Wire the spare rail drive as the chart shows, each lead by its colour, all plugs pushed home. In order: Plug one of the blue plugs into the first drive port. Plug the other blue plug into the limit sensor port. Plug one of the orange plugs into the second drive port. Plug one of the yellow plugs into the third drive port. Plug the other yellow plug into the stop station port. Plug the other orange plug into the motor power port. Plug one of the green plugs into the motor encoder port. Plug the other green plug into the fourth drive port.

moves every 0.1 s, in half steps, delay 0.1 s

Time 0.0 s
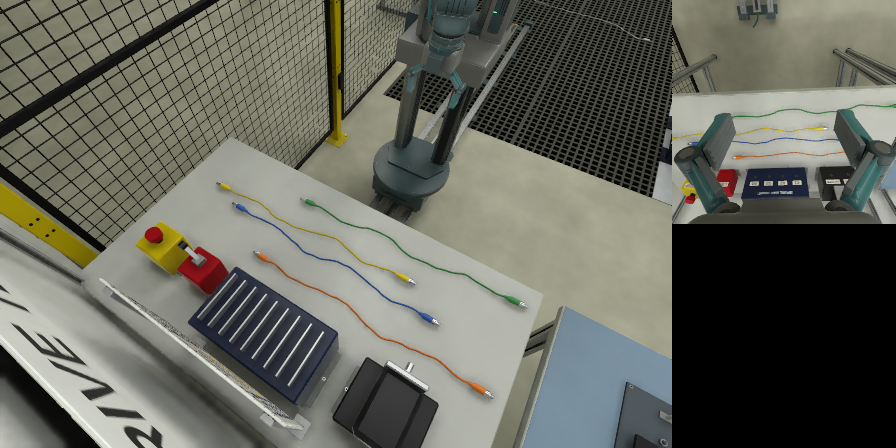C558 R554635421500600500584500445096e560589443

hold
B504500500
B516500500
B531500500
B545500500
B555500499
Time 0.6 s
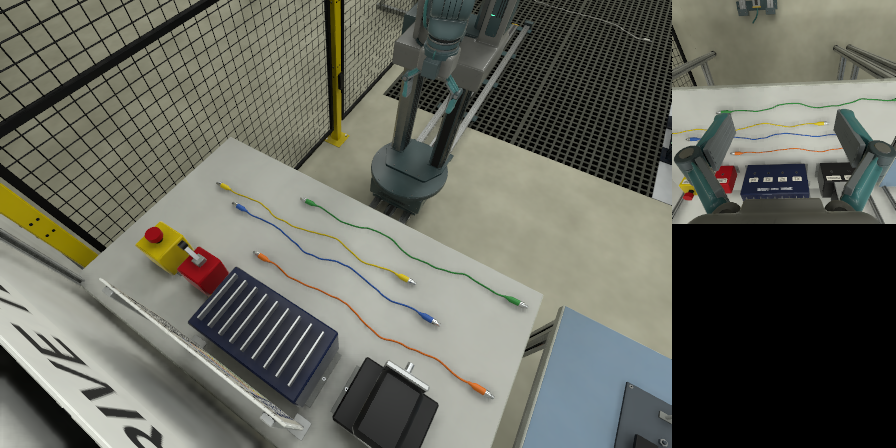C558 R550635414500600500584500445096e557589438

B559500499
B557501500
B551501500
B541500500
B528500500
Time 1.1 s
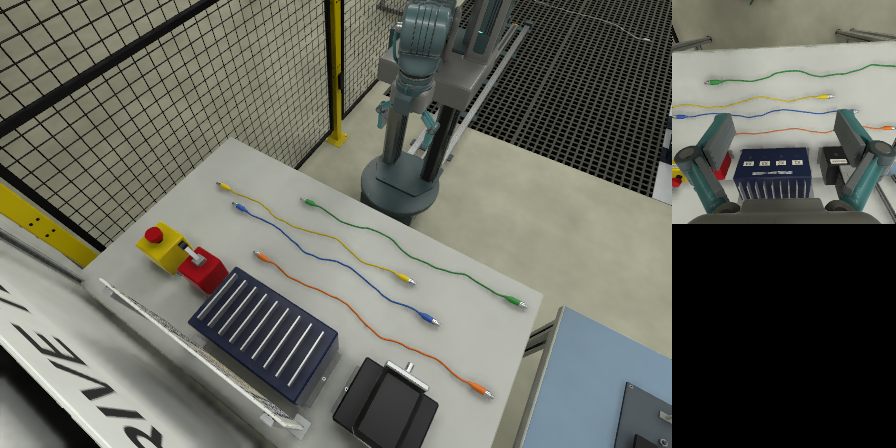C558 R533635389500600500584500445096e541589413

B512500500
hold
hold
hold
hold
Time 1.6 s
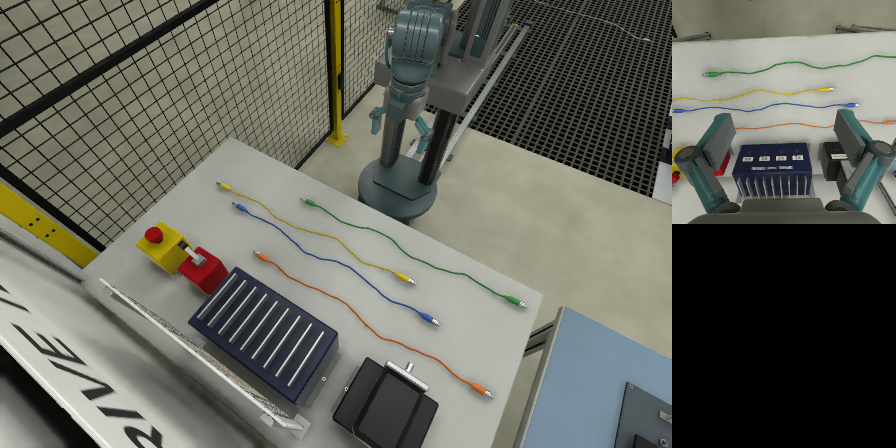C558 R531635385500600500584500445096e537589407

hold
hold
R503508489498494501460
R507518476497486502460
R514532455493474504460
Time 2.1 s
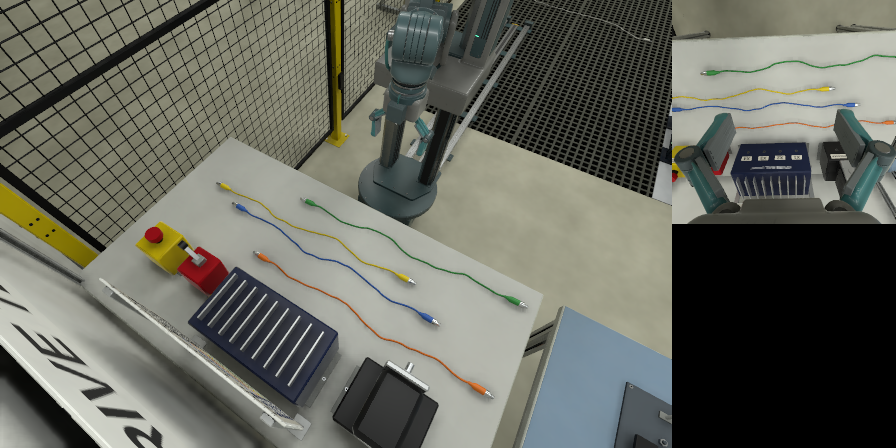C558 R531636384500600499585500447094e537589407

R518542442490466506460
R523550430487460505460
R524554425485456506466
R525554422484454504500
R523556423484454504500
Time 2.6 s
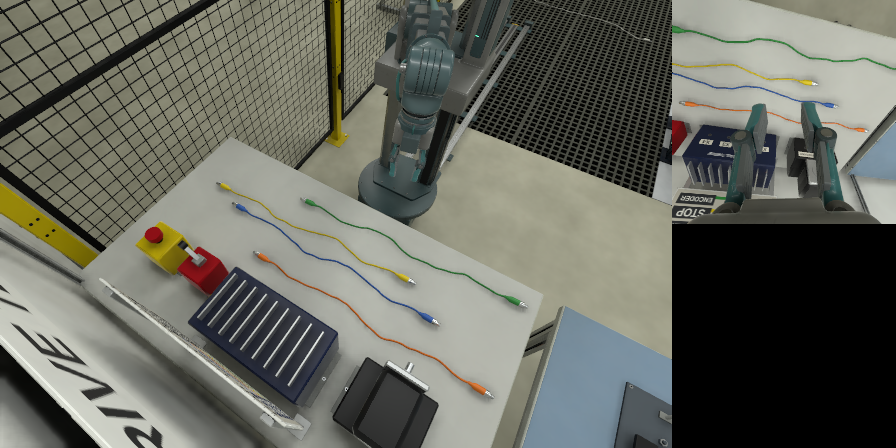C558 R535646371497600491596500471030e541597400

R525554422485454502500
R525556422485454502500
R525554422484454500500
R526556424483454498500
R526554424483454498500
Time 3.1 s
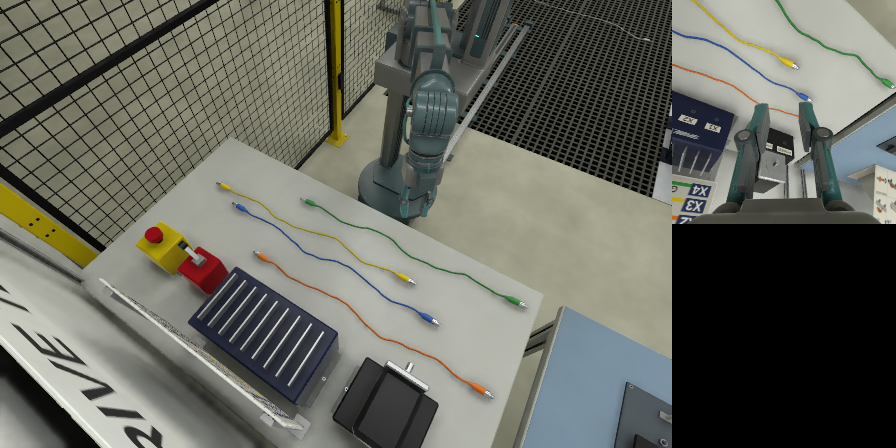C558 R540658354501598479600500505030e544608390

R526556424485454497500
R526554424485456497500
R526554424485456494500
R526554424484454493500
R526556424484454493500
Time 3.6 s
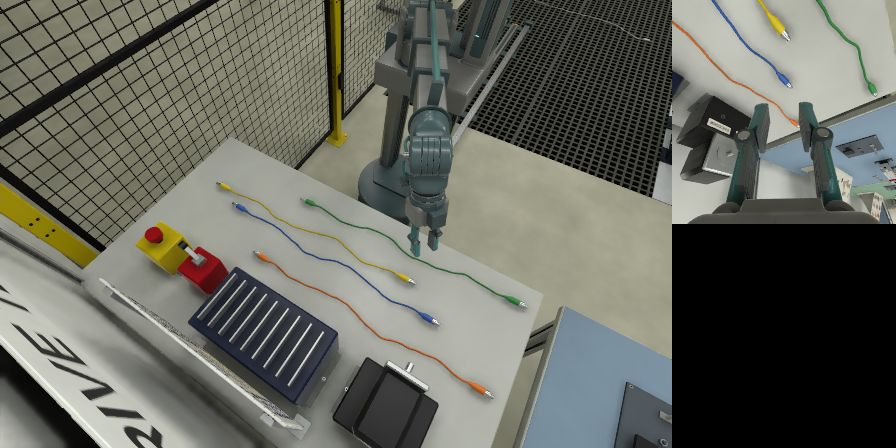C558 R546669337512595471592500538030e544619379

R526558424486454492500
R527562425488454491500
R525570429488454491500
R524582436487456489500
R519596448489458488500
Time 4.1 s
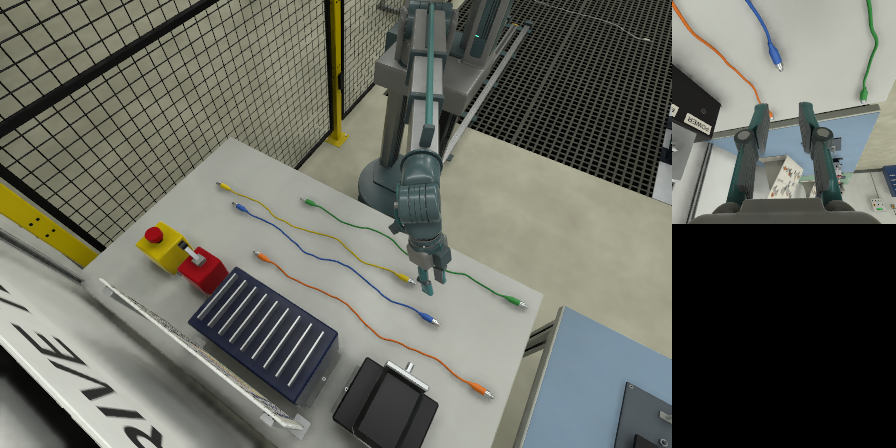C558 R551683321529591469574500568030e540632365

R514606460491462489500
R509594475493470492500
R504572486495480496500
R503542496
R500520500499496498500
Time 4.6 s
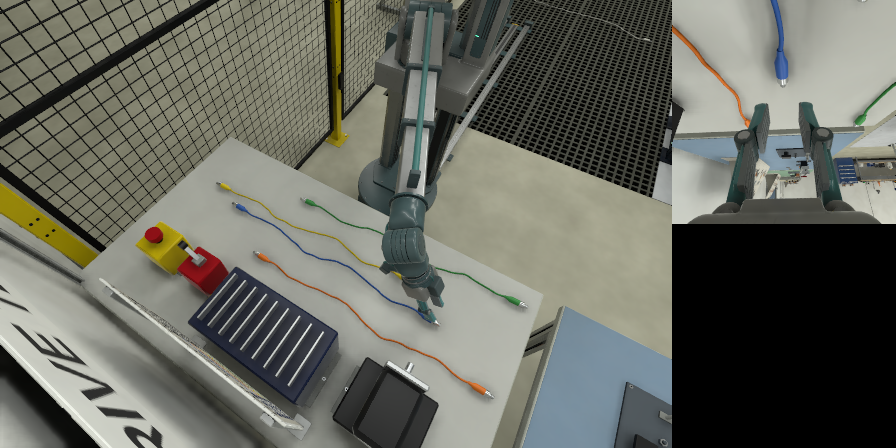C558 R554702314541587472556500583030e536652355

R500506500
hold
hold
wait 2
R502518499
R501536497
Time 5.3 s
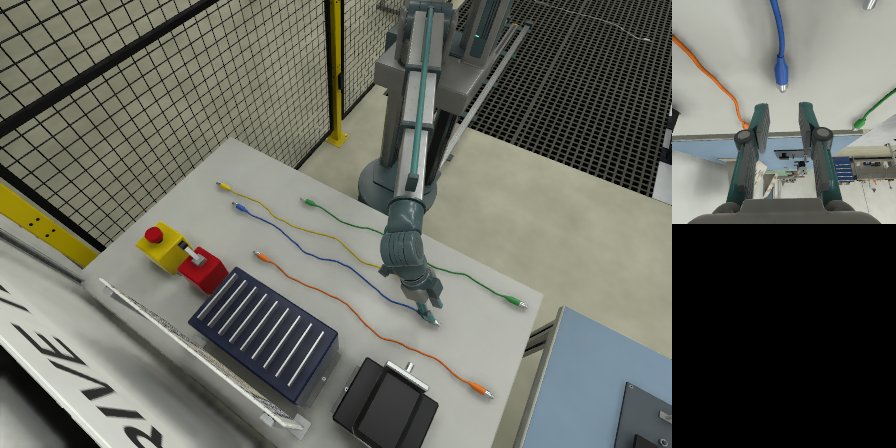C558 R554704314542587472555500583030e535654354

R503550496
R501552497
R502544499
R500532500
R500520500
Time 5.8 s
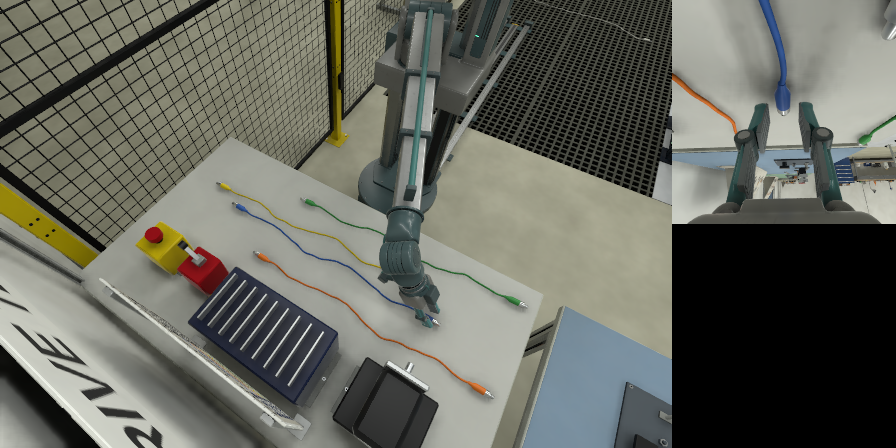C558 R554713314542586472555500583030e535662354

R500512500
hold
hold
R500500500500500500470
hold
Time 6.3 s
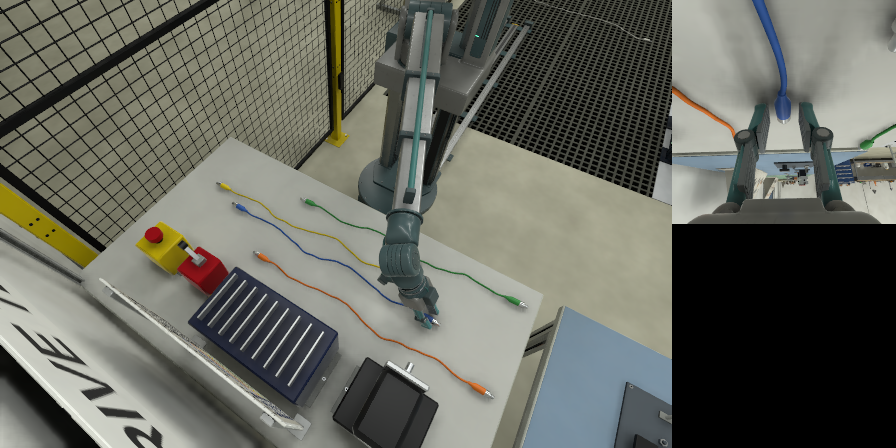C558 R554715314542587472555500583030e536664354

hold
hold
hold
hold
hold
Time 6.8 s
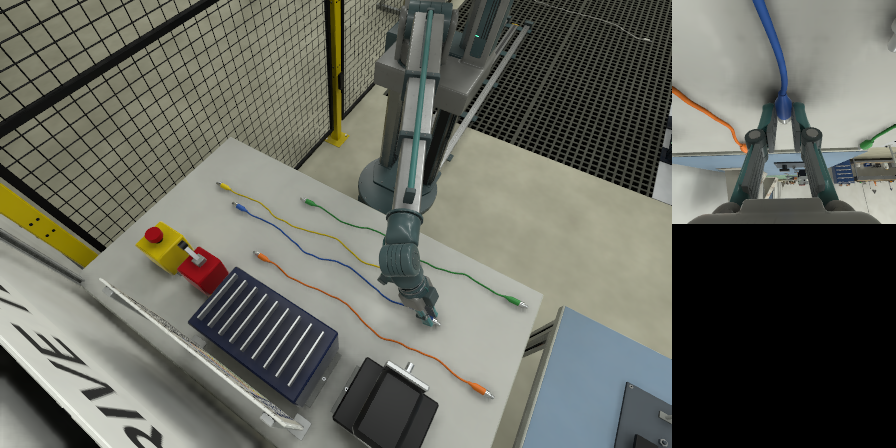C558 R554715314542587472555500583015e536664354

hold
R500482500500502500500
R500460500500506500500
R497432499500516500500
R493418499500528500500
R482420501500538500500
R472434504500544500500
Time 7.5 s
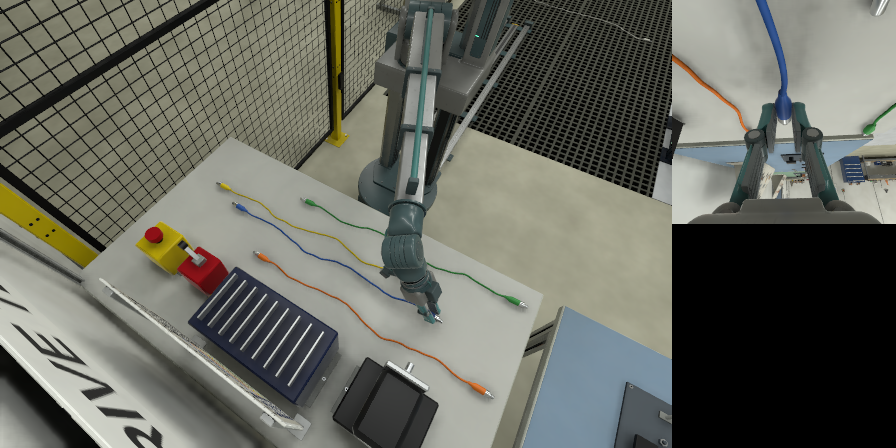C558 R554706313540587469562500579016e536656356

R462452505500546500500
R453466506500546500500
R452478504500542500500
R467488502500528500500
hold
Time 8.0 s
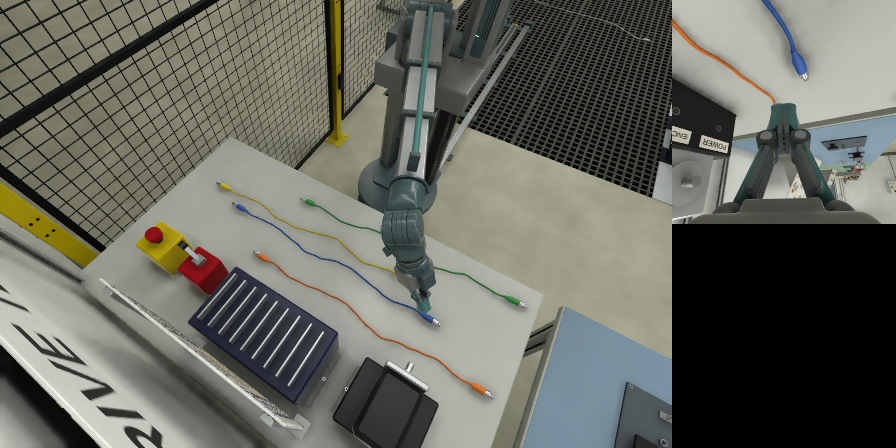C558 R546695314528587458584500555000e535647363

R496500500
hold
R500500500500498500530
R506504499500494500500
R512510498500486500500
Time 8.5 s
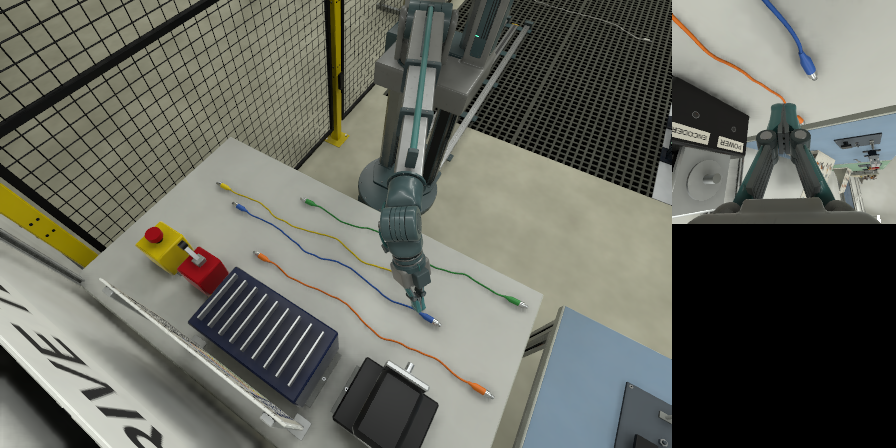C558 R544695315525587457587500550000e535646364

R520518498500476500500
R526522497500468500500
R530526497500462500500
R535528497500458500500
R533528498500458500500
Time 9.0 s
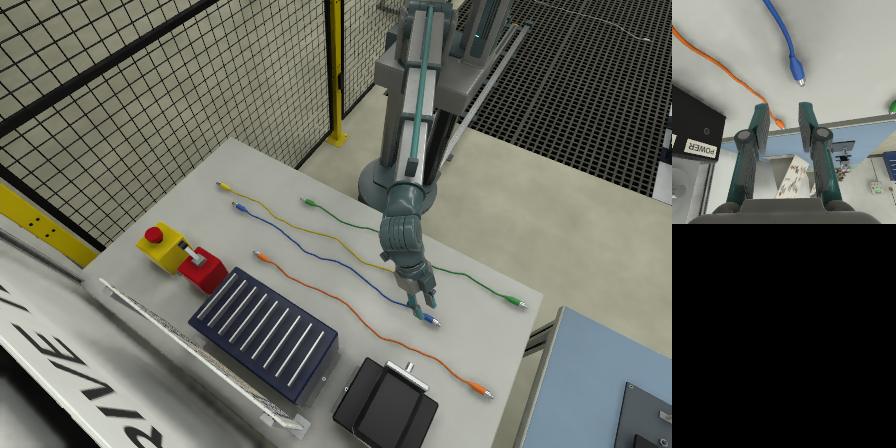C558 R549699314533587463575500566030e535649360

R531528499500460500500
R524522498500468500500
R518516499500476500500
R511508499
R504504500500494500500
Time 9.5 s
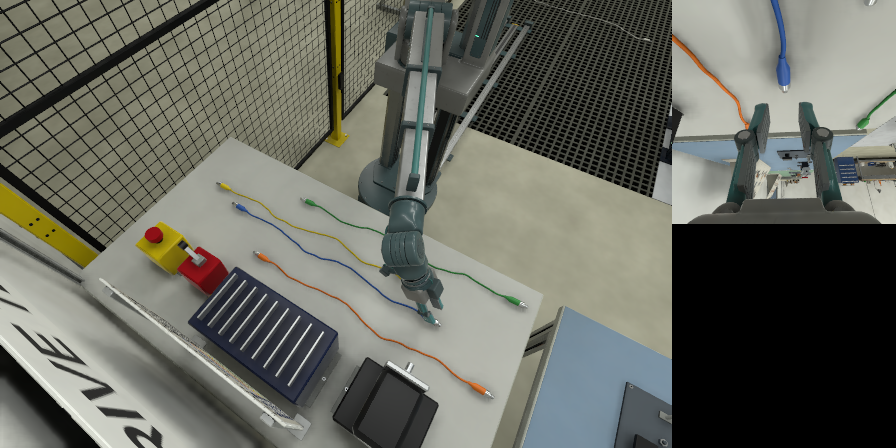C558 R554704314541587472556500583030e536654354

hold
hold
hold
R500518500
R500534500
R500548500
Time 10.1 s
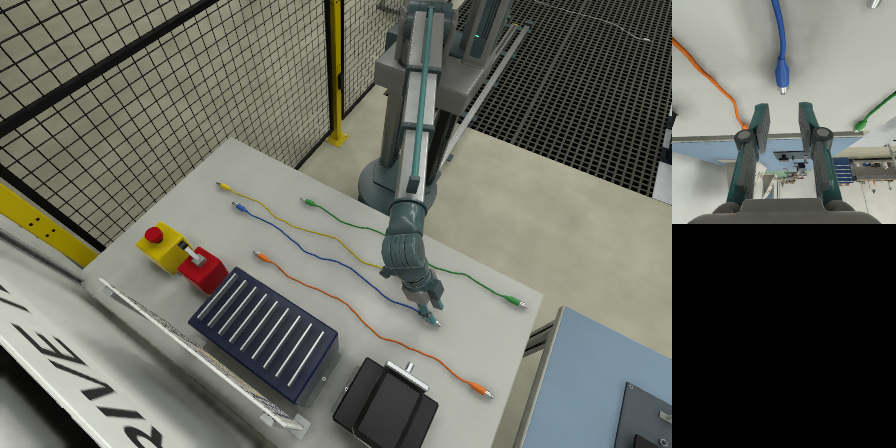C558 R555706314542587473555500584030e536655354

R499548498500502500500
R500542500
R500530500
R500520500
R500512500
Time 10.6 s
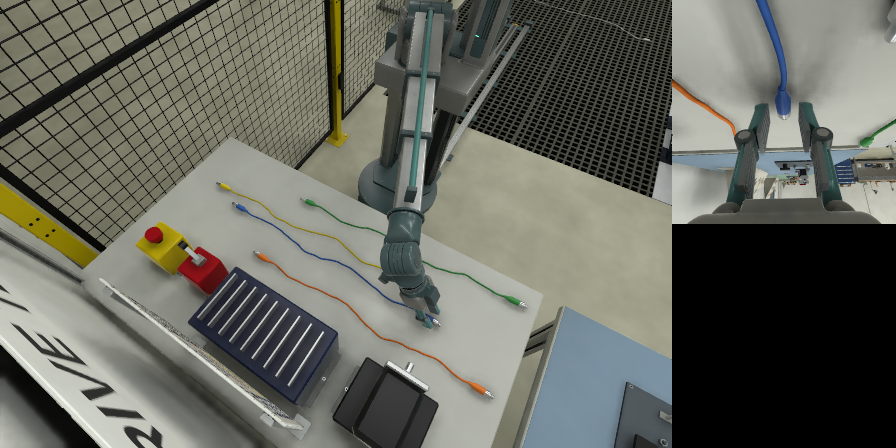C558 R555714314542587472556500583030e536663354

hold
hold
R500500500500500500470
hold
hold
hold
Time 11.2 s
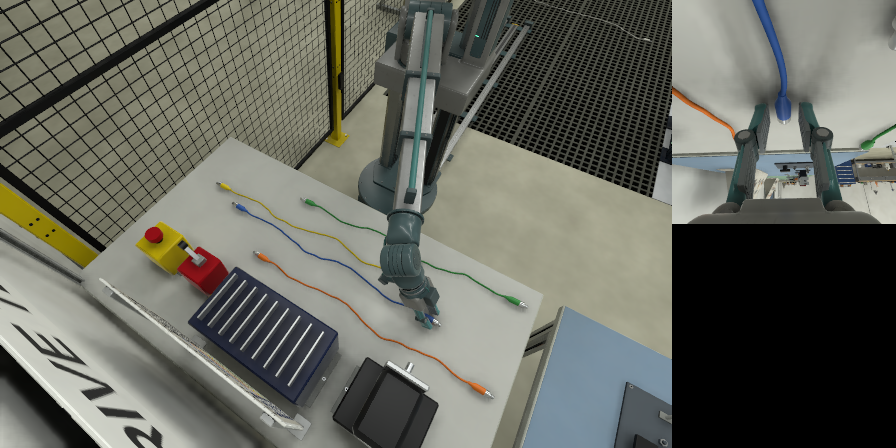C558 R555715314541587472556500583028e536664354

hold
hold
hold
hold
R500480500
R500458500500504500500
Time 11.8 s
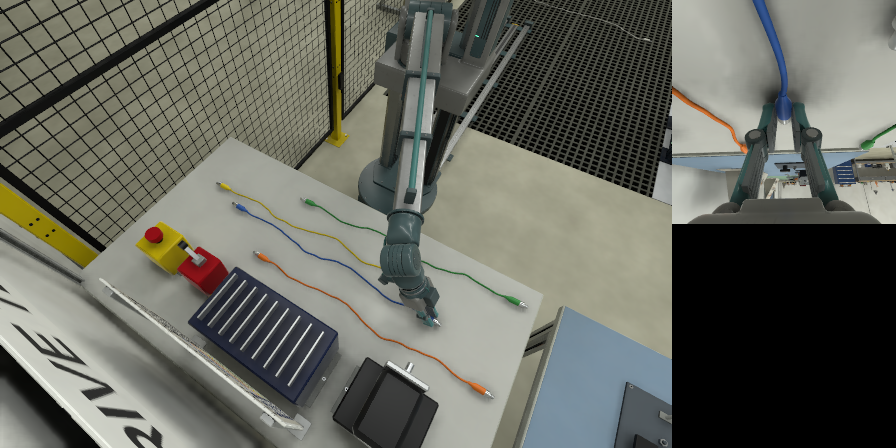C558 R555715314542587472556500583015e536664354

R497432499500516500500
R493418499500528500500
R484420500500538500500
R474434503500544500500
R462452505500546500500
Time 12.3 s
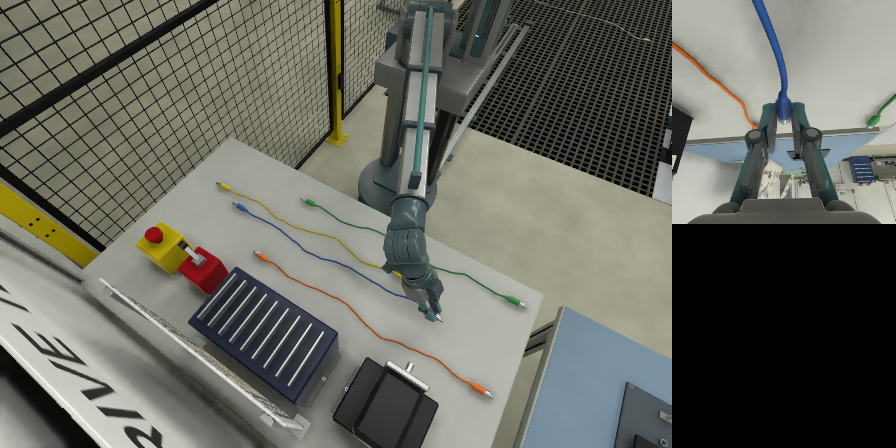C558 R554702313537587467566500575015e537653357

R453466506500546500500
R444478506498546501500
R439486506498546501500
R434496509500548500500
R431500509500548500500
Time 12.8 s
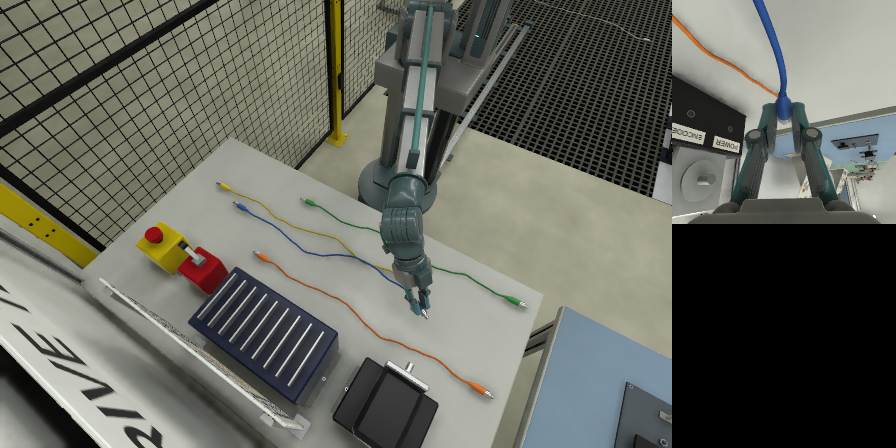C558 R543695315524587456588500548015e535646364

R430502509500548500500
R430502509500546500500
R430502509500546500500
R430502509501546502500
R430502509501546502500
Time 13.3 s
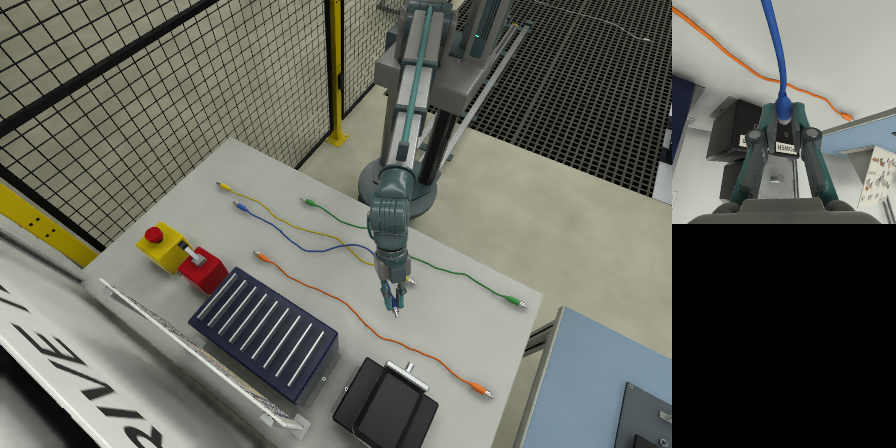C558 R528695317508587451599499515015e530646369

R430502509499546503500
R428502510498548501500
R428504510500548500500
R429506508500548500500
R430512502500546500500
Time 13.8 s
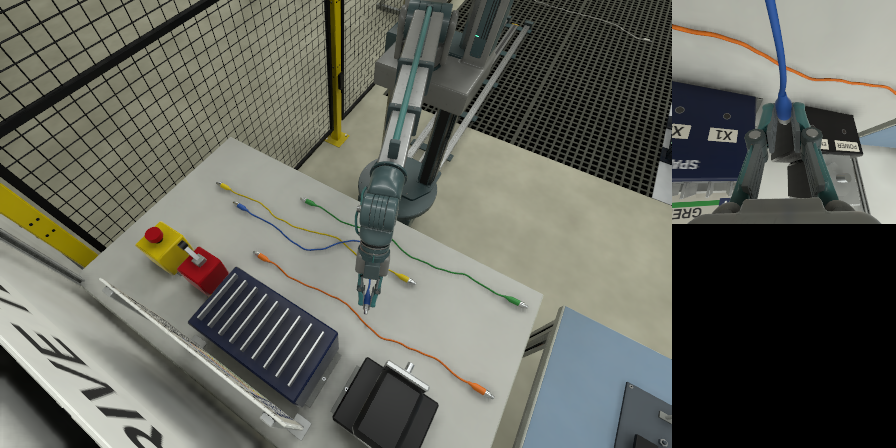C558 R513696319490587451598500480015e525647371

R432522492501544502500
R434532484501542502500
R446536477501534502500
R462534478500524500500
R480524484
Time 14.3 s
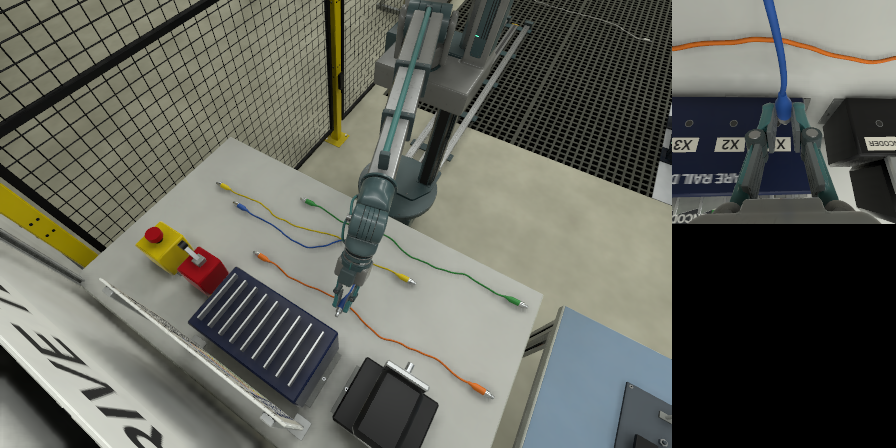C558 R499701317475587457587500450015e520651366

R491512491500506500500
hold
hold
hold
R494500490
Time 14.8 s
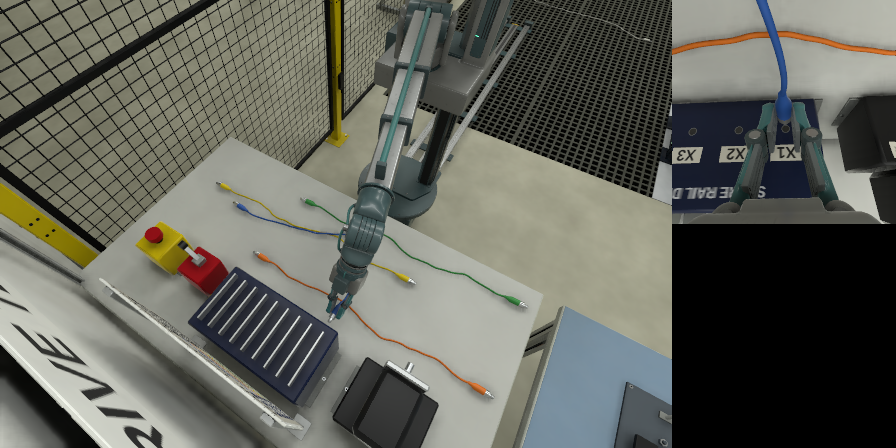C558 R496704315473587458584500445015e519654363

R487500480
R484500475
R484500475
R487498480
R488498482
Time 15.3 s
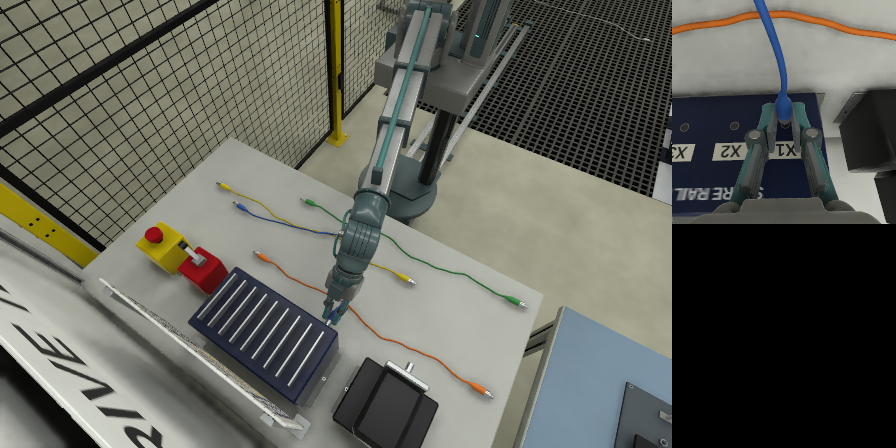C558 R493704311473587459584500445015e517654359

R489500481
R489500481
R488500479
R485500477
hold
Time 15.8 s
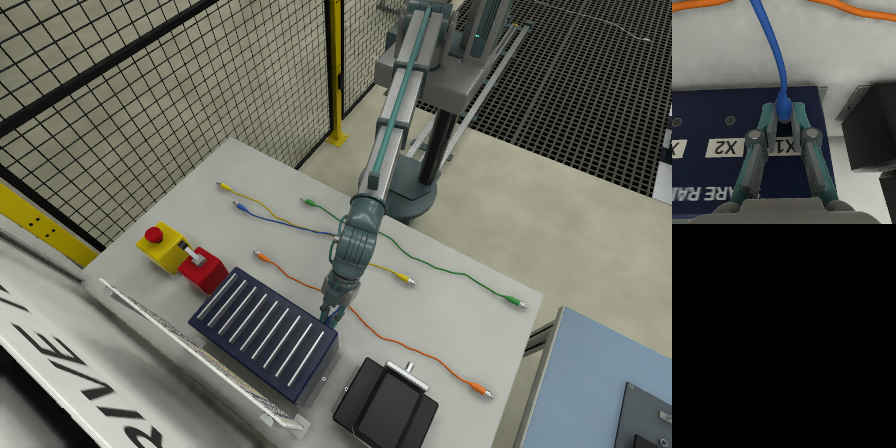C558 R491703308473587459584500445015e515654355

hold
R491502484
hold
hold
R497500495
R501500502497500502515
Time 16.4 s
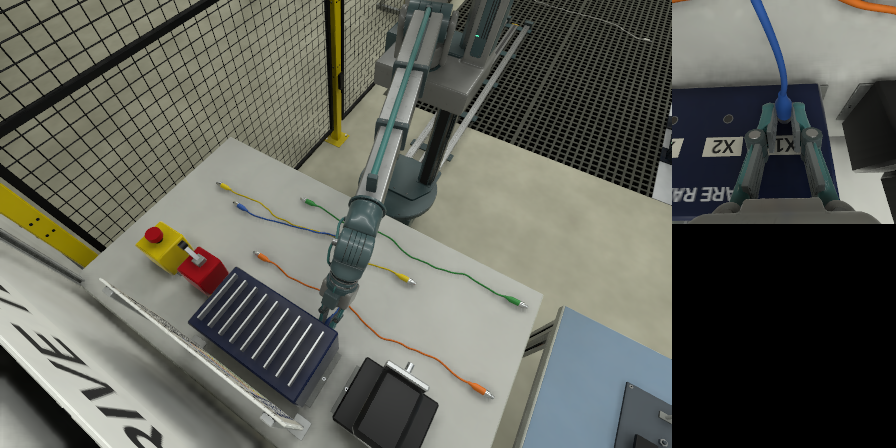C558 R491703307473588460584500445015e514654354

hold
R501500502
hold
hold
hold
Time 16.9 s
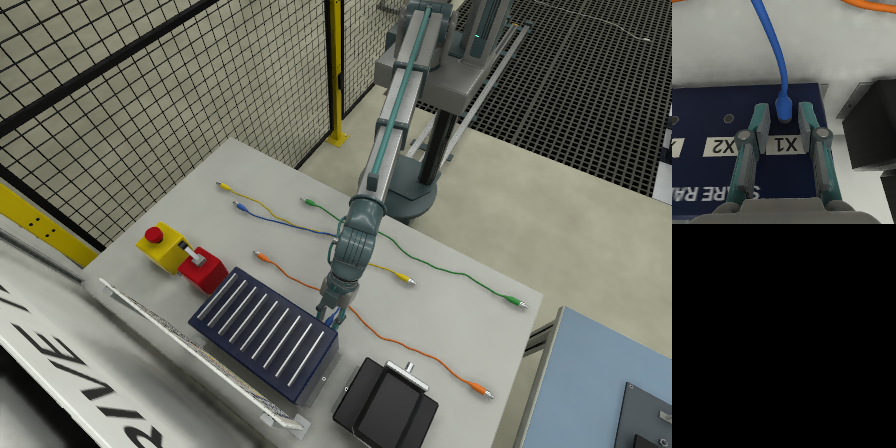C558 R491703307473587458584500445030e514654355

R506484510
R509466520
R510442543500506500500
R500430562500512500500
R476444580500524500500
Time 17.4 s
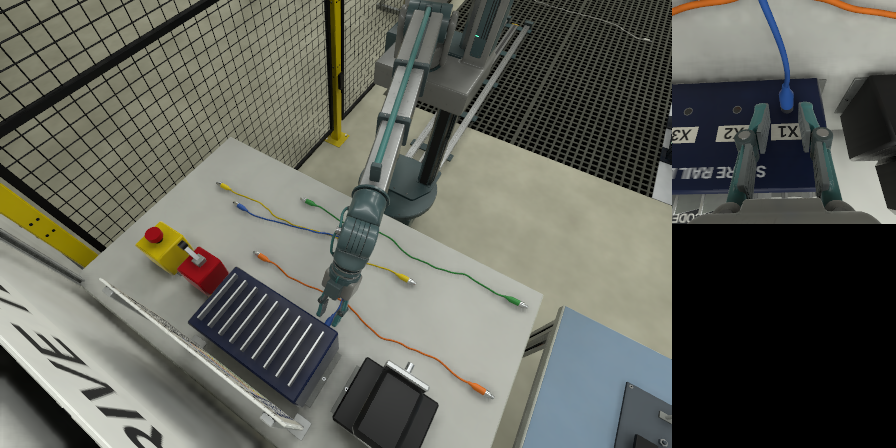C558 R492697312472587459583500444030e515650358

R448466591500536500500
R429490595500544500500
R420498595500546500500
R421500592500546500500
R419500593501546502500
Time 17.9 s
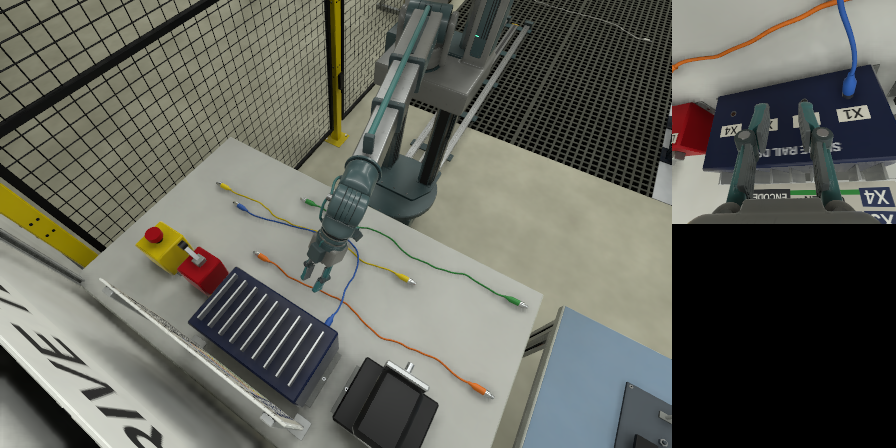C558 R480691331462587468564500424030e512643372

R421502592501546502500
R420502595501546502500
R422502594500546500500
R420502595500548500500
R422502594500546500500
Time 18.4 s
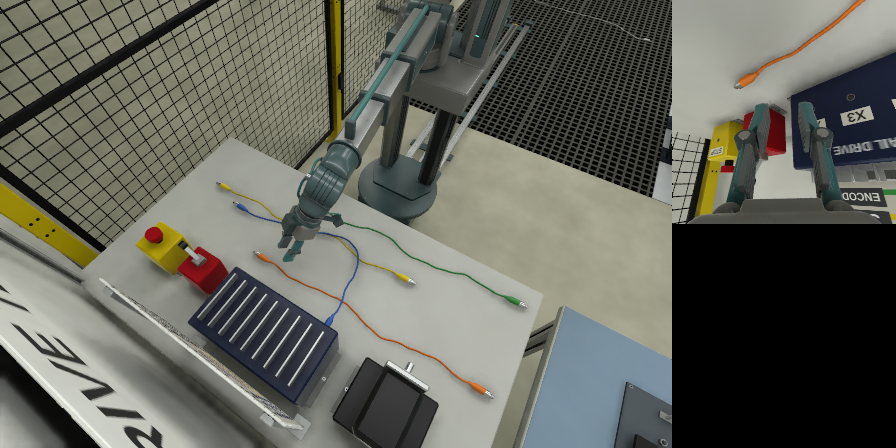C558 R463692351453587482535500406030e502644383

R422502594501546502500
R422502594503546501500
R421502592503546501500
R421502592500546500500
R422502594500546500500
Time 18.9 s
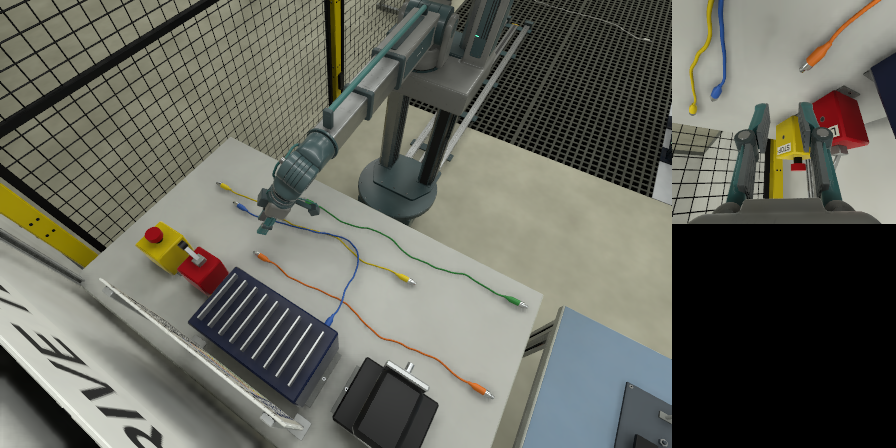C558 R446692372450587500501500400030e489644393

R422502594500546500500
R424504593500548500500
R426510589501546502500
R430518585501546502500
R441532572503544501500
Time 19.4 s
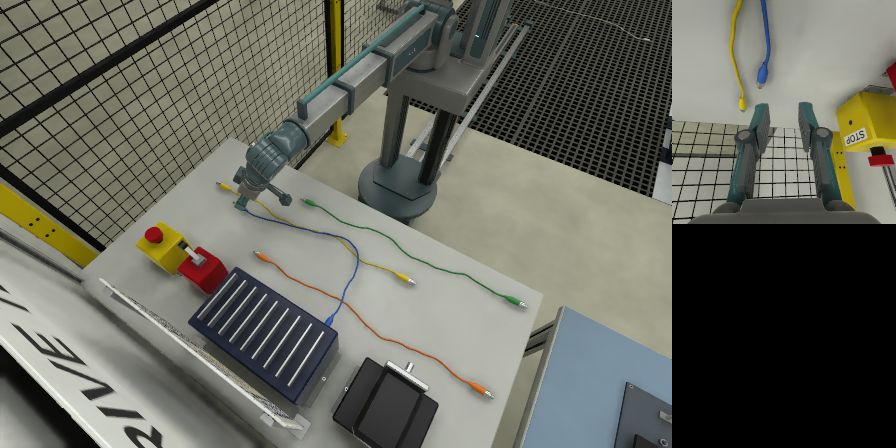C558 R430693392453587516467500406030e474645402

R454546558502542499500
R470552537500534500500
R484548520500524500500
R493532508500514500500
hold
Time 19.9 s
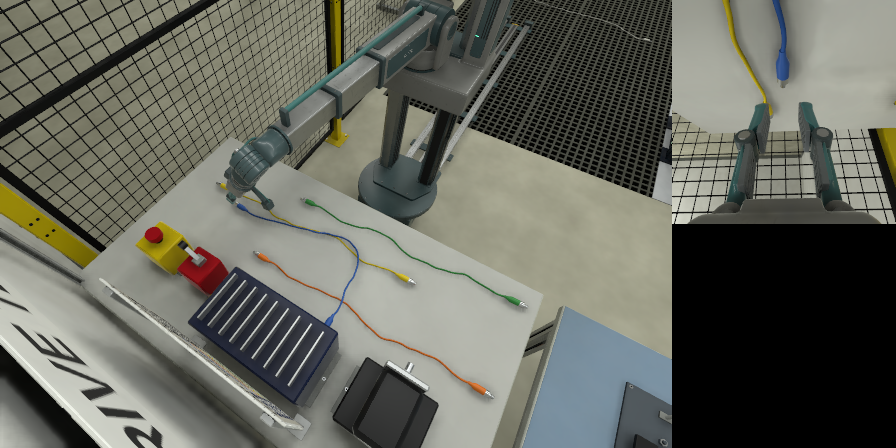C558 R422703401459587528444500417030e462652405

hold
hold
R500518500
R500536500
R500550500
R500550500
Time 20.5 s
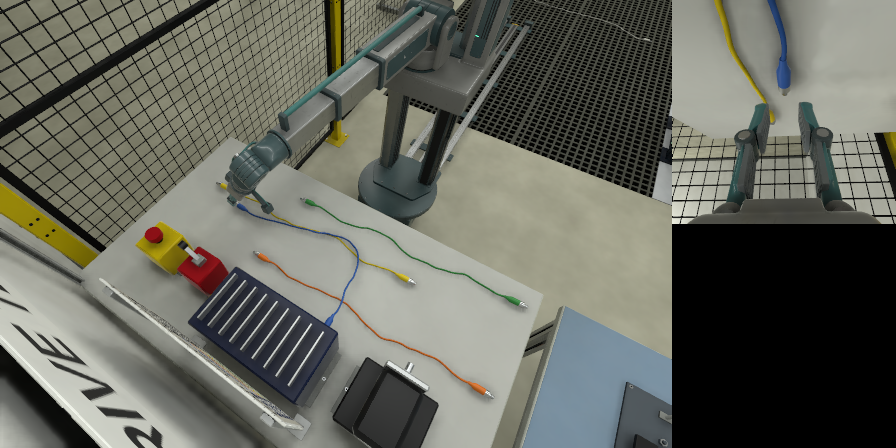C558 R422706402459587529443500418030e461656405

R500542500
R500530500
R500520500
hold
R500506500
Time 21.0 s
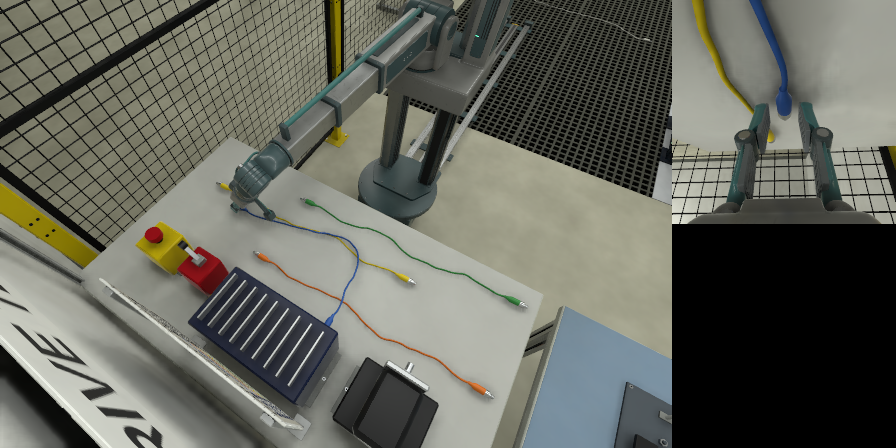C558 R422715402459587529443500418030e461664405

hold
R500500500500502500470
hold
hold
hold
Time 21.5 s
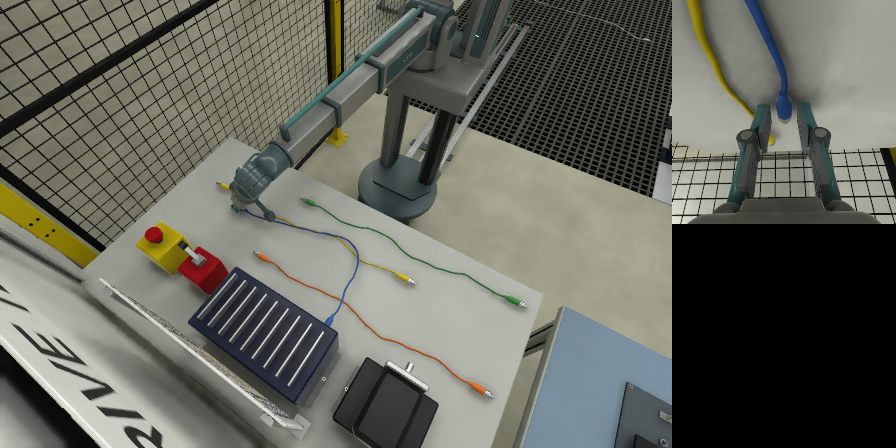C558 R422715402459587529442500418022e461664404

hold
hold
hold
hold
R500480500500498500500
R500458500500494500500
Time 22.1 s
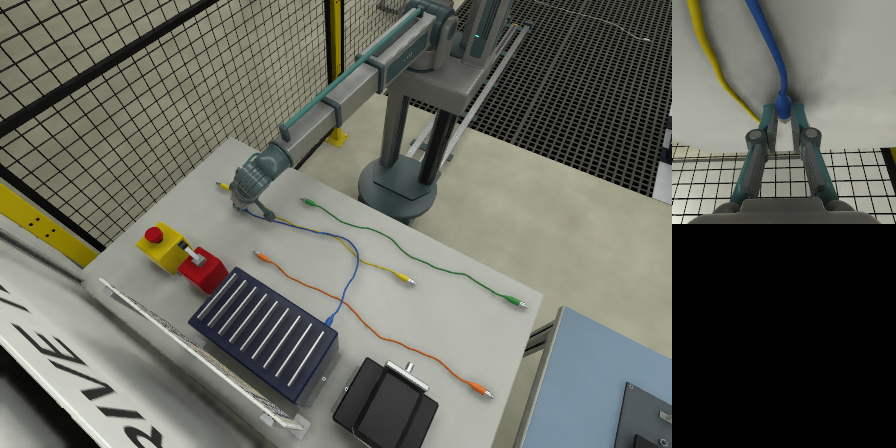C558 R422715402459587529442500419014e461664404

R501432497500482500500
R502422495500470500500
R502426487500460500500
R503440480500456500500
R501458474500454500500
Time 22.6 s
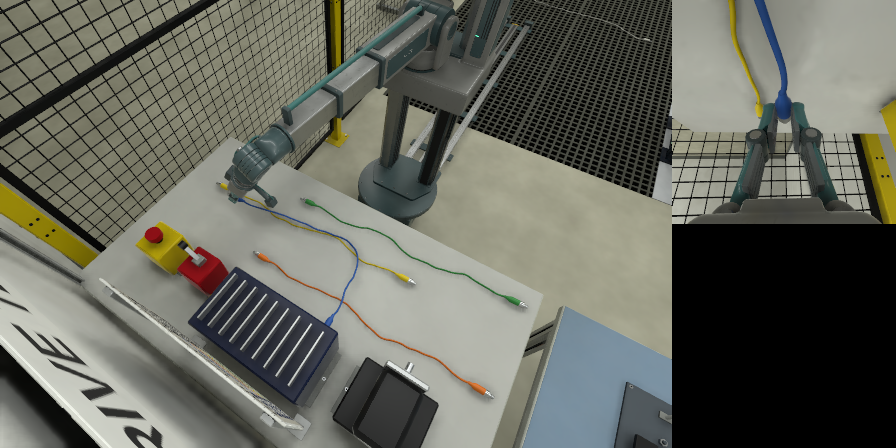C558 R422701400455587521458500409014e464653407

R503470469500452500500
R504478466500452500500
R505484463498452501500
R506490462498452501500
R505494460498452501500
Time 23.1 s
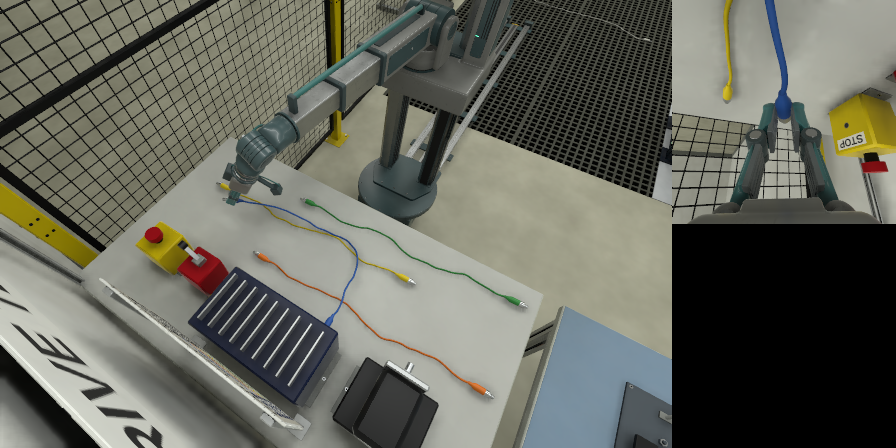C558 R423695393450587504492500400014e467647410

R505496460500452500500
R507498459500452500500
R507500459500452500500
R506502458500452500500
R506504458500452500500
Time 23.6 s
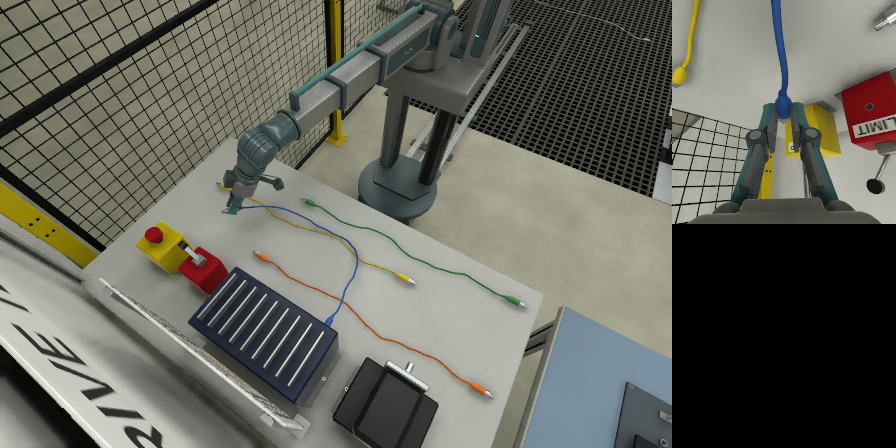C558 R424695385452587487528500404014e468646411

R505504456500452500500
R506506458500452500500
R505506456500452500500
R504510454499452498500
R500514452499454498500
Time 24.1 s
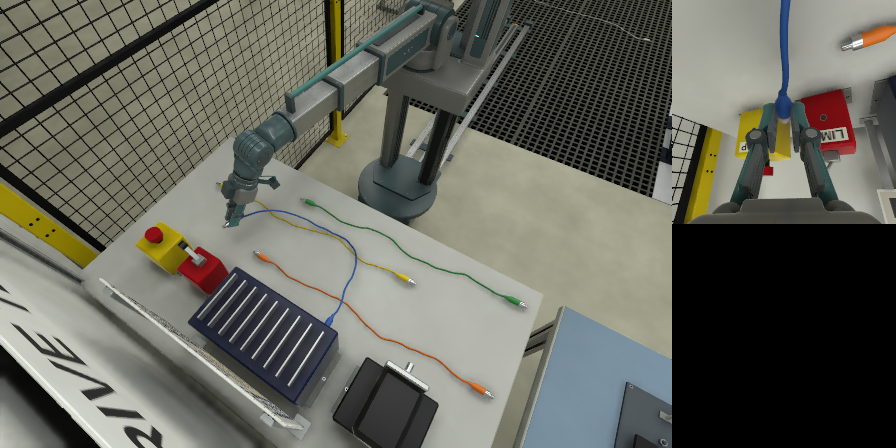C558 R425696375460587471559501420014e465647411

R497522449499454498500
R491528448498456501500
R489532451498464501500
R487532461500474500500
R491522475500486500500
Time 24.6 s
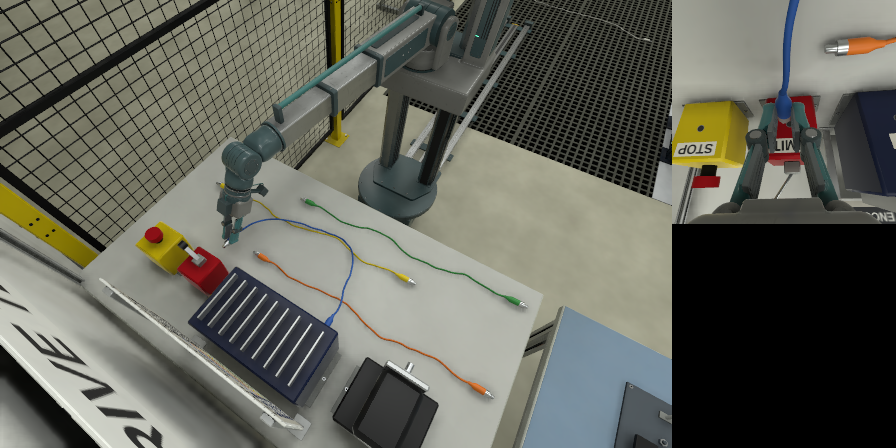C558 R424701365471587459581500442014e458651407

R494512490
hold
hold
hold
R494498490
R487496480
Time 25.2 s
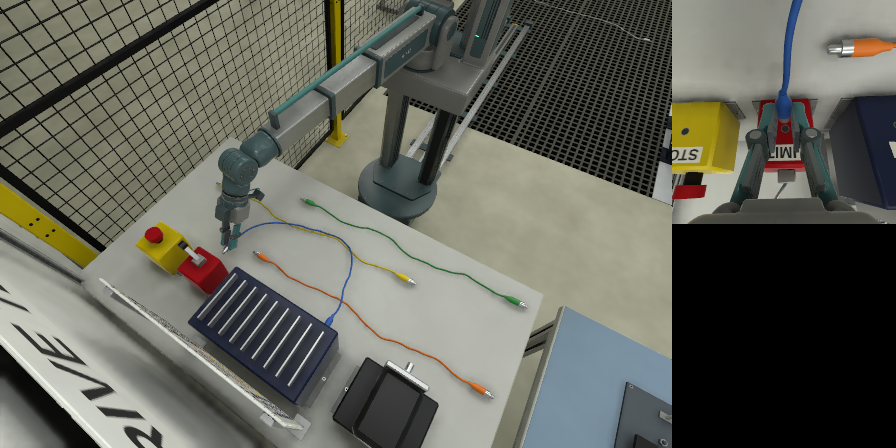C558 R423704362472587458584500445014e456654405

R484498475
R484500475
R487500480
R488500482
R488500482
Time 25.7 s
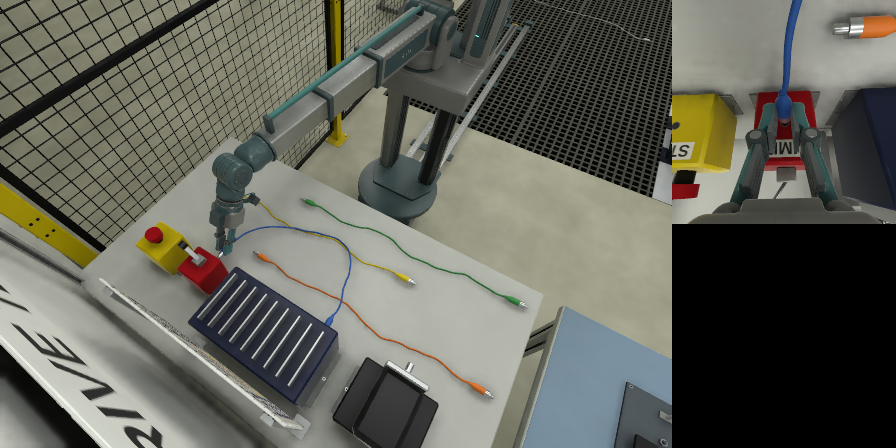C558 R420703358472587458584500445014e453654401

R488500482
R487500480
R485500477
R487500480
R488500482
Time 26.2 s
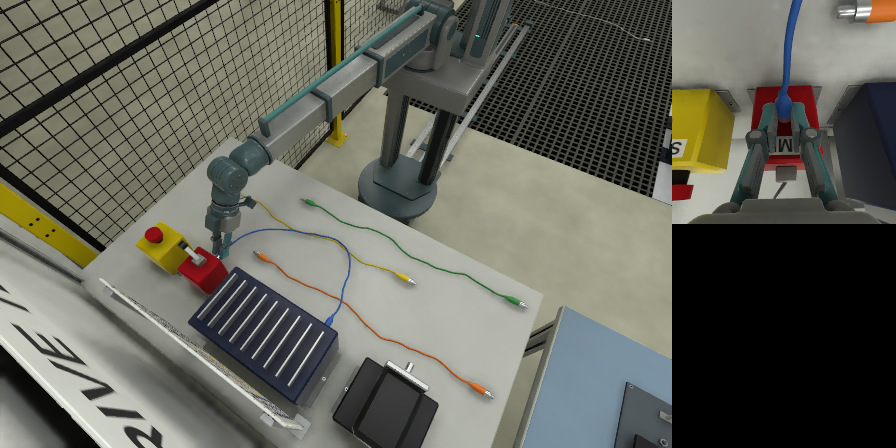C558 R419703355473587459584500445014e450653397

hold
hold
R497500495
R501500502497500502516
hold
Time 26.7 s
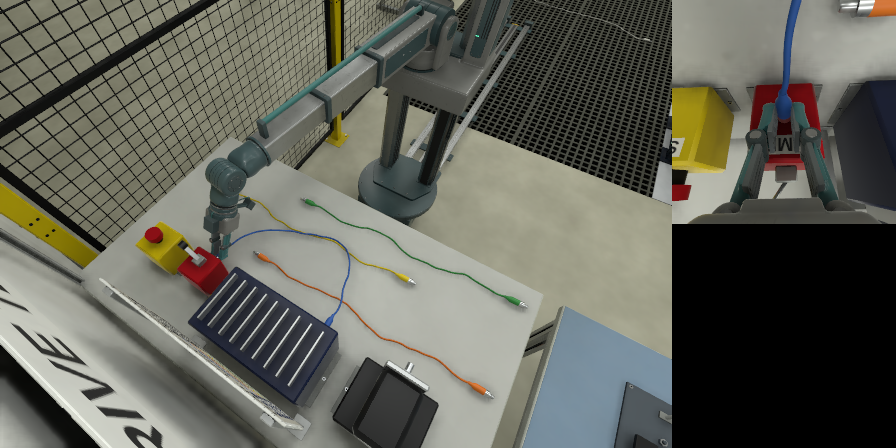C558 R418703355473587459584500445014e450653396

hold
hold
R501500502
hold
hold
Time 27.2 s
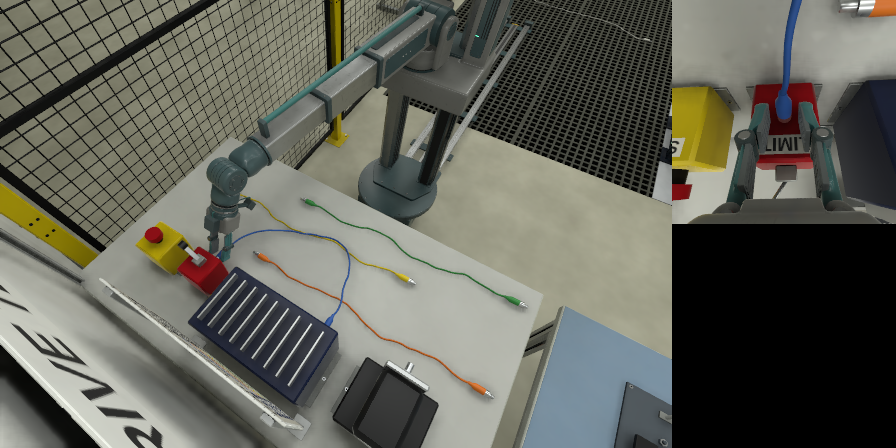C558 R418703355473587458584500445030e450654397

hold
R505484509
R512466518500502500500
R524448526500512500500
R532444528500524500500
R534454520500536500500
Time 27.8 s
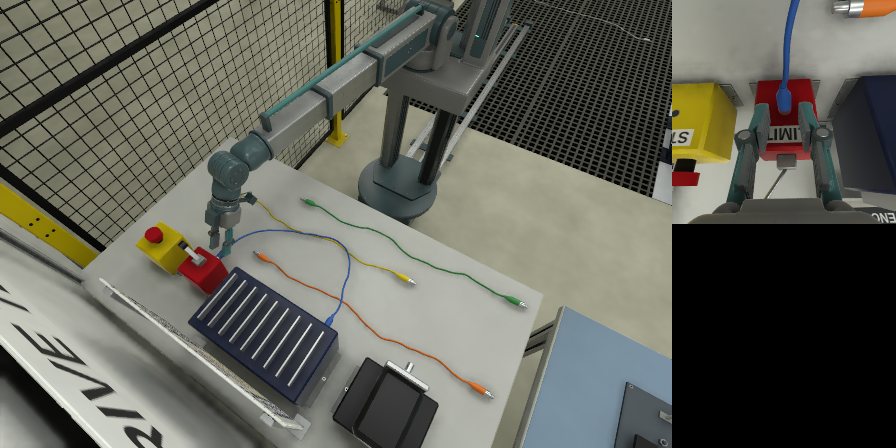C558 R420699357472587459583500444030e453650400

R532468512500542500500
R528484505500546500500
R526492501500548500500
R525496500500548500500
R524498498500548500500
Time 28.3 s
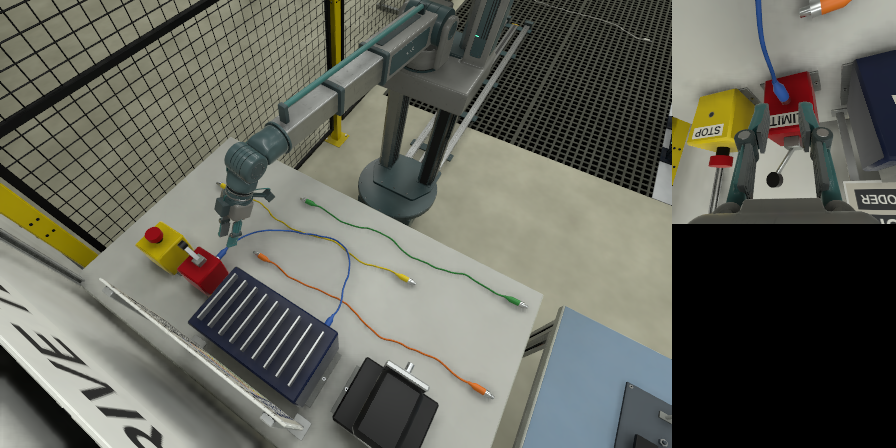C558 R427692360461587469562500422030e464644398

R524500498500546500500
R523500496501546502500
R523502496501548502500
R525504495500548500500
R523506496500548500500
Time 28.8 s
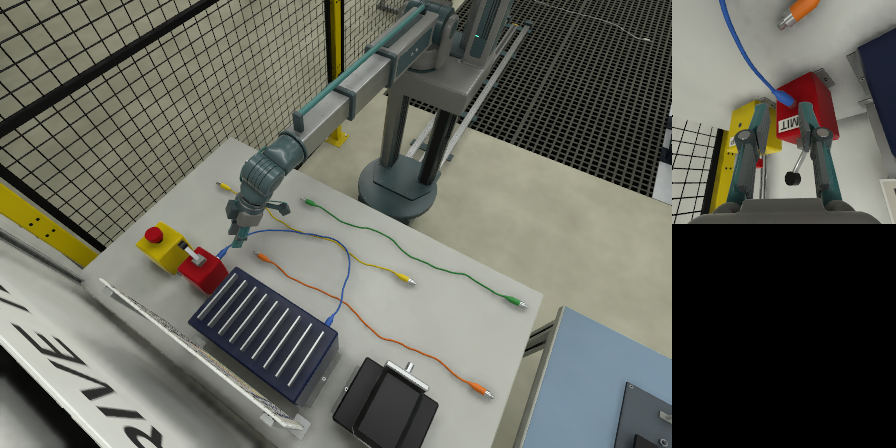C558 R432692360452587484532500405030e473644389

R523506496500546500500
R523508496500546500500
R523510496500546500500
R525512495502548499500
R523516496502548499500
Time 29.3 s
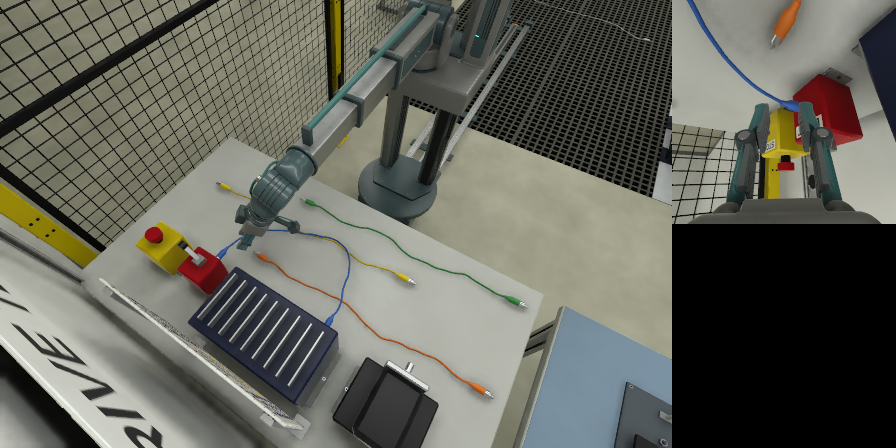C558 R437693359450587501497499400030e478645380

R523520496500548500500
R521524497500546500500
R520528498500546500500
R517534497500542500500
R512538498500534500500
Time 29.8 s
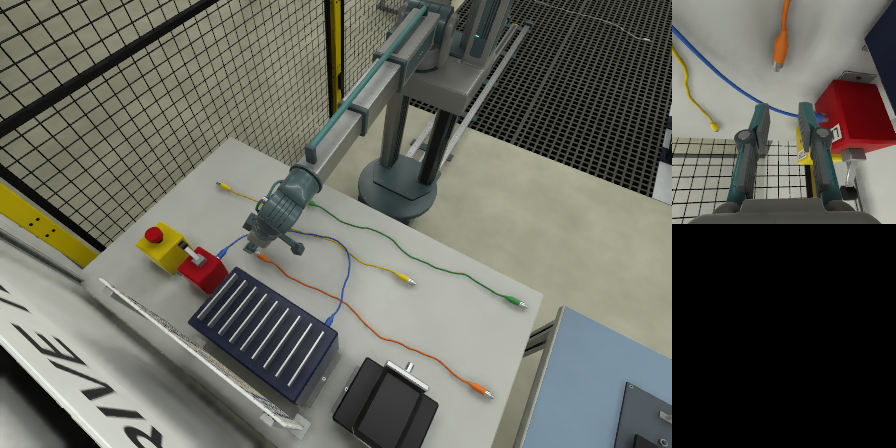C558 R442698358454587519462500407030e480649369

R509536500500526500500
R504526500
hold
hold
hold
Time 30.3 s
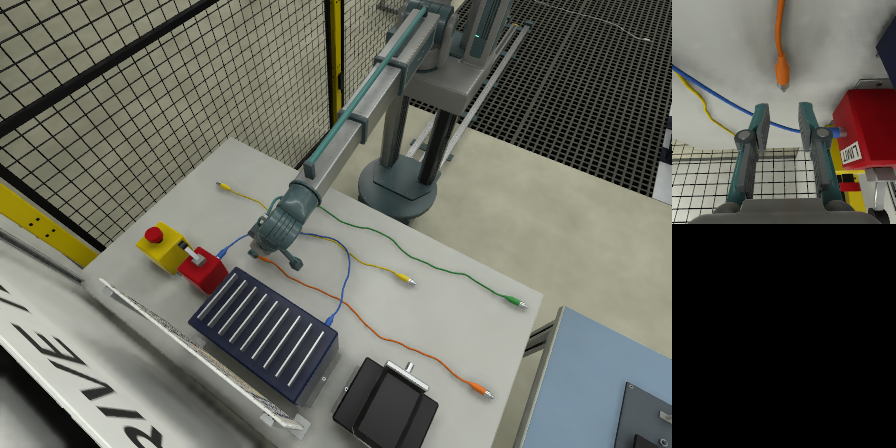C558 R443704358458587527446500416030e480654365

R500518500
R500534500
R501548502
R500548500500502500500
R500542500
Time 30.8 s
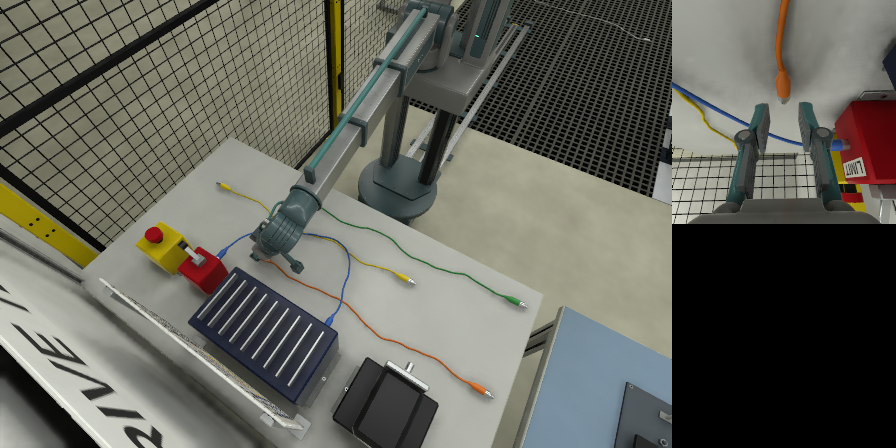C558 R444710358458587527447500416030e480658365

R500532500
R500520500
R500512500
R500506500
hold
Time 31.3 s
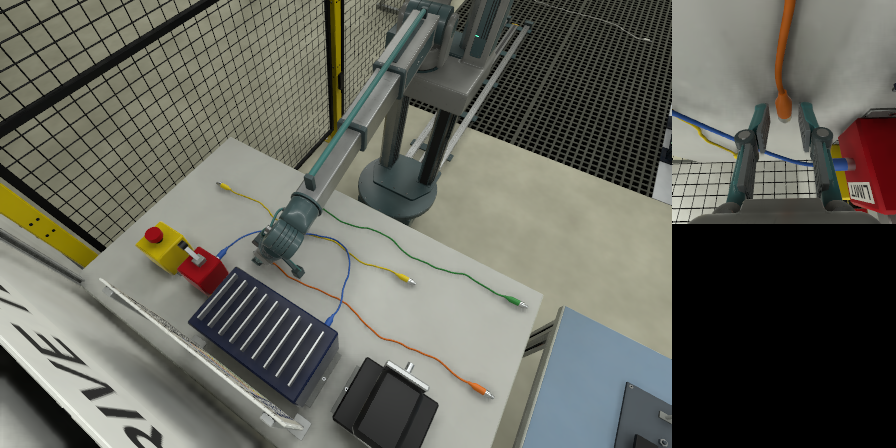C558 R443715358458587527446500416030e479664365

R500500500500500500470
hold
R500500500
hold
hold
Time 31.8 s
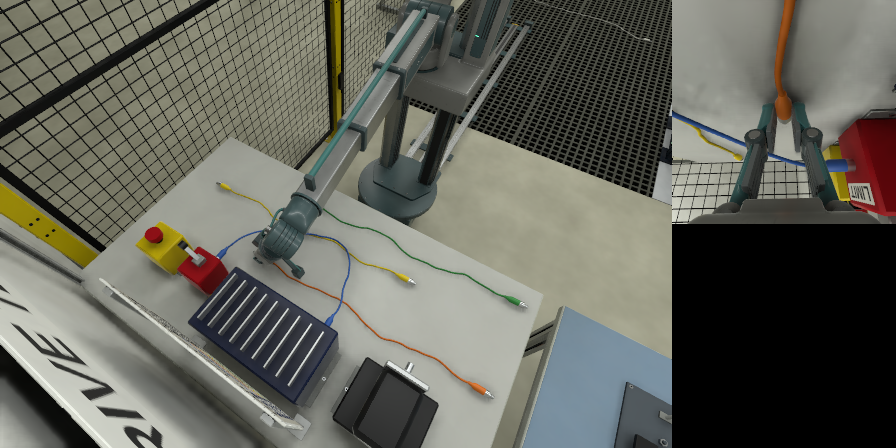C558 R443715358458587527446500416015e479664365

hold
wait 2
R500480500500498500500
R502460499500494500500
R503432498500484500500
R505418497500472500500
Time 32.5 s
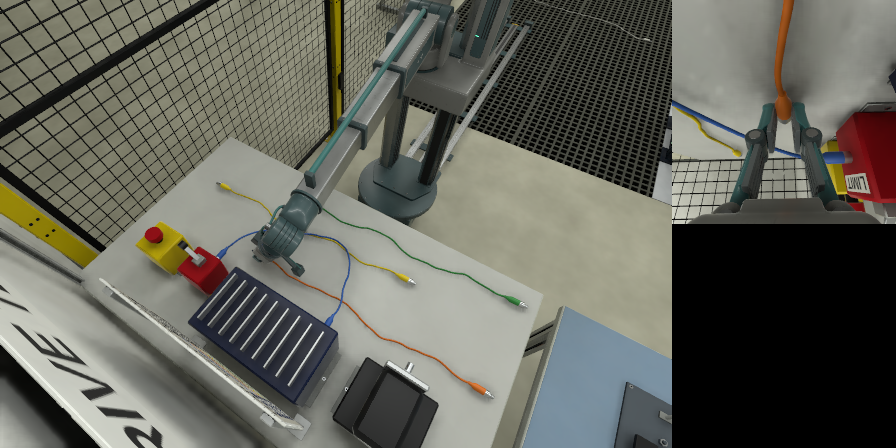C558 R444712358457587526448500415015e480662365

R511420491500462500500
R520434487500456500500
R529452479500454500500
R536466475501454502500
R542476472500454500500
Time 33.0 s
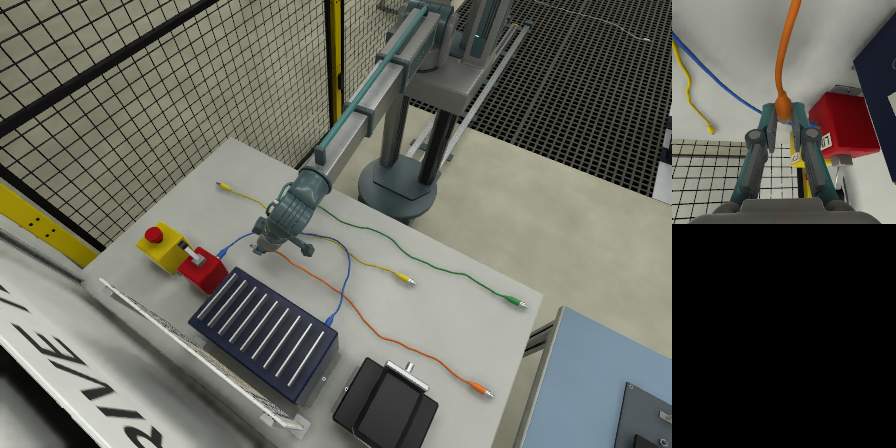C558 R447697355452587513474500403015e485649370

R547486469500454500500
R549494466500454500500
R553498464500454500500
R554500465500452500500
R556502464500452500500
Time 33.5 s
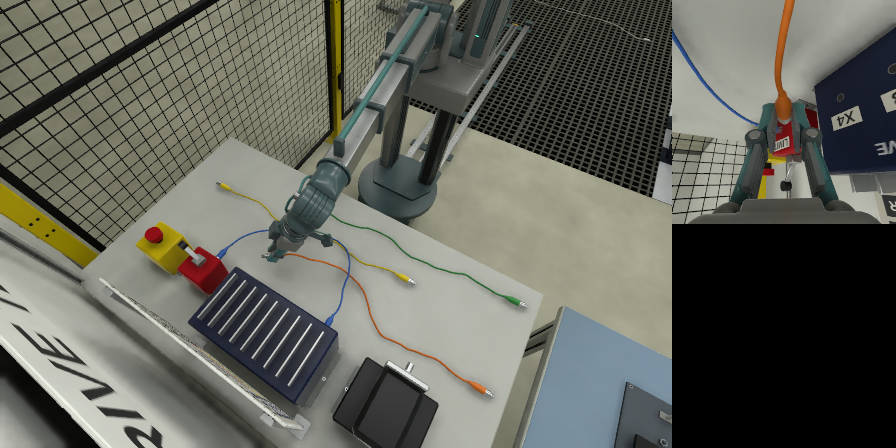C558 R458695348450587496508500400015e496646373

R556504464500452500500
R556504464499454498500
R554504465499454498500
R556502464499454498500
R557502463500454500500
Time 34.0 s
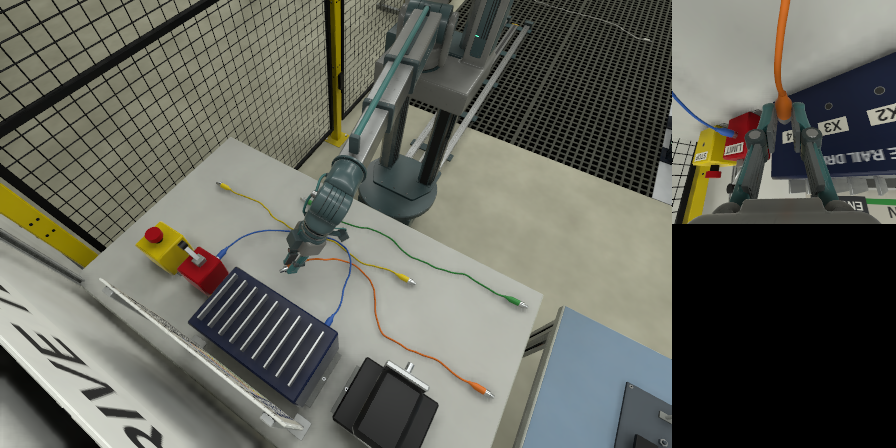C558 R469695340455587479542500409015e504647375

R556504464500454500500
R552508462500454500500
R547512460499454498500
R538522453499454498500
R526530451499456498500
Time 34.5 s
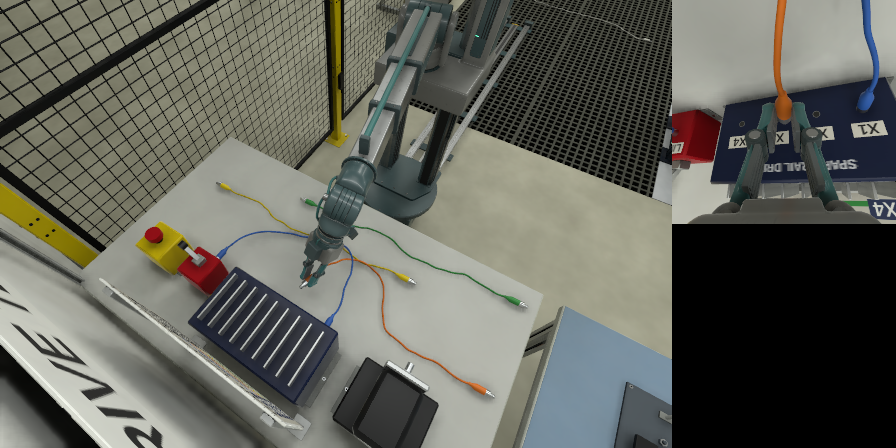C558 R481697332464587465570500429015e510648375

R511536455500466500500
R500534463500476500500
R496524477
R496512489500494500500
hold
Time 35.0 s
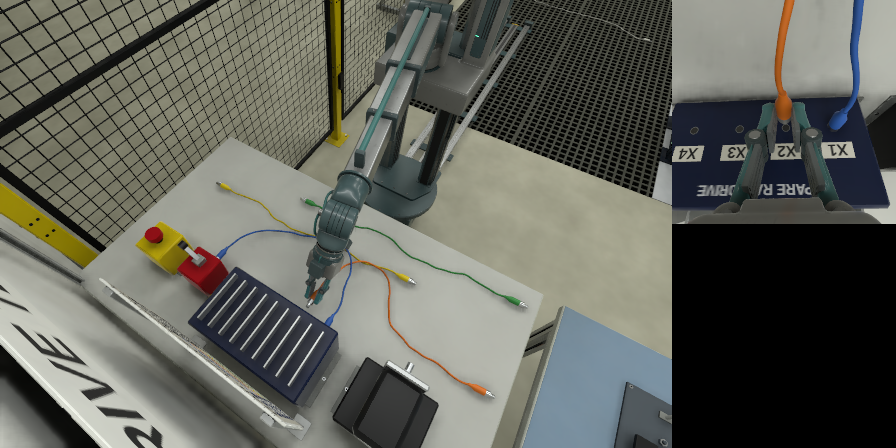C558 R482703324472587459583500445015e508653371

R500500500
hold
hold
R492500490
R487500480
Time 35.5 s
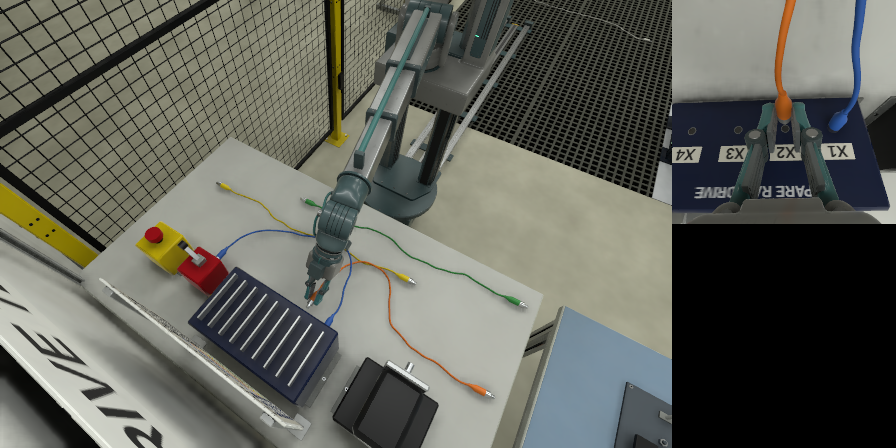C558 R482704324473587458584500445015e507654371

R484500475
R484500475
R487500480
R488500482
R489500484
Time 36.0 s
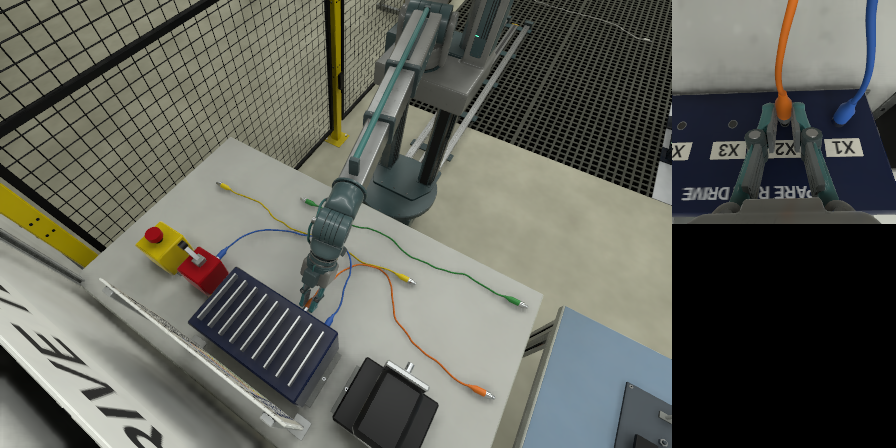C558 R479704319473587459584500445015e504654366

R488500482
R487500480
R485500477
R487500480
hold
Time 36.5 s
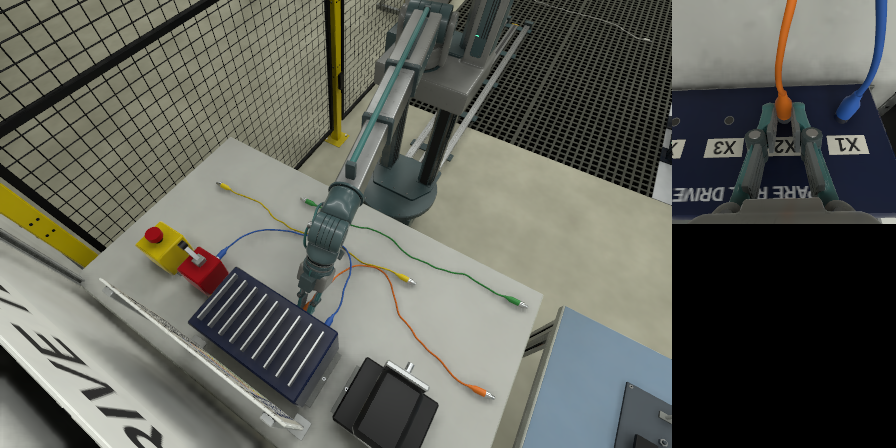C558 R478704317473588460584500445015e502654363

hold
hold
hold
hold
R497500495
R501500502497500502515
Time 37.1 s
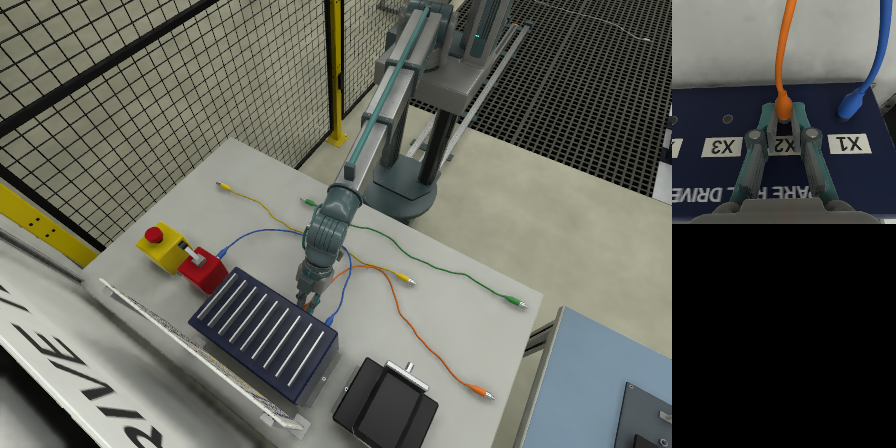C558 R477704316473588460584500445015e502654362

hold
hold
hold
R501500502
hold
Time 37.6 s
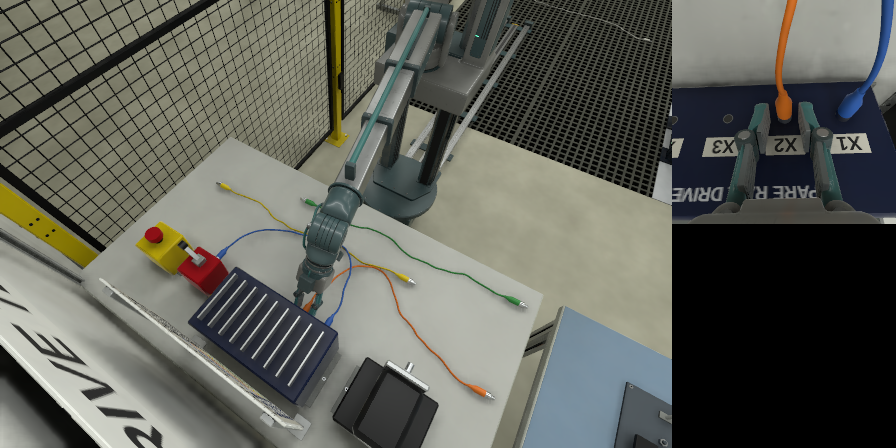C558 R477704316473587458584500445030e502654363

hold
hold
hold
R505482509
R513462520500498500500
R533440534500490500500
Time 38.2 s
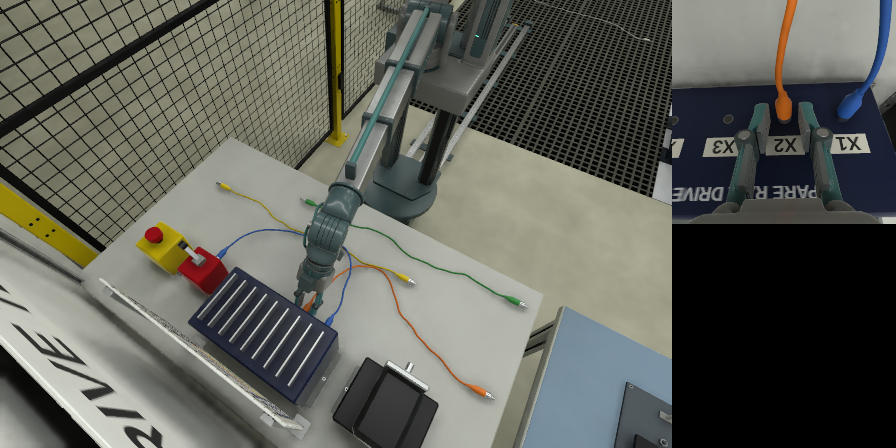C558 R478703316473587458584500445030e503653363

R552434544500478500500
R566448541500466500500
R572468535500458500500
R572490526500454500500
R569498521499452498500
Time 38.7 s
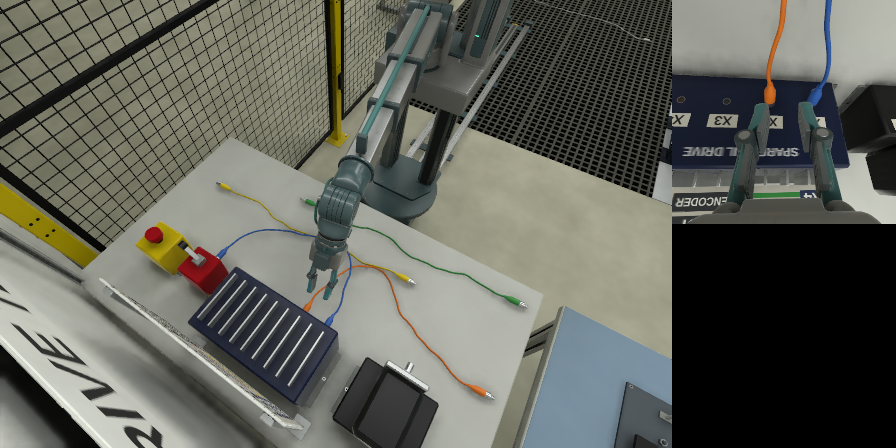C558 R488692324480587454592500460030e509644374

R568502519499450498500
R568502519500450500500
R571502520500450500500
R571502520500452500500
R570502523499452498500
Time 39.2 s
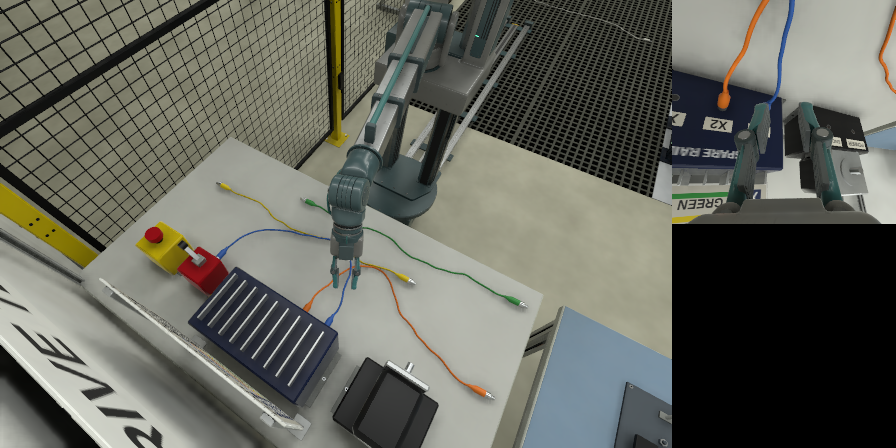C558 R503692329497587450600501496030e514644381

R569502521499450498500
R567502522502450499500
R569502521502450499500
R569502521502452499500
R569502521500452500500
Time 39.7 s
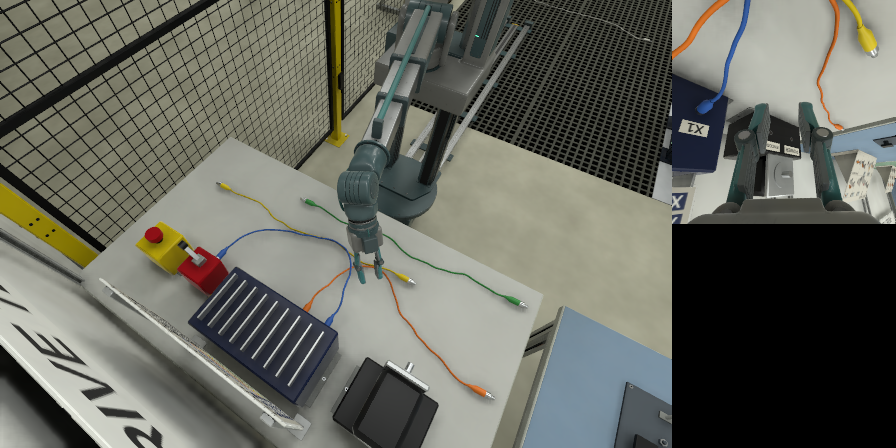C558 R518692333516587453595500532030e518644384

R567506522500450500500
R567508522499450498500
R563516522499450498500
R559522520500452500500
R554534518500452500500
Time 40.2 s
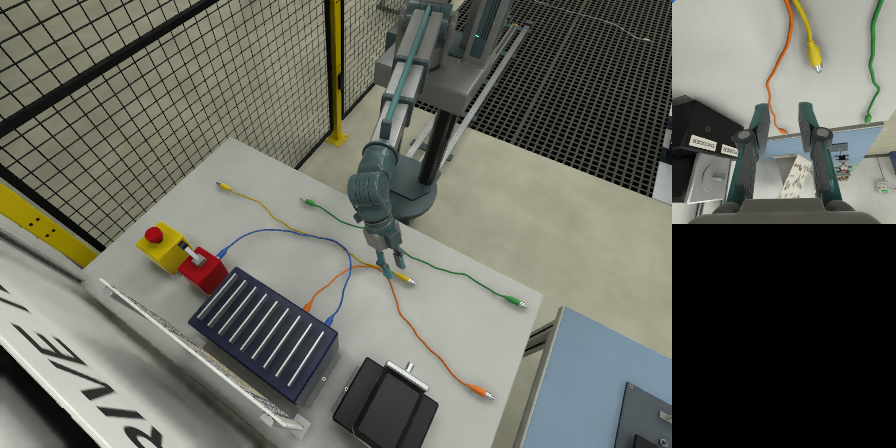C558 R533694338532587461577500564030e522645384

R547542515502456499500
R534548511502464499500
R520546507502472499500
R509532504500484500500
hold
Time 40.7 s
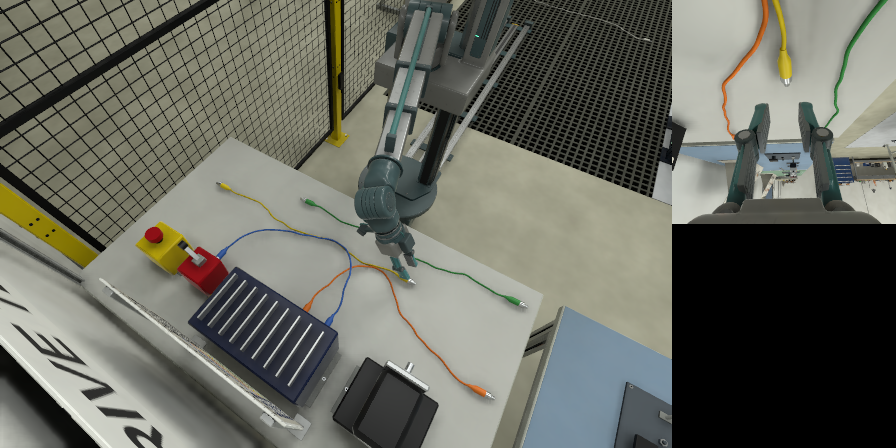C558 R542702341542587473555500584030e525653380

hold
hold
hold
R499518498
R500534500
R500548500
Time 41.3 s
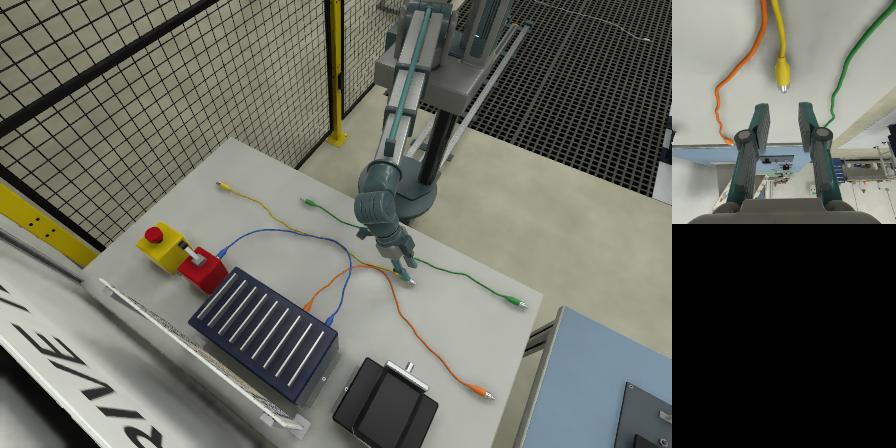C558 R542705341543587474552500585030e525655380

R500550500
R500542500
R500530500
R500520500
R500512500
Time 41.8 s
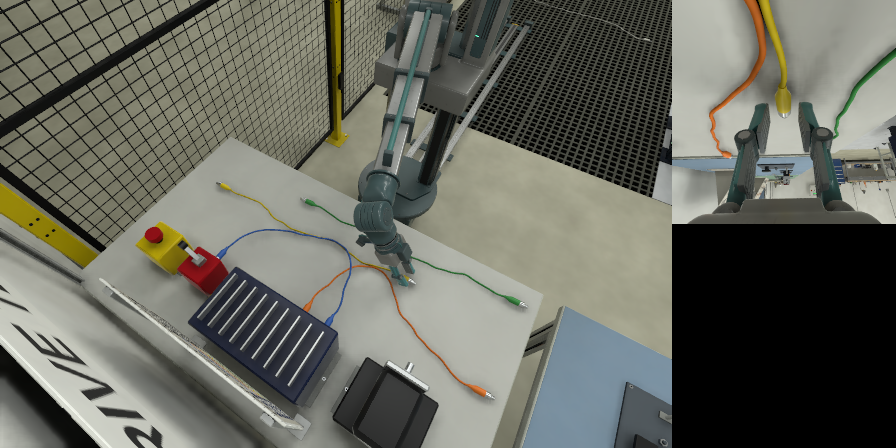C558 R542714341543587474552500585030e525663380

hold
hold
R500500500500500500470
hold
hold
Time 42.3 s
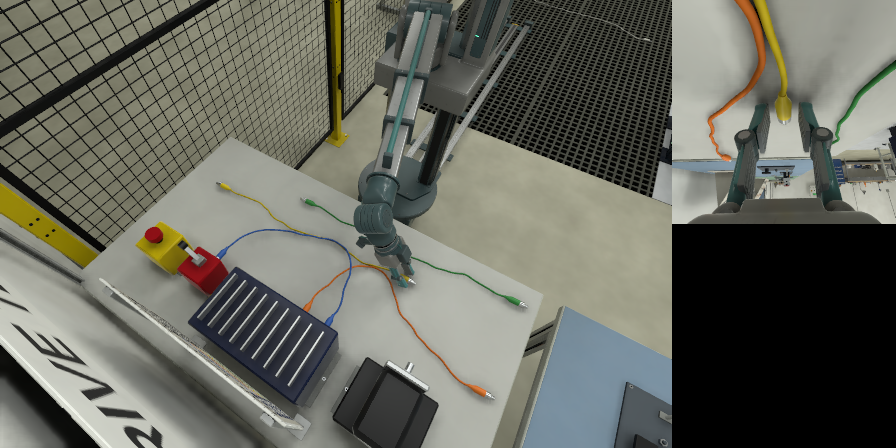C558 R542716341543587474552500585030e525664380

hold
hold
hold
hold
hold
R500480500
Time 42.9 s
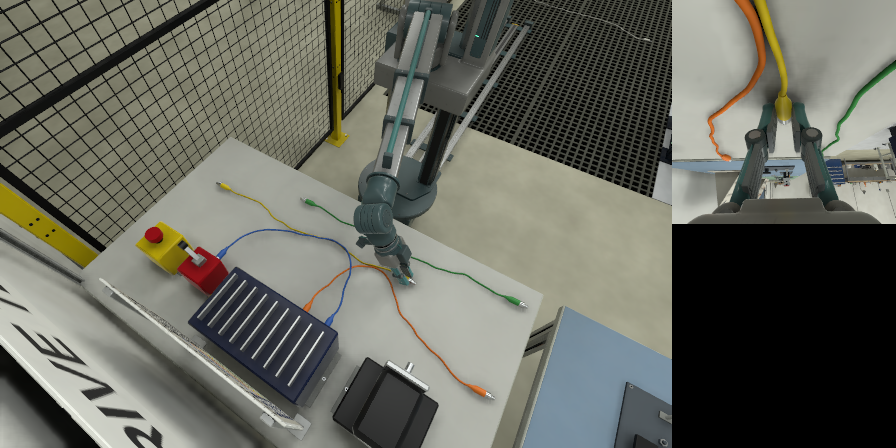C558 R542716341543587474552500585015e525664380

R500456500500504500500
R497430499500516500500
R493416499500530500500
R480418497500540500500
R467430498500546500500
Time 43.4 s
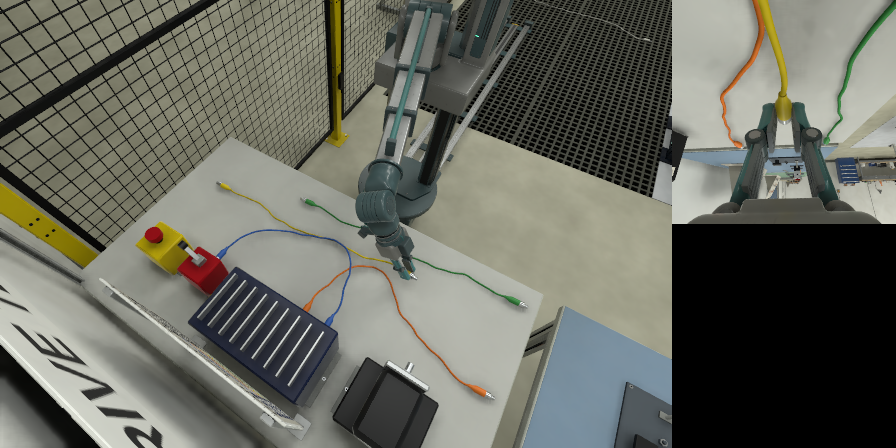C558 R542704341539587470561500579015e526656381

R450450496500548500500
R438466496499548498500
R429480496500548500500
R422490496500548500500
R416498497500548500500
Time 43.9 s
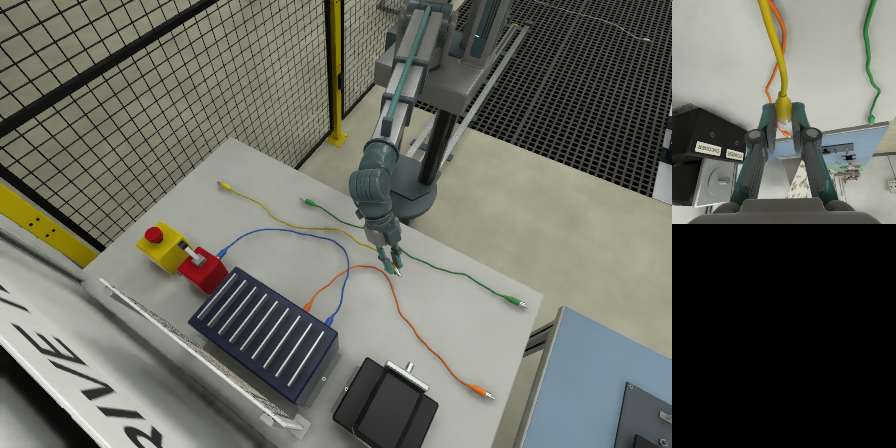C558 R530695340527587458585499553015e523646387

R411502497498548501500
R409502498498548501500
R409502498501548502500
R411502497501548502500
R411504497501548502500
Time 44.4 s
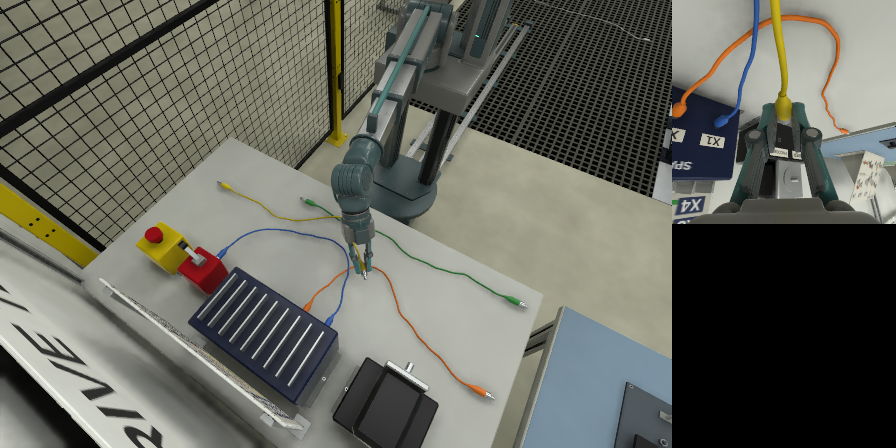C558 R511695340510587451598500520015e515646391

R409504498500548500500
R409502498500548500500
R409502498500548500500
R409502498501548502500
R410506495499548503500
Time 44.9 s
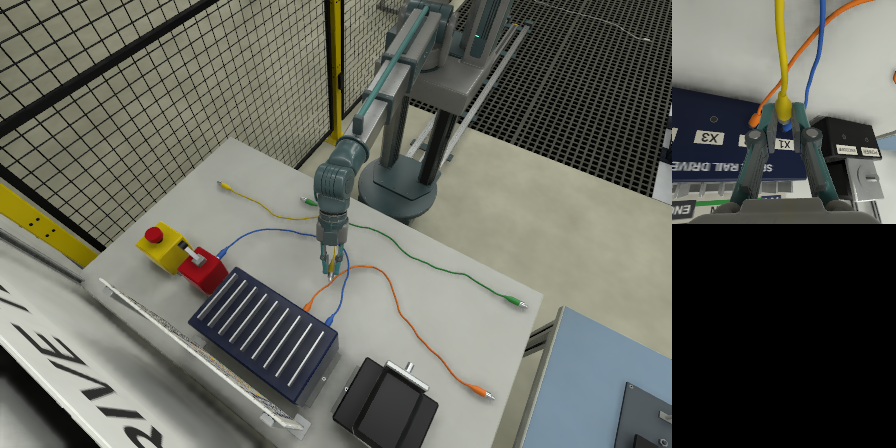C558 R491695339493587451599499485015e507647390

R411510492499548503500
R415522483500546500500
R420532476500544500500
R438540471500534500500
R457538472501524502500
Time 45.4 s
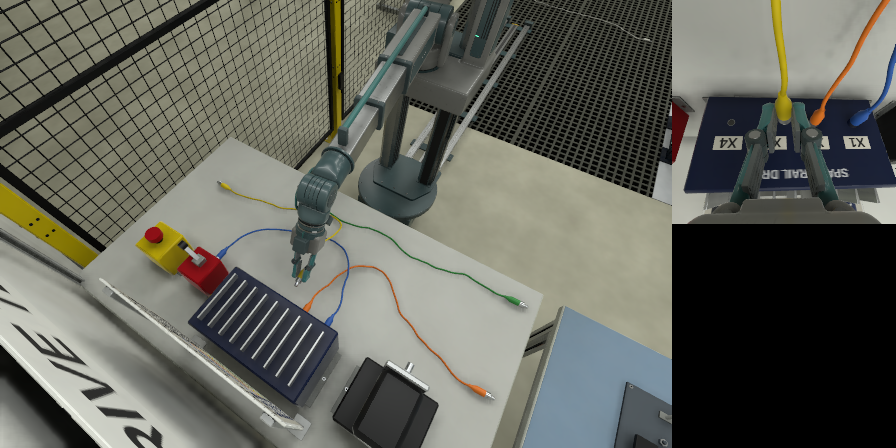C558 R473700336477587456588500452015e498650385

R478526480
R492512490500506500500
hold
hold
R500500500
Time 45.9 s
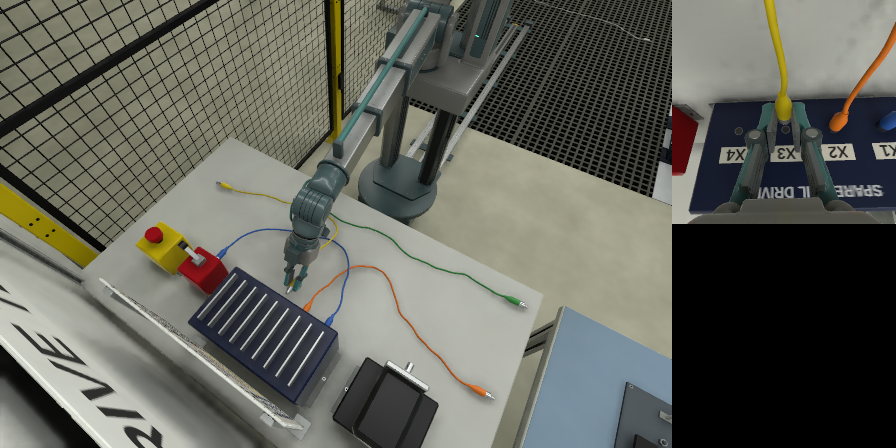C558 R469704333473587458584500445015e495654379

hold
R494500494
R489498485
R485498477
R483498473
R485500477
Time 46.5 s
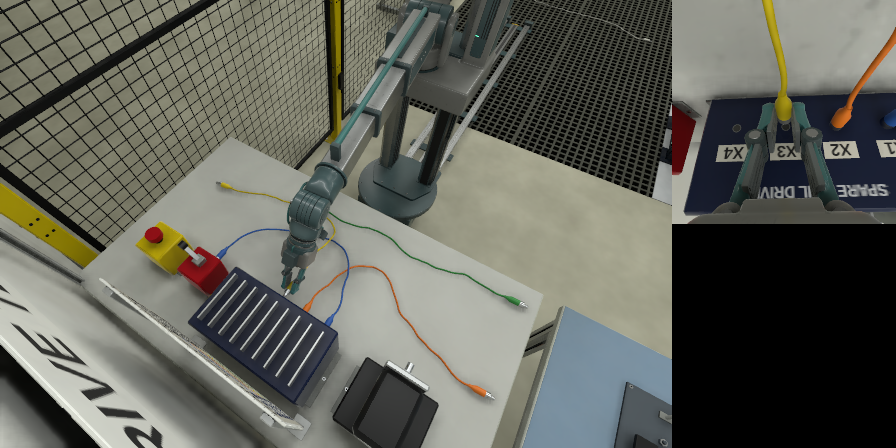C558 R467704330473587458584500445015e494654377

R487500480
R489500484
R488500482
R488500482
R486500478
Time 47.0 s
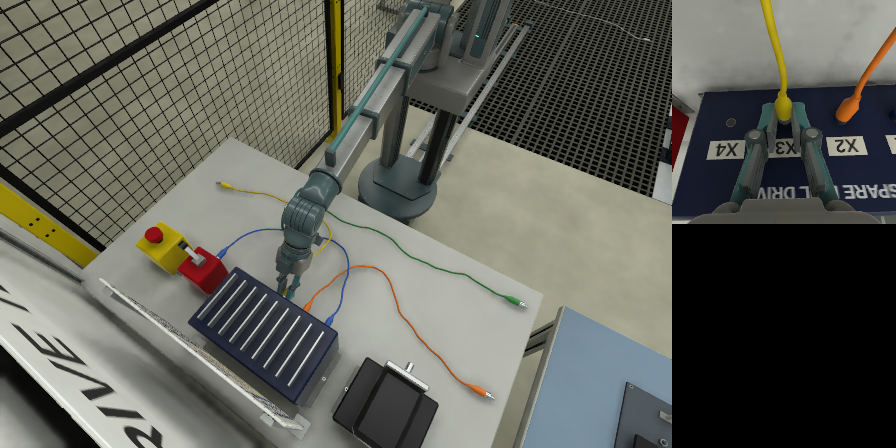C558 R464704326473587459584500445015e491654373

R487500480
R488500482
hold
hold
R495500496
R500500500497500504515
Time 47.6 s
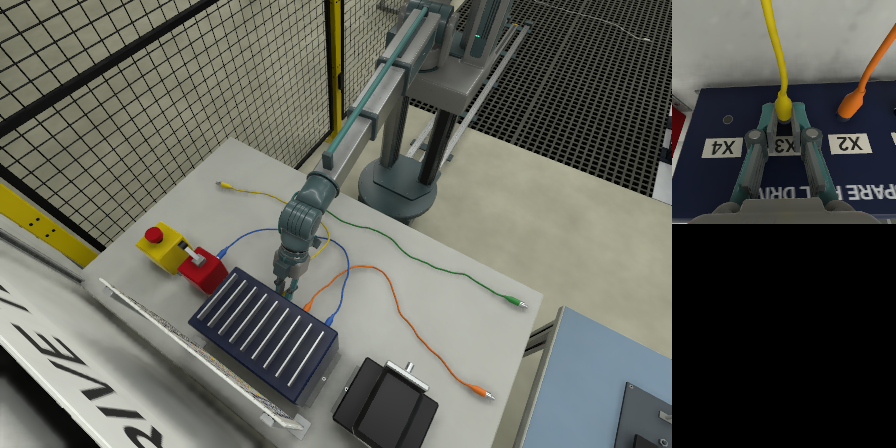C558 R463704325474588459584500445015e489654370

R501500502
hold
hold
hold
hold
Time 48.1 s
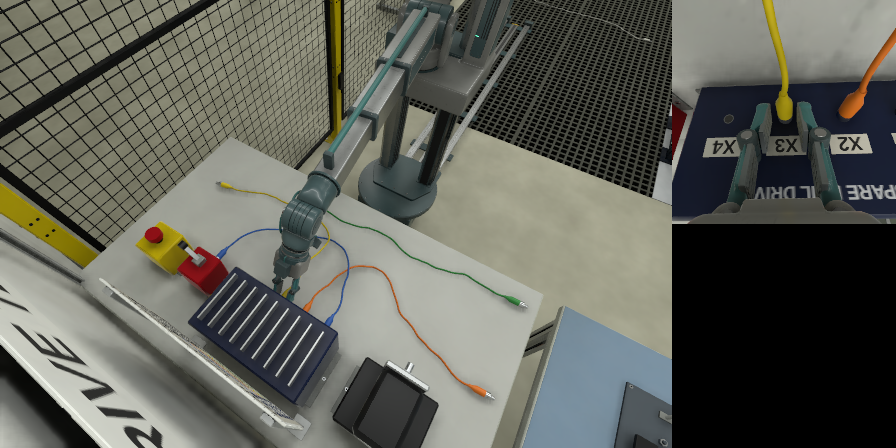C558 R463704325473587458584500445030e490654371

hold
hold
R506482510
R510462522
R508438548500506500500
R501430571500514500500
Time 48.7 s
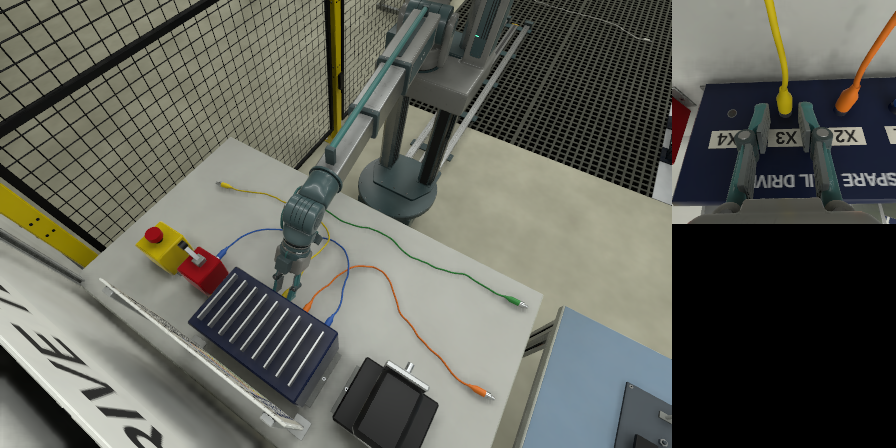C558 R465700327472587458584500445030e491652373

R474444593500526500500
R448468607500536500500
R426490614500544500500
R419500618500546500500
R419502618500548500500
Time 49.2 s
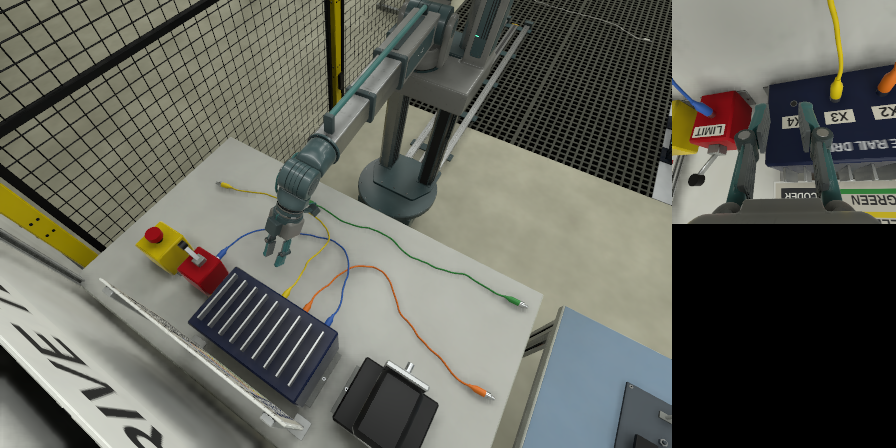C558 R456691348464587465569500428030e490643388

R419502618500548500500
R419502618500548500500
R419504618500548500500
R419504618501546502500
R419502618501546502500
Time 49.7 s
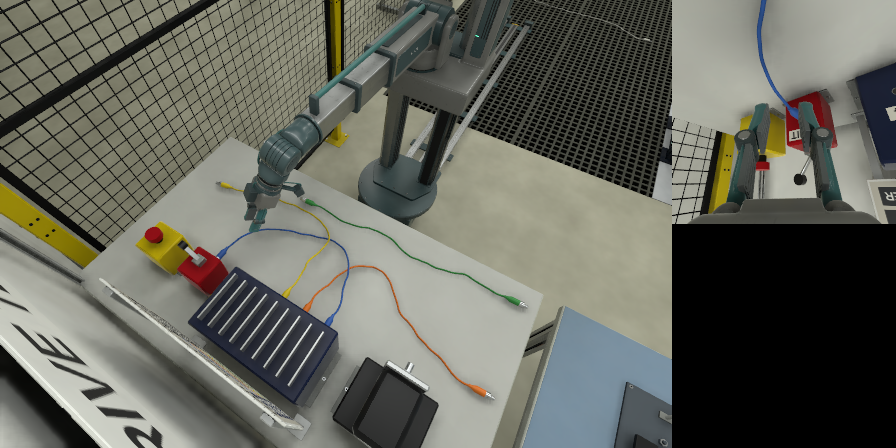C558 R439692374454587480540499408030e480644404

R421502617503548501500
R421502617502548499500
R419502618500548500500
R421504617500548500500
R423506616501548502500
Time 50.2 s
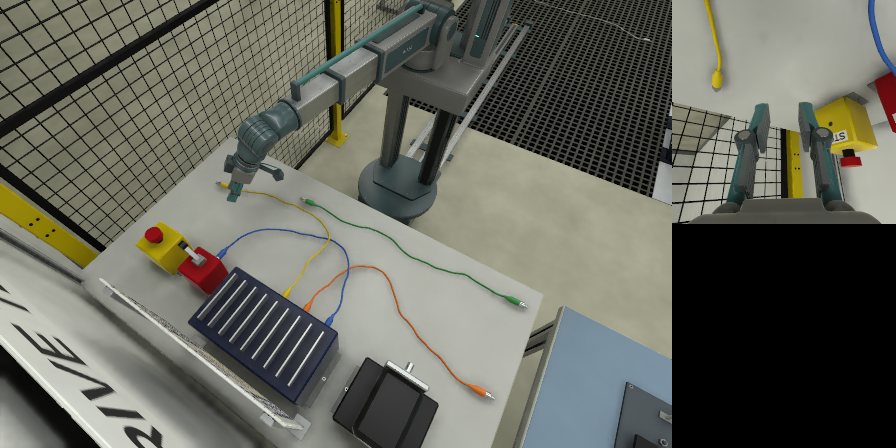C558 R422692399450587497506499400030e468644418

R425514613501548502500
R432530600503546501500
R444548584502544499500
R464556554500536500500
R481556531500526500500
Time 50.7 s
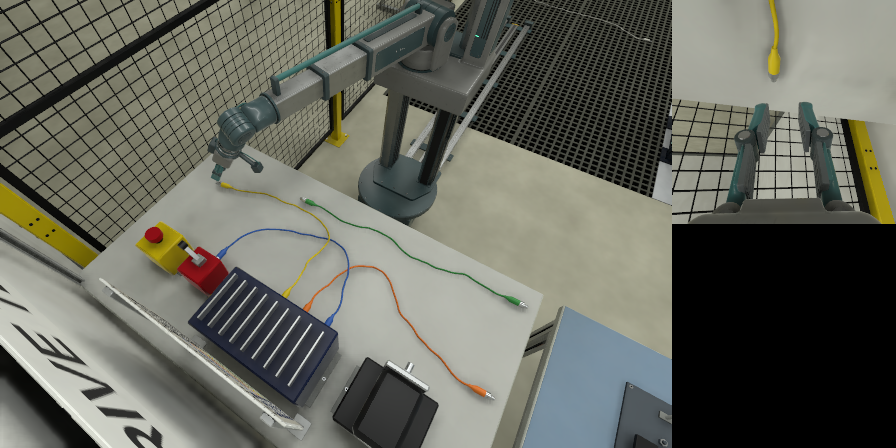C558 R407698421452587514472500404030e454648429

R493536513
hold
hold
R500500500
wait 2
R499518498
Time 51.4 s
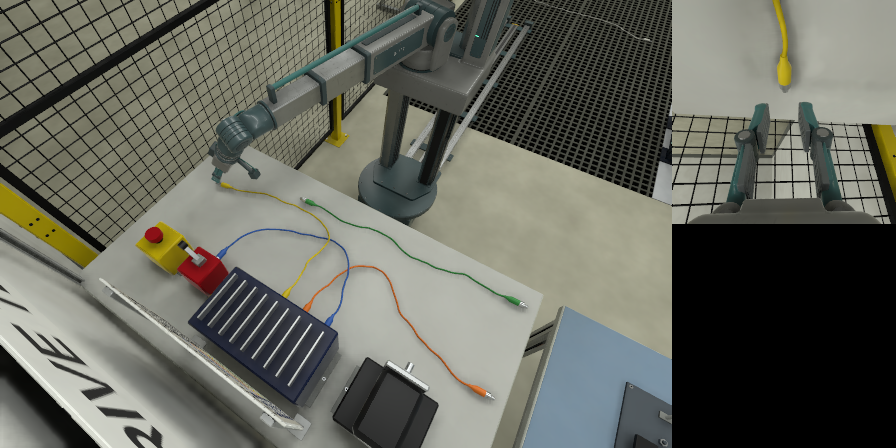C558 R406704424453587518464500407030e451654430

R499536498
R499548498
R502550499
R502540499
R500530500
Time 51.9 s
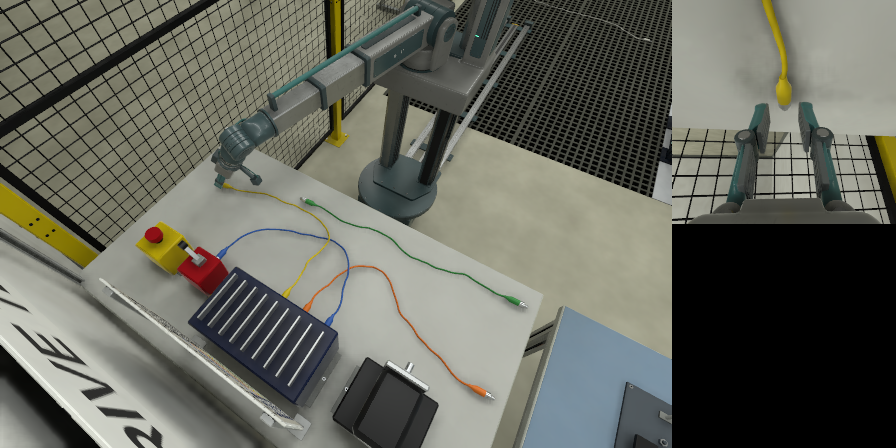C558 R406712423453587518464500407030e451660430

R500520500
R500512500
R500506500
hold
R500500500500502500470
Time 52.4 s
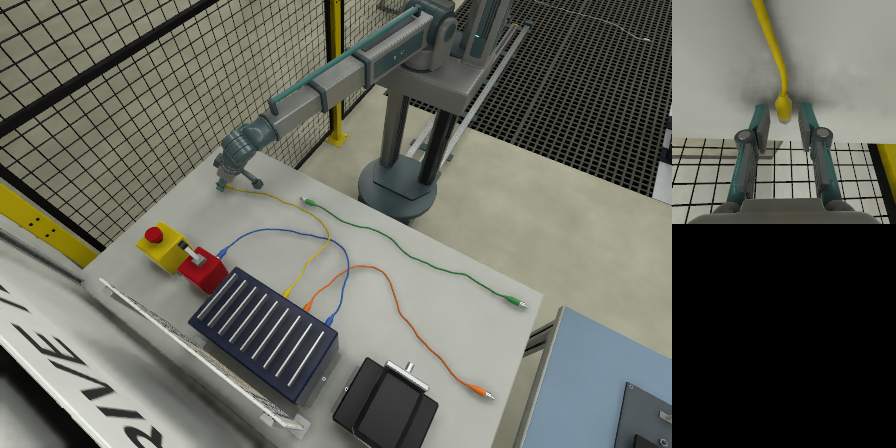C558 R406716423453587518464500407030e451664430

hold
hold
hold
hold
hold
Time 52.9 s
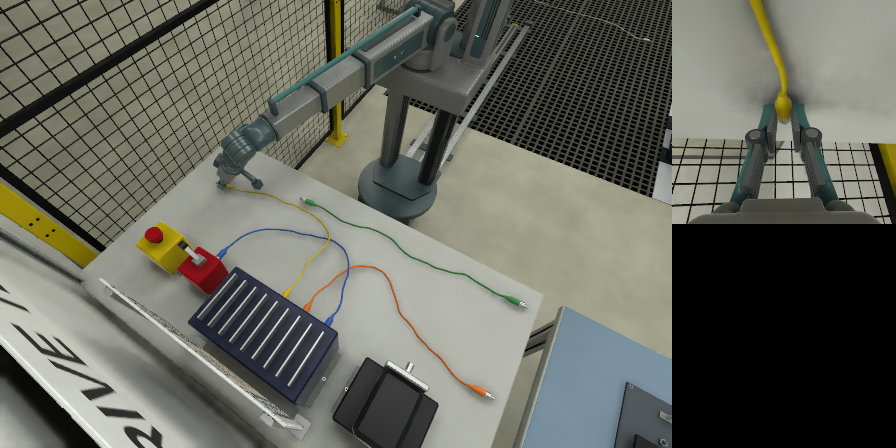C558 R406716423454587518463500407014e451664429

hold
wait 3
R500482500500498500500
R500460500500496500500
R499432498500486500500
R499418494500474500500
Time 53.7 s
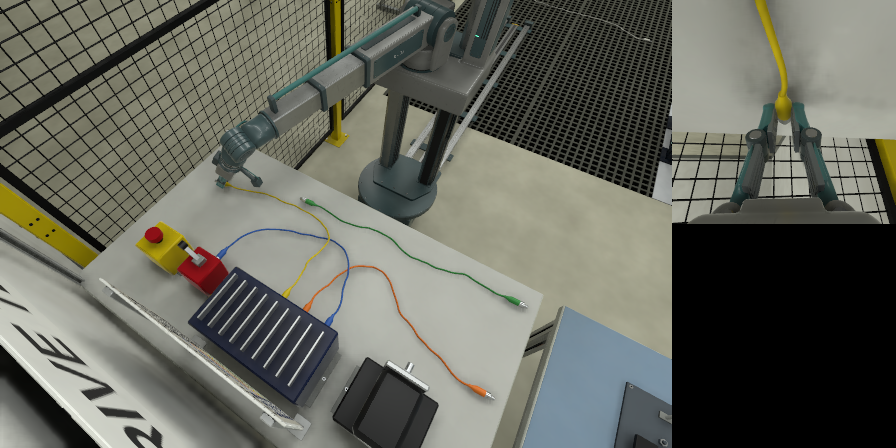C558 R406712423453587518465500406014e451662430

R497422486500464500500
R494436476500458500500
R491454468500456500500
R490468462500454500500
R490478457500454500500
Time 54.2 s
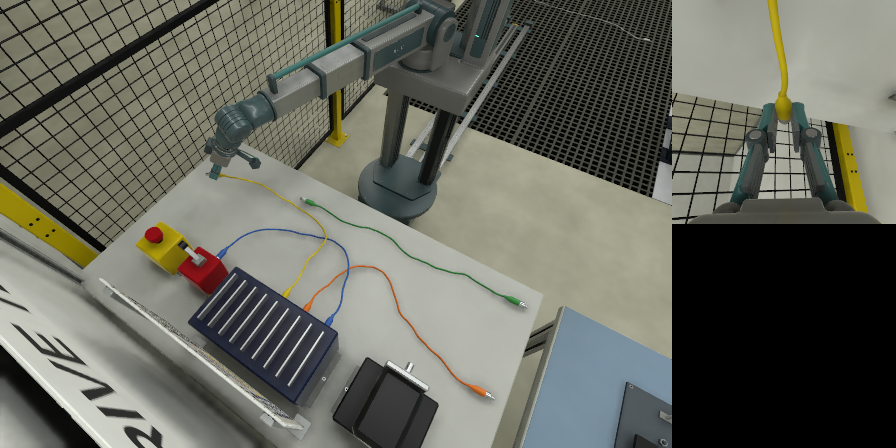C558 R405697419451587504492500400014e452649433

R491486455498454501500
R490492453498456501500
R489496451498456501500
R488498450500454500500
R488502450500454500500
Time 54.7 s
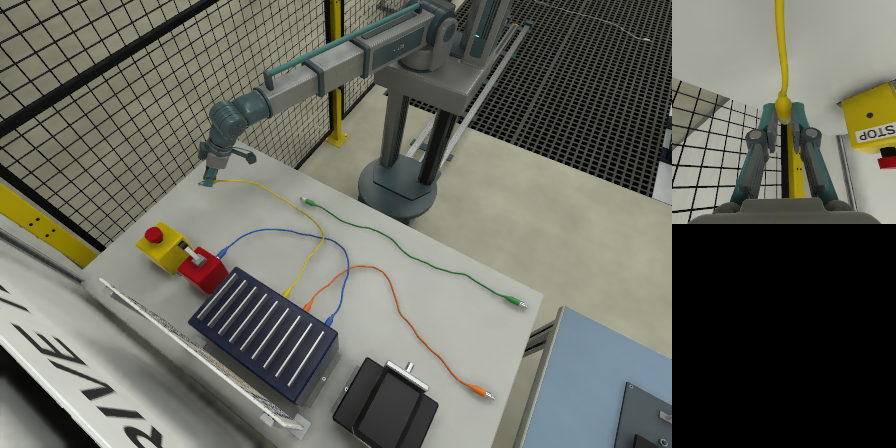C558 R402695409452587488525500403014e450646433

R488502450500454500500
R490504449500456500500
R490504449500454500500
R489506447500454500500
R486510446500454500500
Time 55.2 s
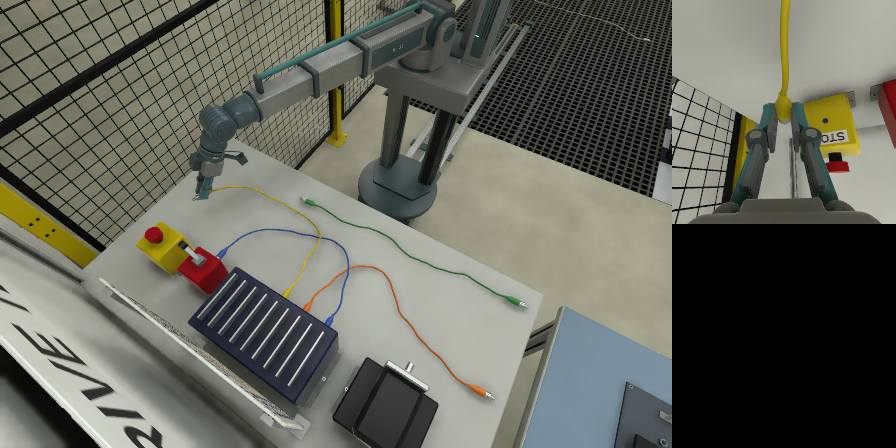C558 R400696398458587472556501417014e444647430

R483514445497456499500
R479524441499456498500
R477530442500460500500
R478534448500468500500
R482534460500478500500
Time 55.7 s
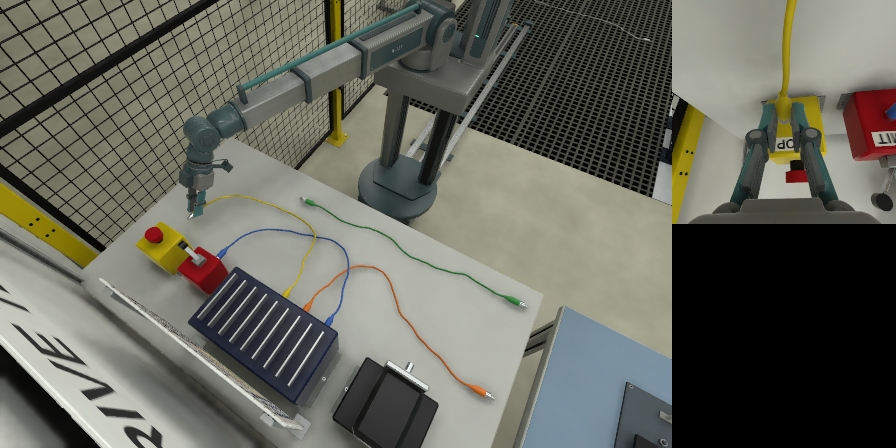C558 R396700386470587461579500439014e434650425

R489524476
hold
hold
hold
R494498490
R488498479
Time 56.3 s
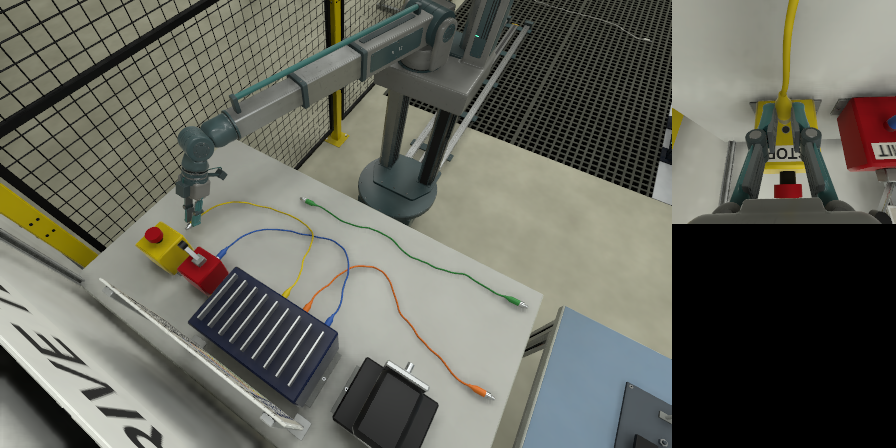C558 R394704382473587459583500445014e429654421

R483498473
R484498475
R487498480
R489500484
R489500484
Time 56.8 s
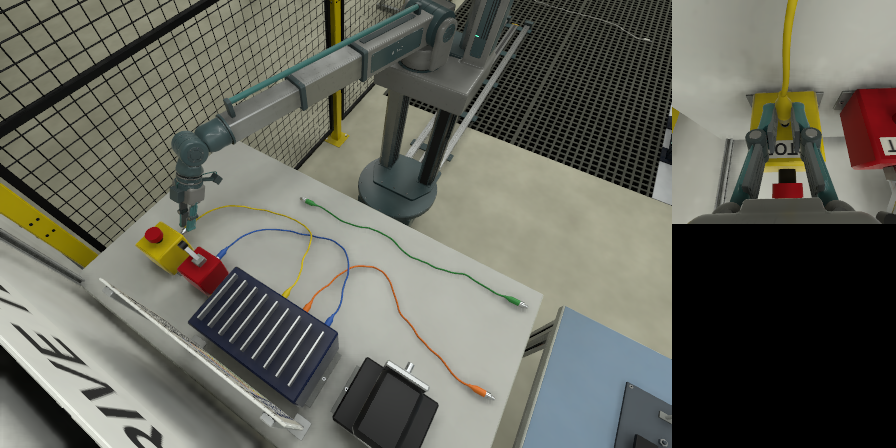C558 R391703377473587459583500445014e426654416

R488500482
R487500480
R485500477
R487500480
R488500482497500502500
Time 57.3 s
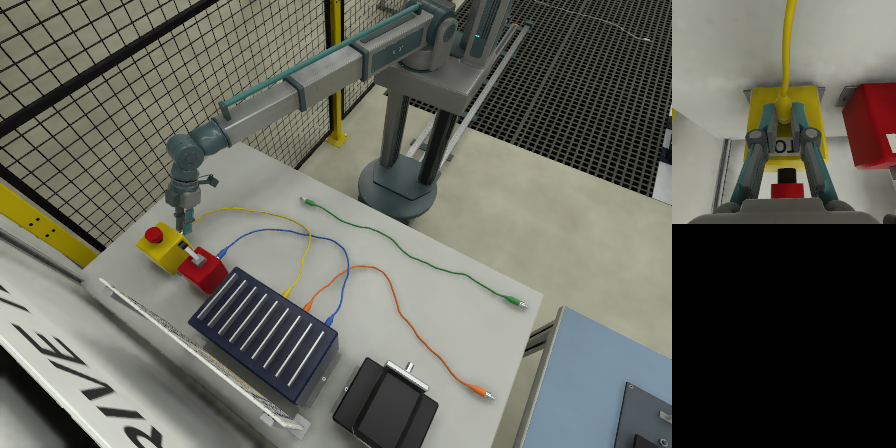C558 R389703375473588460583500445014e424654413

hold
hold
R495500496
R501500502497500502516
hold
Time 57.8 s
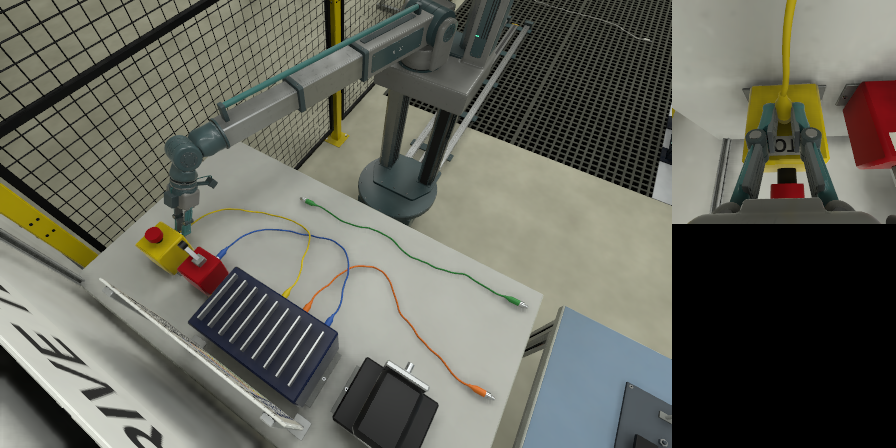C558 R389704374473587459584500445014e423654413

hold
hold
R501500502
hold
hold
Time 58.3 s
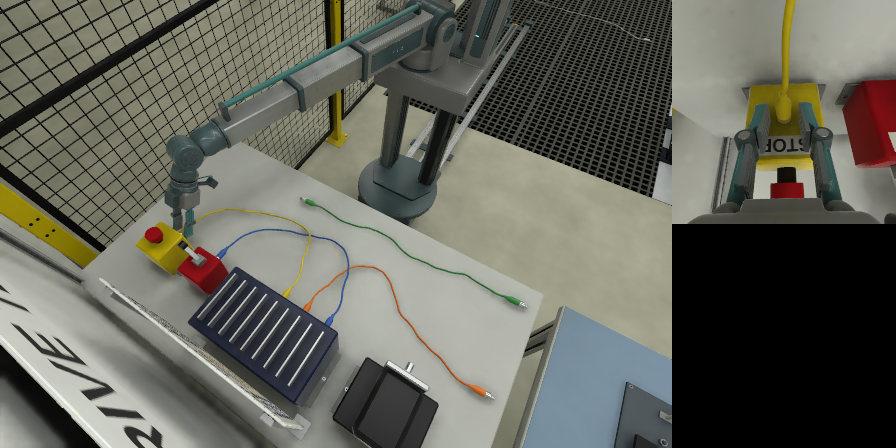C558 R389704374473587458584500445030e424654413

hold
hold
R506482510
R515462519
R539438521500494500500
R566430511500490500500
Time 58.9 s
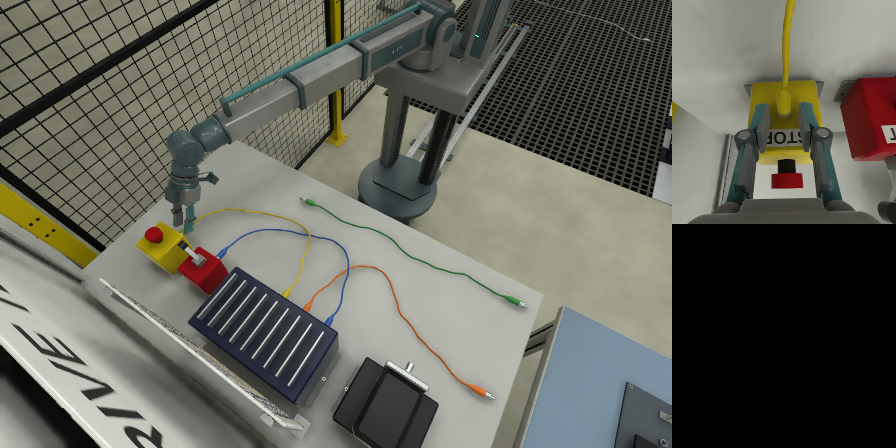C558 R390700376473587458584500445030e425652415

R593444482500482500500
R612470454500476500500
R621492434500472500500
R622500427500470500500
R624500426500470500500
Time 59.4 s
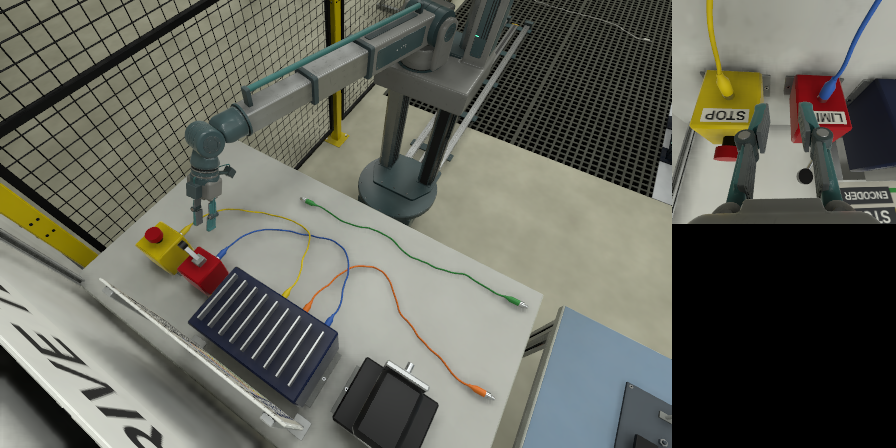C558 R412691369479587455591500459030e440643413

R626500425500470500500
R626502425500470500500
R625502428499470498500
R625502428499470498500
R624500426499470498500
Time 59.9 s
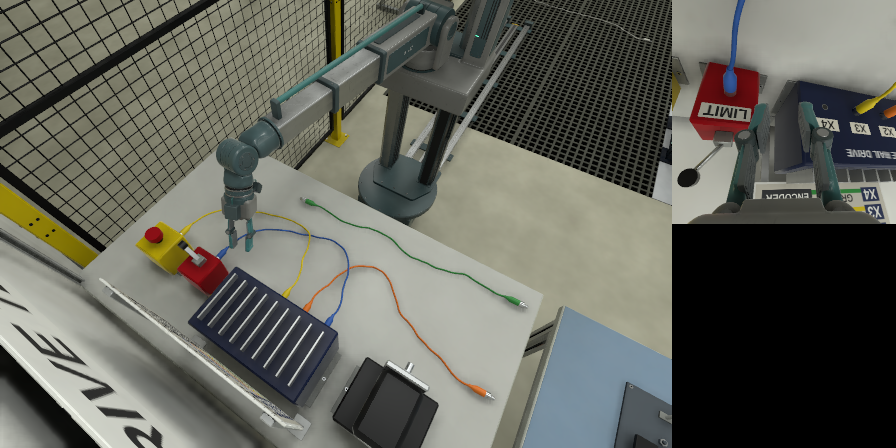C558 R438692353490587451598500480030e458643401

R624500426500470500500
R622502427500470500500
R624502426500470500500
R624502426499470498500
R625500428499470498500
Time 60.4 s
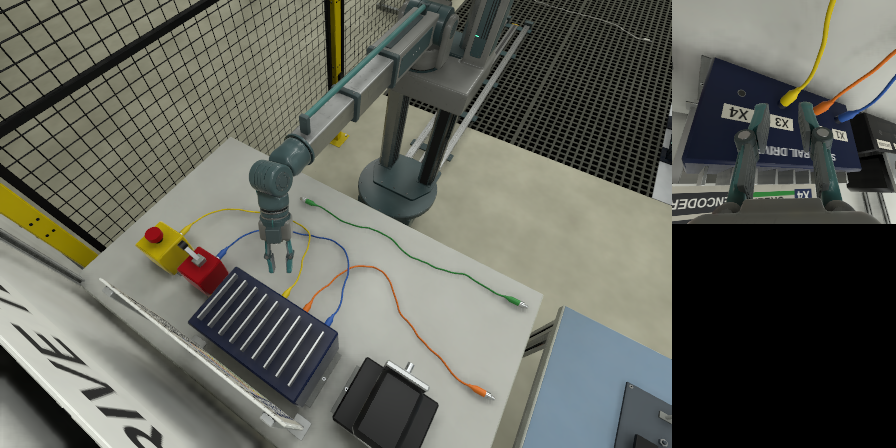C558 R465692337501587450600500502030e476644388

R625500428500470500500
R625500428500470500500
R624502426500470500500
R622502427499470498500
R625502428499470498500
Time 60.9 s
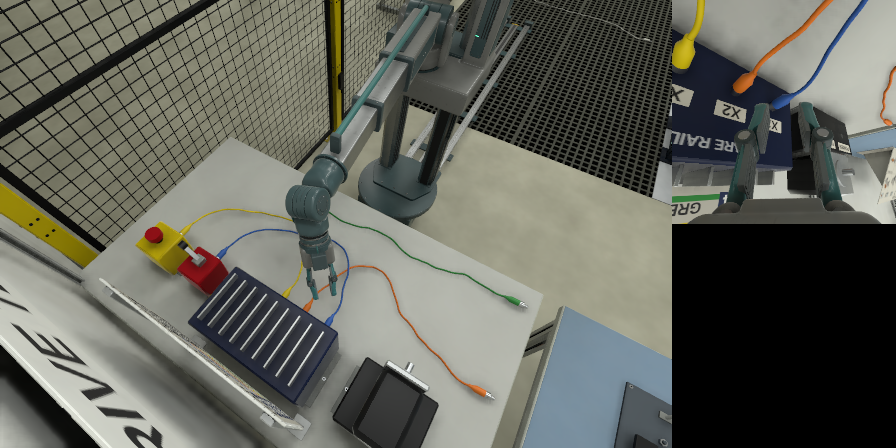C558 R492692321511587452597500524030e494644373

R625500428499470498500
R625500428500470500500
R622502427500470500500
R624502426500470500500
R625502428500470500500
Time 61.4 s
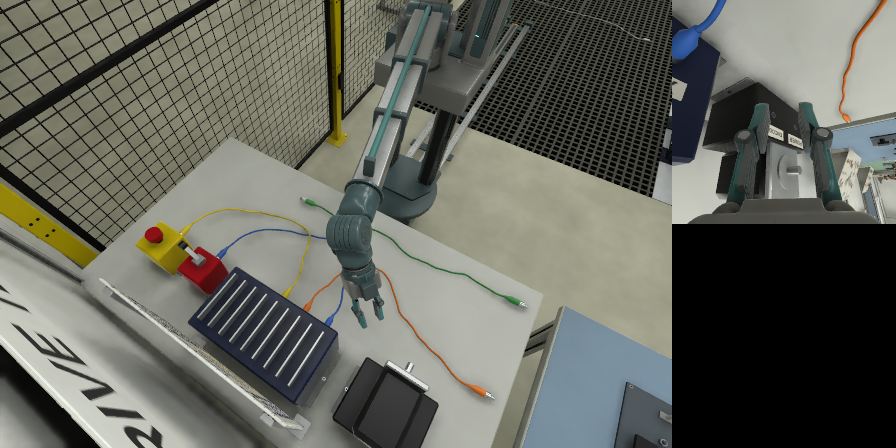C558 R518692306522587455589500545030e512644357

R625500428500470500500
R623500429499472498500
R622502427499472498500
R625502428500470500500
R625502428500470500500
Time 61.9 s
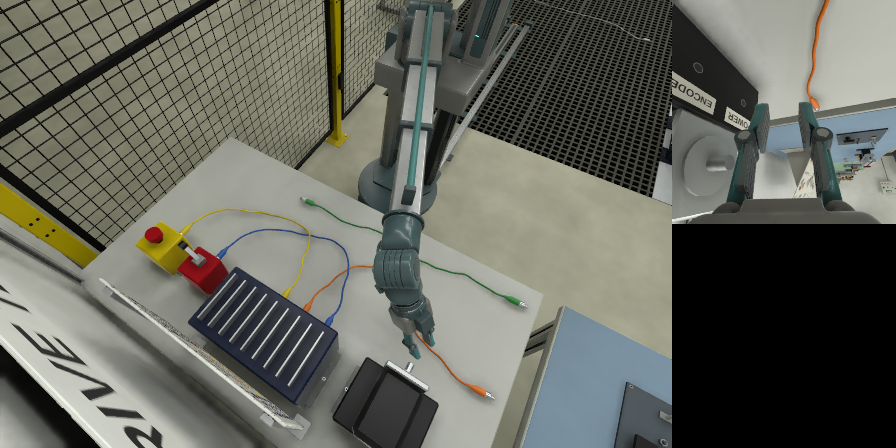C558 R545693290531587461578500563030e530644338

R625504428500470500500
R621510430499468498500
R613528435500464500500
R597548444500462500500
R568558462500468500500
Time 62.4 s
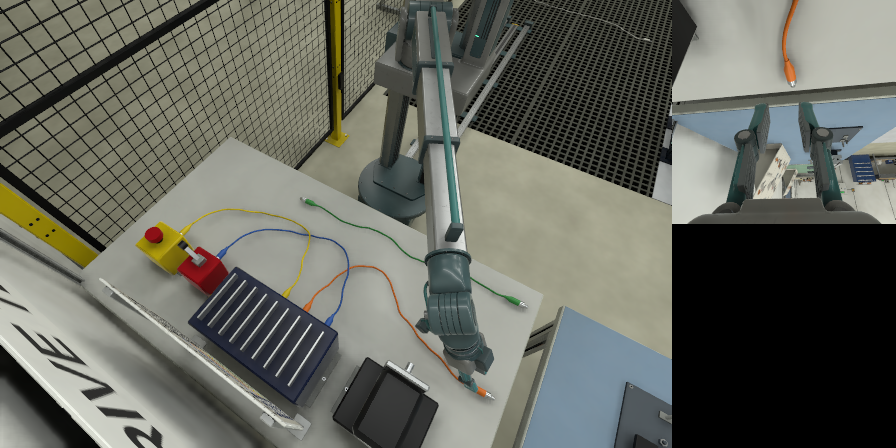C558 R570695275540587470560500580030e549646319

R537556480499476498500
R515536494499486498500
hold
R502504499
hold
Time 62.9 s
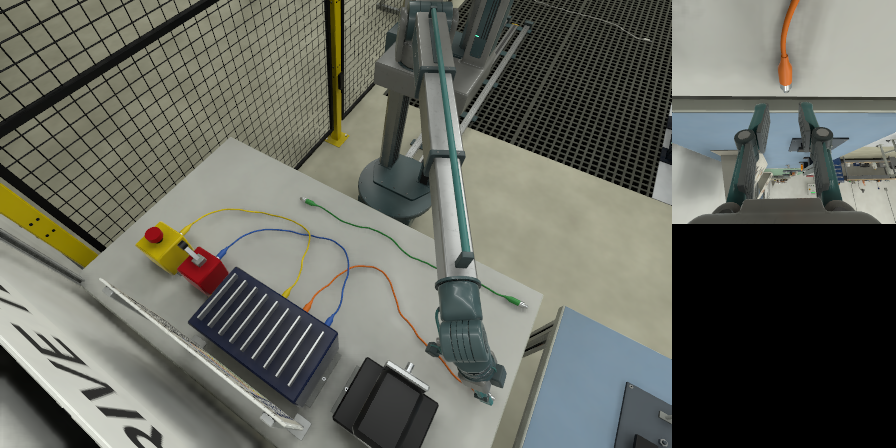C558 R577704271544586476548500588030e554655310

hold
R500518500
R501536502
R501548502
R503548501
R500540500
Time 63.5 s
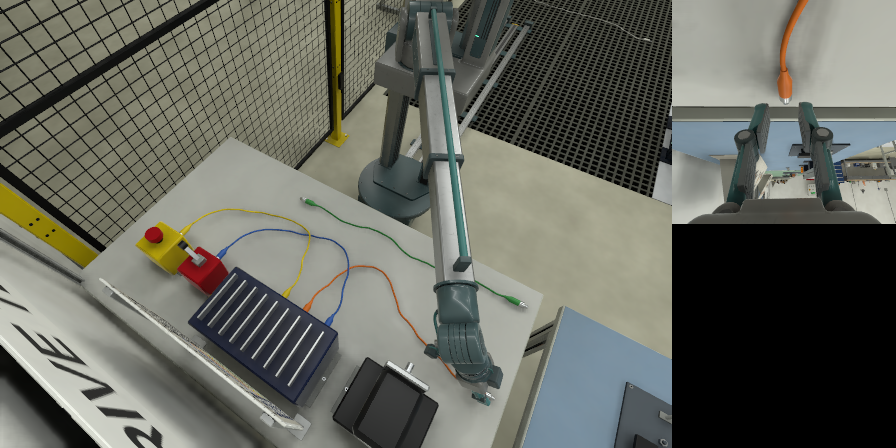C558 R578710271544586475548500588030e555659310

R500532500
R500520500
R500512500
hold
hold
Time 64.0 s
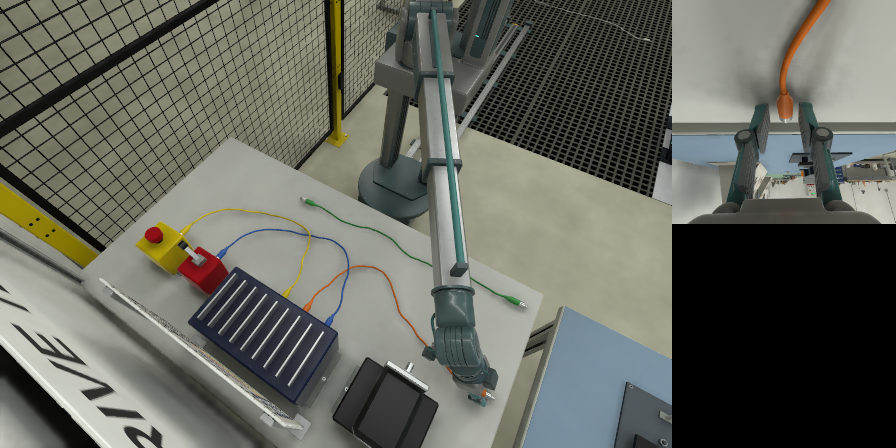C558 R578715271544586475548500587030e555664310

R500502500500500500470
hold
hold
hold
hold
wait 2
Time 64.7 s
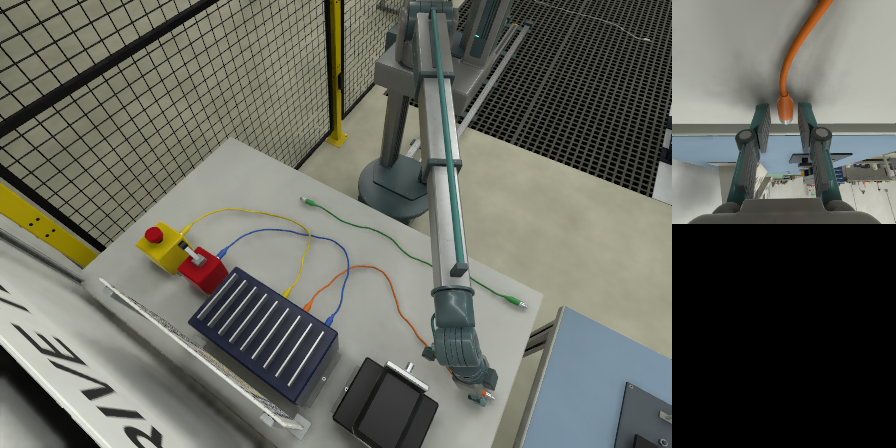C558 R578716271544586475548500587024e555665310

hold
hold
hold
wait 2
R500478500500502500500
R500456500500506500500
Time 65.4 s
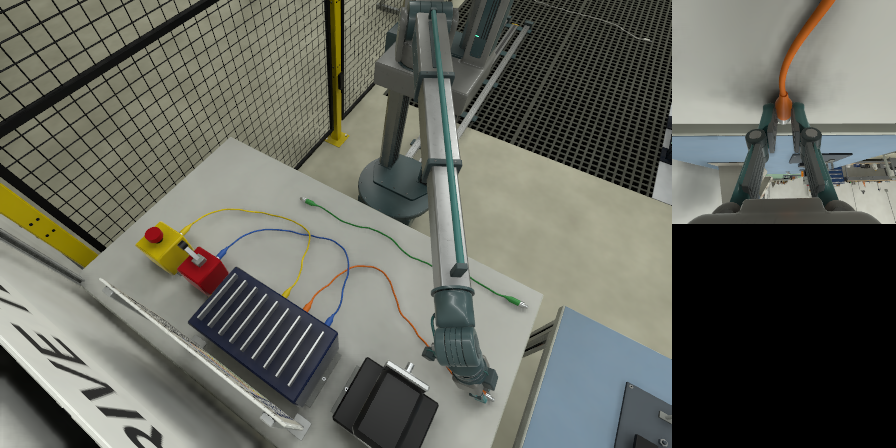C558 R578716271544586475548500587014e555665310

R498430501500518500500
R495418503500530500500
R490426506500540500500
R484442509500546500500
R479458512500548500500
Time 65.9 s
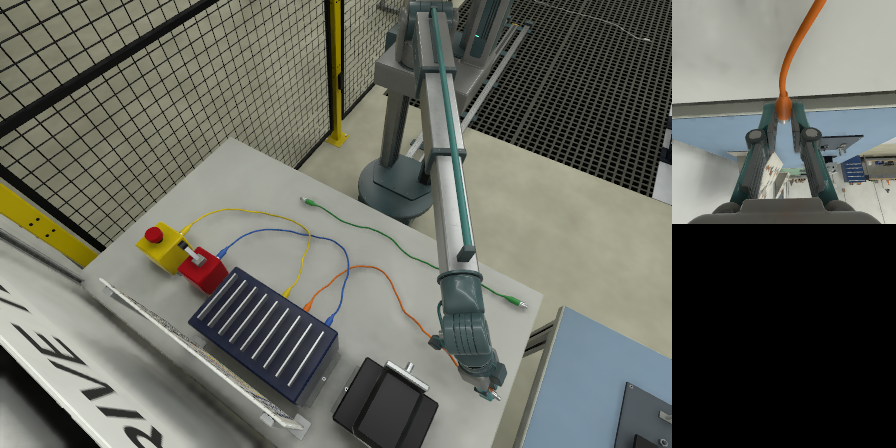C558 R577703271540586469561500579014e556653314

R476470514500548500500
R472478516500548500500
R470484517500550500500
R469490518500550500500
R469492518500548500500
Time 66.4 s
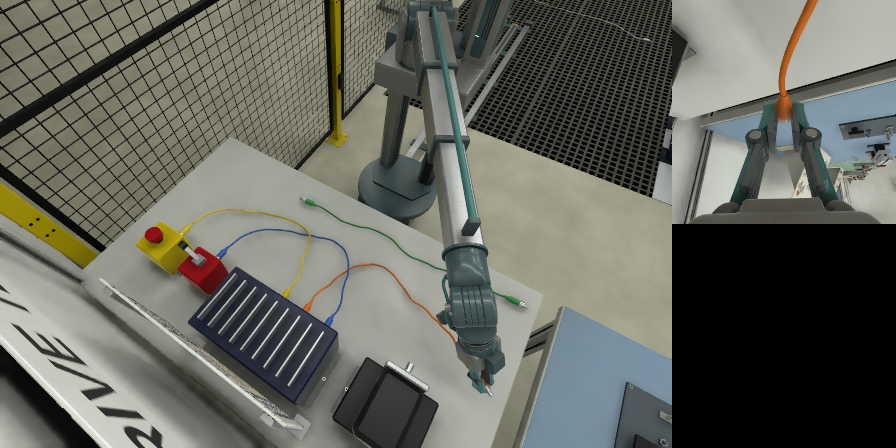C558 R572696274527587457585500553014e558647324

R468496520500548500500
R468498520500548500500
R466502521501550502500
R466502521501548502500
R466502521501548502500
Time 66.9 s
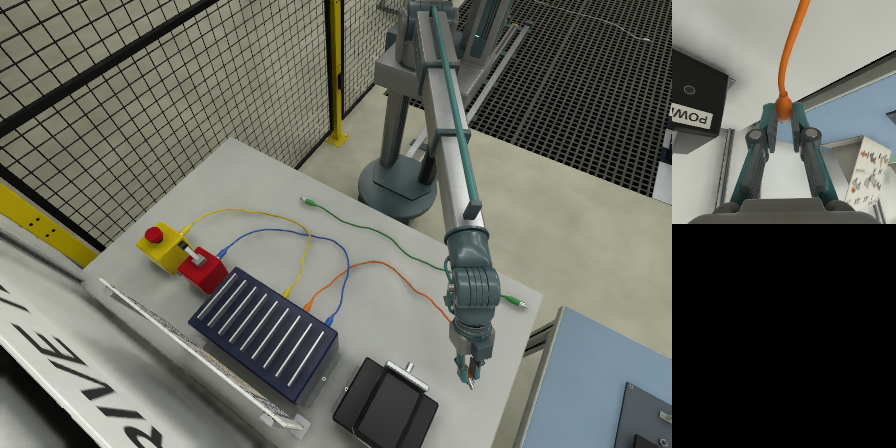C558 R565695279510587451598500519014e561646332

R466502521498548501500
R465504520498550501500
R464508518500550500500
R462512514500550500500
R462516510500548500500
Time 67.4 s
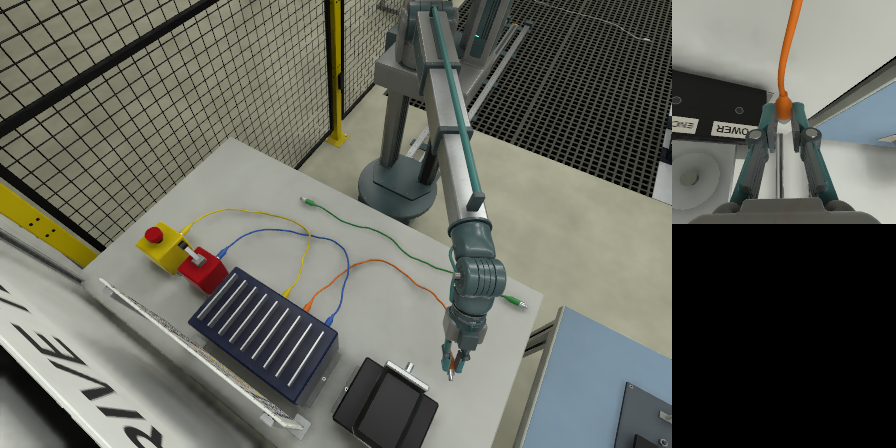C558 R557696283491586451598500483014e563647336

R461522504500548500500
R461528496500544500500
R465532487500536500500
R472534483501526502500
R482524487501516502500
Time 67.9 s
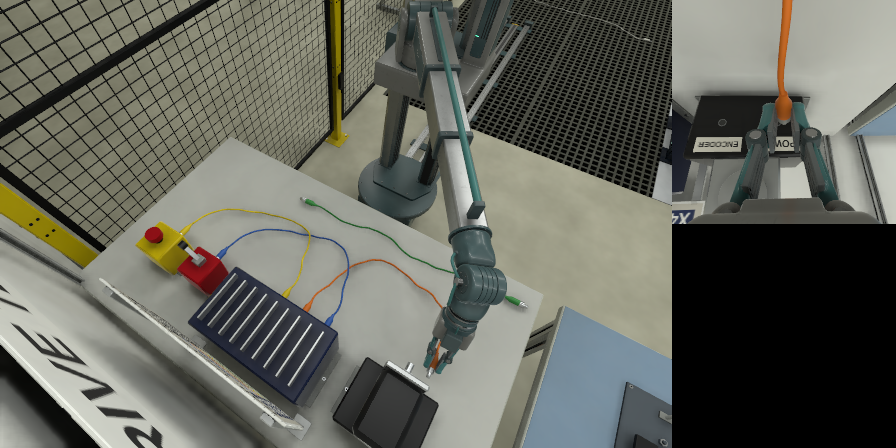C558 R549701283476587456587500451014e564651333

hold
R497502499500502500500
hold
hold
R494500490
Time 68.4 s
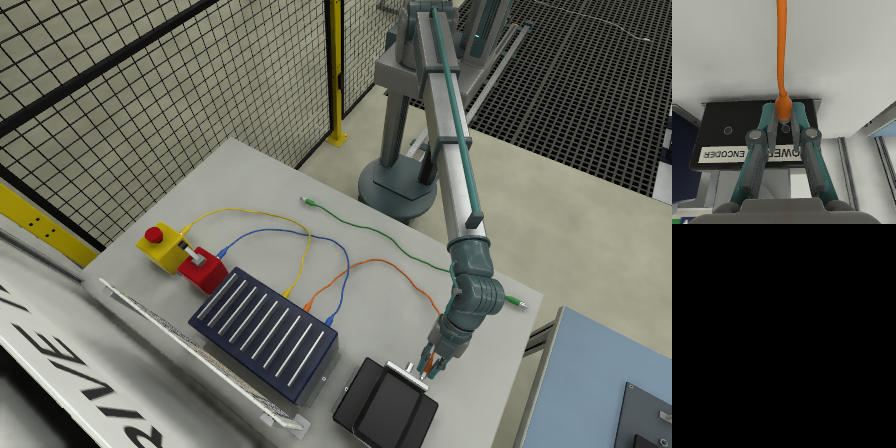C558 R547704282472587458584500445014e564654331

R488498479
R484498472
R485498474
R488500479
R490500483
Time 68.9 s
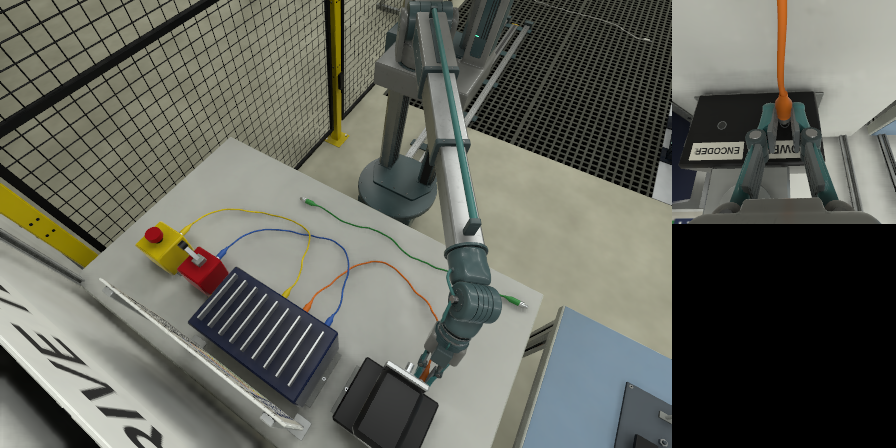C558 R544704278472587458584500445014e561654327

R490500483
R488500482
R486500478
R485500477
R487500480
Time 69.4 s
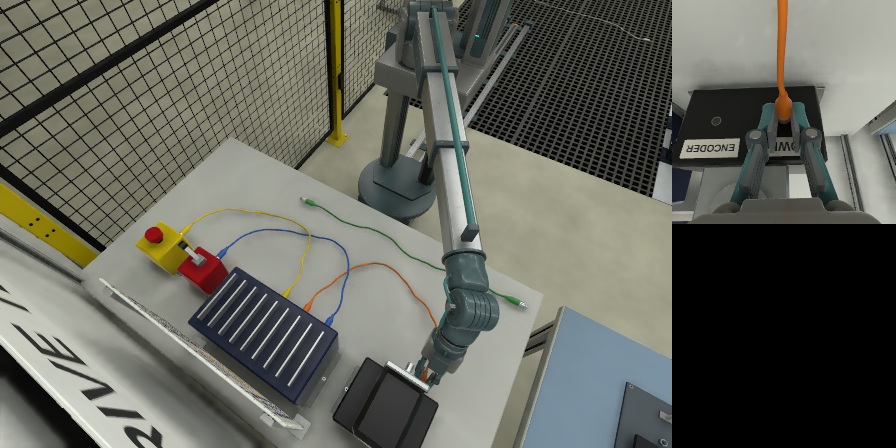C558 R543704275473587459584500445014e560654323

R489500481
R492500486
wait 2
R497500495
R500500500497500502516
hold
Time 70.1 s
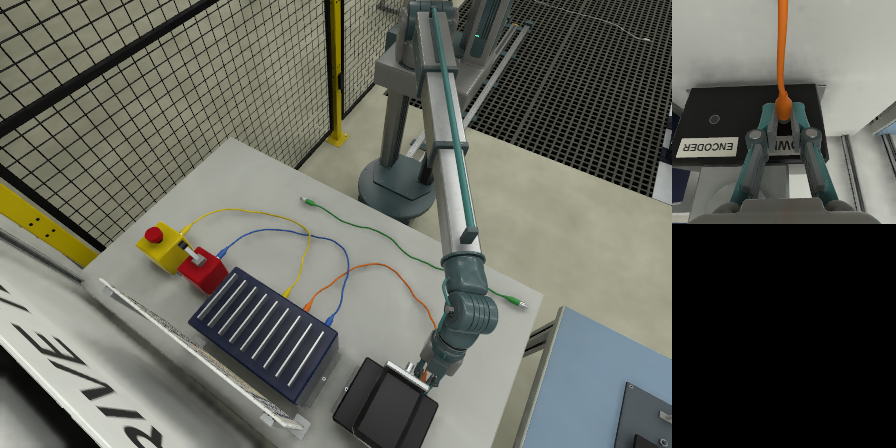C558 R542704274473587460584500445014e559654322

R500500500
hold
hold
R501500502
hold
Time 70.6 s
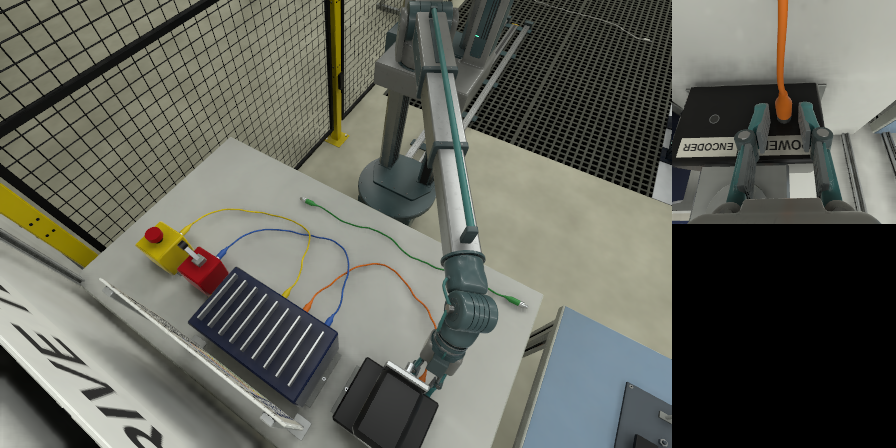C558 R542704274472587458584500445030e559654323

hold
hold
R505484509
R512466518
R529442536500494500500
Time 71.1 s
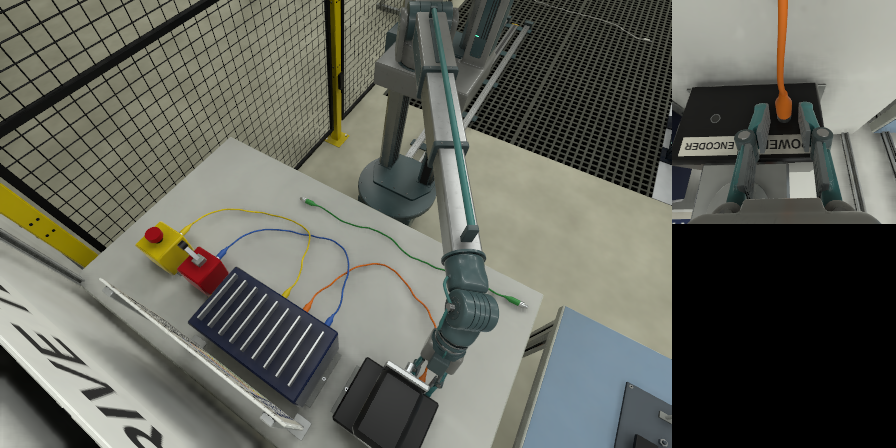C558 R542702275472587458584500445030e559654323

R546432550500484500500
R561444555500472500500
R567464554500462500500
R569488551500458500500
R569498546500454500500
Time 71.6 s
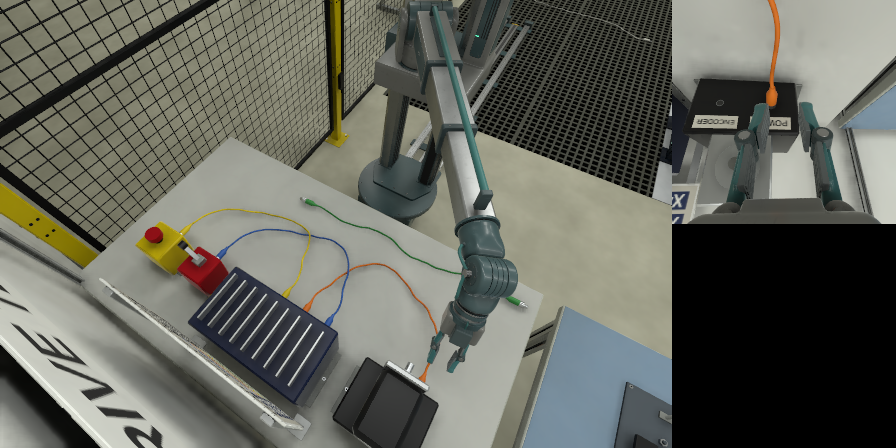C558 R553692285480587454592500460030e565644335

R571500545500454500500
R571502545500454500500
R571502545499454498500
R569502546499454498500
R569502546502454499500
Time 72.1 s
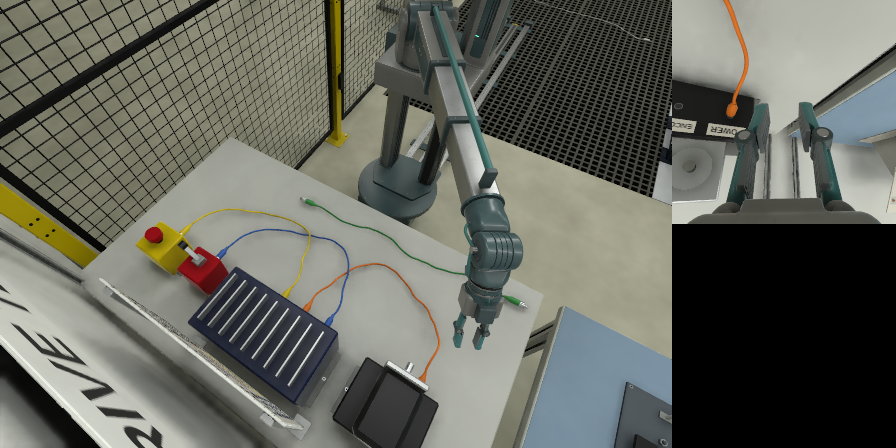C558 R569692295496586450600500493030e571643347

R570502548502454499500
R570502548500454500500
R570502548500454500500
R570502548500454500500
R569502546502454499500
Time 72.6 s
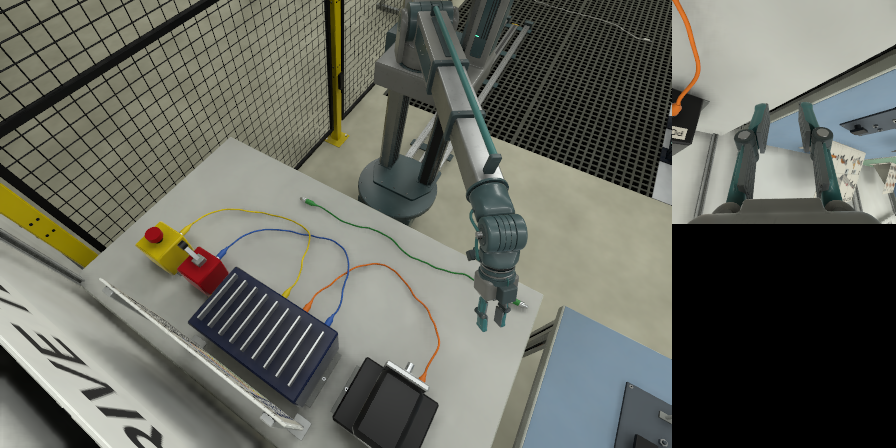C558 R584692305513587452596501527030e575644357

R569502546502454499500
R568504547500454500500
R569504546499454498500
R568508547500454500500
R564514545502454499500
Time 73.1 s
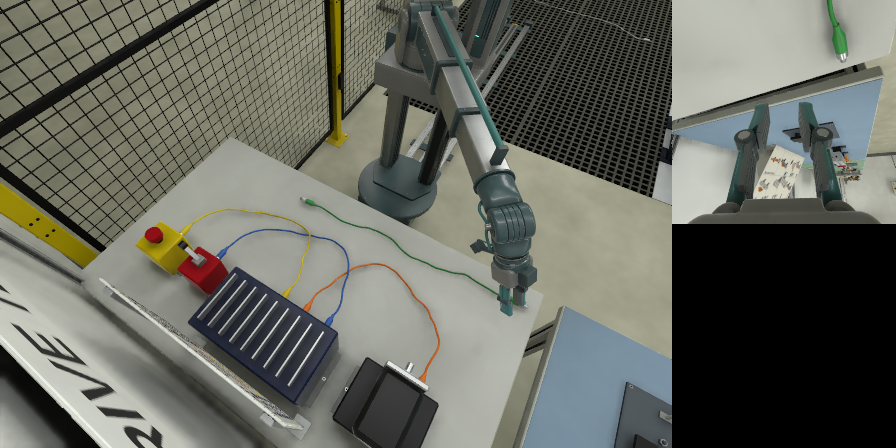C558 R599693315528587459582501558030e581644363

R560522542502454499500
R553536537502456499500
R544546530500458500500
R530550520500466500500
R516544512500474500500
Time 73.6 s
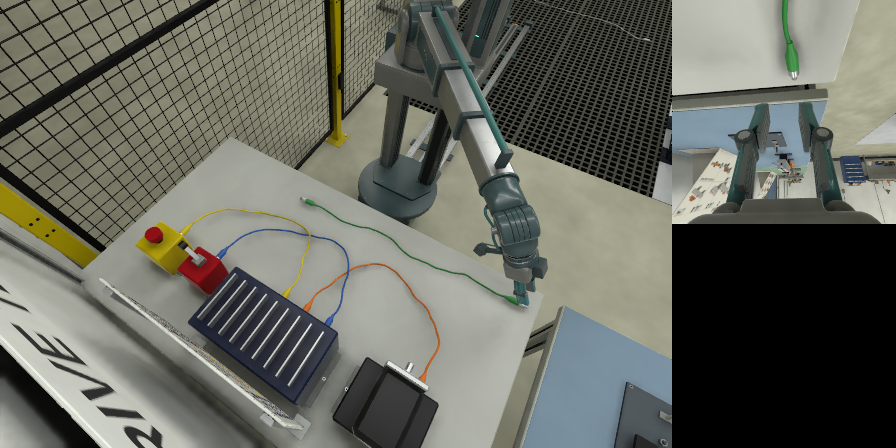C558 R611699323540587471559501581030e586649365

R507530505
hold
hold
R500500500
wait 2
R500518500
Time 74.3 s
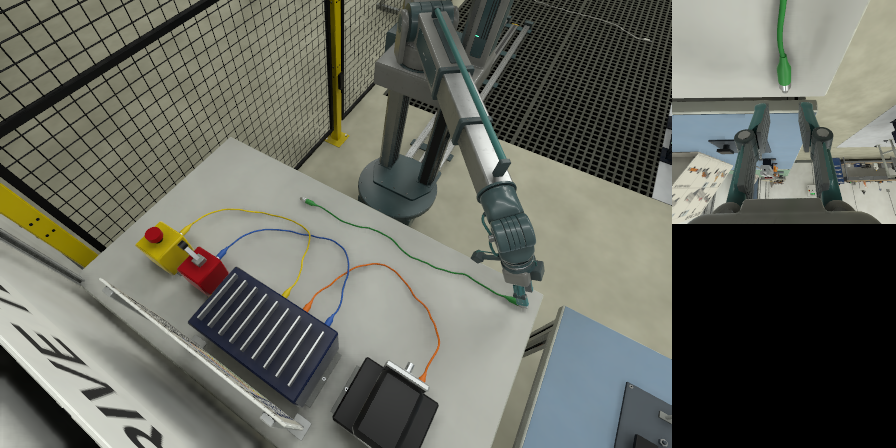C558 R612704324542587474551500586030e586654364

R501534502
R501548502
R501550502
R500542500
R500530500
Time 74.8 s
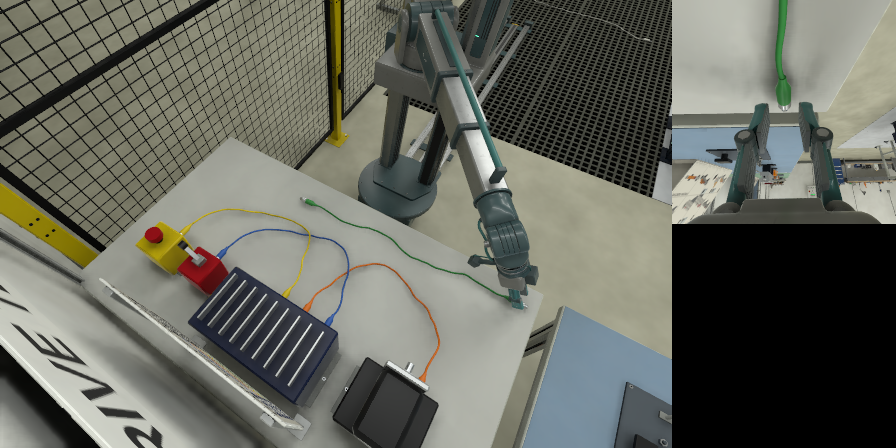C558 R612712324542587474551500586030e586660364

R500520500
R500512500
hold
hold
R500500500500500500470
hold
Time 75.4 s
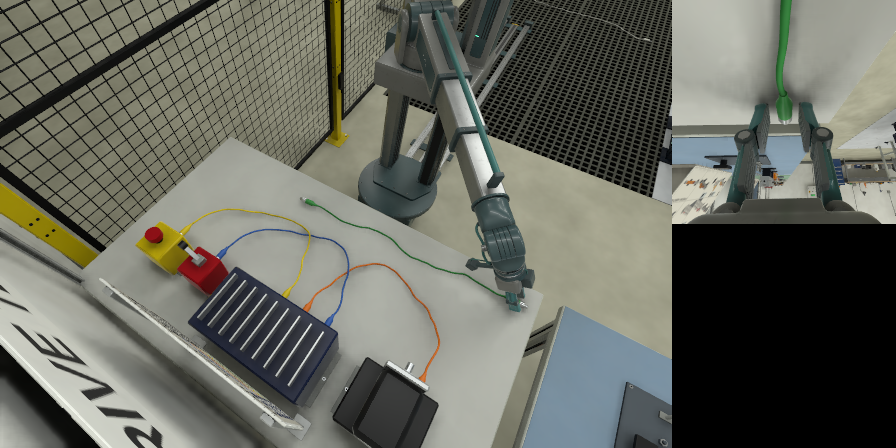C558 R612716324542587474552500586030e586664364

hold
hold
hold
hold
hold
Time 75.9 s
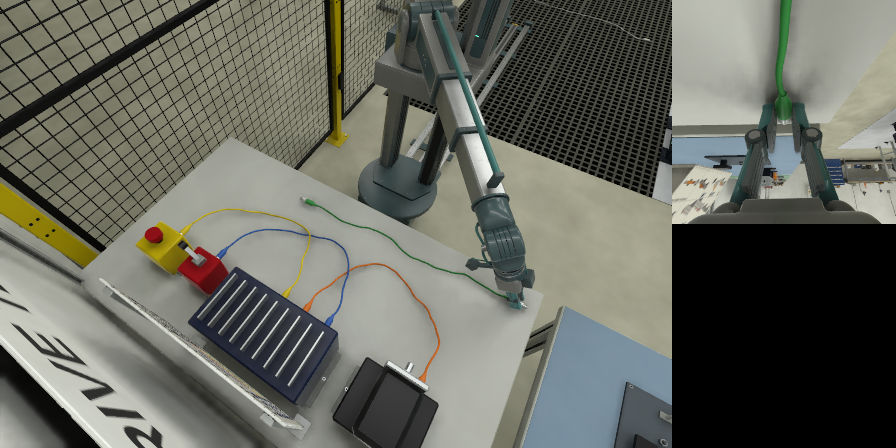C558 R612716324542587474552500586015e586664364

hold
R500480500
R500456500500504500500
R497428499500516500500
R492414498500530500500
R480416493500540500500
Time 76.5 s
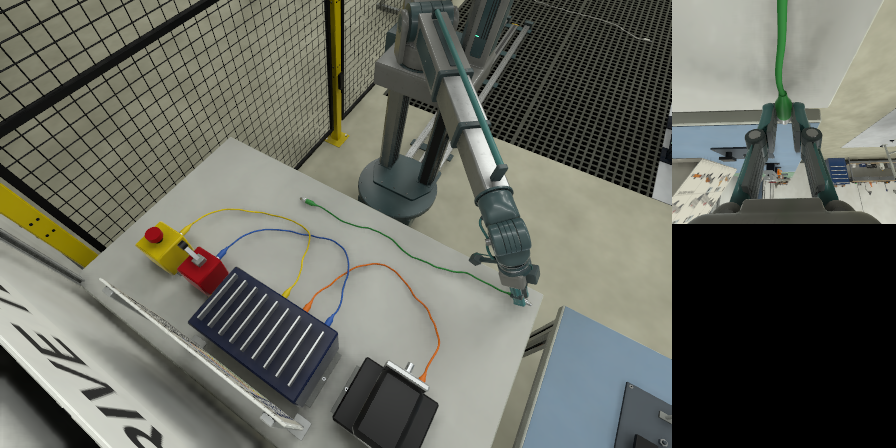C558 R612708324541587472556500583015e586659364

R464430488499546498500
R445450480499548498500
R431466475500548500500
R417482471500548500500
R409492468500548500500
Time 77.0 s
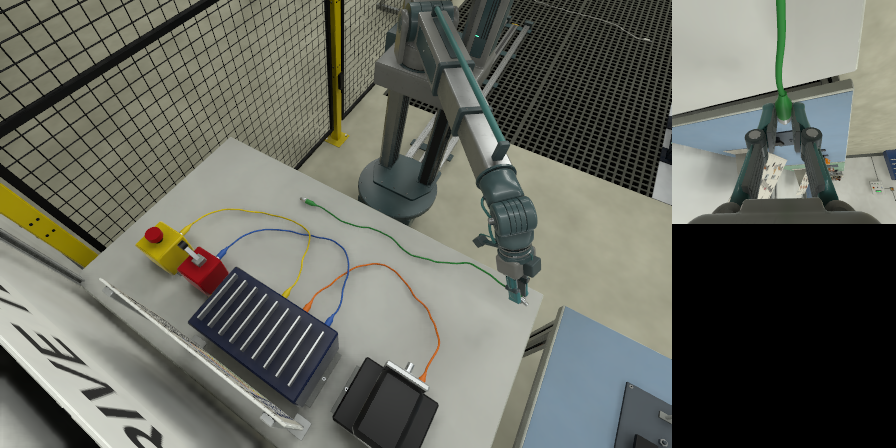C558 R602695320530587460580500560015e584647368

R402500468498550501500
R399502467498548501500
R399502467498548501500
R399502467501548502500
R399502467501548502500
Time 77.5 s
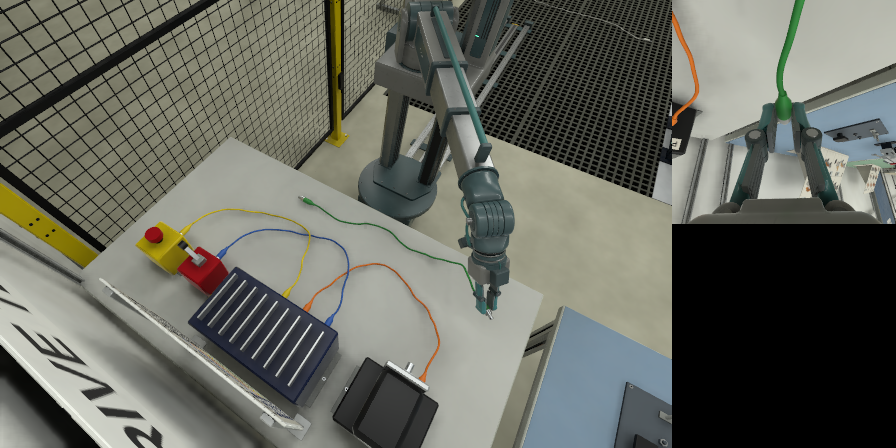C558 R581695314514586452596500528015e574646367

R399502467501548502500
R399504467500548500500
R399502467500548500500
R399502467498550501500
R399502467498550501500
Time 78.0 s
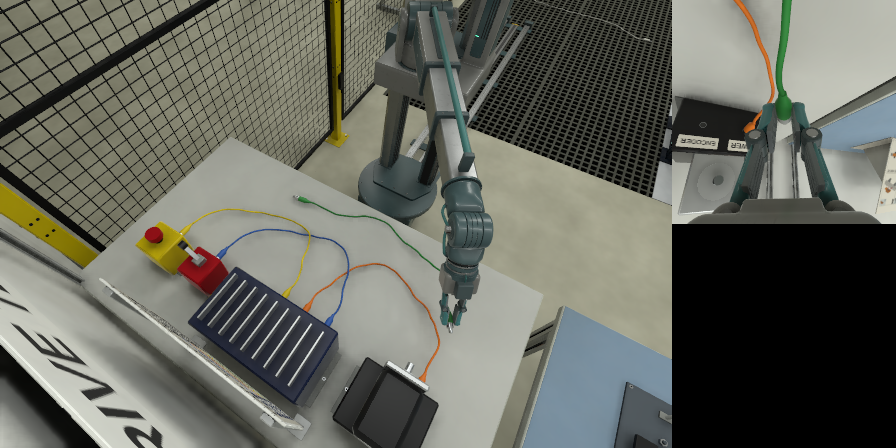C558 R559695306496587450600500492015e564647361

R400504469500548500500
R401508466500548500500
R404520460501546502500
R414534452501544502500
R433540455501534502500
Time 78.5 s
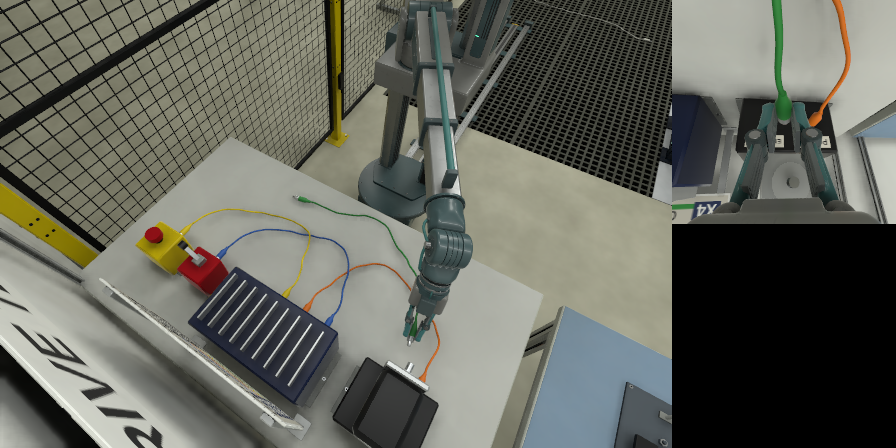C558 R538698299479587455591500458015e553648351

R454538464500524500500
R477526479
R490512490498506501500
hold
hold
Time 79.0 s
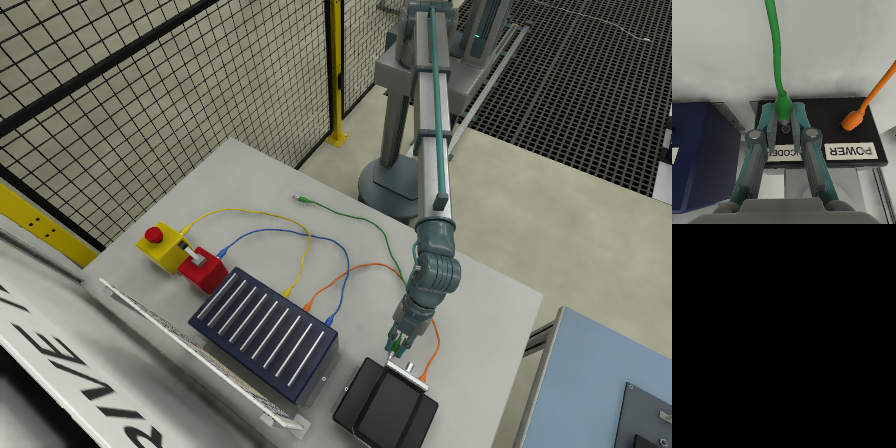C558 R530704293472586458584500445015e548654342

R503500501
hold
hold
R494500490
R487500480
R483500473
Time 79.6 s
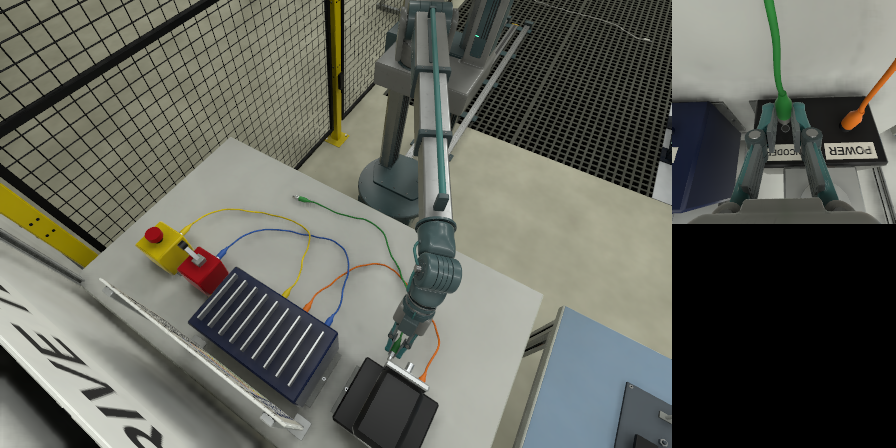C558 R530704292472586458584500445015e549654342

R484500475
R486498478
R488498482
R489500484
R488500482
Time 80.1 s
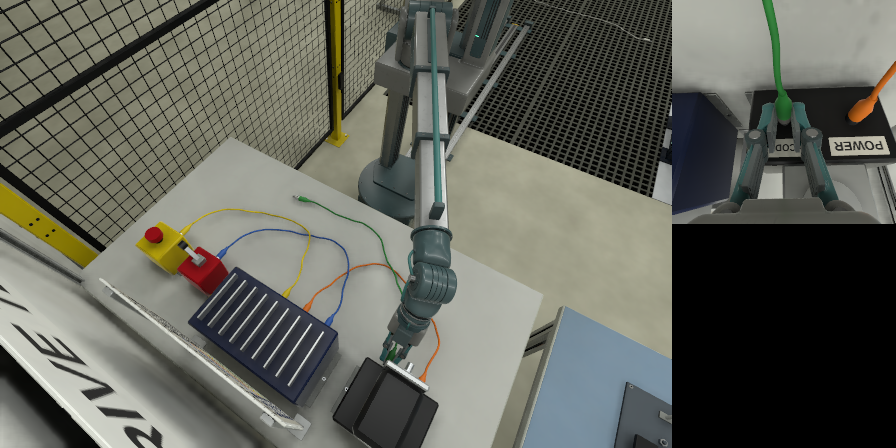C558 R526704287472586458584500445015e546654336

R487500480
R485500477
hold
hold
hold
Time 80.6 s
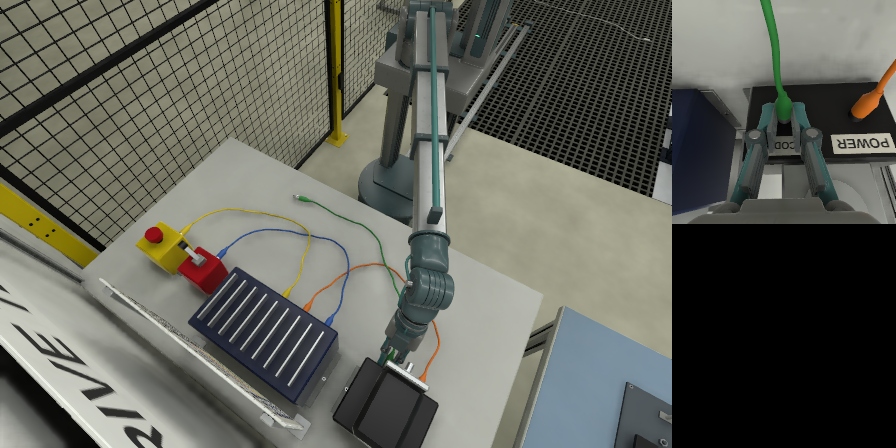C558 R525704285473587459584500445015e544654333

hold
R498500497
R501500502498500501515
hold
hold
hold
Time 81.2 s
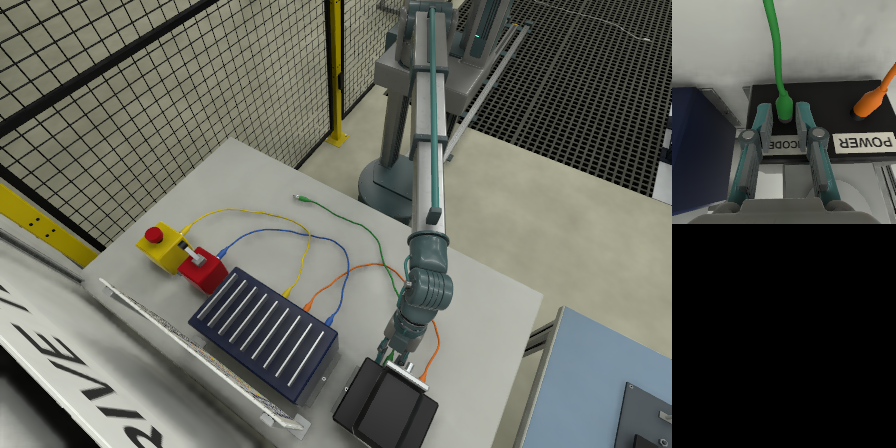C558 R525704285473587458584500445029e544654333

R501500502
hold
hold
hold
R505484509
R512464521
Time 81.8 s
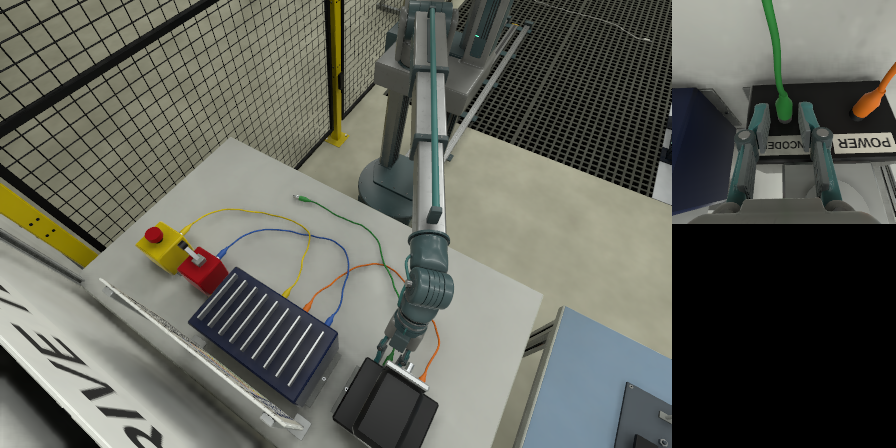C558 R525704285473587458584500445030e544654334

R513440543500504500500
R508430567500510500500
R485444593500520500500
R463466610500528500500
R445490620500534500500
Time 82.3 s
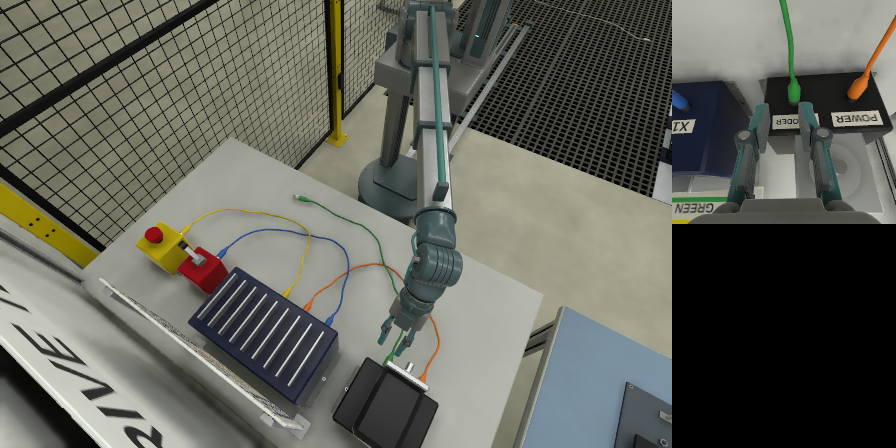C558 R526693295471587459581500441030e546644343

R439498621500538500500
R438500624500538500500
R438502622500538500500
R436502623501538502500
R438502622501538502500
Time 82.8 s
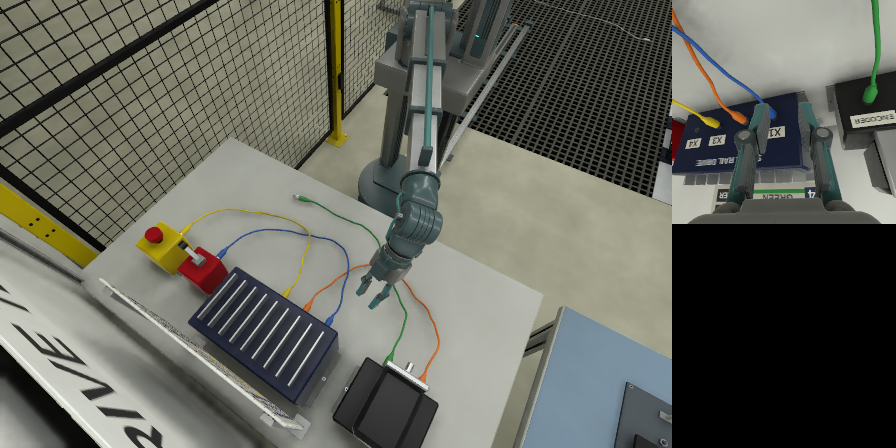C558 R514691322461587468562499422030e541643364

R438502624501538502500
R437502625500538500500
R438502624500538500500
R436502623500538500500
R438502622502538499500
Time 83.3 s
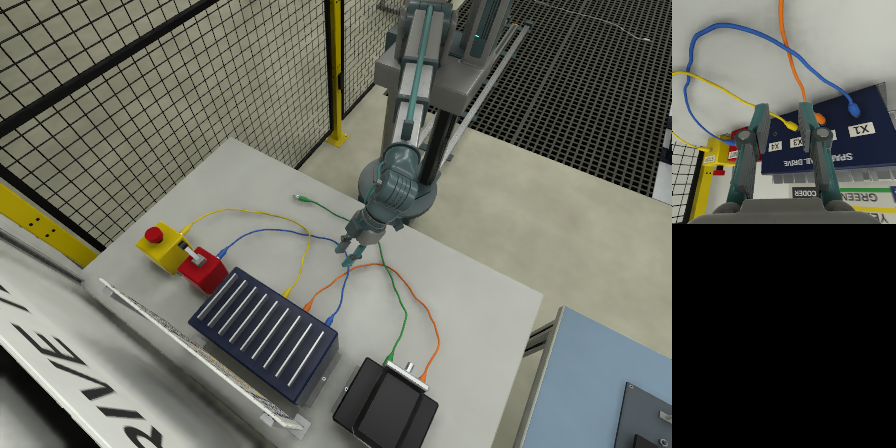C558 R500692348454586480538499408030e533644384

R438502622502538499500
R438502624502538499500
R438502624501538502500
R438502624501538502500
R440504623501538502500
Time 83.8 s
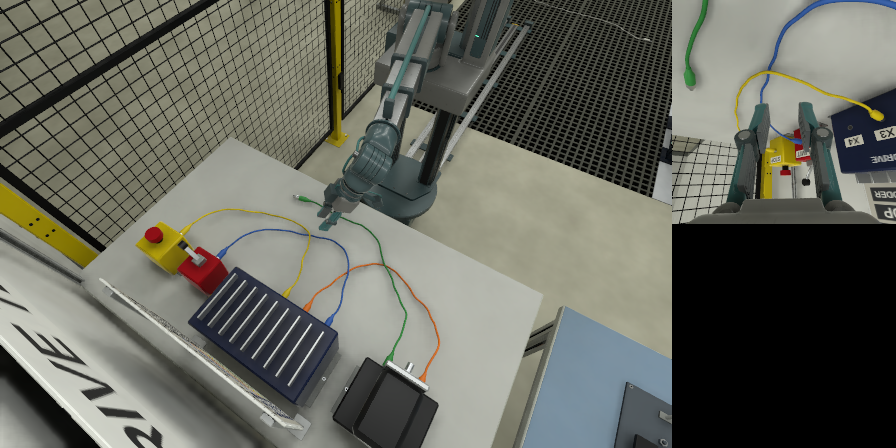C558 R487692375451587494511500401030e524644402

R440506623500538500500
R439512621500540500500
R445530611500542500500
R453550593503540501500
R471558562503532501500
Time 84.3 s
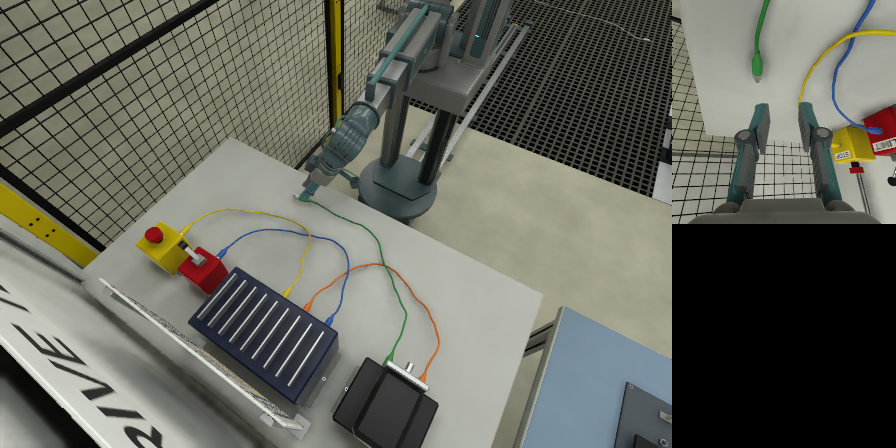C558 R474695401451587508482499402030e513646418

R483554535502524499500
R494534515500514500500
R497518504
hold
hold
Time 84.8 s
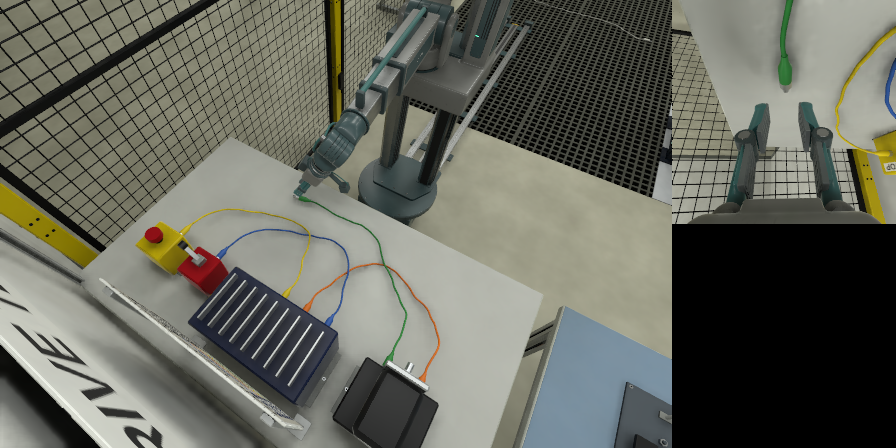C558 R470704409453587517465500406030e509654422

hold
R500518500
R499534498
R497548499
R497548499
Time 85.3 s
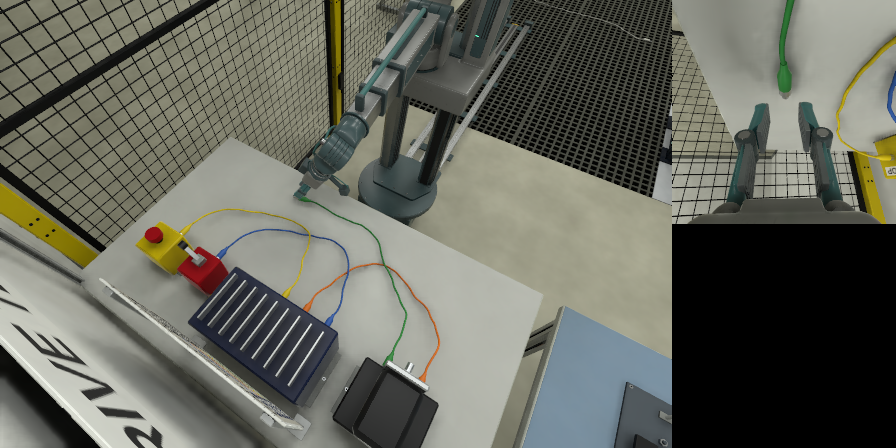C558 R470708409453587517465500406030e509656421

R498540501
R500532500
R500520500
R500512500
hold
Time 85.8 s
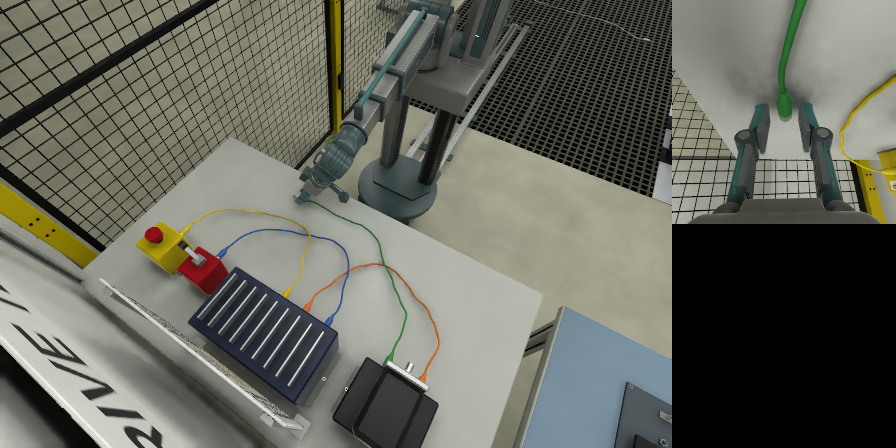C558 R470715409453587517465500406030e509663421

hold
hold
R500500500500500500470
hold
hold
hold
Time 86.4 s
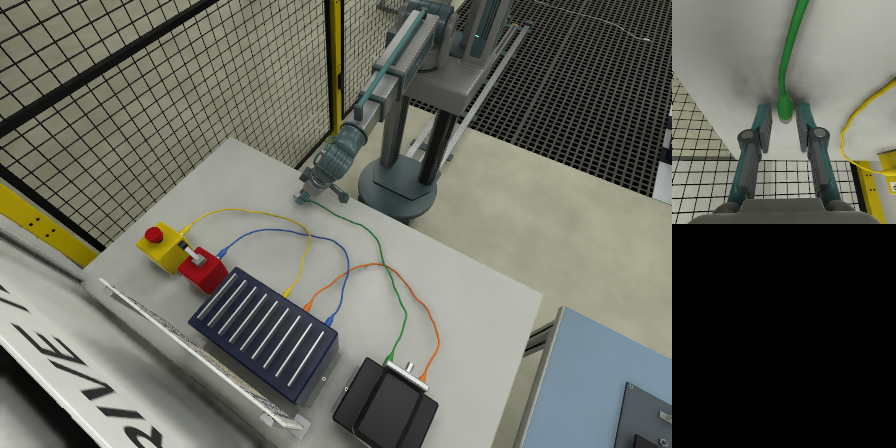C558 R470716409453587517465500406020e509664421

hold
hold
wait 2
R500480500500498500500
R502456499500494500500
R500424496500484500500
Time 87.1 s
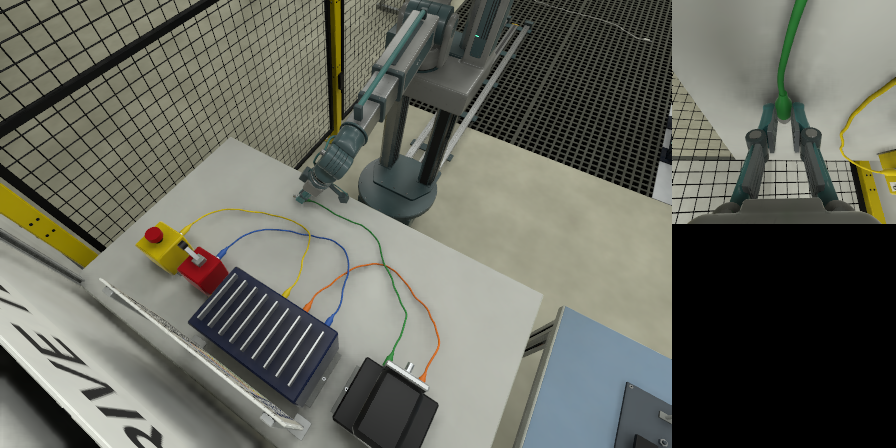C558 R470715409453587517466500406014e509663421

R498408488500470500500
R494412473500460500500
R492430457500454500500
R488452438500452500500
R485470424501450502500
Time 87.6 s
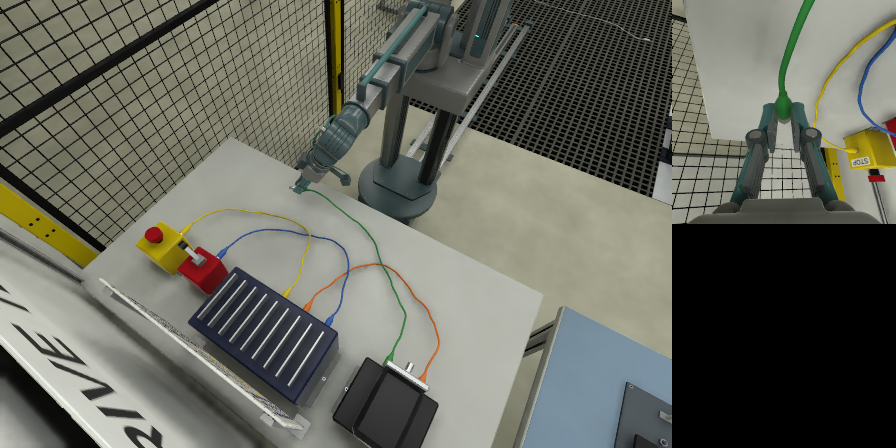C558 R469698405451587507486500401014e509649423

R483486413500450500500
R485496408498450501500
R483502404498452501500
R483504404498452501500
R482504402500452500500
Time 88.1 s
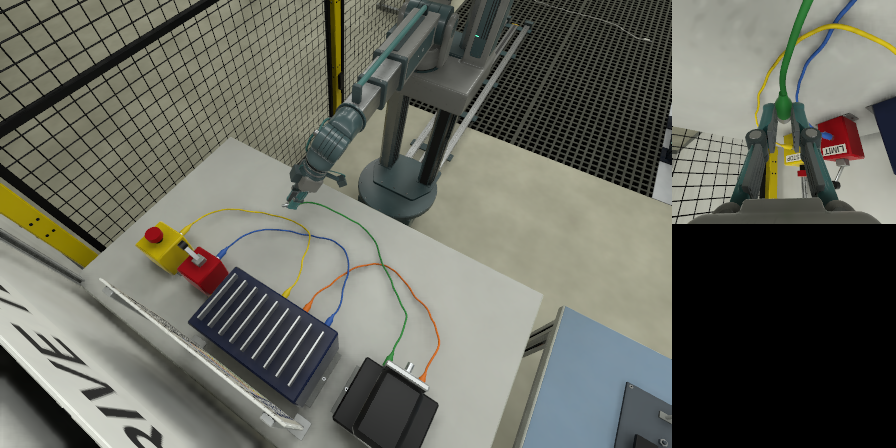C558 R466695387451587489523500403014e506646416

R483502404500450500500
R483502404500450500500
R485502403500450500500
R483504404500450500500
R482510402499452498500
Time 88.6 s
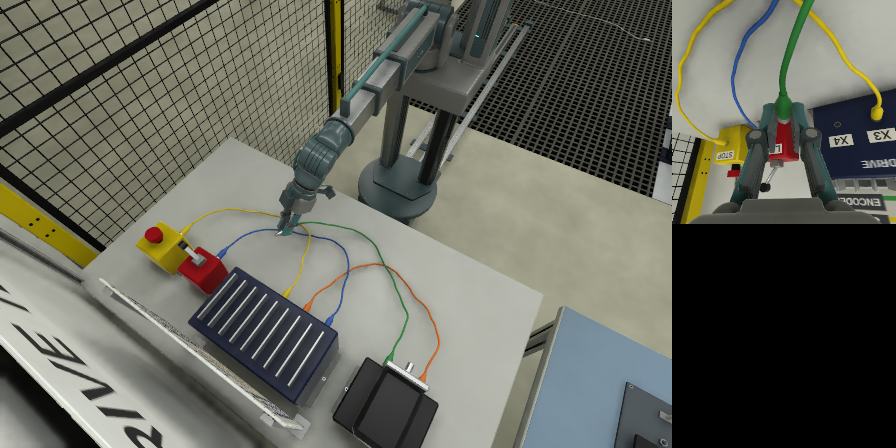C558 R462695366458587472556501417014e498647404

R478522403499452498500
R473532403497456499500
R472538422498466501500
R478536444498476501500
R486526471
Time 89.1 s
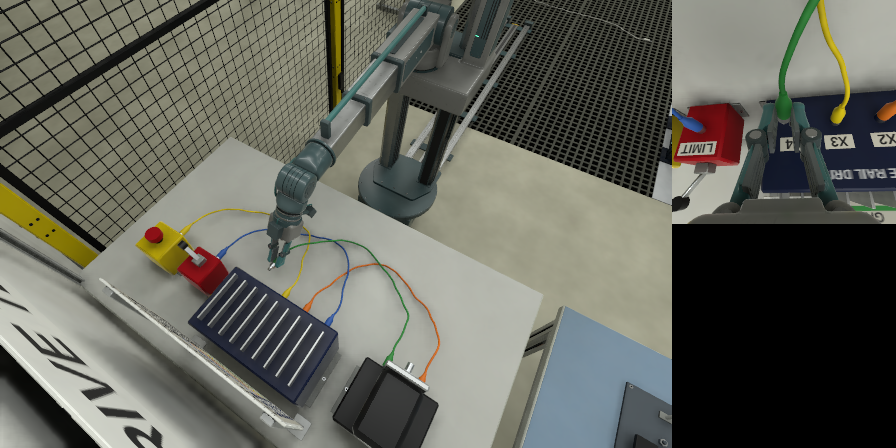C558 R457700346470587460580500440014e487651390

R493512488500494500500
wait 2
R500500500
hold
R497500495
R491500484
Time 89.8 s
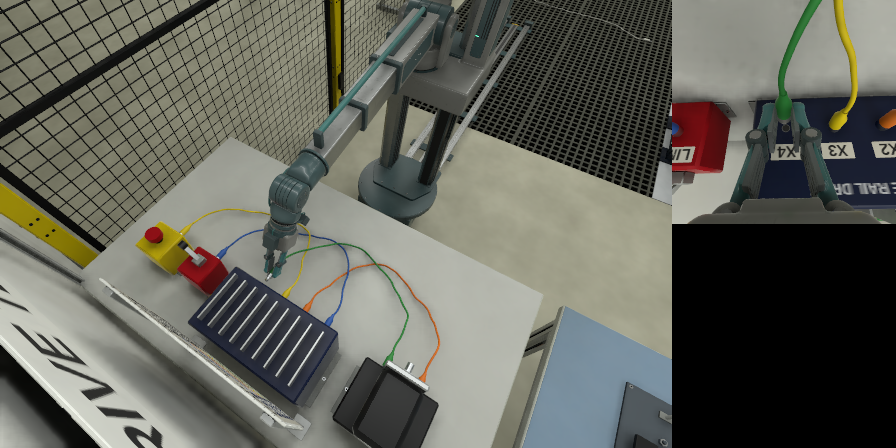C558 R455703342472586458584500445014e484654387

R486500476
R484500472
R484500475
R487500480
R488500482
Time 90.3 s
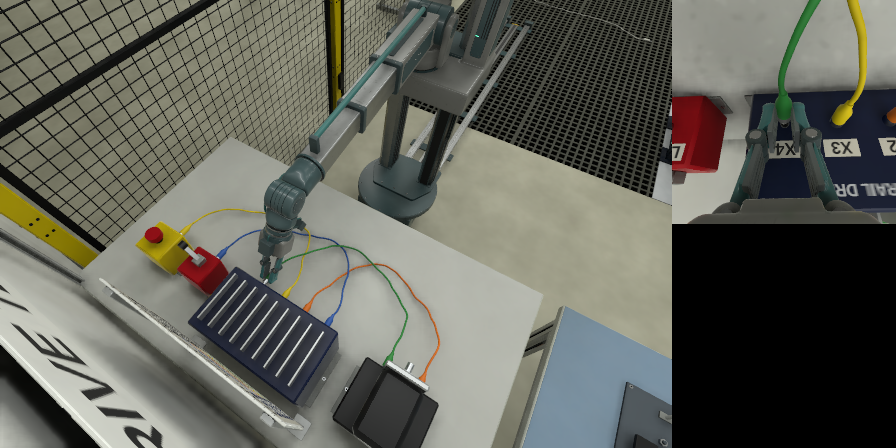C558 R453703338472587458584500445014e481654383

R489500484
R488500482
R486498478
R486500478
R488500482
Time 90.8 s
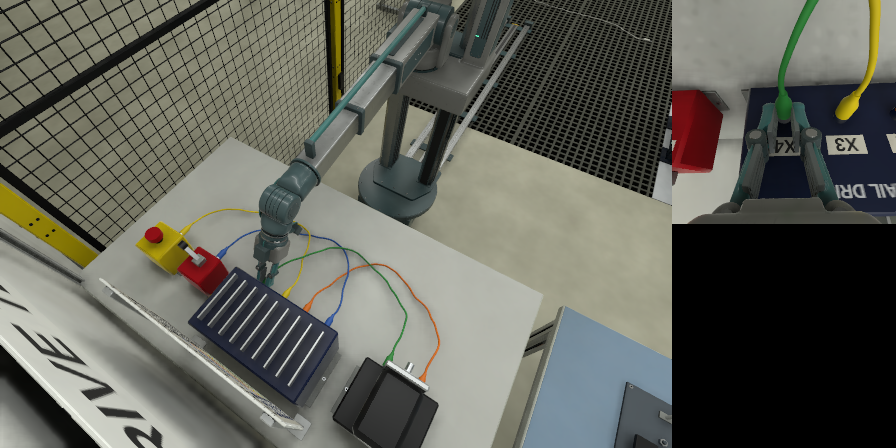C558 R451703335473587459584500445014e479654379

hold
hold
R498500497
R501500502497500502516
hold
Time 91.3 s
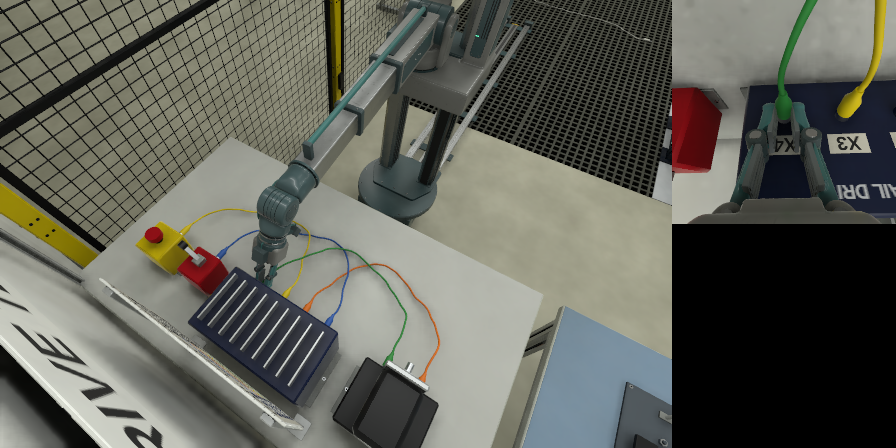C558 R450704334473587459584500445014e478654378

hold
R501500502
hold
hold
hold
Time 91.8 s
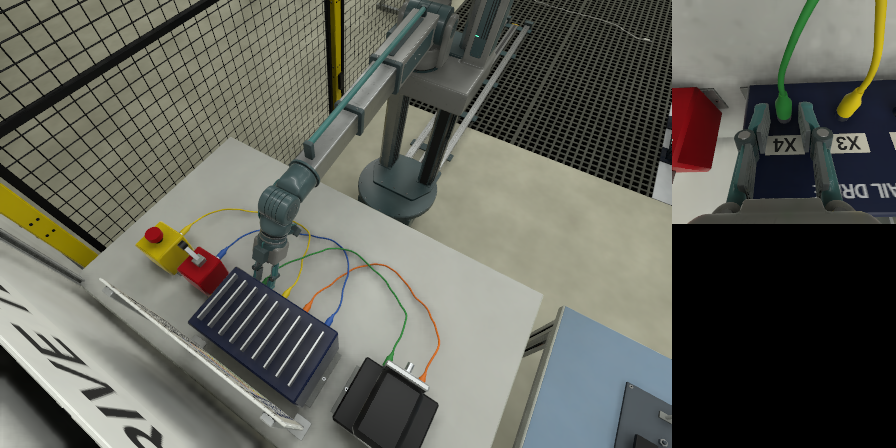C558 R450704334472586458584500445030e479654379

hold
R505482509
R512462521500500500540
R523434537500500500540
R533416550500500500540
R541404562500500500540
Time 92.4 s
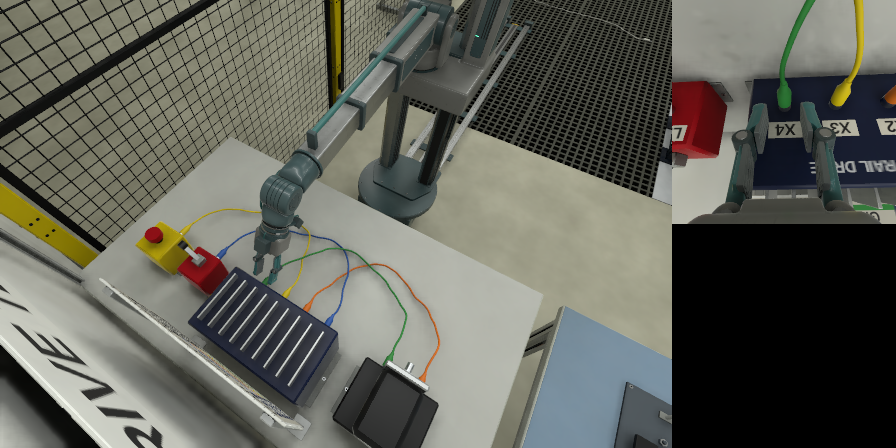C558 R453696338472586458584500445038e480649382

R546402570500500500540
R548406574500500500539
R547414572
R539430558
R529448543
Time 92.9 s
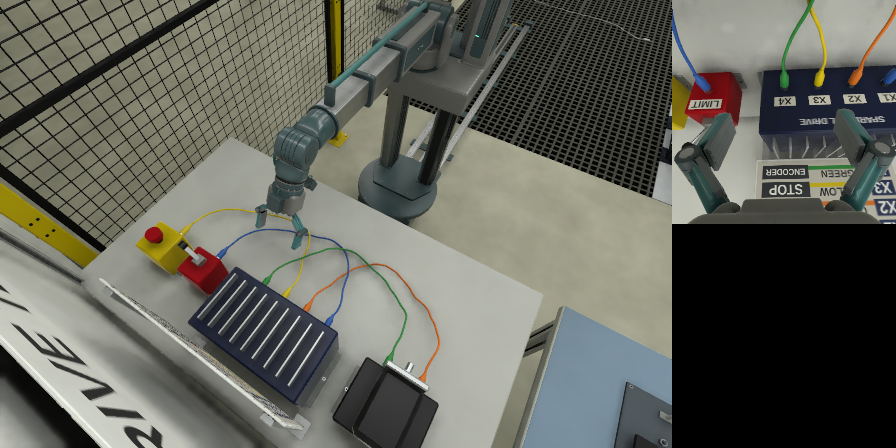C558 R462676353472586458584500445096e490632397

R516472525
R506488510
hold
hold
R500500500
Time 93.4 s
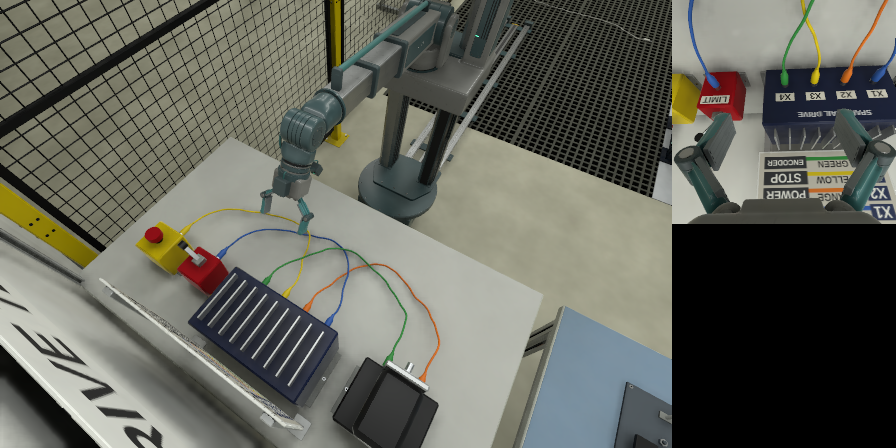C558 R465671357472586458584500445096e494626402

hold
hold
hold
hold
hold
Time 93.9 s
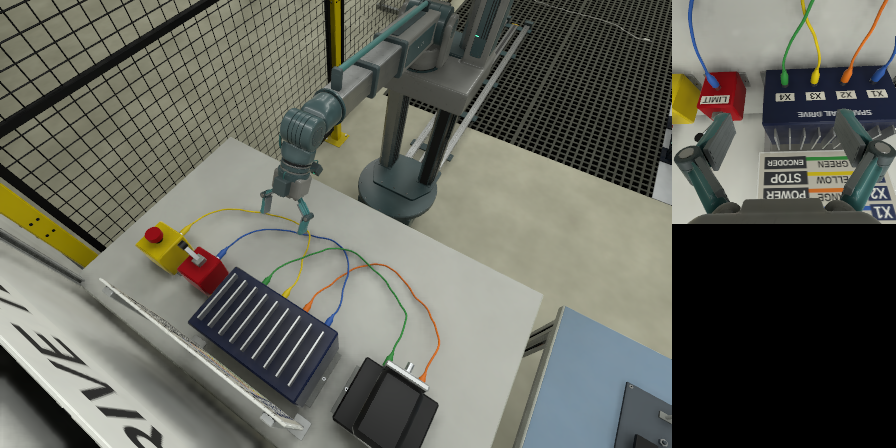C558 R465671357472586458584500445096e494626402

hold
hold
hold
hold
hold
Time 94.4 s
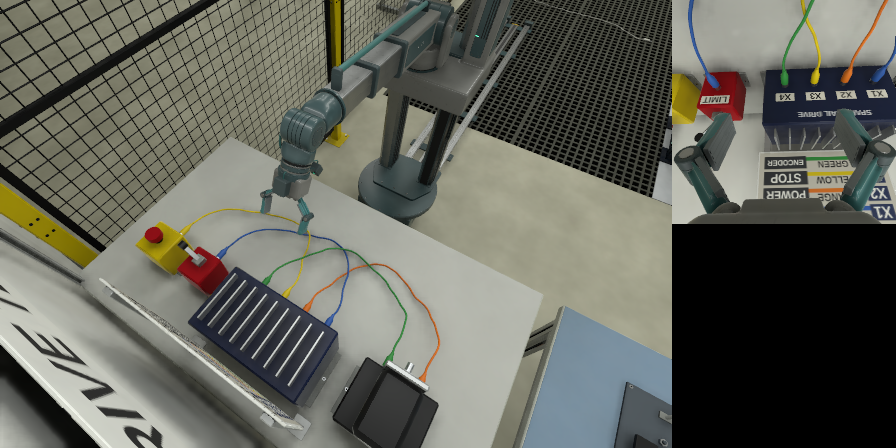C558 R465671357472586458584500445096e494626402

done
